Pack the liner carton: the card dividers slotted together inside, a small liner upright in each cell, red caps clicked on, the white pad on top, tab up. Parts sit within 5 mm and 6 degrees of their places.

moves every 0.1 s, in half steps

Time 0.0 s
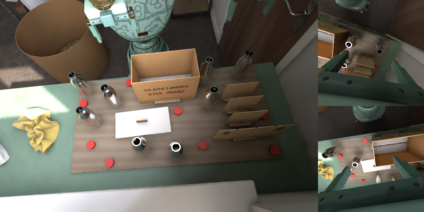C567 R455615361500600500599500514110e386570379 L563617377500600499599500515110e589585442

hold
B501501499
B504502498
R500500500 L500500500 B509504496
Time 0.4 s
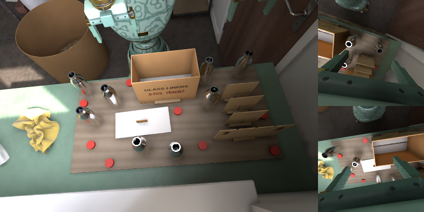C567 R455615360500600500599500514110e386569379 L563617376500600499599500514110e590585441

B513506494
B517508493
B520510492
B522511490
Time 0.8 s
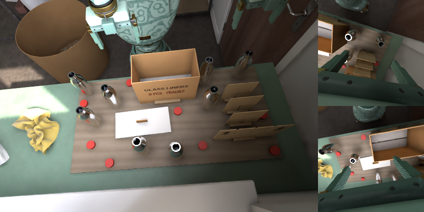C567 R458615352500600500599500512110e389570373 L566617366500600499599500512110e594585432

B523511489
B524512489
B525512489
B524511490
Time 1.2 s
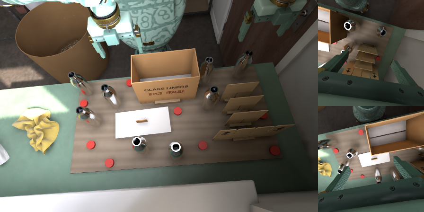C567 R460615343500600500600500508110e392570366 L569618353500600499600500509110e599585418

B522510491
B519509491
B515508493
B512506495
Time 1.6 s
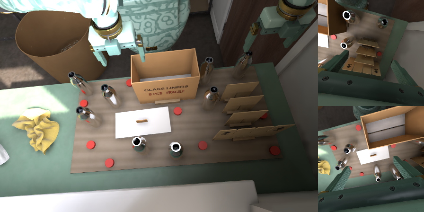C567 R462615336500600500600500506110e394570360 L571618343500600499600500506110e602585406

B508504497
hold
hold
hold
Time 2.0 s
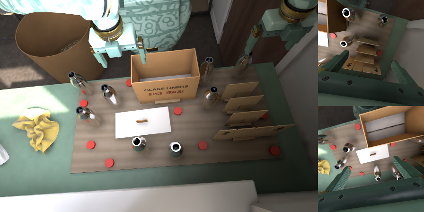C567 R462615335500600500600500506110e395570359 L571617342500600499600500506110e603585404

hold
L500500496
L499502492498498500500
L497502488494498501500
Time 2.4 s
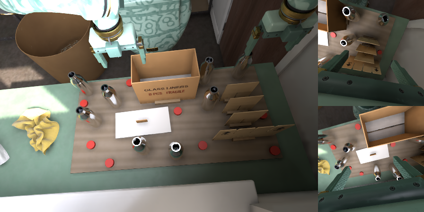C567 R462615334500600500600500506110e395570359 L571618340500600498600500507110e603585403

L496502483492498501500
L495504475490496501500e498500496
L496506467488494503500e497498494
L494506461486496502500e497500492
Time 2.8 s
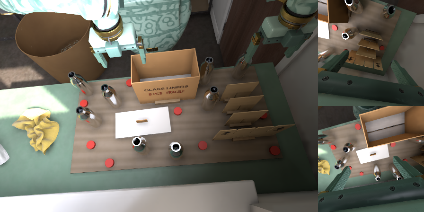C567 R462615334500600500600500506110e395570359 L570619334499600490599502510110e603585402

L495506455482496502500e497502490
L496504447478496501500e497502490
L497504439476498501500e497506488
L496502431472500501500e496506485
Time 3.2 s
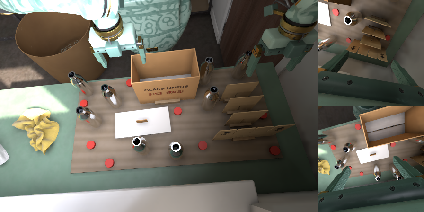C567 R462615334500600500600500506110e395569359 L570620322498597475599505511110e602585399

L497500423466500498500e496506485
L497494417462502498500e496504485
L498488411460506497500e496510481
L496482407457510493500e496512481
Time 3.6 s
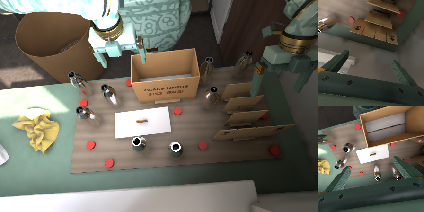C567 R462615335500600500600500506110e395569359 L569619303499587450600505507110e601586395

L495478403451514490500e496510483
L489468402447518488500e496510483
L485460406445522486500e496516481
L478454411444526482500e494516479
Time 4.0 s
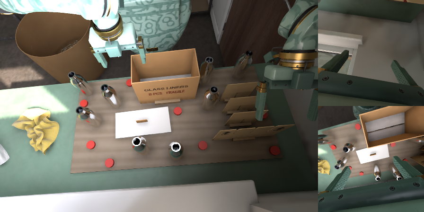C567 R462615335500600500600500506110e395569359 L567612282498563422600494493110e599588391

L469450418444530478500e494518479
L458446427442536475500e494518479
L446446442441542471500e494520479
L433450456441546467500e493522477
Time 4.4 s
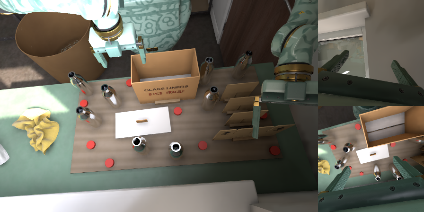C567 R462615334500600500600500506110e395569359 L557601268483529406591467473110e597592386

L419458473442548465500e493524477
L407468489442552461500e492524479
L398482511444558459500
L394504530448560458500
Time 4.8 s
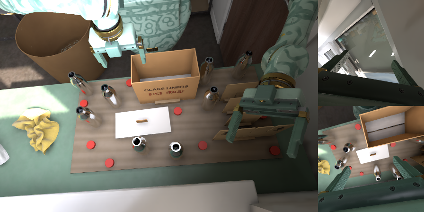C567 R462615334500600500600500506110e395570359 L537596266450501413562430463110e595596381

L394522548450564458500
L402538563460566465500e490534479
L426538570483564490500e494538483
L458526572516560518500e497534490
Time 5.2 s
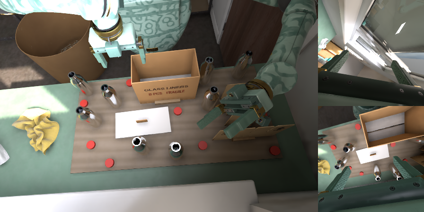C567 R462615334500600500600500506110e395570359 L519603279417496445532415458110e593603376

L483510575541558533500e500530496
L499508576545556527500e500530496
L500526568511550495500e495520491
L494550550454540459500
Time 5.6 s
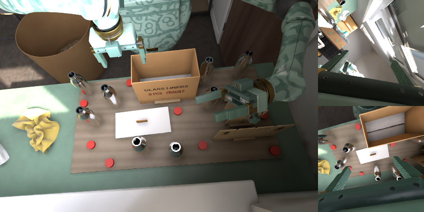C567 R462616334500600500600500506110e395570359 L518608293402499478515424437110e593608375

L492566531416534438500
L500568518407536435500
L513570512412540438500
L525570507420542441500
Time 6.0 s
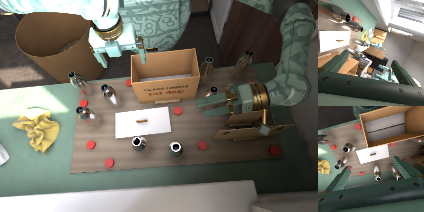C567 R462615334500600500600500506110e395570359 L519624297407537493463407500110e589606371

L536566502428546444500e480488484
L543558497436548446500e478492481
L549552495444548447500e481492486
L555546494452548448500e481488486
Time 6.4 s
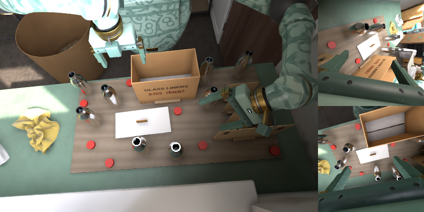C567 R462615334500600500600500506110e395570359 L529636296428569498441440554110e585604368

L557536490457548451500e481488488
L559528491465548456500e481488488
L559522491473544457500e481490488
L559516491476542459500e483488488
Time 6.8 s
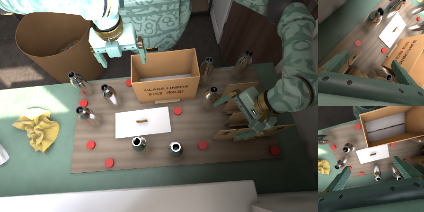C567 R462615334500600500600500506110e395570359 L542642294454589499451476584110e582602366

L555508492482540462500e485488494
L553504494486536466500e487490492
L549498493489532469500e487494492
L547496493493528471500e485490492
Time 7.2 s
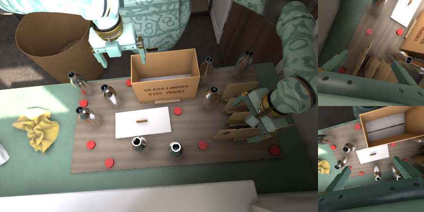C567 R462615334500600500600500506110e395570359 L553643292477597499472494596110e579600364

L541496495495526473500e487492492
L534494498497524477500e491494495
L530492499498520482500e493496495
L526490499498516484500e494494497
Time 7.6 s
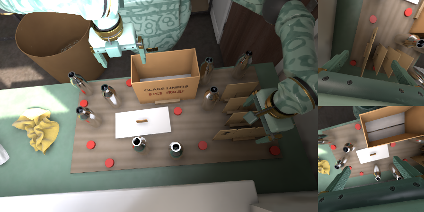C567 R462615334500600500600500506110e395569359 L561642292493600500487499599110e577599363

L520494498500512486500e492496497
L516494500501508490500e494496499
L510496501501506494500e496498498
L506496501500504496500e496500498
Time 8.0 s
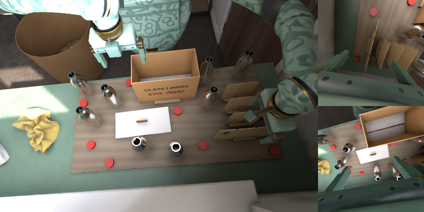C567 R462615334500600500600500506110e395570359 L564641292499600500493500600110e576598362

hold
hold
hold
L500512502498500500460
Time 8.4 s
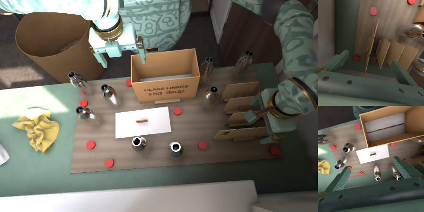C567 R462615334500600500600500506110e395570359 L564641291500600500494500600108e575598362

L500524502498500500460
L500530502500500500460
L498530502500500500460
L498530504
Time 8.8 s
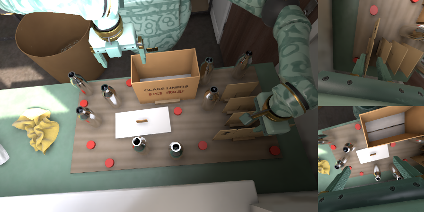C567 R462615334500600500600500506110e395570359 L564648292500600500494500600030e577601363

L498530504
L498530502
L498530502
L498532502
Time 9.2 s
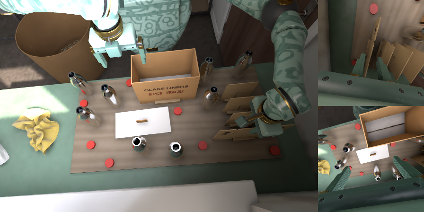C567 R462615334500600500600500506110e395570359 L563655292500600500494500600030e579605363

L500532502498500500493
L500540502
L500546502500500500492
L500546502
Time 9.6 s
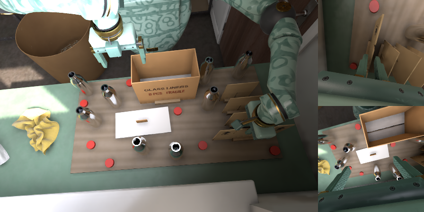C567 R462615334500600500600500506110e395570359 L563664292500600500494500600018e580610363

L500536502
L500518502
L500506502
hold
L500498500500500500482
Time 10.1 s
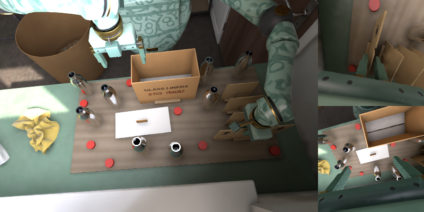C567 R462615334500600500600500506110e395570359 L563668292500600500494500600018e580613363

hold
hold
hold
hold
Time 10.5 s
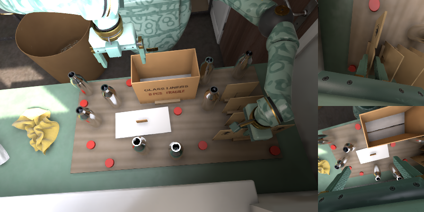C567 R462615334500600500600500506110e395570359 L563668292500600500494500600013e580612363

hold
hold
hold
R498500502500502500497 L500496502
R494504499502512500500 L500478502
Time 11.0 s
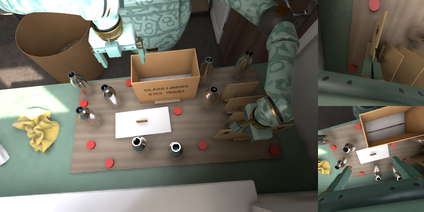C567 R462616334500600500600500504107e395570359 L563668292500600500494501600002e580612363

R487510494506524501496 L498456502
R483514492508532499500 L496430504
R481516492506534499496 L493408505
R481516492506534499500 L485398512500498500500
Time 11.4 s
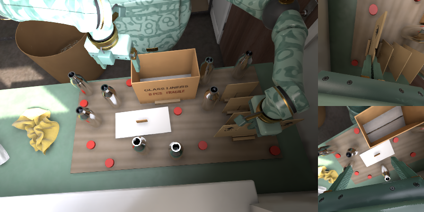C567 R458619332501600505598500480099e393572358 L562651293500600499494501600002e580605363

R483516492508536499496 L476400519500496500500
R483516492508536497500 L467404526500496500500
R483516492506536497496 L460406532502494500500
R483516492506536497500 L454410537502494500500
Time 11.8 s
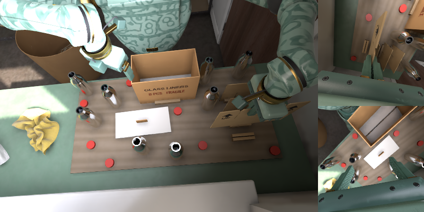C567 R455623330506599510589500454091e389576357 L555630298500600499490501599002e579593366

R483516492506534497496 L449414541500496500500
R483516490506534497500 L440428546500494500500
R483516490507536495496 L432442553502494500500e493476507
R483514490505536494500 L425458560502494500500e496486504
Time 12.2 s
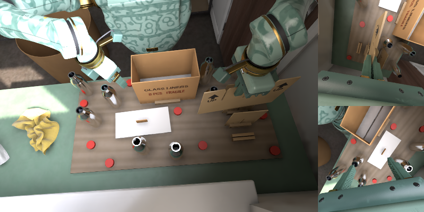C567 R451626328512598513574500432083e384581356 L541616309500600499486501599002e577585368

R483514490505534494496 L420474563502494500500
R485514490505536494500 L416488567502494500500
R485516488505536494496 L416496567500494502500
R483516488503534494500 L416500567500494502500
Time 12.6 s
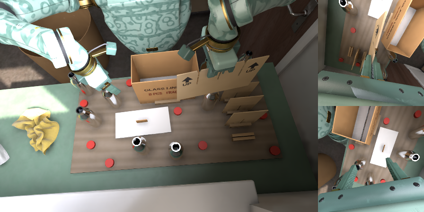C567 R448630325520597513553500415075e378585357 L524614322501600499481502598002e576584368

R483516488503534492496 L416500567502496502500
R483516490503536492500 L414500569502496500500
R483516488503536492496 L414500567502494500500
R483514488501536492500 L414500567502494502500
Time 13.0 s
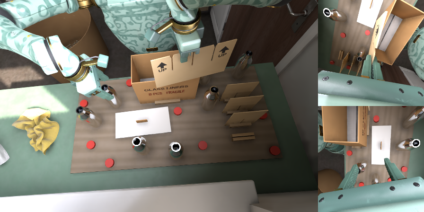C567 R444634322528596508528500404067e372590359 L505614337501600499477501597002e569584364

R483514488501534492497 L416498567502494502500
R485514488501532494500 L416498565e437508471
R489512491501528494500 L421500561500496502500
R493506495500516496500 L438500549500496502500
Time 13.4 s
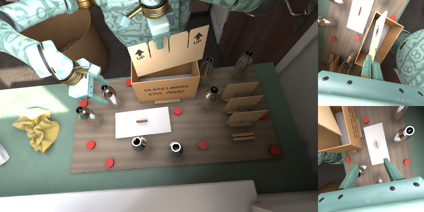C567 R441637320534594502506500400064e366595361 L488614350501600499474501597002e557585358

L458500533
L480500518502498500500
R502500500
hold
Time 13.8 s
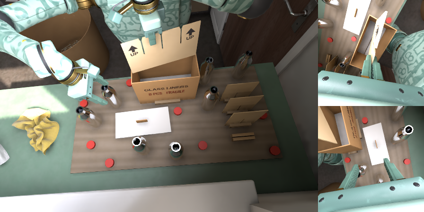C567 R441637320534594502506500400064e366595361 L484614353501600500473500596002e552585356

hold
L497510506
L497522508500502500500
L497530506500504500500
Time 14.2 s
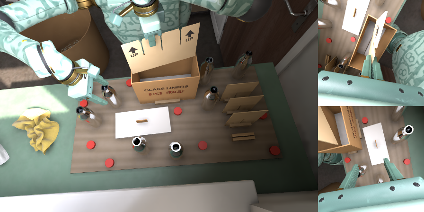C567 R441637320534594502506500400064e366595361 L484617354501600500474500597002e552587356

L500534504500506500500
L499536506500512500500
L499538506500518500500
L499538508500522500500
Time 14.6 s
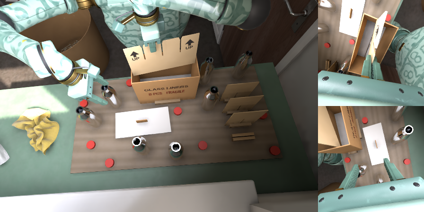C567 R441637320534594502506500400064e366595361 L483626354501600500484500599002e552592354

L501540508500522500500
L499548506500516500500e503540490
L500560504500508500500
L500576502
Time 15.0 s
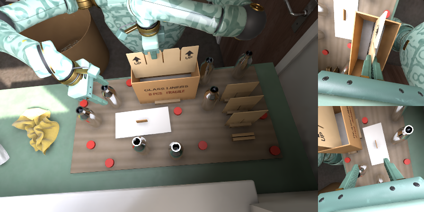C567 R441637320534594502506500400064e366595361 L483637355501600500494500600002e553600352

L500590502
L502596502
L502592502
L500574504
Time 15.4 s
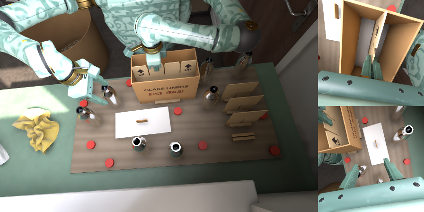C567 R441637320534594502506500400064e366595361 L484658355501600500494500600002e555613351

L500552502e502540500
L500526502e500524500
hold
hold
hold
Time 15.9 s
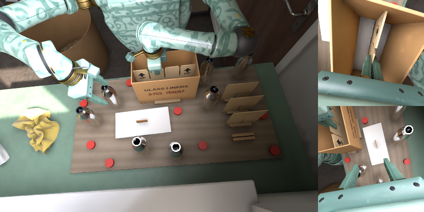C567 R441637320534594502506500400064e366595361 L483663355501600500494500600002e555619351

hold
hold
L500500498
L500502496
L500506498
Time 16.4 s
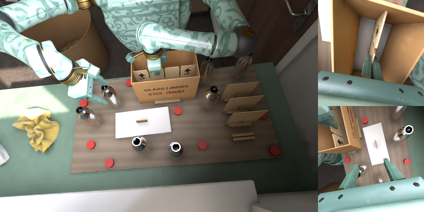C567 R441637320534594502506500400064e366595361 L483663355501600500494500600002e555619351

L500510500
L500512500500502500500
L502510500
L502508502
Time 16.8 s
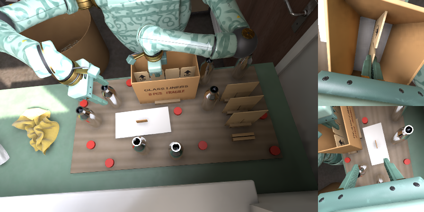C567 R441637320534594502506500400064e366595361 L484666355501600500495500600002e555620351

L500506502
L500506500
L500506500
L500506502
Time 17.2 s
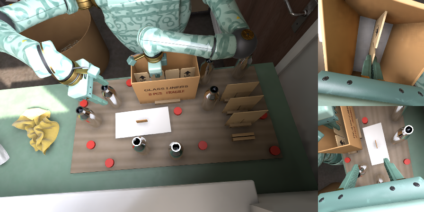C567 R441637320534594502506500400064e366595361 L484667355501600500495500600002e555621351

L500504502
L500502502
L500498500
hold
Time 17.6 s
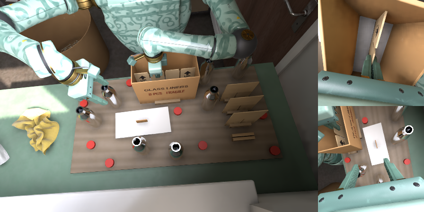C567 R441637320534594502506500400064e366595361 L484668355501600500495500600002e555621351

hold
hold
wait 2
L500500500500500500515
L500496500500500500514
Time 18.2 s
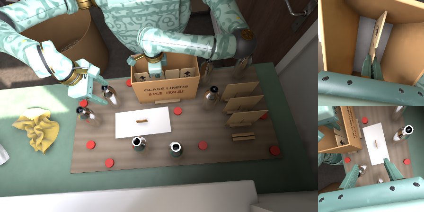C567 R441637320534594502506500400064e366595361 L484668354501600500495500600016e555621351

R502498500 L500480502
L500458502
L500432500
L500410500
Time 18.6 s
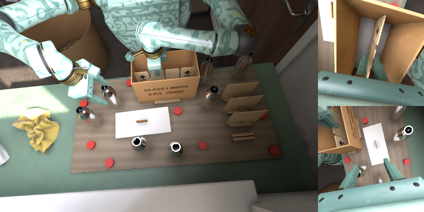C567 R441637320534594502506500400064e366595361 L483659354501600500495500600016e555615351

L500398500
R502500504 L506404499500500500505
R512502517 L541446493e537470514
R526502535 L578492483
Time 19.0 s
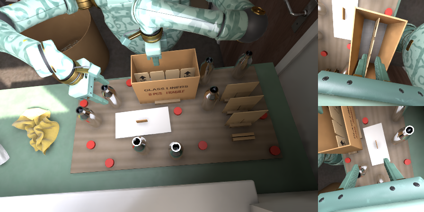C567 R442637321534594502506500400064e366595361 L487641354501600500495500600021e558603353

R546504556 L599516479
R558506575 L603520479
R563508584 L601520479
R565508586 L599520479500500498505
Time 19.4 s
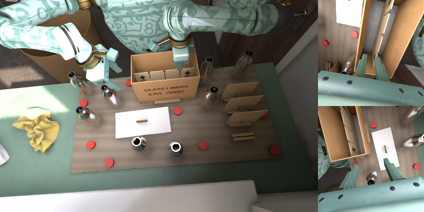C567 R453638336534594501506499400064e368595359 L508645349500600500495500600021e578606362

R565508586 L601520477
R561508581 L601518477
R547506564 L601518479
R533502544 L601518479
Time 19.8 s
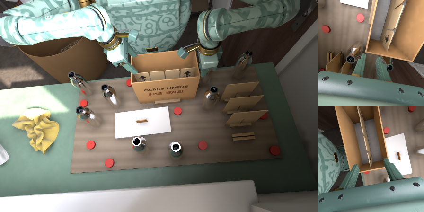C567 R466640352534594501506500400064e376594355 L530649344500600500495500600026e594607376

R518500522 L599520479
L599520477498502500503
L597518479
L593516480500500498500
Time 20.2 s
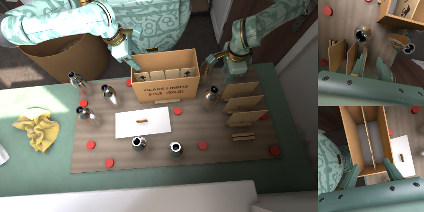C567 R468640355534594502506500400064e378594354 L552653340499600499496500600029e604609390

L572512484
L548510489
L523504495
hold
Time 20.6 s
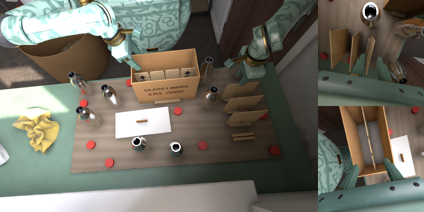C567 R468640355534594502506500400064e378594354 L563655337500600500496500600029e606610395

hold
hold
hold
R500520500 L498512502498500500500
R498540498498500498500 L496526502496498502503
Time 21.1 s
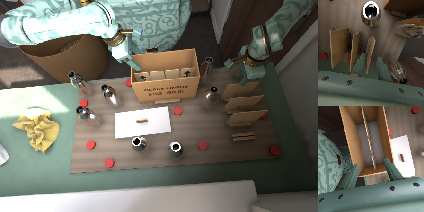C567 R468642355534594502506500400064e378595353 L563656337500600499496501600029e606610395

R498558498 L496538504496498502500
R498564500500502500494 L496540502496500500490
R498568500 L498542502496500500500
R500566500498500500492e501528494 L500540502498500500487
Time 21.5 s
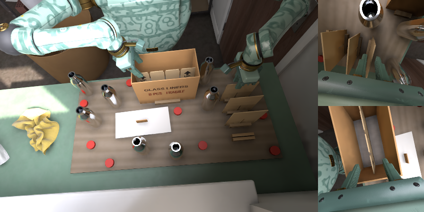C567 R468655354534594502505500400058e377602352 L562665337500600496495504600022e607614397

R500556502 L500534502
R500542502500500500500 L500528502
R498524502 L500516502
hold
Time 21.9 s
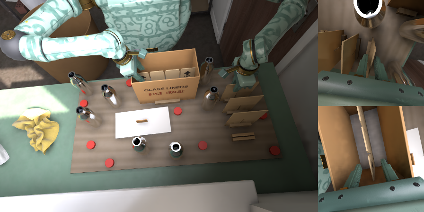C567 R468665354534594501505500400050e377607351 L562671337500600496495504600018e607616397

hold
R500498502500500500460 L500498502500500502482
R500498500500500500460
R500498500500500500469
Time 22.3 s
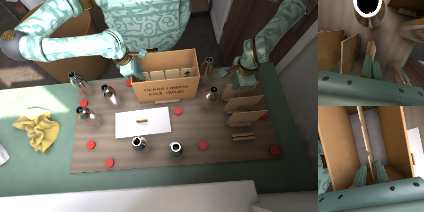C567 R468665354535594501505500400010e377607351 L562671338500600496495504600002e607616397

hold
L500496500
L500480500
L500458500
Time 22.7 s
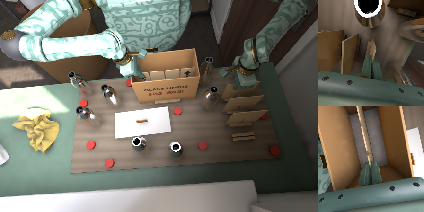C567 R468665354534594501505500400006e377607351 L562669338499600496495504600002e607616397

R500500502 L498430500500498498500
L498408500
L496396502500496500500
L494394503500492500500
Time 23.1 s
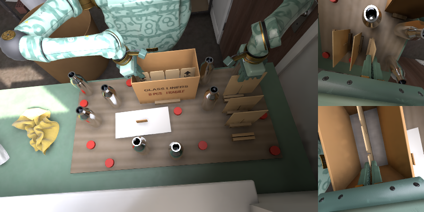C567 R468665354535594501505500400006e377607351 L562651338500600496493504600002e607609396

L488396503502486500500
L479398504502480500500
L473410505502472500500
L469426509500468498500
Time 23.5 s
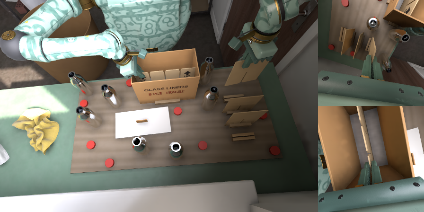C567 R468665354534594501505500400006e377607351 L558630338500600497478503598002e603600392

L463444510500466500500
L457458509502464500500
L452468511502464500500
L448476512500464500500
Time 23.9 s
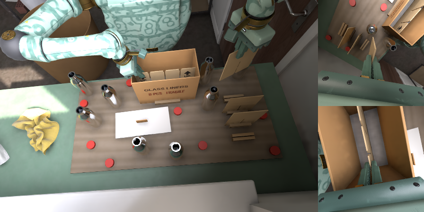C567 R468665354534594501505500400006e377607351 L549620341501600498453502588002e598594386

L446482514500464502500e475484473
L442488516502464502500
L440492517502464502500
L438496517500464500500e468492466
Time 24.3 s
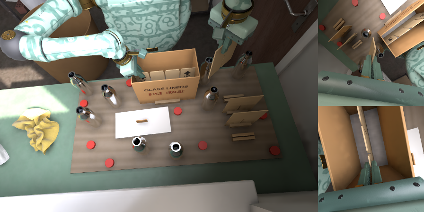C567 R468665354534594501505500400006e377607351 L536617344501600499431502572002e592592379

L436498515500464500500e466492466
L436498517500464502500e464498464
L436498517502464502500e460494465
L436500517502464502500e459494467
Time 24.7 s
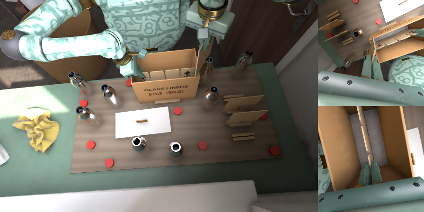C567 R468665354534594501505500400006e377606351 L523617347501600499414501551002e584590371

L434500517500464502500e454502463
L436498515500466502500
L446498514500470502500
L458500511500476502500
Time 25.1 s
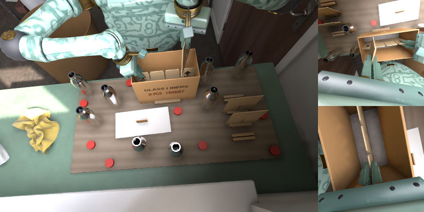C567 R468665354534594501505500400006e377607351 L509617350500600499404501528002e574591364

L477500507500488500500
L494498503500496500500
hold
hold
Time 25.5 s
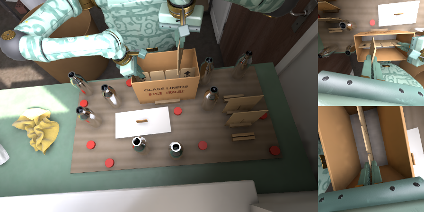C567 R468665354535594501505500400006e377607351 L506617350500600499402500522002e572591362

L500510500
L500522500
L500528500500498500500
L500530500500496500500
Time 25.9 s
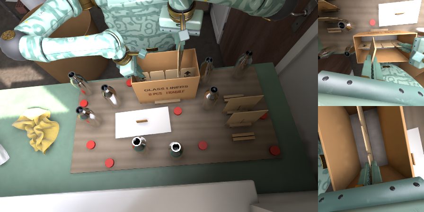C567 R468665354535594501505500400006e377607351 L506621350500600499402500522002e572594361

L502532500500486500500
L506534501500476500500
L508534501500470500500
L508536501500470500500
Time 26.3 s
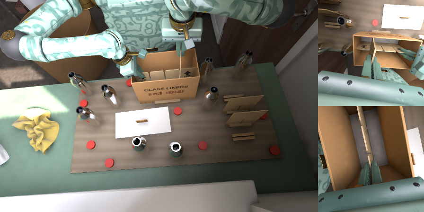C567 R468665354535594501505500400006e377607351 L507628350500600500400500506002e574600361

L504540502500478500500
L502550502500488500500
L502562502500494500500
L500572502
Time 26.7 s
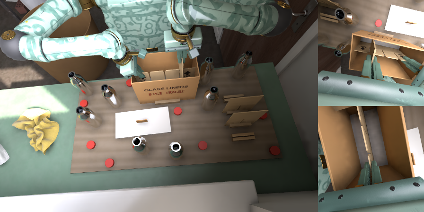C567 R468665354535594501505500400006e377607351 L508639350500600500400500494002e576609360

L500578502
L500578502
L500576502
L500572502
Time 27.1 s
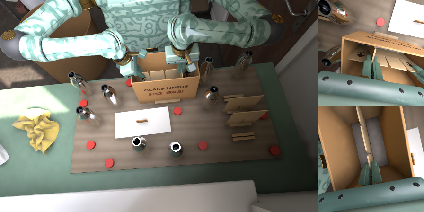C567 R468665354535594501505500400006e377607351 L508657350500600500400500494002e577620361

L502554502
L502536502
L500524502
L500516502
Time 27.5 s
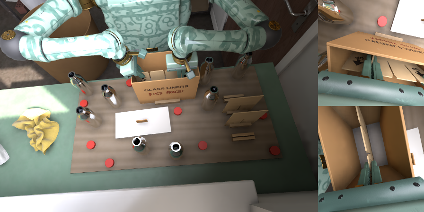C567 R468665354535594501505500400006e377607351 L508666350500600500400500494002e578626363

L500508502
hold
hold
hold
R500498500500500500516 L500500500500500500515
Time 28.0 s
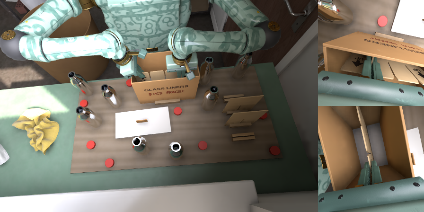C567 R468665354535594501505500400006e377607351 L508667350500600499400500494002e578627363

L500500500500500500514
hold
hold
hold
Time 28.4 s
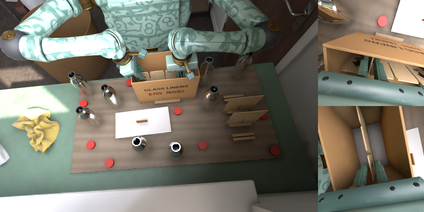C567 R468665354535594502505500400022e377607351 L508667350500600500400500494016e578627363

R500500502
R500490502 L500486502
R500470502 L500466502
R500442500 L500438500
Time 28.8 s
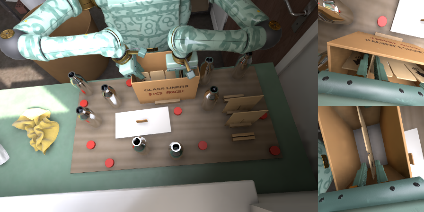C567 R468662354535594501505500400022e377605351 L508664350500600499400500494016e578625362

R500418500 L500412500
R500406502500502500500 L500398500500502500500
R500404502500504502500 L500400500500504500500
R496424500500512504504 L506424497500514500504
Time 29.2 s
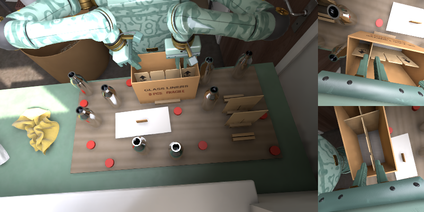C567 R467643354534594501504499400022e377595354 L508644350500600499400500496016e577611361

R489458495501524506500 L521460490500526500500
R479486490501532508507 L534490484502534500500
R470502484501534510500 L543506479502538500500e534498524
R466508484503534510504 L545510477500538500500e535502526
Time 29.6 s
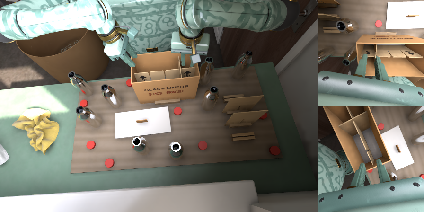C567 R463638352528596495483500402029e376590356 L515639347500600500402500519020e582606365

R463510486503534508500 L547514475498538500500e535502528
R461512486503534508503 L549514475498538500504
R461514486503534510500 L549516477500538500500
R463514486503536508504 L547514477500538500500
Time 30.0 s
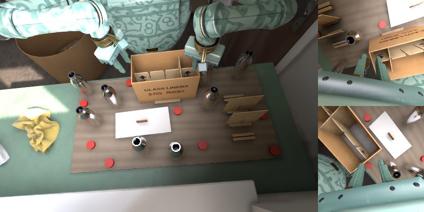C567 R455641348520598491458500409036e373590358 L525643342499600500411499546024e589607371

R461514486503536508500 L549514475500538500500
R461514486505534509503 L549516475498538498500
R461512486505534509500 L549516475498538498500
R461512488505534509504 L547514475500538500504
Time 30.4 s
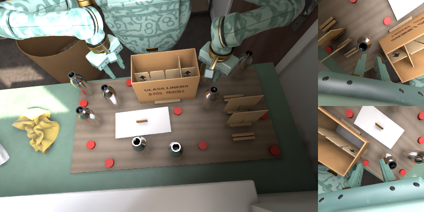C567 R447644345512599490435500424043e369591360 L536646336500600500428500570024e594606377

R461514488507534507500 L549514475500538500500
R461514488507534507503 L549516477498538500500
R461514488507534507500 L549516477498538500500
R463512488507534505503e489500511 L549516477500536500500
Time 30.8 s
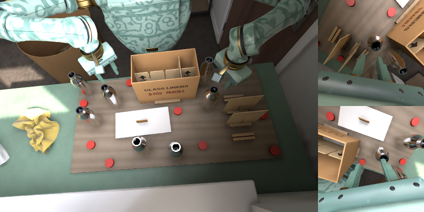C567 R438647342505600494418500443050e366592362 L546650331499600500451500587028e598607381

R463514488507536505500 L547516475500538500500
R465512488507534505503 L547514475500538500500
R469512490508530503500 L549514475498538500500
R479508494506520503500 L547514477498536500505
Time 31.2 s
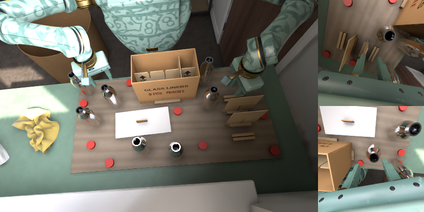C567 R431650339501600499406501465056e363593364 L557653325499600500478500598028e600607384

R490504499502508502500 L540512482500532498500
L528508487500522498500
L513504493498510500497
R500498500
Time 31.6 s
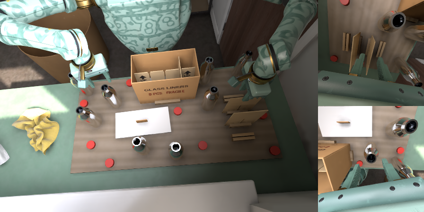C567 R430651339500600500405500469056e362594365 L563655322499600500495500600030e600607385

hold
hold
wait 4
R500498502 L498498502
hold
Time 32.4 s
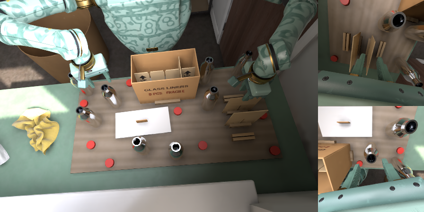C567 R430651339500600500405500468056e363594365 L563655322499600499494500600030e600607385

hold
L500498502
hold
L500500502
L502512502498500500500
L502526502496500500496
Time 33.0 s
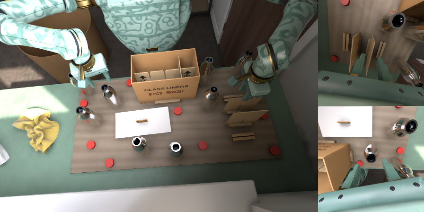C567 R430651339500600500405500468056e363594365 L563656322500600499494501600030e601607385

L502536504496500500500
L500540504496500500495
L500540502
L500540502500500500497
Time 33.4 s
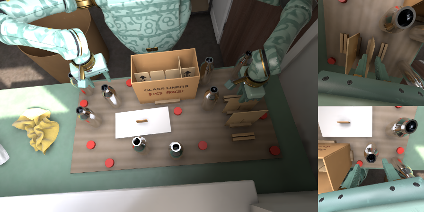C567 R430651339500600500405500468056e363594365 L563665323500600497494503600021e602611387

L500536502
L500528500
L500514500
hold
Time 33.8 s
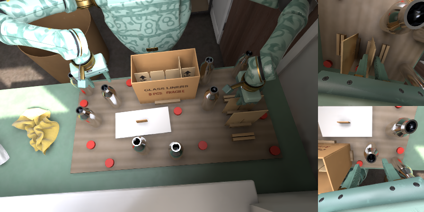C567 R430651339500600500405500468056e363594365 L563671323500600497494503600018e602614386

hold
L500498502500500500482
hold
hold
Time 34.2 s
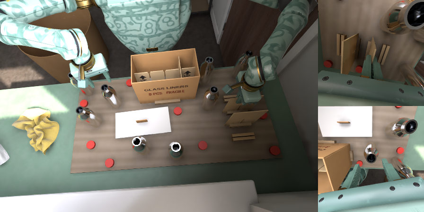C567 R430651339500600500405500468056e363594365 L563671323500600497494503600002e602614386

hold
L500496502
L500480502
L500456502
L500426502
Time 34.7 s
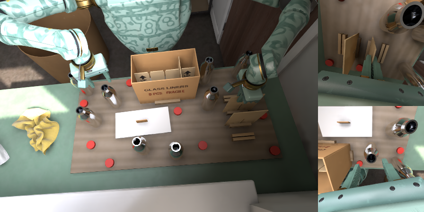C567 R430651339500600500405500468056e363594365 L563666323500600497494503600003e602612387

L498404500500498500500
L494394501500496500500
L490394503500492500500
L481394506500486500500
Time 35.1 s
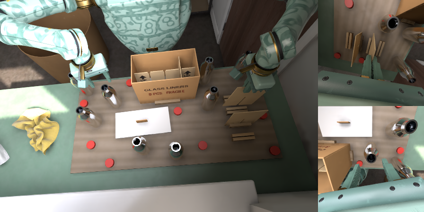C567 R430651339500600500405500468056e363594365 L562645323500600496491504600002e600603386

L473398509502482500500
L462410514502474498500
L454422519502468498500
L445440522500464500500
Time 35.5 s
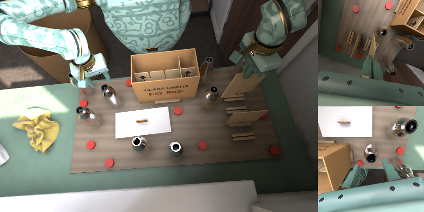C567 R430651339500600500405500468056e363594365 L554625326501600497473503596002e596593383

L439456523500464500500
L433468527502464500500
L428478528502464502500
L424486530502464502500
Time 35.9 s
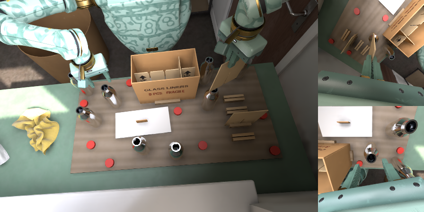C567 R430651339500600500405500468056e363594365 L540617331501600498447502585002e590589378

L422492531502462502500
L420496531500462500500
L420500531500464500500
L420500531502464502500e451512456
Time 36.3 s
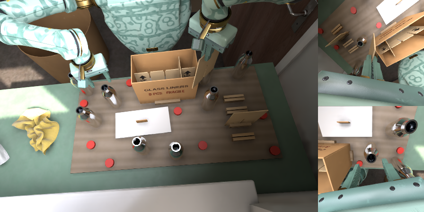C567 R430651339500600500405500468056e363594365 L523616338502600498426502567002e582589370

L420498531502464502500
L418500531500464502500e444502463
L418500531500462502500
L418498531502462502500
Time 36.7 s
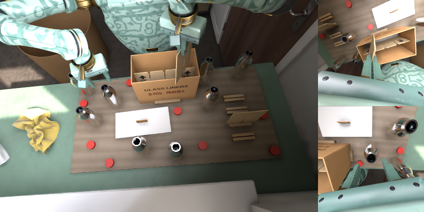C567 R430651339500600500405500468056e363594365 L505616344501600499410501544002e569590361

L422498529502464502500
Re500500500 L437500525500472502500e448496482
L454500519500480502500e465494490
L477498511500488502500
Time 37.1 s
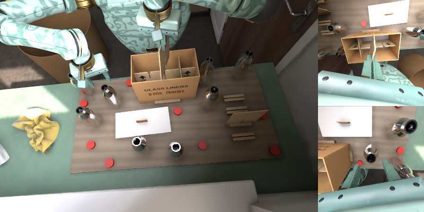C567 R430651339500600500405500468056e363594365 L491616349500600500403500524002e558589356

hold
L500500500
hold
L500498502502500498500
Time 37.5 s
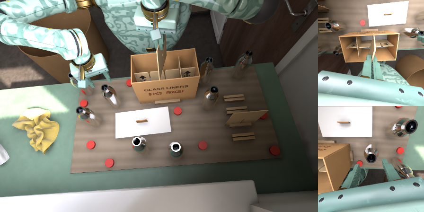C567 R430651339500600500405500468056e363594365 L490617350500600500402500522002e557590356

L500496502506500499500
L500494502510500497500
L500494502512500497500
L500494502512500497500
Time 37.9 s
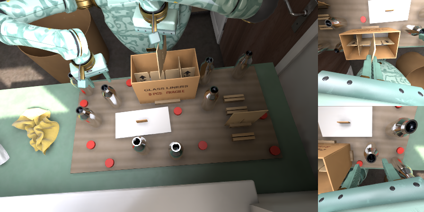C567 R430651339500600500405500468056e363594365 L490616350501600507402500522002e556588356

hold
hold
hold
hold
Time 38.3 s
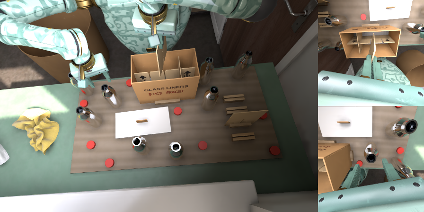C567 R430651339500600500405500468056e363594365 L490615350502600510402500522002e555588356

L500510502
L500522504500500498500
L502528502
L502530502500494500500
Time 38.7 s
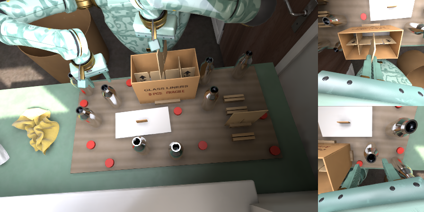C567 R430651339500600500405500468056e363594365 L490620350503599510402501521002e555591355

L504532500500484500500
L506534501500476500500
L506534501500472500500
L506534501500470500500
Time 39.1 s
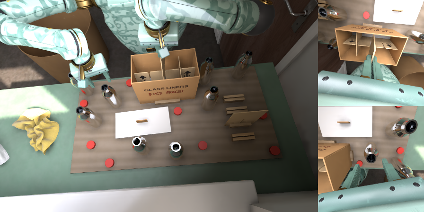C567 R430651339500600500405500468056e363594365 L491628350501599510400501503002e558598354

L504542502500478500500
L502552502500488500500
L502564502e505556494
L500574502
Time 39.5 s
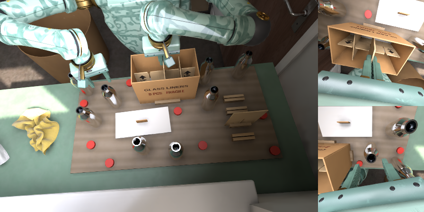C567 R430651339500600500405500468056e362594365 L491640350500599510400501494002e560608353

L500578502
L500576504
L502576504
L502572502
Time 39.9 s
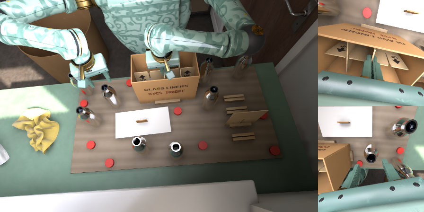C567 R430651339500600500405500468056e362594365 L491657350500600510400501495002e561620353

L500554502
L500534502
L500522502
L500518502
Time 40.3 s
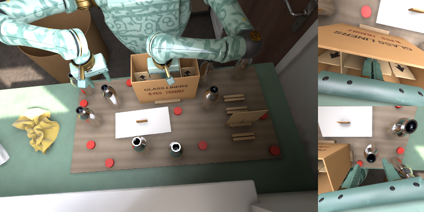C567 R430651339500600500405500468056e362594365 L491665350500600510400501495002e562626354

L500510502
hold
hold
hold
L500498502500500500500
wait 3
L500500502500500500515
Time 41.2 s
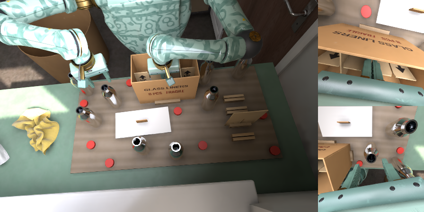C567 R430651339500600500405500468056e363594365 L491665350500599510400501495002e562626354

L500500502500500500514
hold
L500498500
L500490500
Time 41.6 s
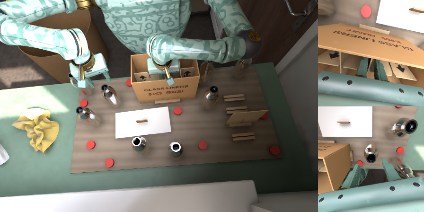C567 R430651339500600500405500468056e363594365 L491665350500599510400501495016e562626354

L500474502
L500448502
L500418502
L500400500
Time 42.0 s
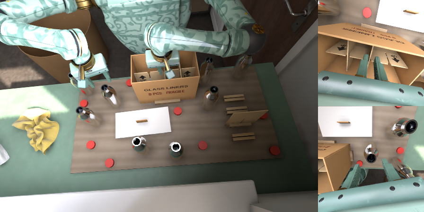C567 R430651339500600500405500468056e363594365 L491651350500599510400500495016e561619353

L500402500500504500500
L509422495500512500505
L530458483498524500500
L549490473498534500500
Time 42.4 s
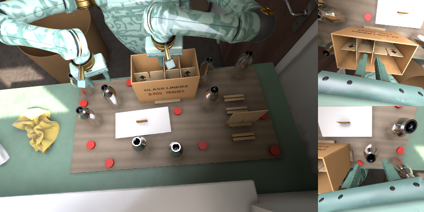C567 R430651339500600500405500468056e363594365 L495638348501600509400501507021e562606354

L560508467498538500500
L563512463498538502500
L563514463498538502500
L563514463496538500500e545498525
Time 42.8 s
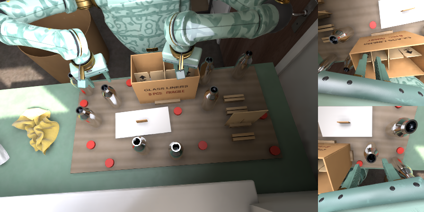C567 R430651339500600500405500468056e362594365 L509641340502600507407500536021e573603359

L565516463496538500500
L564516465498538500505
L565516463498538502500
L565516463498538502503
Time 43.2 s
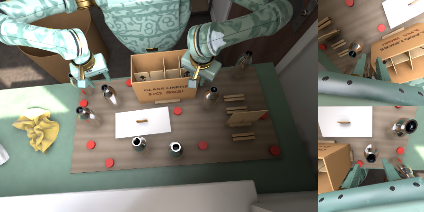C567 R430651339500600500405500468056e362594365 L523645331503600505420500561026e582603365

L565516463498538502500
L563514463496538502500
L563514463496538502500
L563516463498538502503
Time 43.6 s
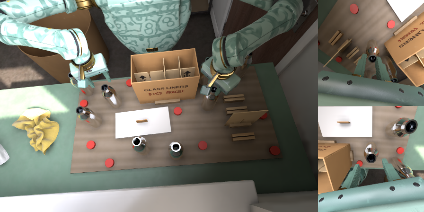C567 R430651339500600500405500468056e362594365 L537648323503600502441500581025e588603371

L565516463498538502500
L565516463498538502500
L563514463498538502500
L563514463498538502500
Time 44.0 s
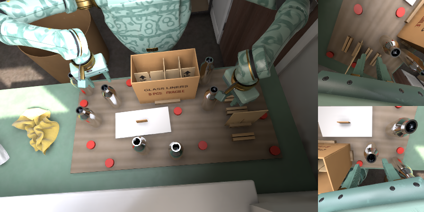C567 R430651339500600500405500468056e362594365 L551652315501600501466500594027e591603374

L563516463498538502500
L558516466500536500503
L549512473500530500500
L535508480498522500500
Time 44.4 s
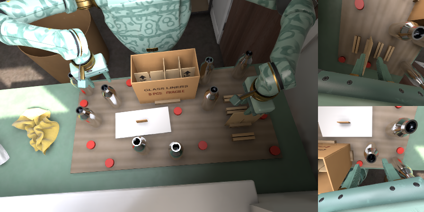C567 R430651339500600500405500468056e362594365 L563655308500600500490500600030e592604375

L517502490
L504500498500502500500
hold
hold
hold
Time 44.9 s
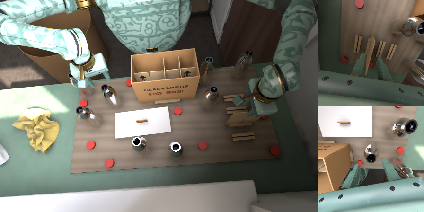C567 R430651339500600500405500468056e362594365 L564655307500600500493500600030e592604374

hold
L500512502496502500500
L500526504494502499497
L502536504496500502507
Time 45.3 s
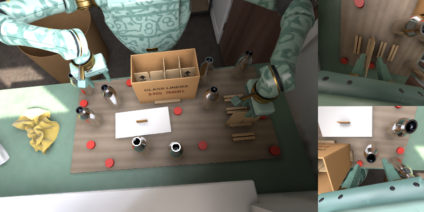C567 R430651339500600500405500468056e362594365 L564659308500600498494502600027e593606375

L500538502496500502490
L500542502498502500494
L500540502500500500495
L500534502500500500500
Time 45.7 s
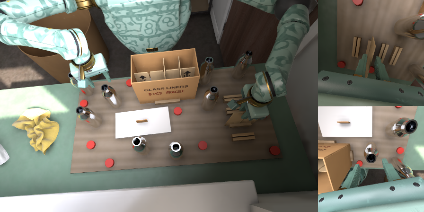C567 R430651339500600500405500468056e362594365 L564668308500600497494503600018e594610376

L500528502
L500516502
hold
hold
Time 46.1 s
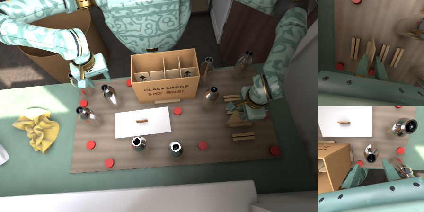C567 R430651339500600500405500468056e362594365 L564671308500600497494503600018e594612376

L500498502500500500482
hold
L500494502
L500476502
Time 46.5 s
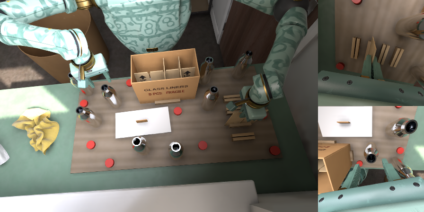C567 R430651339500600500405500468056e362594365 L564670308500600496494504600002e594612376

L500454502
L496426504500496500500
L487404507500492500500
L468398514500484500500
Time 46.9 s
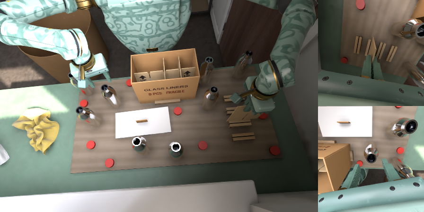C567 R430651339500600500405500468056e363594365 L562653309500600496490504599002e594605376

L451404523502476500500
L439412527502470500500
L432418531502466500500
L428422534502464500500
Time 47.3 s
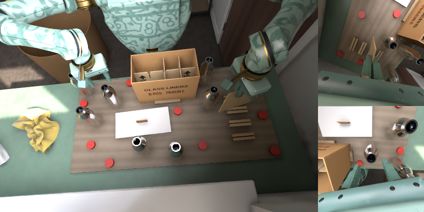C567 R430651339500600500405500468056e363594365 L549634315501600497467503594002e590596375

L428424534502464500500
L423430538502464500500
L417438539502462500500
L411452542500462500500
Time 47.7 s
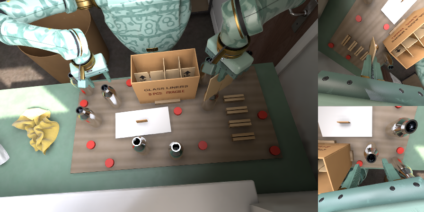C567 R430651339500600500405500468056e363594365 L531620323502600498442502581002e583587372

L406466544500462502500e457490471
L404480545502464502500e453500467
L402490545502464502500e446502464
L398496547502464502500e438508461
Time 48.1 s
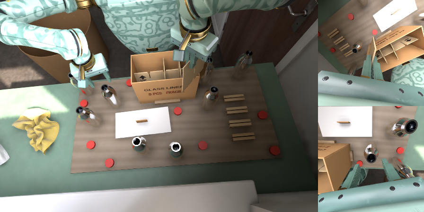C567 R430651339500600500405500468056e363594365 L510616332501600499422502562002e573586365

L398498549502464502500
L400500547500464502500
L400500547500464502500
L400500547502464502500
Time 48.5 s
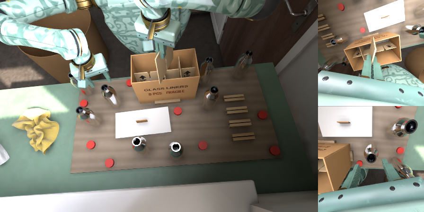C567 R430651339500600500405500468056e363594365 L488616342501600499408501539002e557587357

L404498543502466502500
L425500536500474502500
L451500525500482502500
L476500513
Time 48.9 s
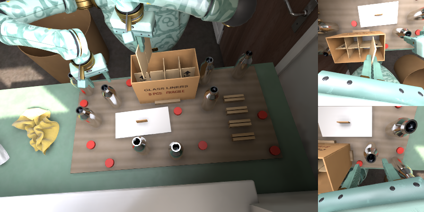C567 R430651339500600500405500468056e363594365 L474616349500600500403500522002e542588354

hold
L500500500500500500500
hold
L500500500
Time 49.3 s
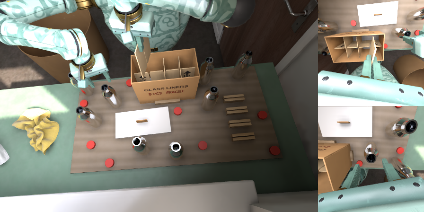C567 R430651339500600500405500468056e363594365 L474617349500600500402500522002e541588353

L500508500
L500518500
L500528500e499526492
L500532502500498500500e499532490
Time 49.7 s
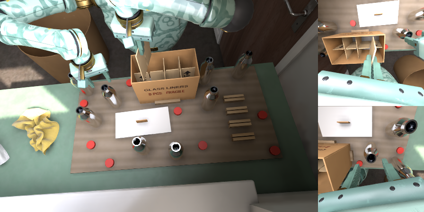C567 R430650339500600500405500468056e363594365 L473621349500600500402500522002e541591352

L504532502500486500500
L506536501500476500500
L506532499500470500500
L506536503500470500500
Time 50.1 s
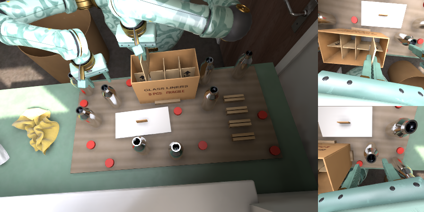C567 R430651339500600500405500468056e362594365 L475629349500600500400500504002e543598350

L506540503500478500500
L504548500500486500500
L502562500500492498500e506534497
L502574502
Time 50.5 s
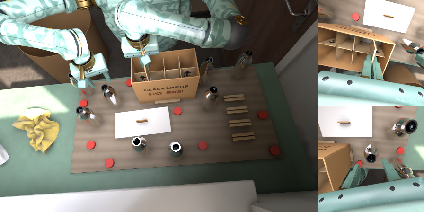C567 R430651339500600500405500468056e362594365 L475641349501600500400501494002e544606349

L500578504
R500502502 L500580502
R500512500 L500578502
R500526502500500500495 L500574502
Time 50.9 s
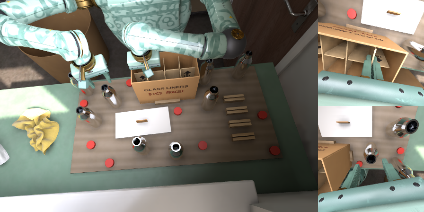C567 R430653339500600500405500468056e362594365 L475658349501600500400501494002e546618349

R500536502 L500556502
R498540502500500500490 L502538502
R498536502 L502524502
R500528502 L500516502
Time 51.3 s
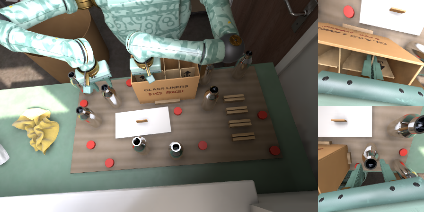C567 R429661339500600500405500468045e362598364 L475667349501600500400501494002e546624350

R502514500 L500508502
hold
R500500502
R500500502500500500460 L500500500500500502515
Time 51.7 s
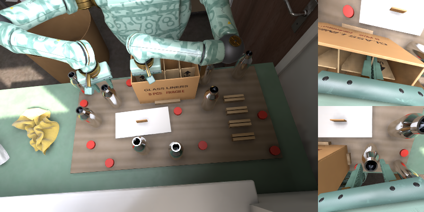C567 R429662339500600500405500468040e362600363 L475667349501600500400501494002e546625350

R500498502500500500460 L500500500500500502514
R500498502500500500469 L500498502500500500500
L500498502
R500496500 L500496502
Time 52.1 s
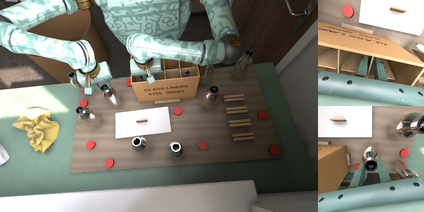C567 R429662339500600500405500468031e362600363 L475667349501600500400501494016e547625350

R502480500 L500480500
R502458500 L500458500
R504430502 L500432502e494460495
R506410505 L500410500e493446495
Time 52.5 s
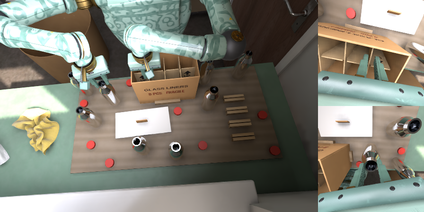C567 R430651339500600500405500468031e362596364 L475656349501600500400501494016e546620349

R511400507 L500400500
R517400508 L506404499500504500506
R525400511 L527432493500514500500
R532402516 L554468484500524500506
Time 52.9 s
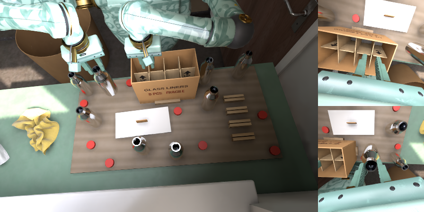C567 R434629341501600500405501468031e366585366 L479639348501600500400501501029e547606350

R542408519 L579496477500530500500
R552414522 L593512474500532500506
R561422527 L598520473500534500500
R569434532 L598520473500534500507
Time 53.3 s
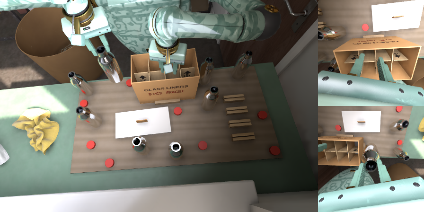C567 R446611346500600500405500468031e376574365 L499642342500600500403500526042e566605355

R578450537e567458492 L598520473500532498500e582508542
R586468540e574464488 L596520473500532498506
R592486543 L598522473500532500500
R592498543 L598520473500532500506
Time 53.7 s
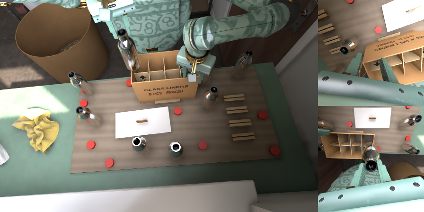C567 R464606355500600500405500468031e392566363 L520647336500600500412500548054e583607365

R592506543 L596520473500532498500
R586510540 L588518474498532498503
R567508530 L569514482498524500500
R544504519 L546508489500516500500
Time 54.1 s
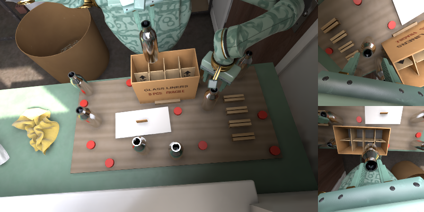C567 R481607362500600500405500468031e409564360 L537650331500600500424500565056e593607375

R519502510 L521504494
L504500496
hold
hold
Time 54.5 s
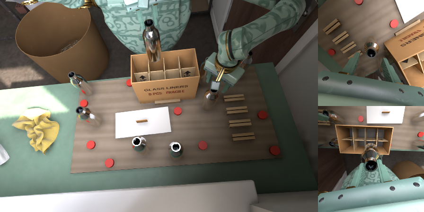C567 R482607363501600500405501468031e411564360 L539651330500600500425500567056e594607376

R500514502
R498532502
R498548502
R498560502
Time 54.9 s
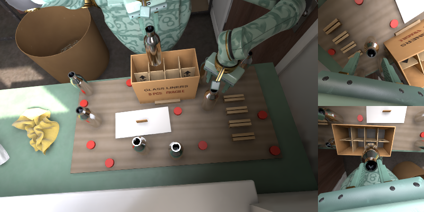C567 R482616363501600500405500468031e411568357 L539651330500600500425500566056e594607376

R498570502
R500576500
R500588500
R500600502 L500500502
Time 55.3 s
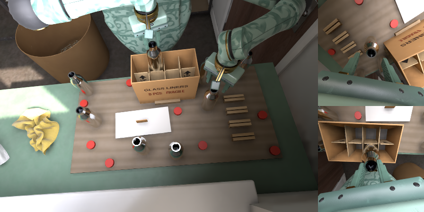C567 R482634363500600500405500468031e411577351 L539651330500600500425500566056e594607376

R500604502 L500512502
R498598502 L498524502498500500494
R498574502 L498534502
R500550502 L498536502500500500492
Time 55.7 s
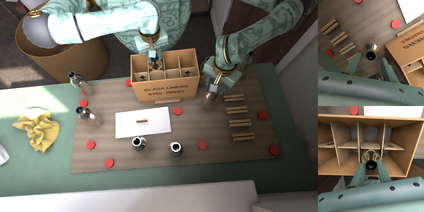C567 R482653363500600500405501468031e413588346 L539657330500600499425501566044e594609376

R500532502 L500532502
R500522502 L500526502
R500510500 L500516502
R500502500
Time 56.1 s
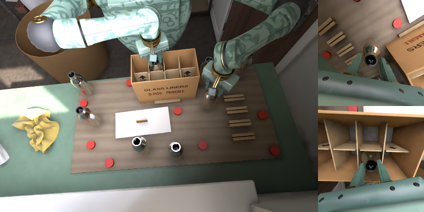C567 R482658363500600500405500468031e413591345 L539661330500600500425500566045e595612377

hold
R500500502500502500514 L500498502500500500460
R500500502500500500506 L500498502500500500460
L500498502500500500469
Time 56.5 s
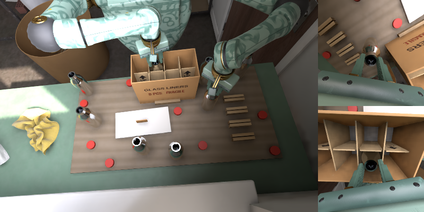C567 R482658363500600500405501469037e413592345 L539661331500600500425500566031e595612377

R500498502500500500500
R500496502 L500494500
R500480502 L500478500
R498460500 L498456500
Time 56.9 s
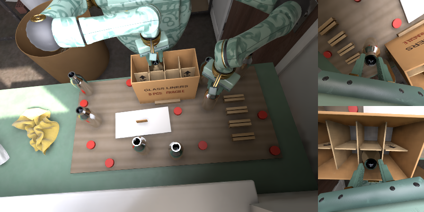C567 R482655363500600500405501469037e413591345 L539658330500600500425500566031e595612377

R499434494 L498428500
R496422483500500500506 L498406502
R489442452498500500500 L498396502
R481476421496500498500 L498394502
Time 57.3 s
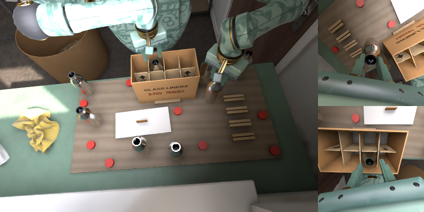C567 R481642356501600499405501469043e410583348 L538638331500600500425500566031e593602376

R477500405494500497500 L494394503
R477510401494500499500 L491394505
R479512401494500499500 L489394511
R479512401492500499504 L482398516
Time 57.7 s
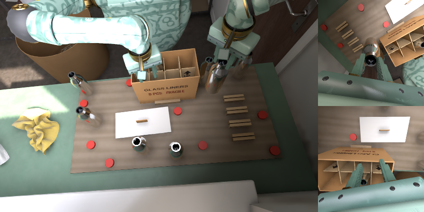C567 R476644334502600496405501469043e404584348 L536615332500600500425500566031e589588377

R477512401492500497500 L460420532
R477512399492500497507 L440446550
R477514399492500499500 L429474560
R479514401492500499503 L429494562
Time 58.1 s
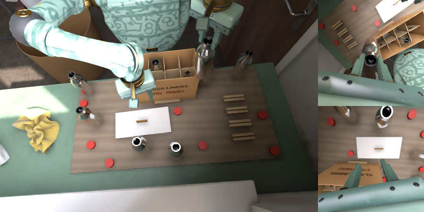C567 R471647313504600491405501469053e404588347 L523606343501600499425501566031e583580376

R479514401492500499500 L442504550e477512473
R479514401492500497500 L460506534
R479514403492500497500 L480504518
R480510409492500499503
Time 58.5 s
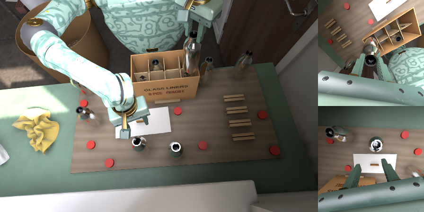C567 R467649291505599487405501469056e408592345 L516607349501600500425501566031e579581371

R486508430
R491506453496500500500
R497504475
hold
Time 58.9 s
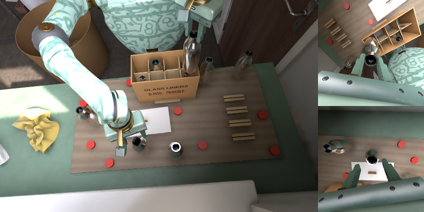C567 R465651282506599486405501468056e414596344 L516607349500600500425500566031e579581371

hold
hold
L500514502
R500500500498500500500 L498532502
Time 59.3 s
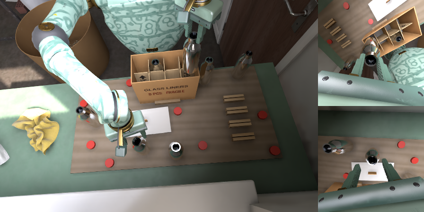C567 R465651282505599485405501468056e414596344 L516609349500600500425501566031e579582371

L500548502502500498500
L500560502
L500568502500500500500
L500574504
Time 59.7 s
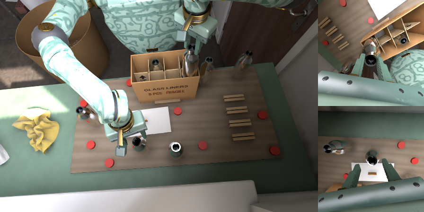C567 R465651282506599485405500468056e413596344 L516623349501600500425501566031e581591368

L500588504
R500500502 L500602502
R498512502 L500606502
R496526500500500500495 L500600504e510568497
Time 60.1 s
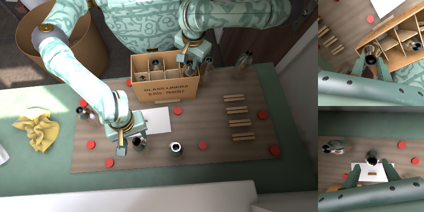C567 R465653282506599485405500468056e413596344 L516645349501600500425501566031e584604367

R496536500 L500578504e506556499
R498540500500502500493 L500552502
R500536502 L500534502
R500528502 L500522502
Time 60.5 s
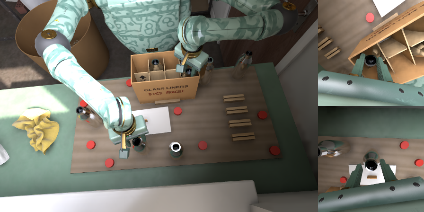C567 R465661282505599485405500469045e412601343 L516657349501600500425501566031e585614367

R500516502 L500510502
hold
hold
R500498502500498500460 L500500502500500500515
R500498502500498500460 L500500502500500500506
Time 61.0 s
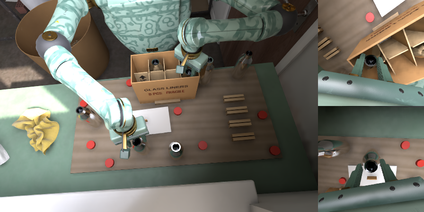C567 R465662282505599485405500469045e412602343 L516658349501600500425500566042e585615367

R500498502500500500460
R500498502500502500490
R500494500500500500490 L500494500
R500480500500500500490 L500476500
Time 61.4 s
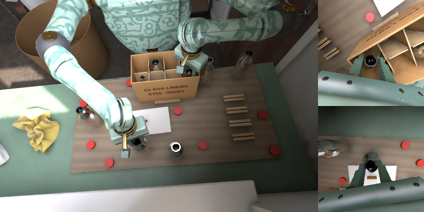C567 R465662282505599485405500469031e412602343 L516657349501600500425500566037e585614367

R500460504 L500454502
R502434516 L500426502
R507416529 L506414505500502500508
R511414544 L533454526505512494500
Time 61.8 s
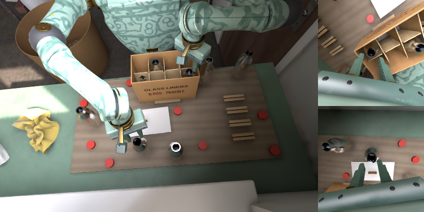C567 R465649285506599484405501469024e411594344 L516643350501600500426500567041e584606367

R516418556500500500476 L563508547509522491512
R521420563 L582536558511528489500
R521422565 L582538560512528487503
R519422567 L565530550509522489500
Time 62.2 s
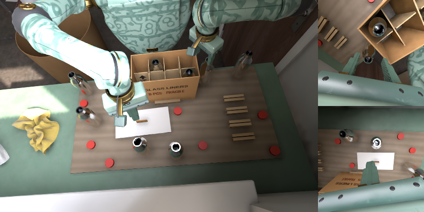C567 R469632298506599484405500469000e408583349 L532648361509599506439500579056e595605378

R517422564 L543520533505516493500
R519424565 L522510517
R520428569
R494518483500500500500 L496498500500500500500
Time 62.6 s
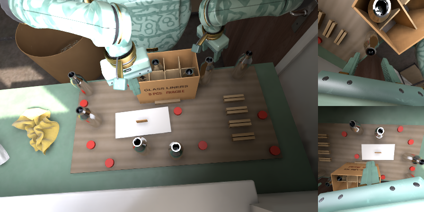C567 R473615312506598484405501469000e407572355 L538651365512599508445500584056e599606383

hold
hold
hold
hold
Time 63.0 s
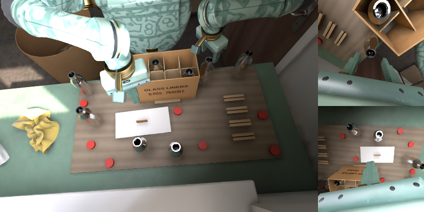C567 R471622306506599484405501469000e407576352 L537651364512599508445500584056e599606382

R497512494500500500514
R493532477500500500521
R488550460
R485560452500500500515
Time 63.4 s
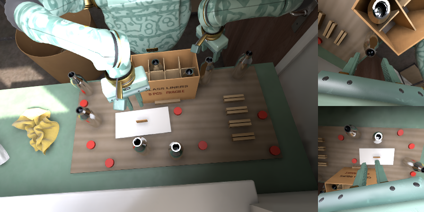C567 R470628301506599484405501469021e407580350 L537651365512599508445500584056e599606383

R484568448
R484572444500500500514
R484572444
R486566450500500500506
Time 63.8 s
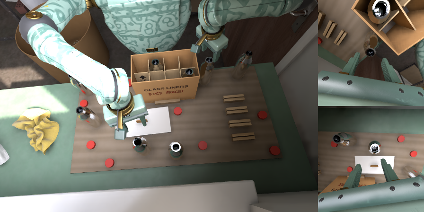C567 R467643289506599485405501469050e410590346 L537651365512599508445500584056e599606383

R488550462
R493532475
R495514487
hold
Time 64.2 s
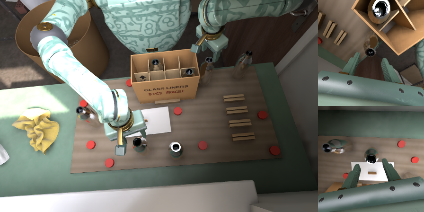C567 R465651283506599485405501469056e413596344 L537651365512599508445500584056e599606383

hold
hold
R502512498
R503526494500498502494
R503536494
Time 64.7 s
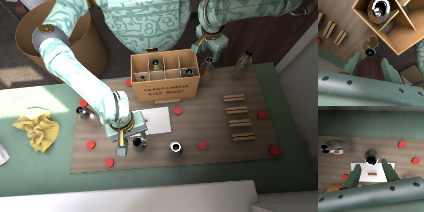C567 R465654282505599485405500468050e414597343 L537651365512599508445500584056e599606383

R500538496500500500495
R498536500
R498528500
R500514502
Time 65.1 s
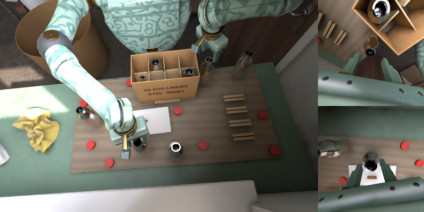C567 R465662282505599485405500468045e414602343 L537651365512599508445500584056e599606383

hold
R500498500
R500498500498500500460
R500500502498500500460
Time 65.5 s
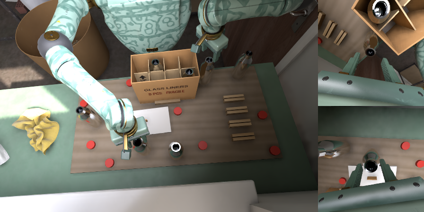C567 R465662282505599485405500468041e413602343 L537651365512599508445500584056e599606383

R500498502500500500460
hold
R502496500
R500480502
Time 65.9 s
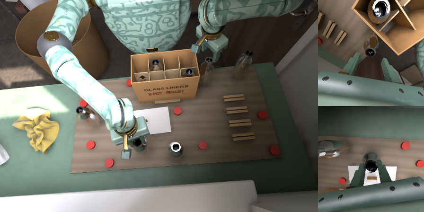C567 R465662282505599485405500468031e414602343 L537651365512599508445500584056e599606383

R500458504
R502434514
R507416527
R513412544
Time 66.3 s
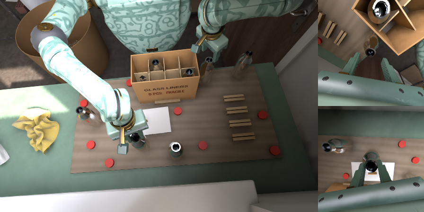C567 R466649284505599484405500468031e413594344 L537651365512599508445500584056e599606383

R516416558
R517420564
R517422564
R519422565
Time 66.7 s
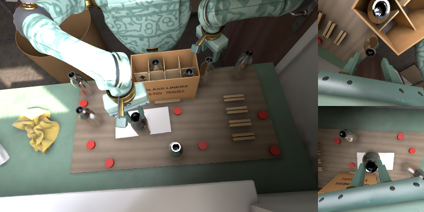C567 R469632297505599484405500468031e409583349 L537651365512599508445500584056e599606383

R519420567
R518422569
R520424571
R522434575
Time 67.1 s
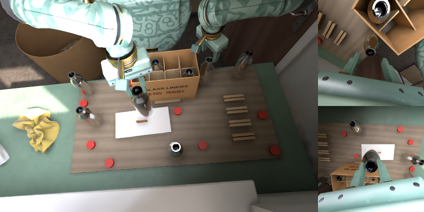C567 R473615311505599484405500468031e408572355 L537651365512599508445500584056e599606383

R525444583
R524460589
R525474595
R527490596
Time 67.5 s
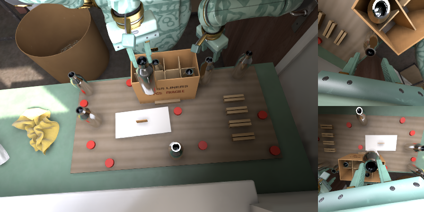C567 R479606330505599484405500468031e408565360 L537651365512599508445500584056e599606383

R526502592
R520506571
R513504548
R507502525
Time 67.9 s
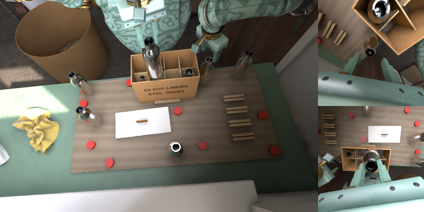C567 R483607345505599484405500468031e409563361 L537651365512599508445500584056e599606383

hold
hold
hold
R500514502
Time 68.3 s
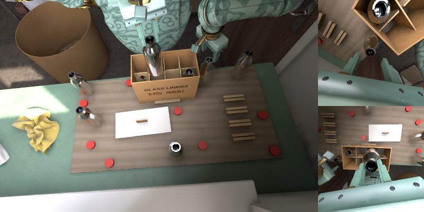C567 R483608346505599485405500468031e410563361 L537651365512599508445500584056e599606383

R500530502
R500548502
R500560502
R500568502
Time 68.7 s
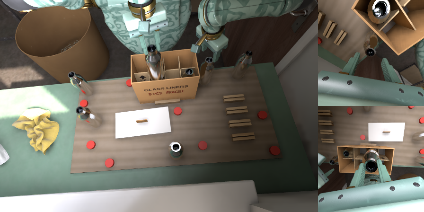C567 R483619347505599484405500468031e409568357 L537651365512599508445500584056e599606383

R498576502
R498590500
R500600500 L500502500
R500604502 L504512502
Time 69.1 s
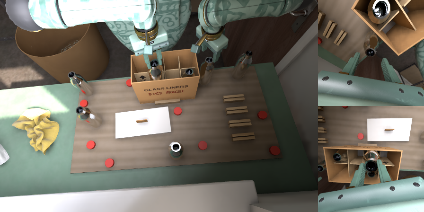C567 R483640346505599485405500468031e409578351 L537651365512599508445500584056e599606383

R500600502 L507524505500500498494
R500578502 L507532507
R500552502 L504536504500500500495
R500534502 L502534504
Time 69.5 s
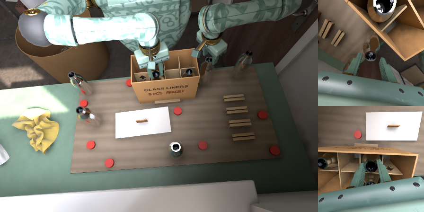C567 R483656347505599485405500468031e410587347 L538658365513599508445500584045e600609384

R500522502 L500528504
R498510502 L500514502
hold
hold
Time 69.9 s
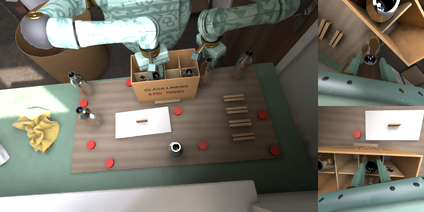C567 R483658347505599485405500468031e411589346 L538661366513599508445501584045e600611384

R500500500500500500514 L500500500500500500460
R500500500500500500506 L500500500500500500460
L500498502500500500463
L500498502
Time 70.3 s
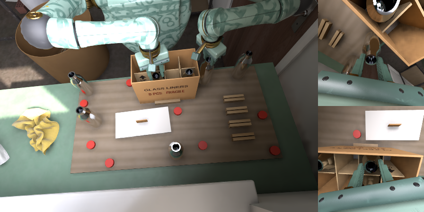C567 R483658346505599485405500468037e411589346 L538661366513599508445500584031e600611384

R500494502 L500496500
R500480502 L500480500
R500460500 L498458500
R494434499 L498430502
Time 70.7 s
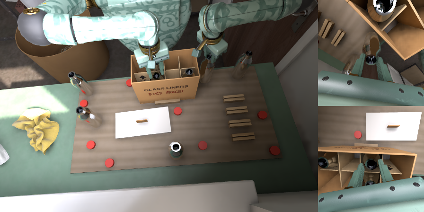C567 R483652346505599485405500468037e410587347 L538655365513599508445500584031e600609384

R484418496502498500503 L500408500
R454440483504492502500 L500398500
R425472469504486502500 L498396500
R408498463506482503500 L498396500
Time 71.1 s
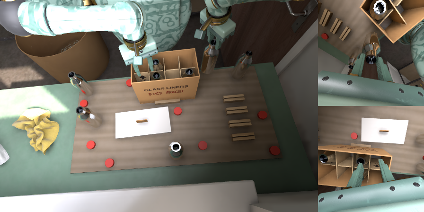C567 R472641342506599487408500461040e400581351 L538633365512599508445500584031e598598385

R404508463506480503505 L498396500
R404512463504482502500 L494396497
R406512463504482502500 L487400494500496498500e470414517
R406514463506482505500 L461416488500490498500e455412507
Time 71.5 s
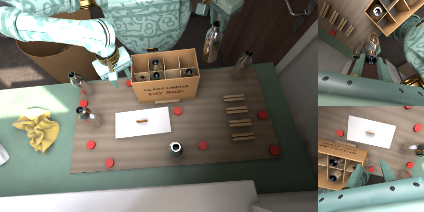C567 R451644333506600492414501448045e381585356 L536611365513599509443500582031e594582387

R404514463506482505505 L434436478500486500500e436432479
R404512461504482504500 L415464470500482500500
R404512461504482504503 L405488465498480500500
R406512461504482504500 L403502467498480500500
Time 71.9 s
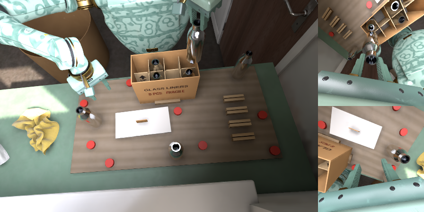C567 R430647325504600496422501437053e368588363 L517605358512599510433501574031e578572378

R406512463504482504500 L409508472500480502500
R408510463504482504500 L428510478500484502500
R414510464504482504503 L453508485500490502500
R433508472502486504500 L479504492
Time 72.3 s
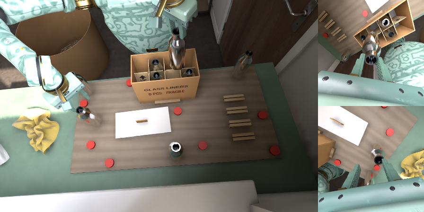C567 R411650317502600500431501427056e361591368 L504607353511599512426500567031e565572369

R456504483502492504500
R479500492500496504500
R494500497
hold
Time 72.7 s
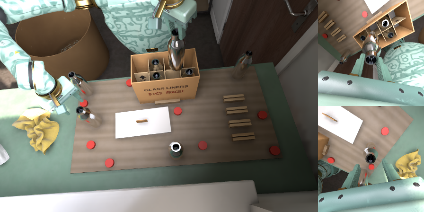C567 R407651315500600500434500425056e359591369 L504607353510599511426500567031e565573368

hold
L512500515
L527500531
L538500541
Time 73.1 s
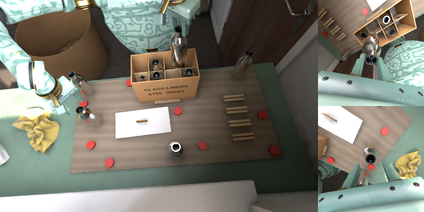C567 R407651315500600500433500425056e359591369 L507607357510599511426500567031e568573369

L541500545
L539502545502498500500
L534506540
L521520525
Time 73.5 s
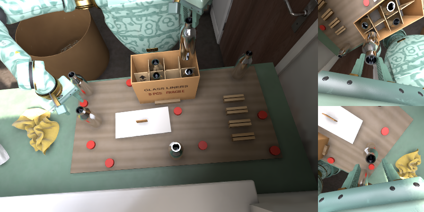C567 R407651315500600500433500425056e359591369 L515609366510599511425500566031e577576374

L507538511
L500552502
L500560500
L500568502
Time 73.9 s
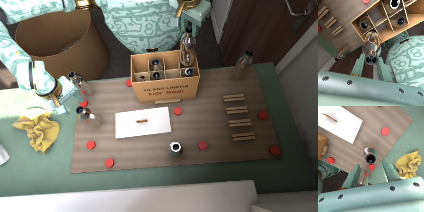C567 R407651315500600500433500425056e359591369 L515621366510599512425500566031e579583371

L500578504
L500590502
R500502502 L500598502
R500512502 L500598502
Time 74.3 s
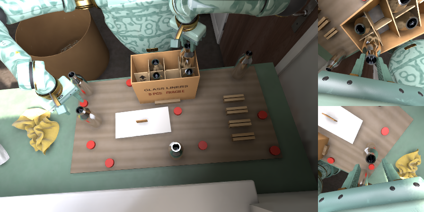C567 R407651315500600500433500425056e359591369 L515641366510599512425500566031e581595367

R500526502500500500495 L502590502e507564489
R500536500 L500568502
R500540500500500500493 L500544502
R500538502 L500528502
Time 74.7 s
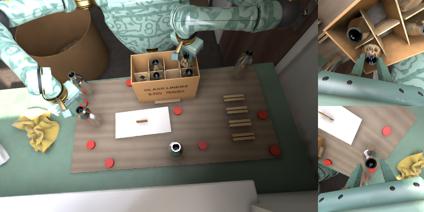C567 R407659315500600500433500425045e359594368 L515655366510599512425500566031e582606365

R500528502 L500520502
R500514502 L500510502
R500504502 L500502502
hold
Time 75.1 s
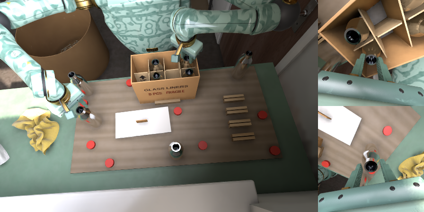C567 R407662315500600500433500425045e359596367 L515657366510599512425500566031e582608365

R500498500500500500460 L500500502500500500514
R500498500500500500460 L500500502500500500506
R500500502500500500469 L500498502
hold
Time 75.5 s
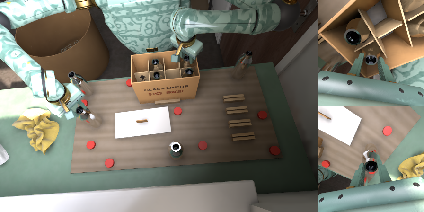C567 R407662315500600500433500425031e359596367 L515657366510599512425500566037e582608365

R500496502 L500496502
R502480502 L500480502
R504458502 L502460502
R513434508 L504434502
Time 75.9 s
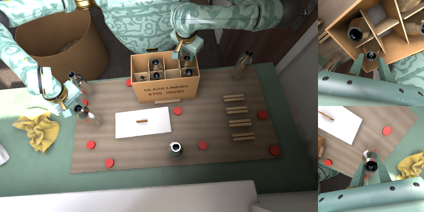C567 R407656315500600500433500426031e359595368 L516651366510599511425500566037e582605365

R525416513 L514418502502498498505
R540412521 L538420502504492496500
R553416528e524452501 L566434505507484495500
R561418531e530450499 L586452506509480493500
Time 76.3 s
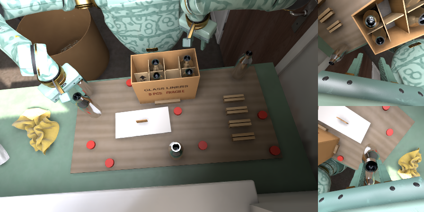C567 R417638320500600500433500425031e363586368 L526635367511598516420500560042e588595373

R561420531 L596470507511478491504
R559422531 L598492507511476491500
R559422531 L600510507511476491503
R561424531 L598526509511478491500
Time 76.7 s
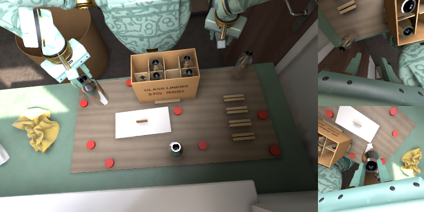C567 R430621327500600500433500425031e370576368 L547635368512596526411499545049e600595389

R565426532 L596538509511478491503
R569434534 L592544506511478493500
R574444539 L590546506511478493503
R582462543 L588544508511480493500
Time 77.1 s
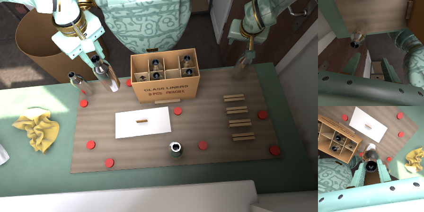C567 R445608334500600500433500425031e381567368 L566644370510593536405499530055e608601403

R588476544 L582542507509482493500
R588492544 L564534505507486495500
R582502542 L544524503504490496500
R563506533 L522512502
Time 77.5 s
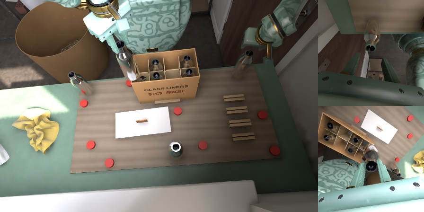C567 R463606344500600500433500425031e394563365 L578650371508591541402500520055e611605410

R542506523 L506504501500498498504
R519504510 L500500502500500498500
L500498502500500498497
hold
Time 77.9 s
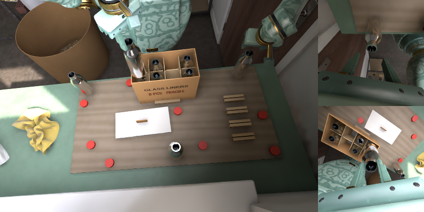C567 R467607346500600500433500425031e398563363 L578650371509591541402501520056e611605411

hold
R500498502 L500500500
hold
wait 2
R500514502
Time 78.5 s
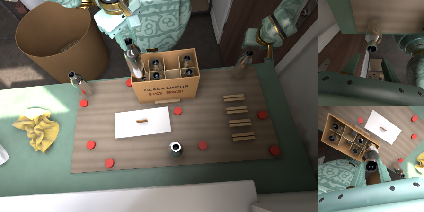C567 R467608346500600500433500425031e398563363 L578650371509591541402501520056e611605410

R500530502
R498548500
R498560500e494522483
R500570502
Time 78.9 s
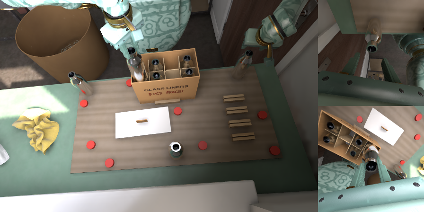C567 R467619345500600500433500425031e397568360 L578650371509591541402501520056e611605410

R500576502
R500588502
R498602500 L498502500
R498606502 L500512502
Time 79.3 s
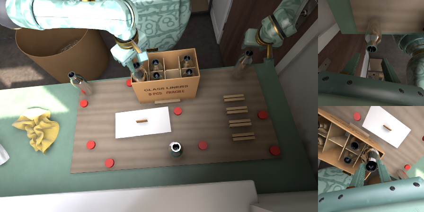C567 R467640346500600500433500425031e396577354 L578651371509591541402501520056e611605410

R500600502 L502524502500502500494
R500576502 L502534502
R500552502 L502536500500500502493
R500534502 L500532502
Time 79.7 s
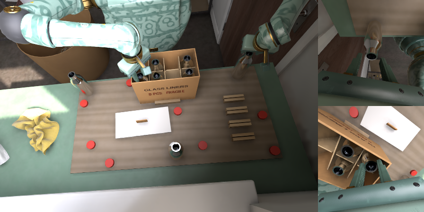C567 R467656346500600500433500425031e397586349 L579658371509591542402500520045e611608411

R500524502 L500526502
L500516502
hold
hold
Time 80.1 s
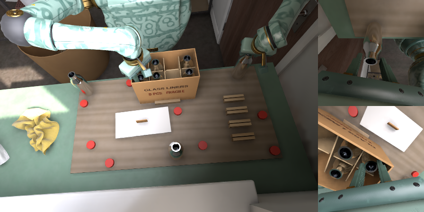C567 R467658346500600500433500425031e397588348 L579661371509591541402500521045e611609411

R500500502500500500514 L500498500500500500460
R500500500500500500506 L500498500500500500460
L500498500500500500460
L500498502500500500490
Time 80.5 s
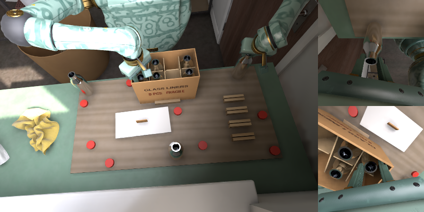C567 R467658346500600500433500425037e397588348 L579661371509591541402500520031e611609411

R498496502 L498496502500500500490
R498478502 L498480500500500500490
R500456502 L496460500
R500432502 L484436500
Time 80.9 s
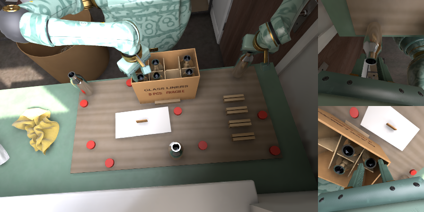C567 R467651346500600500433500425037e396585349 L578655371508591541402500520031e611608411

R498420502 L470418499
R482440502500510500500 L450416496e483446470
R465470506500520502505 L434422495e478442461
R449494508500530500500 L426426496e472440459
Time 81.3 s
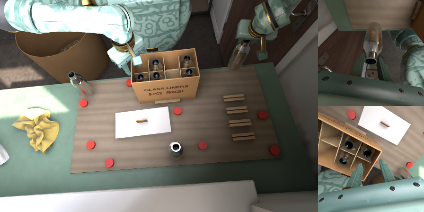C567 R462641346500600500426500432042e392579354 L567638370509591541402500521031e608598405

R441504509500534500500 L426428496e467438458
R439508509500536500500 L426428496e463442458
R439508509502538500500 L426428496e458442461
R439508509502538502500 L426428496e454446461
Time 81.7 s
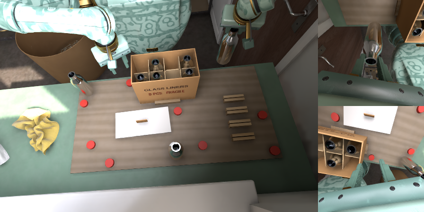C567 R449643348501600500410501456042e379581358 L551623369509591541402500521031e600585396

R437506509500536502506 L424428495e450448460
R438506511500536500500 L422430495
R438508511500536500503 L420434495
R436508511500536502500 L416444494
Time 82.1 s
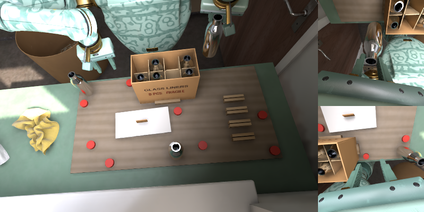C567 R435645350501600500402501482046e367584365 L534608367509591541402500521031e588574387

R439506509500536502500 L410456494
R439506509500536500500 L404478495
R439508509500536500503 L400498495
R439508509500536502500 L400508495
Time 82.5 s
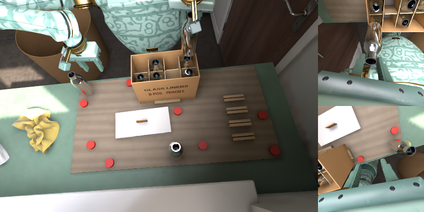C567 R422646352501600500400501509049e355589375 L513604366510591541402501521031e574571375

R438508511502536502500 L406514495
R438506511502536500500 L428514496
R439506509500536500504 L450510496
R439508509500536502500 L476506499
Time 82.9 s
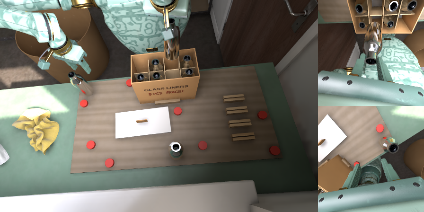C567 R408648354501600500407501536053e346596386 L499607365509590542402500521031e561573366

R439508509500536502500 L494502501
R440506511500538502500
R440506511500536502503
R447506508500530502500
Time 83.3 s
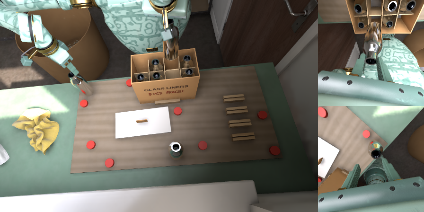C567 R395650356501600500420501560056e339604398 L499607365509591542402500521031e561573366

R457506505500524502500
R477502503500514502500
hold
R500498500
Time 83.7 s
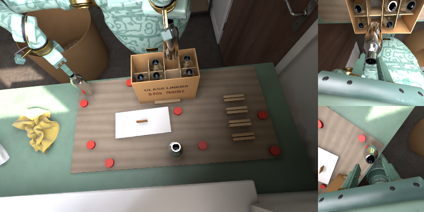C567 R391651356500600500425500566056e338608403 L499607365509591542402500521031e561573366

hold
L500500502
L500512502
L502528502
L502546500
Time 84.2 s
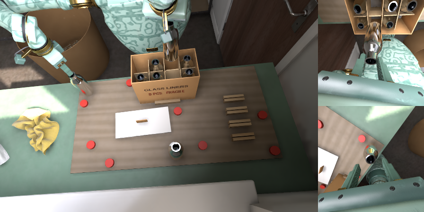C567 R391651356500600500425500566056e338608403 L499610365509591541402500521031e561575365

L500560500
L500570502
L500576502
L500588502
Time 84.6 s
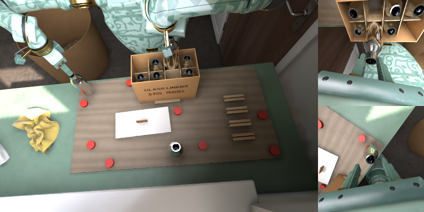C567 R391651356500600500425500566056e338608403 L499625365509591541402500521031e564585361

R500502502 L500602502
R502514502 L502606502
R502526502500502500495 L502600502
R502536502 L500578502
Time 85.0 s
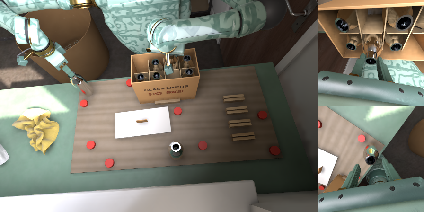C567 R391654356500600500425500567056e338609403 L499648365509590542402500521031e565598357

R502540502500500500489 L500552502
R502536502 L500534502500500500500
R502528502 L500522502
R502516502 L500512500
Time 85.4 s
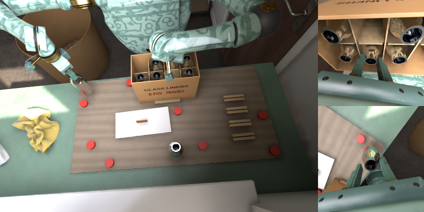C567 R392661356500600500425500567045e337611403 L499657365509590542402500521031e565604356

hold
hold
R500498500500500500460 L500498502500500500515
R500498500500500500460 L500498502500500500506
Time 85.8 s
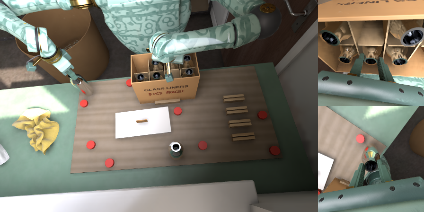C567 R392662356500600500425500567031e337611403 L499657365509590542402500521046e565604355

R500498500500500500490
R500498502500500500490
R500496502500500500490 L502496500
R500480500 L502480500
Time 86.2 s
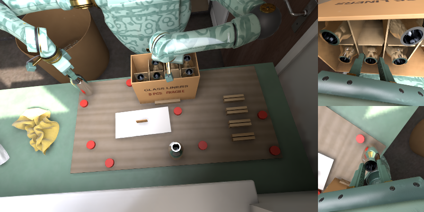C567 R392662356500600500425500567031e337611403 L499657365509590542402500521037e565604356

R504458500 L500460500
R520434502 L501434494
R538420504e514452467 L500420482496500502503
R560420505e522436452 L500442448488500503500
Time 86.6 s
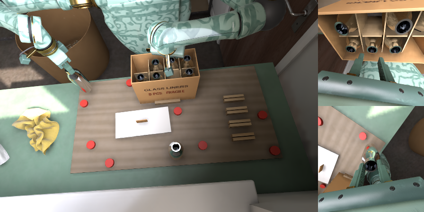C567 R396649357500600500425500566031e339605399 L499644363508591540402500520039e565596357

R574428506e533428443 L502476414479500504503
R582434505e539430440 L502502396475500505500
R584436506e547430443 L502512390473500505500
R584436506 L502516390473500505500
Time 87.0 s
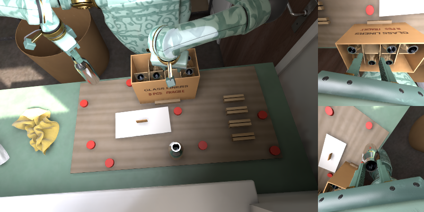C567 R412635358500600500425500567031e348590387 L499642342505597525402500520042e563591358

R584434506 L500516389473500505505
R584436507 L500518389471500505500
R584436507 L502518390471500507503
R584436506 L502516390471500507500
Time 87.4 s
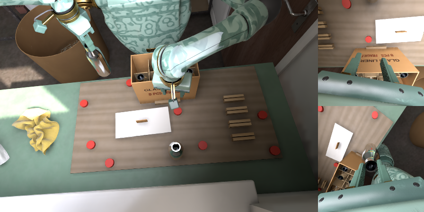C567 R430621359500600500425499567031e361576377 L499645319501600506402500520050e559593356

R586438506 L502516390471500505500
R590446508e580448473 L500516389471500505500
R594456509e585452475 L500516389471498507505
R598470507 L502514392471500507500
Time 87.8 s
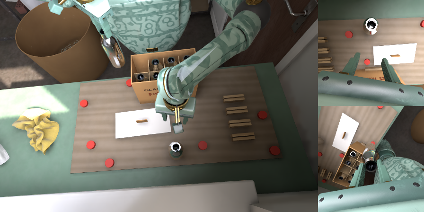C567 R449609361500600501425499567031e379565371 L500648295497599487402500520055e553597353

R596484505 L502514398473500505500
R576496505 L501512420479500504500
R550504504 L500508446484500502500
R526504503 L499502474
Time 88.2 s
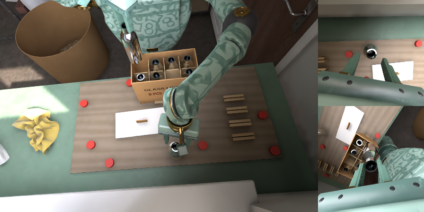C567 R465607362500600500425499567031e394561366 L500651278495596473402500520055e547601351

L499500492
hold
hold
R500514500
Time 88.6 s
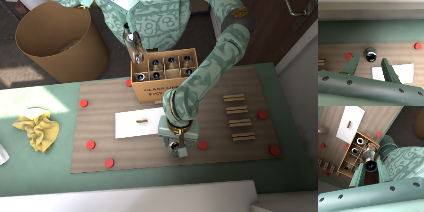C567 R466608362500600500425500567031e395561366 L500651276495596471402500520055e547602350

R500532502502500500500
R500548502
R500560500
R500568502
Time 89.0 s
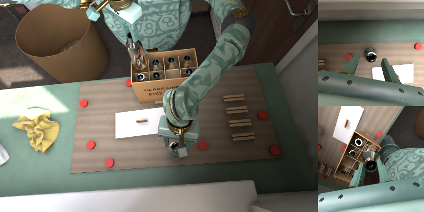C567 R466619362500600501425499567031e395566362 L500651276495596471402501520055e547602350

R500576502
R500588500
R500600500 L500502500
R500604502 L498512502
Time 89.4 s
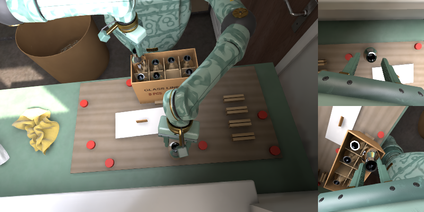C567 R466640362500600501425499567031e395575355 L500651276495596471402501520055e547602350

R500600502 L496524504500500500495
R500576502 L496532504
R498552502 L496534502500500500491
R498532502 L498532502
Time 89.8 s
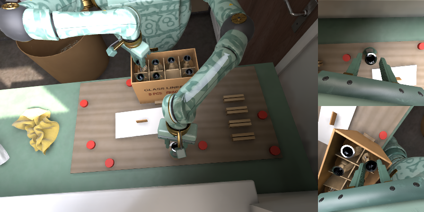C567 R466656362500600502425499567031e397584350 L499658276495596471402501520045e547605350

R500522502 L500526502
R500510502 L500514502
R500502502 L500504502
hold
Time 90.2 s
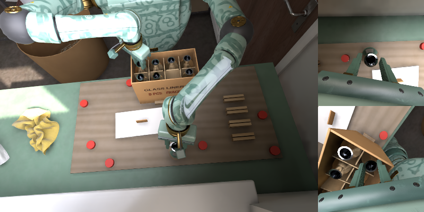C567 R466658362500600501425499567031e397586349 L499661277495596471402501520045e547607350

R500500502500500498514 L500498502500500500460
R500500500500500498505 L500498500500500502460
R500498500500500500500 L500498500500500500469
Re506494503
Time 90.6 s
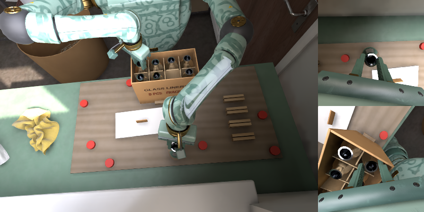C567 R466658362501600502425499567036e397586349 L499661276495596472402500520031e547608350

R500496502 L500496502498500500500
R500482502 L500480502
R500460502 L502458504
R498434502 L500432516
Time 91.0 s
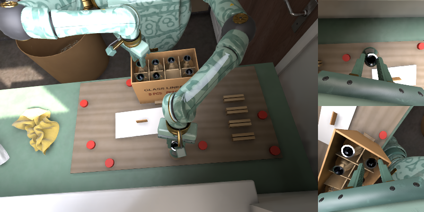C567 R466652362501600501425499567036e397583350 L500656277494595471402500520031e548605350

R490416503502502498503 L500414532
R465424508505508494500 L500414550
R440446513509516491505 L501420564
R434494513511520489500 L500424572
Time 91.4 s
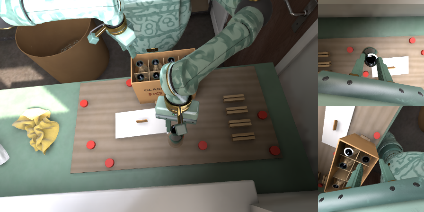C567 R457638363506600505431500572042e385579357 L500638288494595470402501520031e554594354

R445540510514522487503 L500424574
R463574508514524485500 L502426573
R477590507512524485500e447568508 L502426573
R483596506510522485500 L501426577
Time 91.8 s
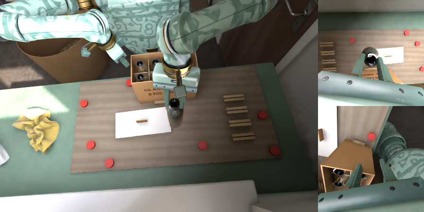C567 R450655365519597513445500583045e369592360 L500622304494595470402501520031e561584360

R485596506508522485505 L501428579
R485596504508522485500 L500436585
R485594504508522485503 L500448591
R488592503506520485500 L501460597
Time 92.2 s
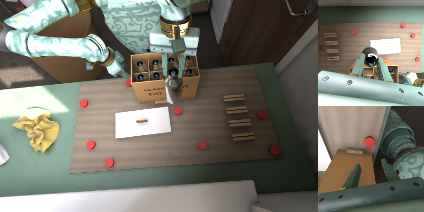C567 R447676366532593515459499591053e360609363 L499610323495595470402501520031e566575367

R488588503504520484500e468558533 L503470601
R490568501503516488500 L501484601
R494544501501510492500 L501492597
R498522500 L502498575
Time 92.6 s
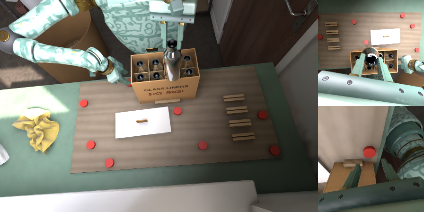C567 R445689366541590514468500595053e355619369 L500607343495595470402501520031e572571373

R498506500500502500500 L500500550
L501500526
hold
hold
hold
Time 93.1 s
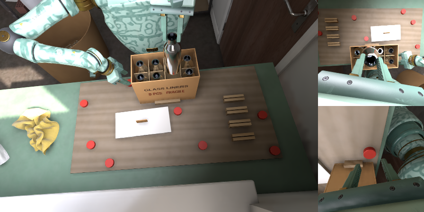C567 R445689366541590514468500595053e355619369 L500607348495596471402501520031e573571374

L500510502502500500500
L500524504
L500538502
L500548502
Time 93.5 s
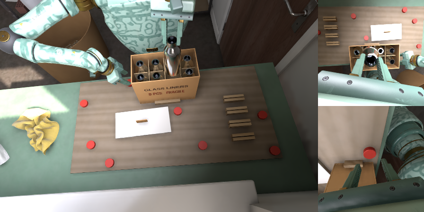C567 R445689366541590514468500595053e355619369 L500612348495596472402500520031e573574373

L500556502
L500560502
L500570502
L500580502
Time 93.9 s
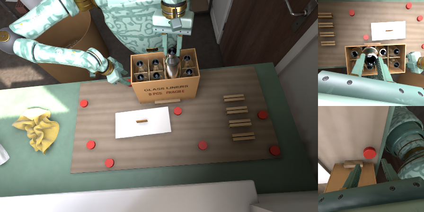C567 R445689366541590514468500595053e355619369 L500626348495596472402500520031e575581369

L502590504
R502502500 L502594504
R502512502 L500590502
R502524502500500500503 L500582502502502500500
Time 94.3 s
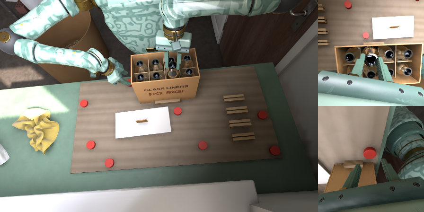C567 R445690366541590514468500595053e355620369 L500646348495596471402500520031e575591364

R500534502 L500560504
R500536502498500500496 L500538502
R500532502 L500526502
R500526502 L500518502
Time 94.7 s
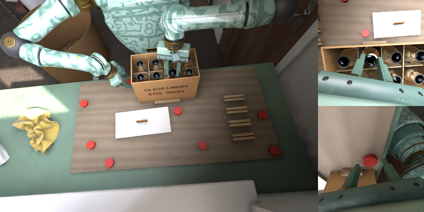C567 R445698366541590513468500595056e356624368 L500657348494596472402500521031e575597362

R500514502 L500510502
R500504502
hold
R500500500500500500460 L502498502500500500515
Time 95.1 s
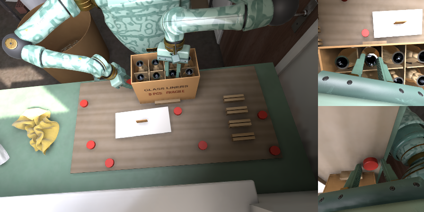C567 R445700366541590513468500595049e356625368 L500658348494596472402500521031e575598362

R500500500500500500460 L502498502500500500506
R502498500500500500490
R500498502500500500490 L500500500
R500496500500500500490 L500496500
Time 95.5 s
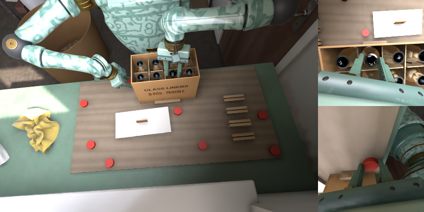C567 R445700366541590513468500595037e356625368 L500658348494596472402500521037e575598362

R500478500 L500480500
R500454502e496472502 L500458500
R500426502500494500500e492456503 L500432496502500500500
R500404502500488500500e493448505 L502416486504502498503
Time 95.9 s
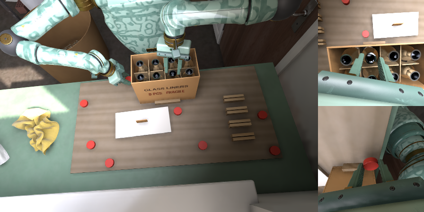C567 R445690366541590514467501594037e355620368 L500649348494596473402500521037e576594363

R500392502502480500500e496444504 L503436458515510496500
R500390504502474500500e498444502 L503472436523518495503
R500390502502472500500e502448500 L507516434527520493500
R502390502500470500500e506446499 L506546450527522491500
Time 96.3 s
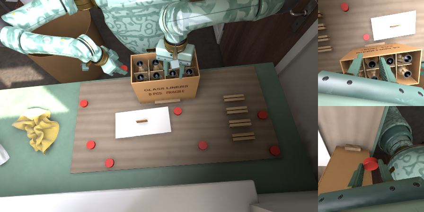C567 R445667366537591520452500588037e355608369 L501642336496599488405500531042e573590363

R507390505500468500500e519444490 L506566466525522489500
R520394502502468498500e533446478 L505578476526522487505
R544408499502466498500 L506588483526520487500
R569428494502464500500 L506592485524520485503
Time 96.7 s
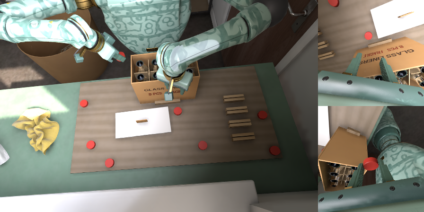C567 R449645367532591528432501574037e362596365 L502658330504600509411500546047e565597357

R589454492500464500500 L508594487522522484500
R602478491500468498500 L507592489522522484500
R606492490500470498500 L507592489522522482500
R602498489500474498500 L508588487520520482504
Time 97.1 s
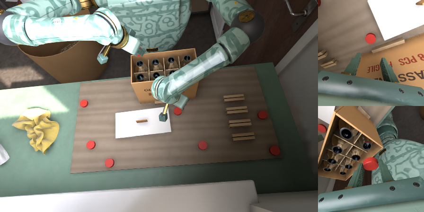C567 R470639365523591536416499554037e386590351 L503678327519595525420500560050e552606351

R582500491500480498500 L505568491516516486500
R557500494498486498500 L503546494509512491500
R528500499 L502524498505506494500
R510500501500498498500
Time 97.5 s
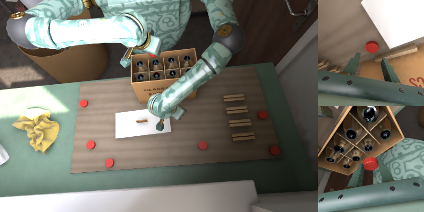C567 R482639363519591538411500545037e400589347 L504689325528591532425500567054e542613349

hold
hold
R500518500 L500498500
R500538502 L500500500
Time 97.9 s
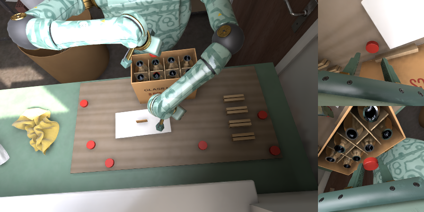C567 R483640363519590538411500545037e400590347 L504689325528591532425500566054e542613349

R500550502 L500512500
R500552500 L500524502500500500497
R500542500 L500530502498500500507
R500530502 L500534502498500500507
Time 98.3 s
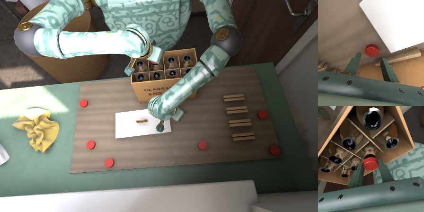C567 R482651363519590538411500545037e400596345 L504694325529591531425501566051e541616349

R500522502 L500532502
R500516502 L500526502
R500508500 L500514500
hold
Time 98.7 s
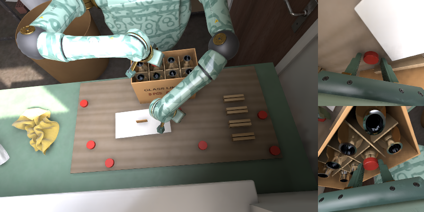C567 R482655363519590538411500545037e401598345 L504699325529591531425501566049e540619349

hold
hold
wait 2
R500504502
R500510502
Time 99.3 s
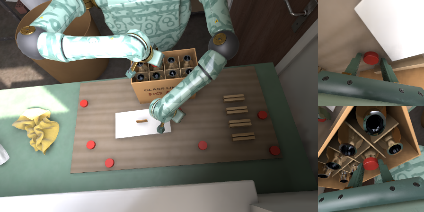C567 R482655363519590538411500545037e401598344 L504699325529591531425501567049e540619349

R500512502
R500510502
R500508502
R500508500498500500514 L500498500502500500460
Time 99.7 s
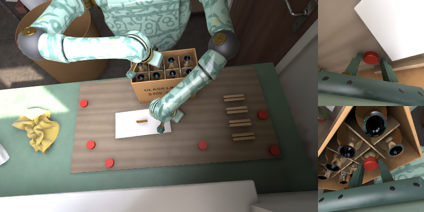C567 R482656363520590538411501545037e400599344 L504699325529591531425501566047e540619349

R500508500500500500505 L500498500502500500460
R500504502500500500500 L500500500500500500464
hold
R500494502 L500496502
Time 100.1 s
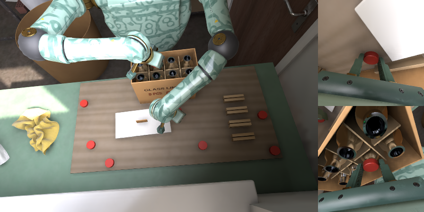C567 R482657363520590538410501545042e400600344 L504699325528591531425500566036e540619349

R500480500 L500478502
R500458500 L500454500
R496430502 L500424500
R486412498498496502504 L500402502
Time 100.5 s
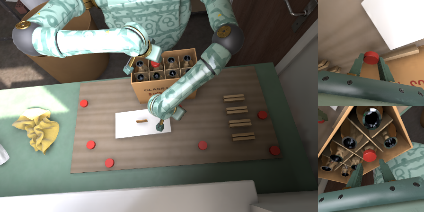C567 R482646363520591538410501544042e400595345 L504687325528591531425501567036e542613349

R460414493496486502500 L500392504
R433430488494476503500 L501390506
R415456482491468505500e450460531 L501388506
R408482479489466505500e448472530 L503388510
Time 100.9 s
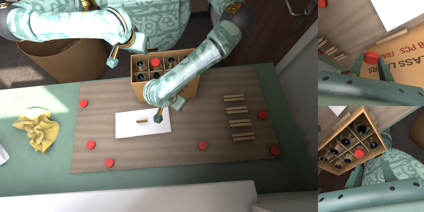C567 R467633360511593535404501527046e392585351 L504663326528591531425501566036e545597351

R408512479490466503500e443490528 L504392517
R409534482490464503500 L507396525
R410550480488464503500 L513412548
R414560480488466503505 L520432573
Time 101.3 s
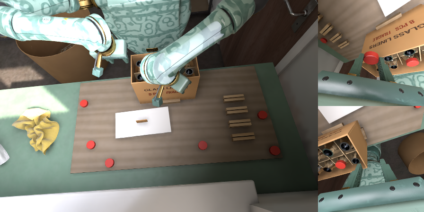C567 R448641355502596528400502502049e379585357 L506643334528591531425501567036e549583357

R416566480488466503500 L528456592
R414568480488466501500 L531474602
R416566480488466501500 L528488604502500500500e566502524
R416566480488466501500 L527494600e558512519
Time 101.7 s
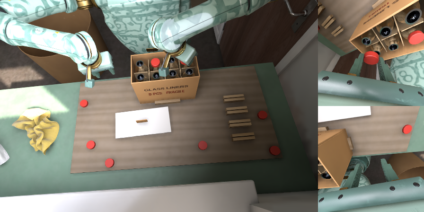C567 R430655350497598520403501477051e366591363 L512638356528591530426501567036e563579363

R416568480488464499500 L523498581
R416568480488464497500 L516500556
R416568480488466497500 L507500529
R418568481488466497505
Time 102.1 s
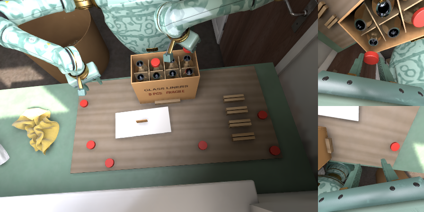C567 R412670346496599511412501453052e354598372 L515638366528591531426501567036e570580366

R418568481488466497500
R418566481489466495500
R422566481491466493500
R425562483491468495500e468544555
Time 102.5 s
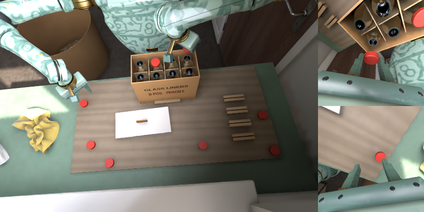C567 R395684341499600503426502433056e345607384 L515638366528591531425500567036e570581366

R441550487492476497500e477536542 L500500500
R458534493496484498503
R480516498498490498500
R494504499498496500495
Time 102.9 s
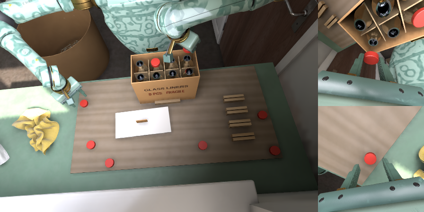C567 R388690339501600500434501425056e342612390 L515638365528591531425500567036e570581366

hold
hold
hold
hold
L500518504500488500500
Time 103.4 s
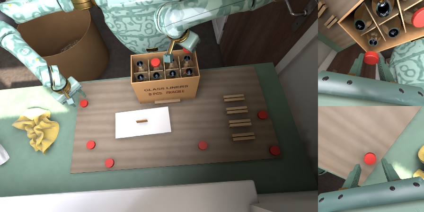C567 R388690339501600500434500425054e342612390 L515639365528591531425500566036e570581366

R500502500 L502538504500480500500
R502512502 L502550504500480500500
R504524504500500500503 L502552504500486500500
R501534506 L500542502500492500500
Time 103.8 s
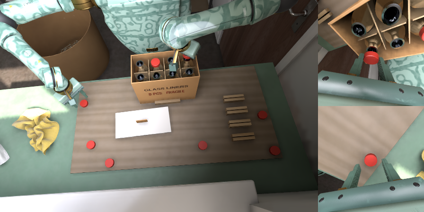C567 R388694340501600500434500425057e342612389 L515650366524590535417500556036e572588363

R502538504500500500494 L500530500
R500534502 L500522502
R500526500 L500516502
R500514502 L500508502
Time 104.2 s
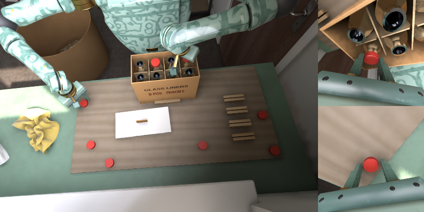C567 R388701340501600500434501425049e343614387 L515654366524590536416500555036e572592362

hold
hold
hold
L502504500
L500510500
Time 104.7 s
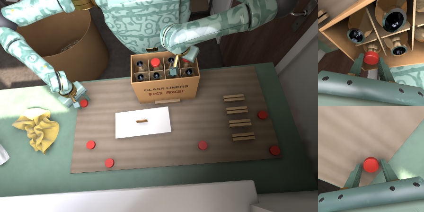C567 R388701340501600500434500425049e343615387 L515655366524590535417500555036e572592362

L500512502
L500512502
R500500500
R502500500500502500460 L502506502500500502515
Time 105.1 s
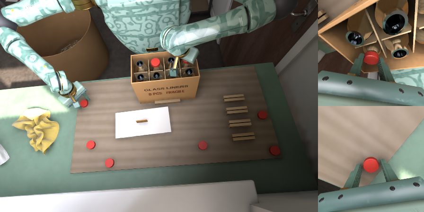C567 R388701340501600500434500425049e343615387 L515656366524590535417501555036e572593361

R502498500500502500460 L502506502500500502506
R500498500500500500460
R500498500500498500490
R500496500500500500490 L500496502
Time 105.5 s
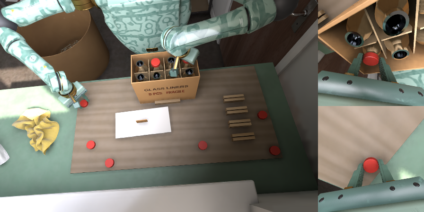C567 R388701340501600500434501425037e343615387 L515657366523591535417500555042e572594361

R502478502500500500490 L500478502
R506456503 L500456500
R521430508 L501434494496496502500
R541416513 L501426488489492505503
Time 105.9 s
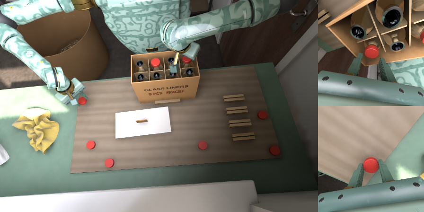C567 R390692341501600500434500425037e342613389 L515648366522591534416500554042e573589364

R562418519 L500444478483486510500
R578426523 L501468470476482515503
R584432524 L502486464472480515500
R586432526 L502494464472480513500
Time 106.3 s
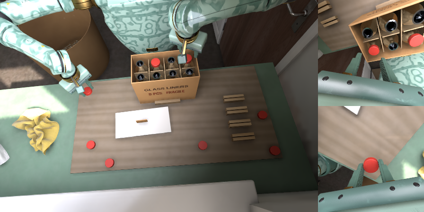C567 R405675345501600500434500425037e345607383 L516640359510597520410500543048e580586370

R586432526 L500500464470480513500
R586432526e547454445 L503506458470478513505
R588432526e553452444 L506514448471480511500
R588432526e556452446 L509524437471480509500
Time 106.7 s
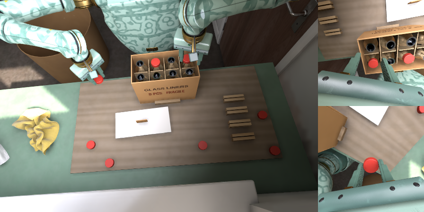C567 R424660351500600499434500425037e355598371 L516641350500600499404500529053e585589373

R586434526e564452449 L513540421475484507500
R588434526 L514552411479488506500
R591440528 L516562411
R595446529 L518568413496498500504
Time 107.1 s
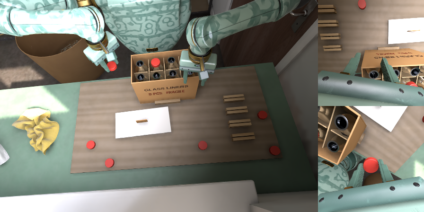C567 R442647356500600500434500425037e370587361 L519652332497599486402500520053e587596371

R597458529 L518570415498500500500
R595472529 L516570415498500500497
R578484525 L517570417
R554492518 L518570415
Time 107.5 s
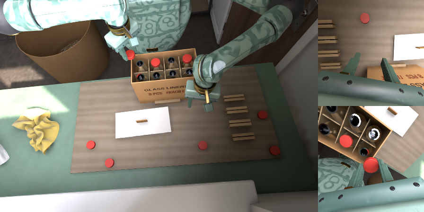C567 R461640362500600500434500425037e390581353 L523667313497599486402500519054e582604365

R529498509 L516570415
L516570415
L515570417
L515566421
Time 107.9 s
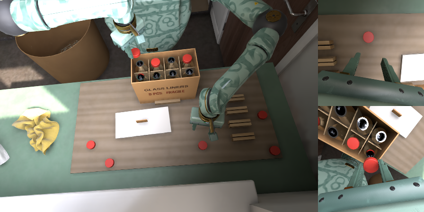C567 R465640363501600500434501425037e393581352 L527682295497599486402500519054e573614359

L511552437
L507534457
L502516480
L501504494
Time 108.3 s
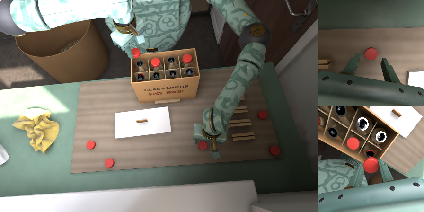C567 R465640363501600500434501425037e393581352 L529690285497599485402500519054e566620355

hold
hold
R504518498
R508538497 L500502502
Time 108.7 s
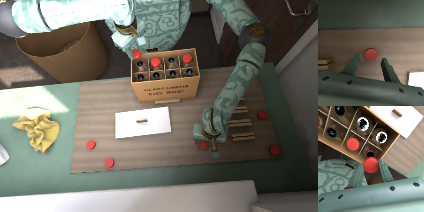C567 R465643363501600500434501425037e394582352 L529690285497599485402500520054e566620355

R508550497500502500500 L498512500
R504550496 L496522500500500500497
R500542498 L496530500500500500507
R500528502 L498534500
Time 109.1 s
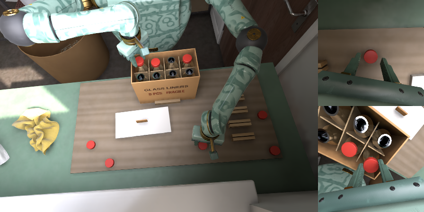C567 R466652362501600500433501426037e396588349 L529696284497599485402500519051e564623355

R500520502 L500532500
R502516502 L500524500
R500510502 L500514502
L500504502498500500503
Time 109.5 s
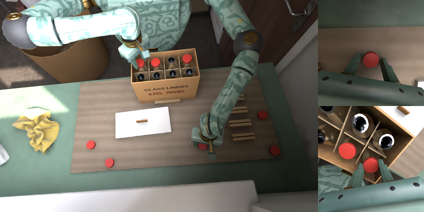C567 R466655362501600500433501426037e396590348 L528700284497599485402500519054e563626354

hold
L500498500500500500495
hold
R500498500
hold
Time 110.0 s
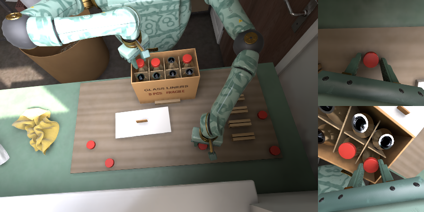C567 R466655362501600500433501426037e396590348 L529700284497599485402500519049e563626354

R500504502
R500510502
R500512500
R500510500
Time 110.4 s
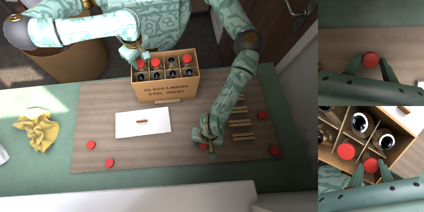C567 R466657362501600500433501426037e396591347 L529700284497599485402500519049e563626354

R500508502
R500506502500500500514 L500500502500502500460
R500506500500500500505 L500500500500502500460
L500500500500500500460
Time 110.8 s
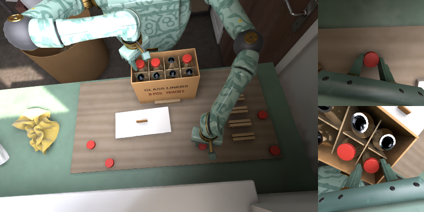C567 R466658362501600500433501426042e397591347 L529700284497599485402500520037e563626354

L500498500500500500490
R500496502 L500496502500500500490
R500480502 L500478502500500500490
R500458502 L498456504
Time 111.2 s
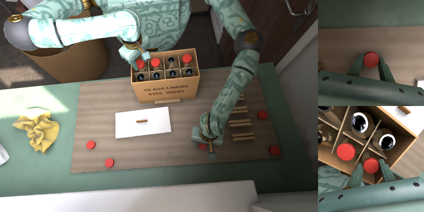C567 R466656362501600500433501426042e396590348 L529698284497599485402500520037e563625354

R496430498 L492432517
R491414491500500500504 L486416535
R475416471 L480414554
R459430451 L474422570
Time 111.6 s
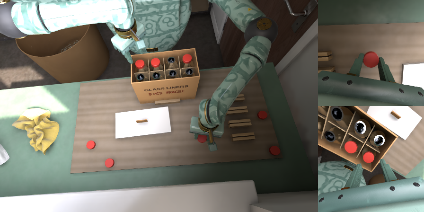C567 R464640359501600500433501426046e392582352 L526682291497599484402500520037e570615357

R445456435 L471426575
R438484427 L469426575e524444519
R436514424 L469426575e520450518
R438536427 L471426575e516456518
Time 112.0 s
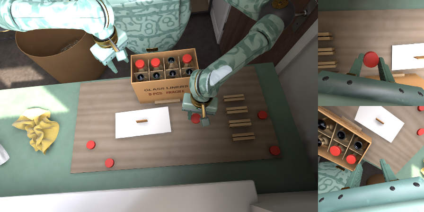C567 R451636344502600500433501426046e380582358 L519666307497599484402500520037e577604362

R441552431 L471428577e512456517
R443560433498500502505 L471428577
R445566435 L469428577
R447566436 L469428575
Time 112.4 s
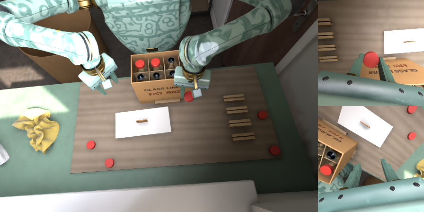C567 R439648329501600500433501426051e373589358 L513651323497599484402500520037e579594365

R447566438 L469434581
R445566437 L466444587
R445566437 L463460592
R447566436 L463478592
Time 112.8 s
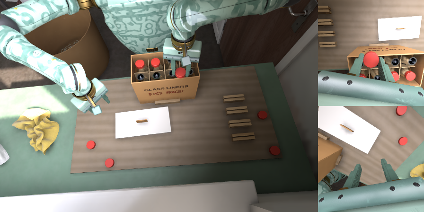C567 R428662315501600500433501426051e370597357 L505639341497599484402501520037e578587367

R447566436 L472492573
R447568438498500500504 L480500550
R447568438 L489504525
R447566436 L497502510
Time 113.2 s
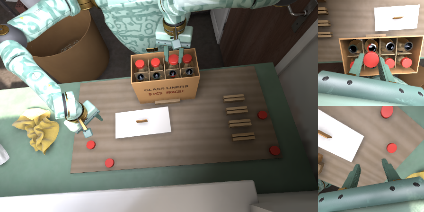C567 R416676302502600501433501426055e371605355 L501639352497599484402501520037e575586366

R449564438 L500500502
R452560442
R461548455
R473534471498500502503
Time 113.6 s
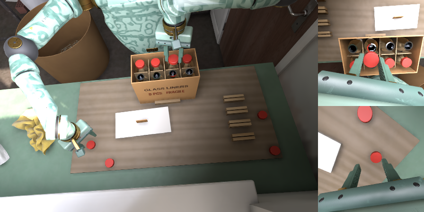C567 R406688289501600501433501426055e376613352 L501639352497599485402500520037e575586366

R488518485
hold
R500500500500500500496
R500500502
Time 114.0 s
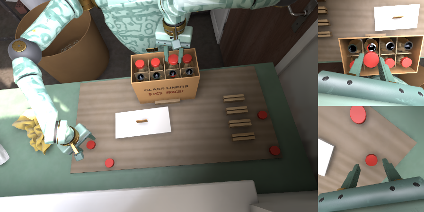C567 R405690287501600500433501426055e377615351 L501639353497599485402500520037e575586366

hold
hold
hold
L497516492
R500500502500498502500 L494536483498500500500
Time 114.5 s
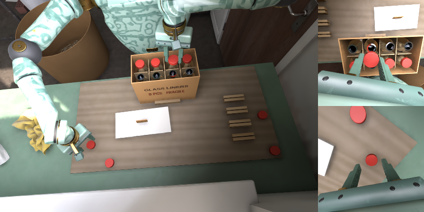C567 R405690287501600500433501426054e377615351 L501640352497599485402500520037e575587366

R498512502 L494548481
R496524504500500500503 L495552487
R495534506 L499544494
R496536504498500500492 L500530500
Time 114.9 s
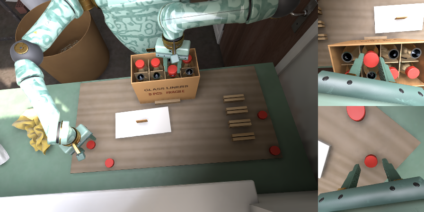C567 R404695288500600500433501425057e377617351 L500651348497599484402501520037e574592363

R498534504 L500522502
R500526502 L500518502
R502514500
hold
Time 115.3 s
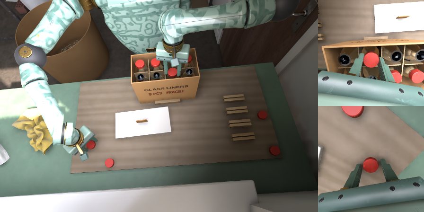C567 R404701288500600500433500425049e378621351 L500655349497599484402501520037e573595362

hold
R500498502
hold
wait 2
L500504500
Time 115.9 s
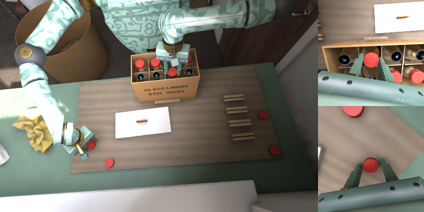C567 R404701288500600500434500425049e378621351 L500655349497599484402501520037e573595362

L500510500
L500512502
L500510502
L500506502
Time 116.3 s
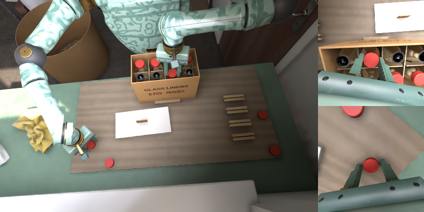C567 R404701288500600500434500425049e378621351 L500657349497599484402501520037e573596361

hold
R500500500500500500460 L500504500500500500515
R500500500500500500460 L500504500500500500505
R500498500500500500463
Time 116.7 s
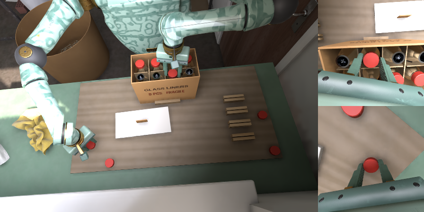C567 R404701288500600500434500425037e378621351 L500658348497599484402500520042e573596361

R500498502
R500496502 L500494502
R500480502 L500478502
R504458502 L502458500
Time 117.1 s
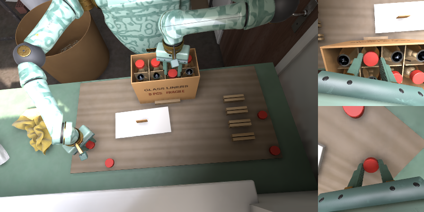C567 R404698288500600499434500425037e377620351 L500655348497599484402500520042e573595362

R513434514 L506432499
R527420529 L517416496502500500504
R543422543 L544428487
R554432552e489450511 L573454474502500498500
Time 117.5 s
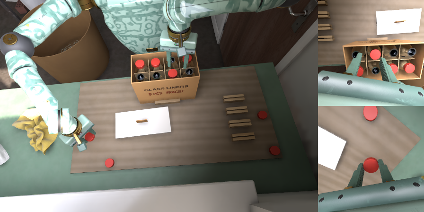C567 R411682295501600499434499425037e373610353 L506639346497599485402500520046e578588367

R562438557 L592484468504500498500
R562438559 L596508469504500498500
R561438561 L594528470504500498500
R561436561 L590540472504500496500
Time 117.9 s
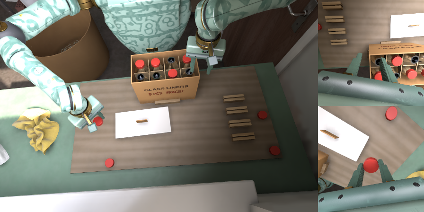C567 R424669308501600499433499425037e371601355 L526642340497599488402499521046e591591378

R564438560 L588550472
R564438560 L586556471502498498505
R564438560 L586560473504498498500e530530534
R564438560 L584560473504500496500e525526527
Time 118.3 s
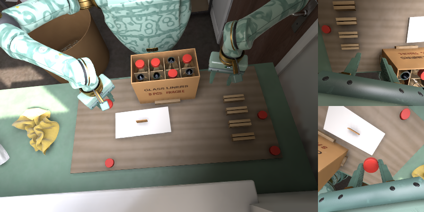C567 R437656320501600499433500425037e374594356 L545654334498600492402499520051e600598386

R563440562 L582558473e521526525
R563442562 L584558473502500498500
R567448564502500500500 L584558473504500498500
R571456566 L584558473
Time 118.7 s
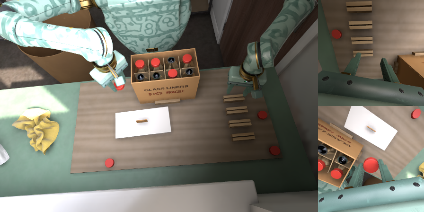C567 R451644334500600499433500425037e381586355 L563666328498600494402499520051e603604391

R571468566 L584560473502500496500
R569478566 L584558473502500496504
R554488552 L584558473502500498500
R538494537 L584558473502500498500
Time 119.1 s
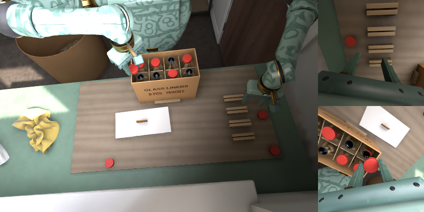C567 R464640346500600499433500425037e392582352 L581679322499600497402499520055e604609391

R518498518 L579556475502500496500
R505500507 L575554474502500496500
L559542480502500498500
L540528486500500498503
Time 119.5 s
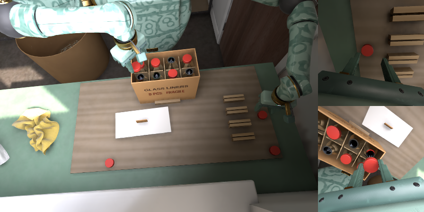C567 R466640347501600500433500425037e394582351 L595689317500600500402500520056e602614388

L521514494
L506504499500500498495
hold
L498498500
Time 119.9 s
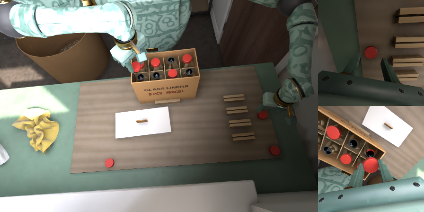C567 R466640347501600500433500425037e394582351 L597690317501600500402501520053e602615386

hold
hold
R502518498
R507536495 L500500500
R507550495 L500512500
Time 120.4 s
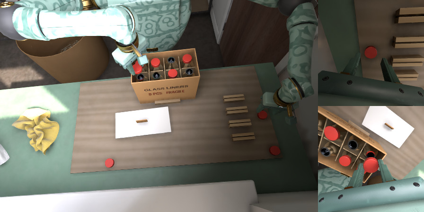C567 R467644347500600500434500425037e395585350 L597690317501600500402501520053e602615386

R504552496 L500524500500500500503
R502542498 L500532500
R502528500 L500534500500500500496
R500520502 L500530500
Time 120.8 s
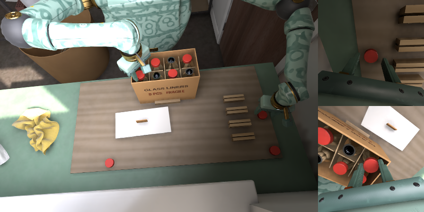C567 R467653346500600500433500425037e396590348 L597697316501600500402501520050e601618385

R500516502 L500524502
R500510502 L500514502
hold
hold
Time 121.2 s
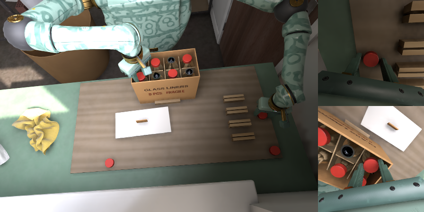C567 R467655346501600500434500425037e396591347 L597700316501600500402501520049e600619384

hold
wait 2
R500504500
R500508500
R498512500
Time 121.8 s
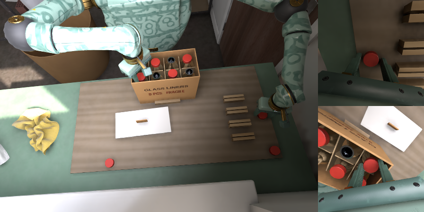C567 R467657346501600500434500425037e396592347 L597700316501600500402501520049e600619384

R498512502
hold
R500508502500500500515 L500500500500500502460
R500508500502500500505 L500500500500500502460
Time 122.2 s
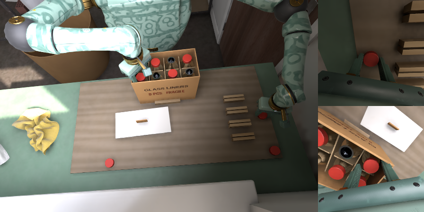C567 R467658346501600500434500425051e396592347 L597700316500600500402500520037e600619384

L500498500500500500462
hold
R500496502 L498494502
R500480502 L500480502
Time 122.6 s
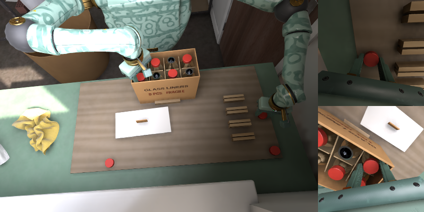C567 R467658346500600500434501425042e396593347 L597699316500600500402500520036e601619385

R498458500 L496460502e505476509
R496432498498502500500 L481436510e510464517
R491416487498502500505 L464422520
R478430459498506498500 L444426532500500500500
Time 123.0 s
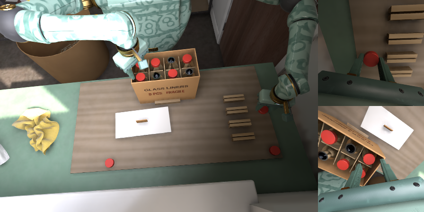C567 R466643343501600499433500426047e395585350 L592685319500600499402501520036e603613388

R465454432496512496500 L427438538
R455478414494514495500 L419446539
R452494408493514495500 L419446541
R454512408493516495500 L419444543
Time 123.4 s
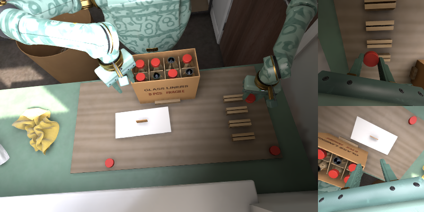C567 R457639325505600495425501434047e388584353 L575674328501600499402501520036e605608393

R456528412493516495500 L419444543
R457544417493516495500 L419446541
R460556423491516495505 L421446543
R462564427491514495500 L421444543e488472485
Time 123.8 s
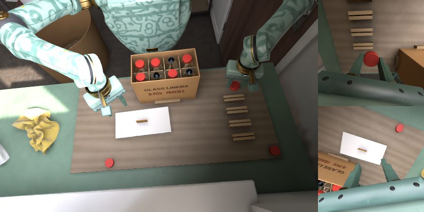C567 R448649307508599490418501443052e384591352 L558662337501600499402501520036e605604393

R466570430491514495500 L419444543e484470480
R465572432491516495500 L419444541e482468478
R465574432492516497500 L419446541e477466473
R465572432492514497500 L419444543
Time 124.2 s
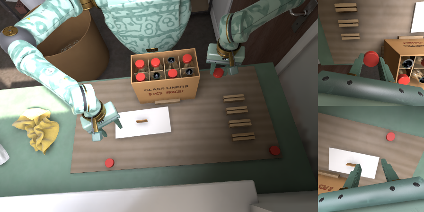C567 R441664292509598484412501453052e382601349 L540650345501600499402501520036e600597388

R467572434490514497500 L419446543
R465572434490514497500 L417450543
R465572434490514497505 L414458545
R467572434490514497500 L410468548
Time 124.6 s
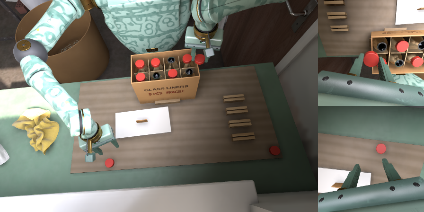C567 R433680277510597478408500462057e385612347 L523640354501600499402502520036e592590380

R471566436490514497497 L408476550
R477552451492512497500 L408488548
R484536468494508499500 L412498546
R494518485 L431504538
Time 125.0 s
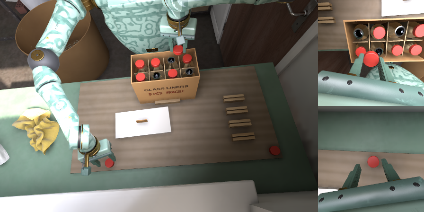C567 R428690268509596473405500469054e391621345 L504638364502600499402502520036e577585368

R500506496496500500500 L455506527
L476504513
L491500505
L498498502500500502500
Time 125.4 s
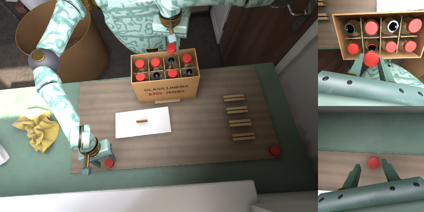C567 R428690268509596472405500469054e391621345 L499639366501600499402501520036e572585365

hold
R500498502 L500502502
L498518498
R500500500 L496538496
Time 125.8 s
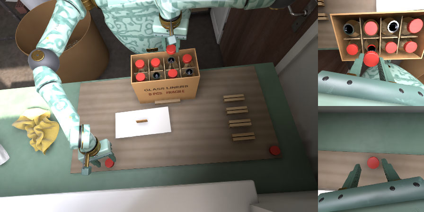C567 R428690268509596472405500469054e390621345 L499642366500600499402500520036e572586364

R498512500 L496550496
R494524501500500500503 L498552498
R494532503 L500542500
R496536504500500500492 L500528502
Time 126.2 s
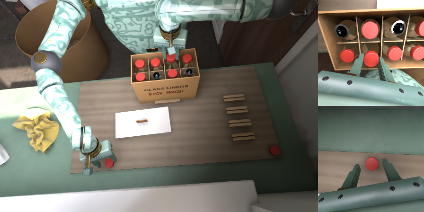C567 R427695268509596472405500469055e391624345 L499652365500600499402500520036e571592361

R500534502 L500520502
R500528502 L500516502
R500514502 L500508500
hold
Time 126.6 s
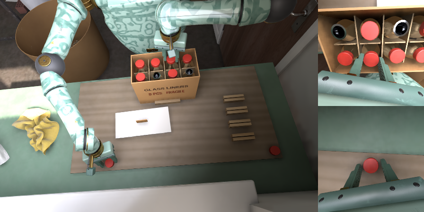C567 R427700268509596472405500469049e392627346 L499655365500600499402500520036e571594361

L502500502
hold
hold
R500498500 L500504500
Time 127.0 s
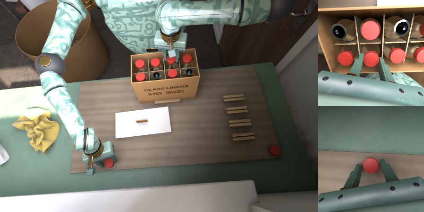C567 R427700268509596472405500469049e392627346 L499655365500600499402500520036e571594361

L500508502
R502498500 L500512502
L500512502
hold
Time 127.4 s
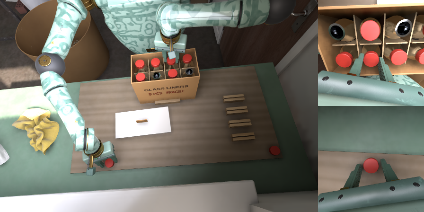C567 R427700268509596472405500469049e392627345 L499657365500600499402500520036e571595360

hold
R500500500500500500460 L500504500500500500514
R500500500500500500460 L500504500500500500506
R500498502500500500460
hold
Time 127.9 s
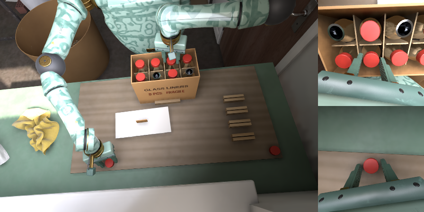C567 R427700268509596472405500469049e392627345 L499658365500600499402500520042e571596360

hold
L500498502
R500500500500500500460
R500500500500500500490
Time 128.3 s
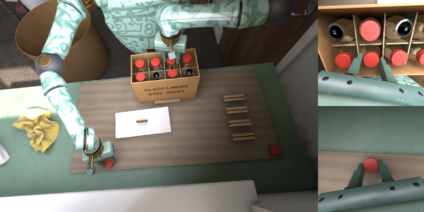C567 R427700268509596472405500469036e392627346 L499658365500600499402500520042e571596360

R500488502500500500490 L500488502
R500470502500500500490 L500468500e501474508
R507446511 L500440500
R517426526 L500412502500498500500
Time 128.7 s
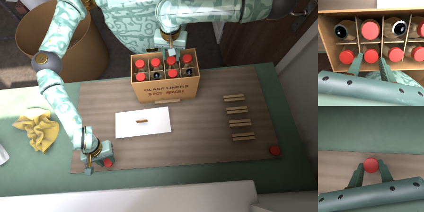C567 R428694269509595472405500469036e390623346 L499651365500600499402500520042e571591362

R529422546 L515414488498496500500
R541432565 L542442463494492501500
R548442574 L567470443492490501505
R550444576 L578488432492490501500
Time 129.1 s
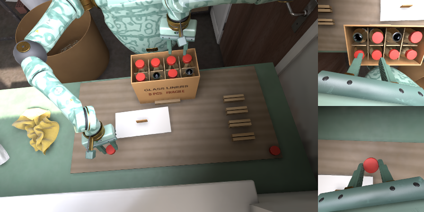C567 R436679281509595471405500469036e382613348 L507637358499600495401500515047e579585370

R550442576 L583496427492488501500
R548444578 L585502427490488499500
R550444578e499456506 L585508427490488499500
R550444578 L583514427490488499500
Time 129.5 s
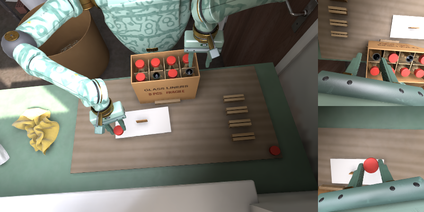C567 R446667297510595471405500469036e380604350 L525637342499599489400499507047e591589379

R552444576 L583524427488488499500
R550444576 L580534431488490499500
R550444576 L578544432490490499500
R551444578502500500500 L576552434490488499500
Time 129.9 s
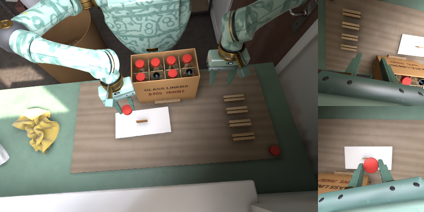C567 R457655314510595471405500469036e383596350 L542644327499598482400499499047e597595384

R551446578 L574556436488488499504
R551448580 L573558438488488499500
R553454583 L573560438490488497500
R555462585 L573560438490488497500
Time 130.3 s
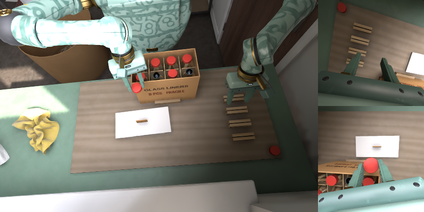C567 R467644331510595472405500469036e391588350 L558656313502597476401499490051e600602385

R557470585 L573560438488488497500
R557480585 L573560438488490497500
R548488576 L571560438488490499500e494526485
R536494556 L571560438488488499500
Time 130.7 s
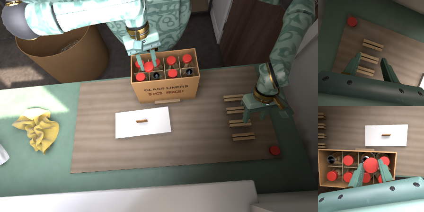C567 R479640348509595472405500469036e403582349 L574669300505595469402499482051e599608383

R520498533 L571558438488488497504
R509498513 L571558438490490497500
L571558440490490497500
L571558440489488495500
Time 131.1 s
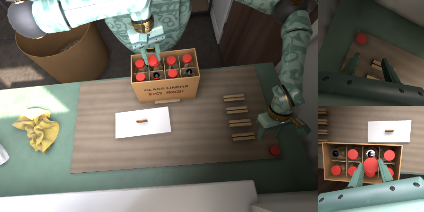C567 R481639352510596472405500469036e407582349 L590681286509593464403499474055e595616377

R500500502 L562550449491490495500
L544536463492494497500
L527522477494496497503
L511510491
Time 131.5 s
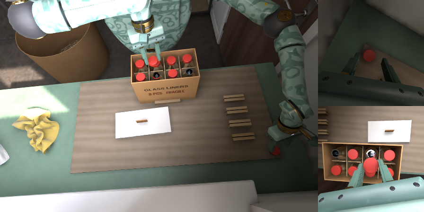C567 R482639352510596472405501469036e407582349 L600689278512591460405499469058e589623371

L502502498498500498496
hold
hold
hold
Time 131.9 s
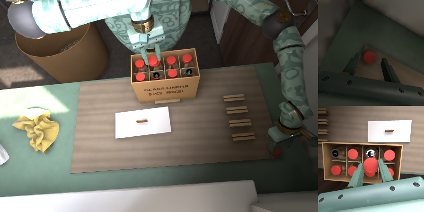C567 R482639352510596472405501469036e407582349 L600689278513590459405500469054e589623371

hold
R503514488
R507532475 L500502500
R509546473 L500512498
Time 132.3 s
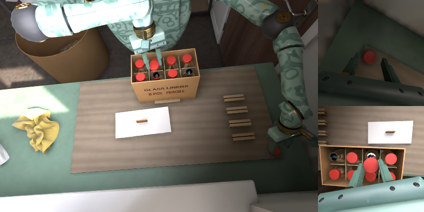C567 R483644349509596473405500469036e408584348 L601690277513590459405500468054e589623370

R506550479 L500522498500500500497
R503542488 L502530498500500500507
R500530498 L502534500500500500506
R500524502 L500532500
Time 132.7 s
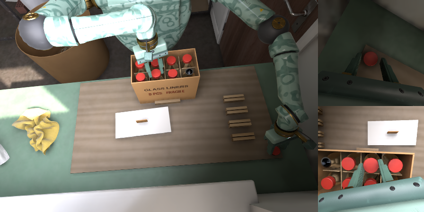C567 R483653346510596472405500469036e409590346 L601697277513591460405500469049e586627369

R500518500 L500526500
R500510500
R500502502 L500502502
hold
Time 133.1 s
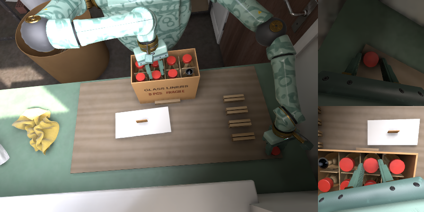C567 R483655346510596472405501469036e409591345 L601699277513591460405500469049e585629368

hold
R500504500
R500508500
R500512500
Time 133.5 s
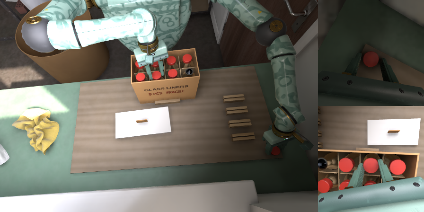C567 R483656346510596472405501469036e409592345 L601699277513591460405500469049e585629368

R500510502
R500508502
L500500500
R500506502500500500515 L500500500500500500460
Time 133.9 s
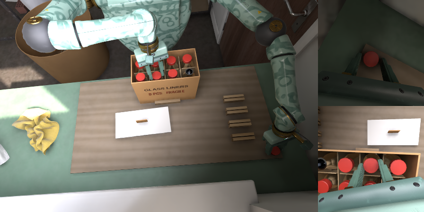C567 R483656346510595472405500469036e410592345 L601699277513590460405500468049e585629368

R498506502500500500506 L500500500500500500460
R500504500 L500500500500500500460
L500500500500500500490
R500496500 L500496500500500500490
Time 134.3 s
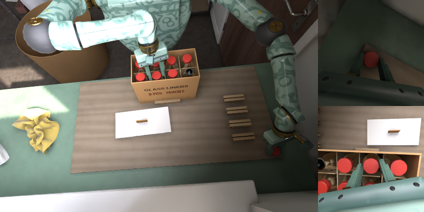C567 R483657346509595472405500469042e410592345 L601699277513591460405500468037e585629368

R500480502 L500480500500500500490
R500456500 L496460504
R496430496502496500500 L484438516500496500500
R491416489504490500503 L467424528500494500500
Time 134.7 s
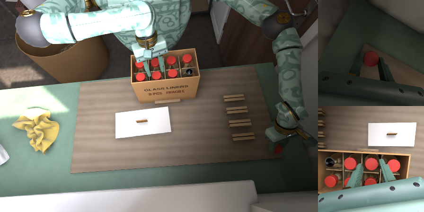C567 R483646345510596473406501467042e408588347 L599690279514590460406500467037e589624371

R483436474504480502500 L449430544500490500500
R474468459506470503494 L435444555500486502500
R473500457508464503500 L429452558502486502500
R476518459506464505493 L429454560502486500500
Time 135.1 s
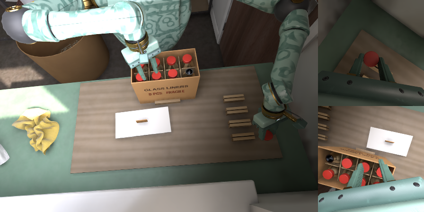C567 R478641337513597480416501446038e400586349 L585677290518590460409499458037e597615379

R480530465506464505500 L429454560502486500500
R481536470506464505500 L429454562502486500500e507466513
R479542469506466505500 L429452562502486500500e501466506
R481544472506464505497 L429452560502486500500e498468502
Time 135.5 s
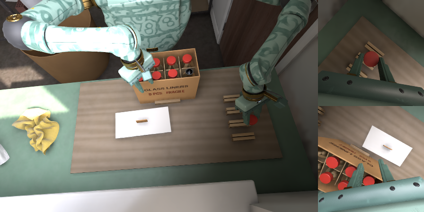C567 R474650330514598488433501426035e396591348 L570668303522590462414500449037e599608383

R483548476503464506500 L429454560502486502500
R483548476503464506500 L429452560502484502500
R483550476503464506500 L430452563502484500500
R483552474503464506500 L429452560502486500500
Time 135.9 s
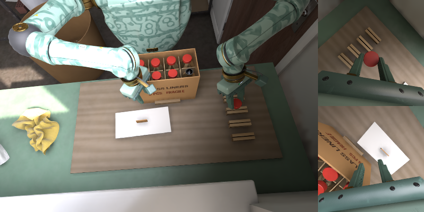C567 R470660324511599495456500410035e395597346 L555657316525590465420499440037e597601382

R483552476503466506500 L429452560502486500500
R483550476501466506497 L429454562502486500500
R483550474501464508500 L429452562502486500500
R483550474499464508500 L429452560502486500500
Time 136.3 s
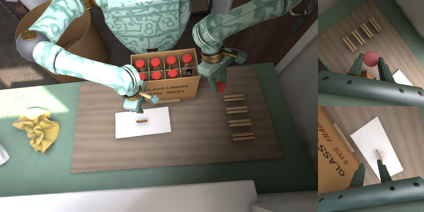C567 R467672319506600499481501402032e397602344 L539647329529590468427499432037e591594377

R483552474499464508500 L429454558502486500500
R483550474499466506500 L433456557502486500500
R484542478499470506500 L449466544502490500500
R488534483499476506503 L464478530502494500500
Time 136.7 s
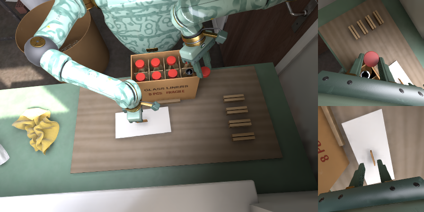C567 R463682313502600500505500400032e400606343 L527639339531590471433499426037e581586371

R493518489500486504500 L482488516502496500500
R498506498500494500495
R500498500498500500500
hold
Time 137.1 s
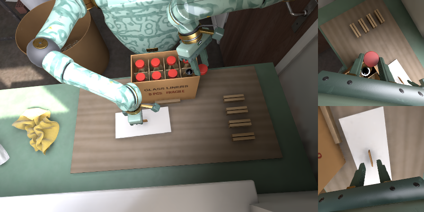C567 R463684312501600500509500400030e401607343 L525639340532591472434500425037e579585370

hold
L500500502
R500500502
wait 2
L488508513
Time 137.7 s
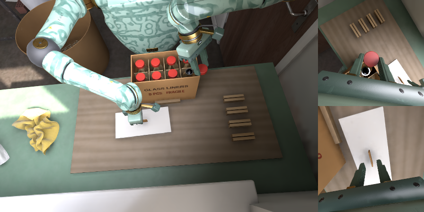C567 R463684312501600500509500400030e401607343 L525639341532591472434499425037e579585370

L475518525
L464526536
R500500502 L459534540
R498516502 L468540531
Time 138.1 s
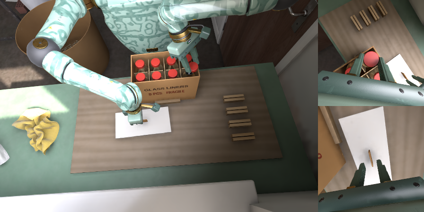C567 R463684312501600500509500400030e401607343 L518645348532590471434500425037e573587364

R498534502500500500493 L482544518
R498544502 L493536509
R498548502500500500495 L498526504
R498542502 L500520502
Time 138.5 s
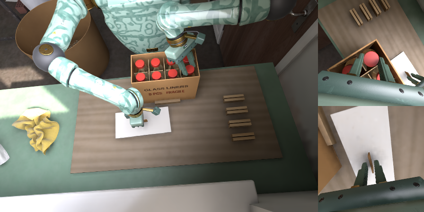C567 R462694313500600500509500400018e402613342 L516653349532590472434500425037e570592361

R500536500 L500516500
R500520500 L500508500
L500502502
hold
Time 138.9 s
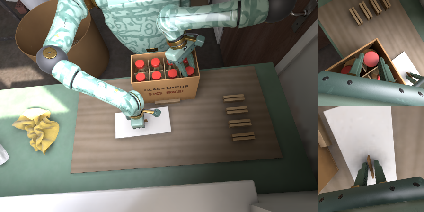C567 R462698313500600500509500400018e402616342 L516655349532590472434500425037e570594360

hold
L500504500
L500508500
L500512502
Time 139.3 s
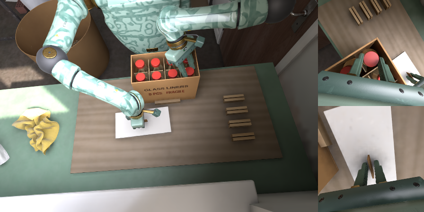C567 R462698313500600500509500400018e402616342 L516656349532590472434500425037e570594360

L500512502
hold
R500500500500500500482 L500506500502500500514
L502506500502500500505
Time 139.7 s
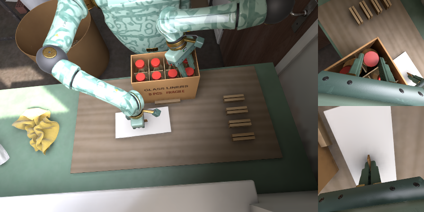C567 R462698313501600500509500400003e402616342 L516657349532590472434500425051e570595360

hold
hold
R500488502 L500488502
R500468502 L500472500
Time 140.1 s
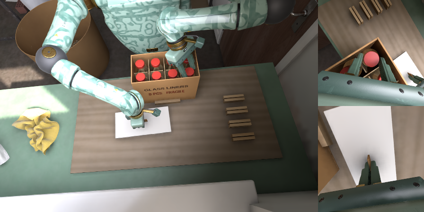C567 R462696313501600500509500400003e402615342 L516656349532591472434500425042e570595360

R500440500 L500448498
R500414500 L502422498500500502500
R500398502 L515416490504500504503
R500392502 L537424476509500509500
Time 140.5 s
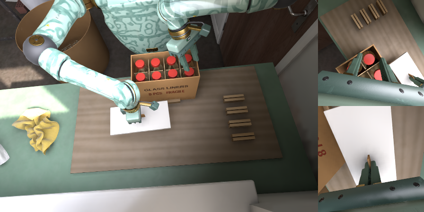C567 R462677313501600499509499400003e400605343 L518640348529592474434500425045e573586365

R502392502 L555438462512500515503
R502392502 L564454453516500518500
R504392504 L568470449518500518504
R509394509 L570488448518500520500
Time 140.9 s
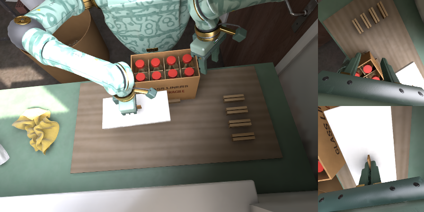C567 R462654313501600500509499400003e399592347 L532631337516598486434500425052e587587376

R529414525 L572508448518500520503
R555446549 L570524450518500518500
R573474565500502500500 L557530458514500516500
R578490573 L540526470509500511500
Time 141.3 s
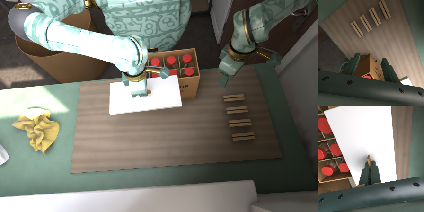C567 R475644324501600499508499400003e406584348 L546636327501600498433500425055e594593380

R580496574502502500500 L522516484506498505500
R580498574502502500500 L509506495
R578500573500502498500 L500500500500500500504
R578500571500502498500
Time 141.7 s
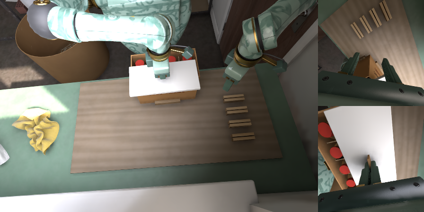C567 R492643340500600500507500400003e419583349 L548637326500600500434500425059e595595381

R567500562 L498500502498500500497
R549500546
R527498527 L500500500500500500500
R511498511
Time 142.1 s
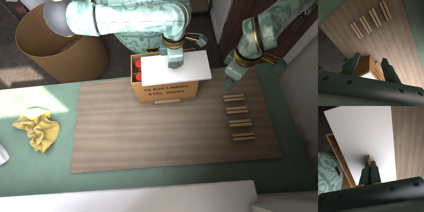C567 R501643348501600500506500400003e429583350 L548637326500600500434500425056e595595381

hold
L500498502
hold
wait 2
R485502510498502500500
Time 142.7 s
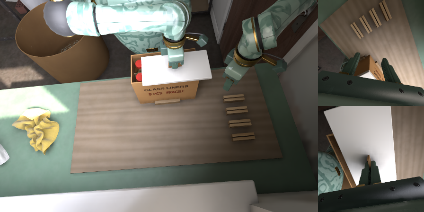C567 R501643348501600500506500400003e430583350 L548637326500600500434500425056e595595381

R469504521
R457506527
R454506531
R465508524
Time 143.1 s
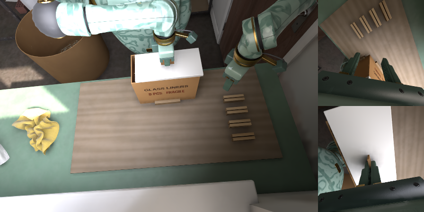C567 R493645353501600499505499400003e422583349 L548637326500600500434500425056e595595381

R480510514
R493512505
R498512502
R500508502
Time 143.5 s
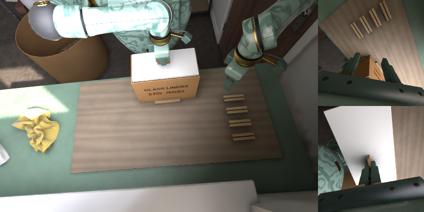C567 R491647355501600500506500400003e420584348 L548637326500600500434500425056e595595381

hold
hold
hold
R500504500
R500510500
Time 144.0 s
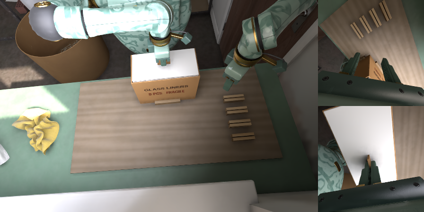C567 R491648355501600500506500400003e420584348 L548637326500600500434500425056e595595381

R500514502
R500512502500500500515
R500506502500500500513
hold
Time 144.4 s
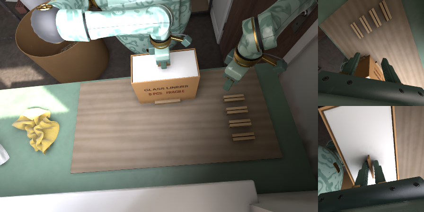C567 R491651355501600500505500400016e420586348 L548637326500600500434500425056e595595381

hold
R498496500
R498484500
R500464502
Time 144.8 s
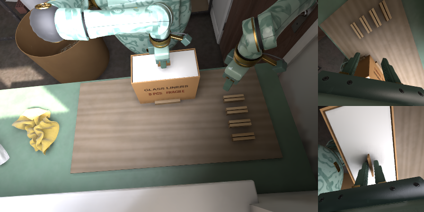C567 R491648355501600500506500400016e420585348 L548637326500600500434500425056e595595381

R498440502500500500504
R490424501500500500514
R464432502
R435450503500500500515
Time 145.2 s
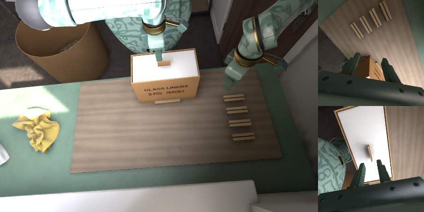C567 R486634355501600500506499400043e415577351 L548637326500600500434500425056e595595381

R415468504
R407482504502500502513
R409488504
R415490504500500502506
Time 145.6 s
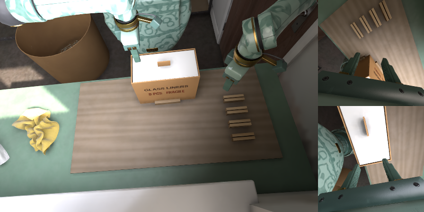C567 R466630356501600500505500400064e396575355 L548637326500600500434500425056e595595381

R433492504
R455496503
R480498502
hold
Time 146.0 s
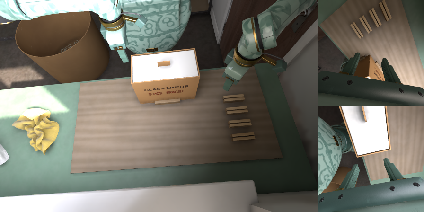C567 R458629356501600500506499400064e386576358 L548637326500600500434500425056e595595381

hold
hold
hold
hold
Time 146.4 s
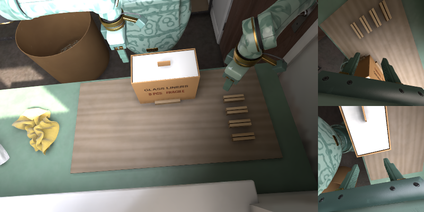C567 R459630356500600500506500400064e387576358 L548637326500600500434500425056e595595381

hold
hold
hold
hold
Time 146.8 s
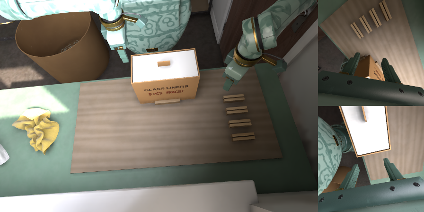C567 R459630356500600500506500400064e387576358 L548637326500600500434500425056e595595381

done
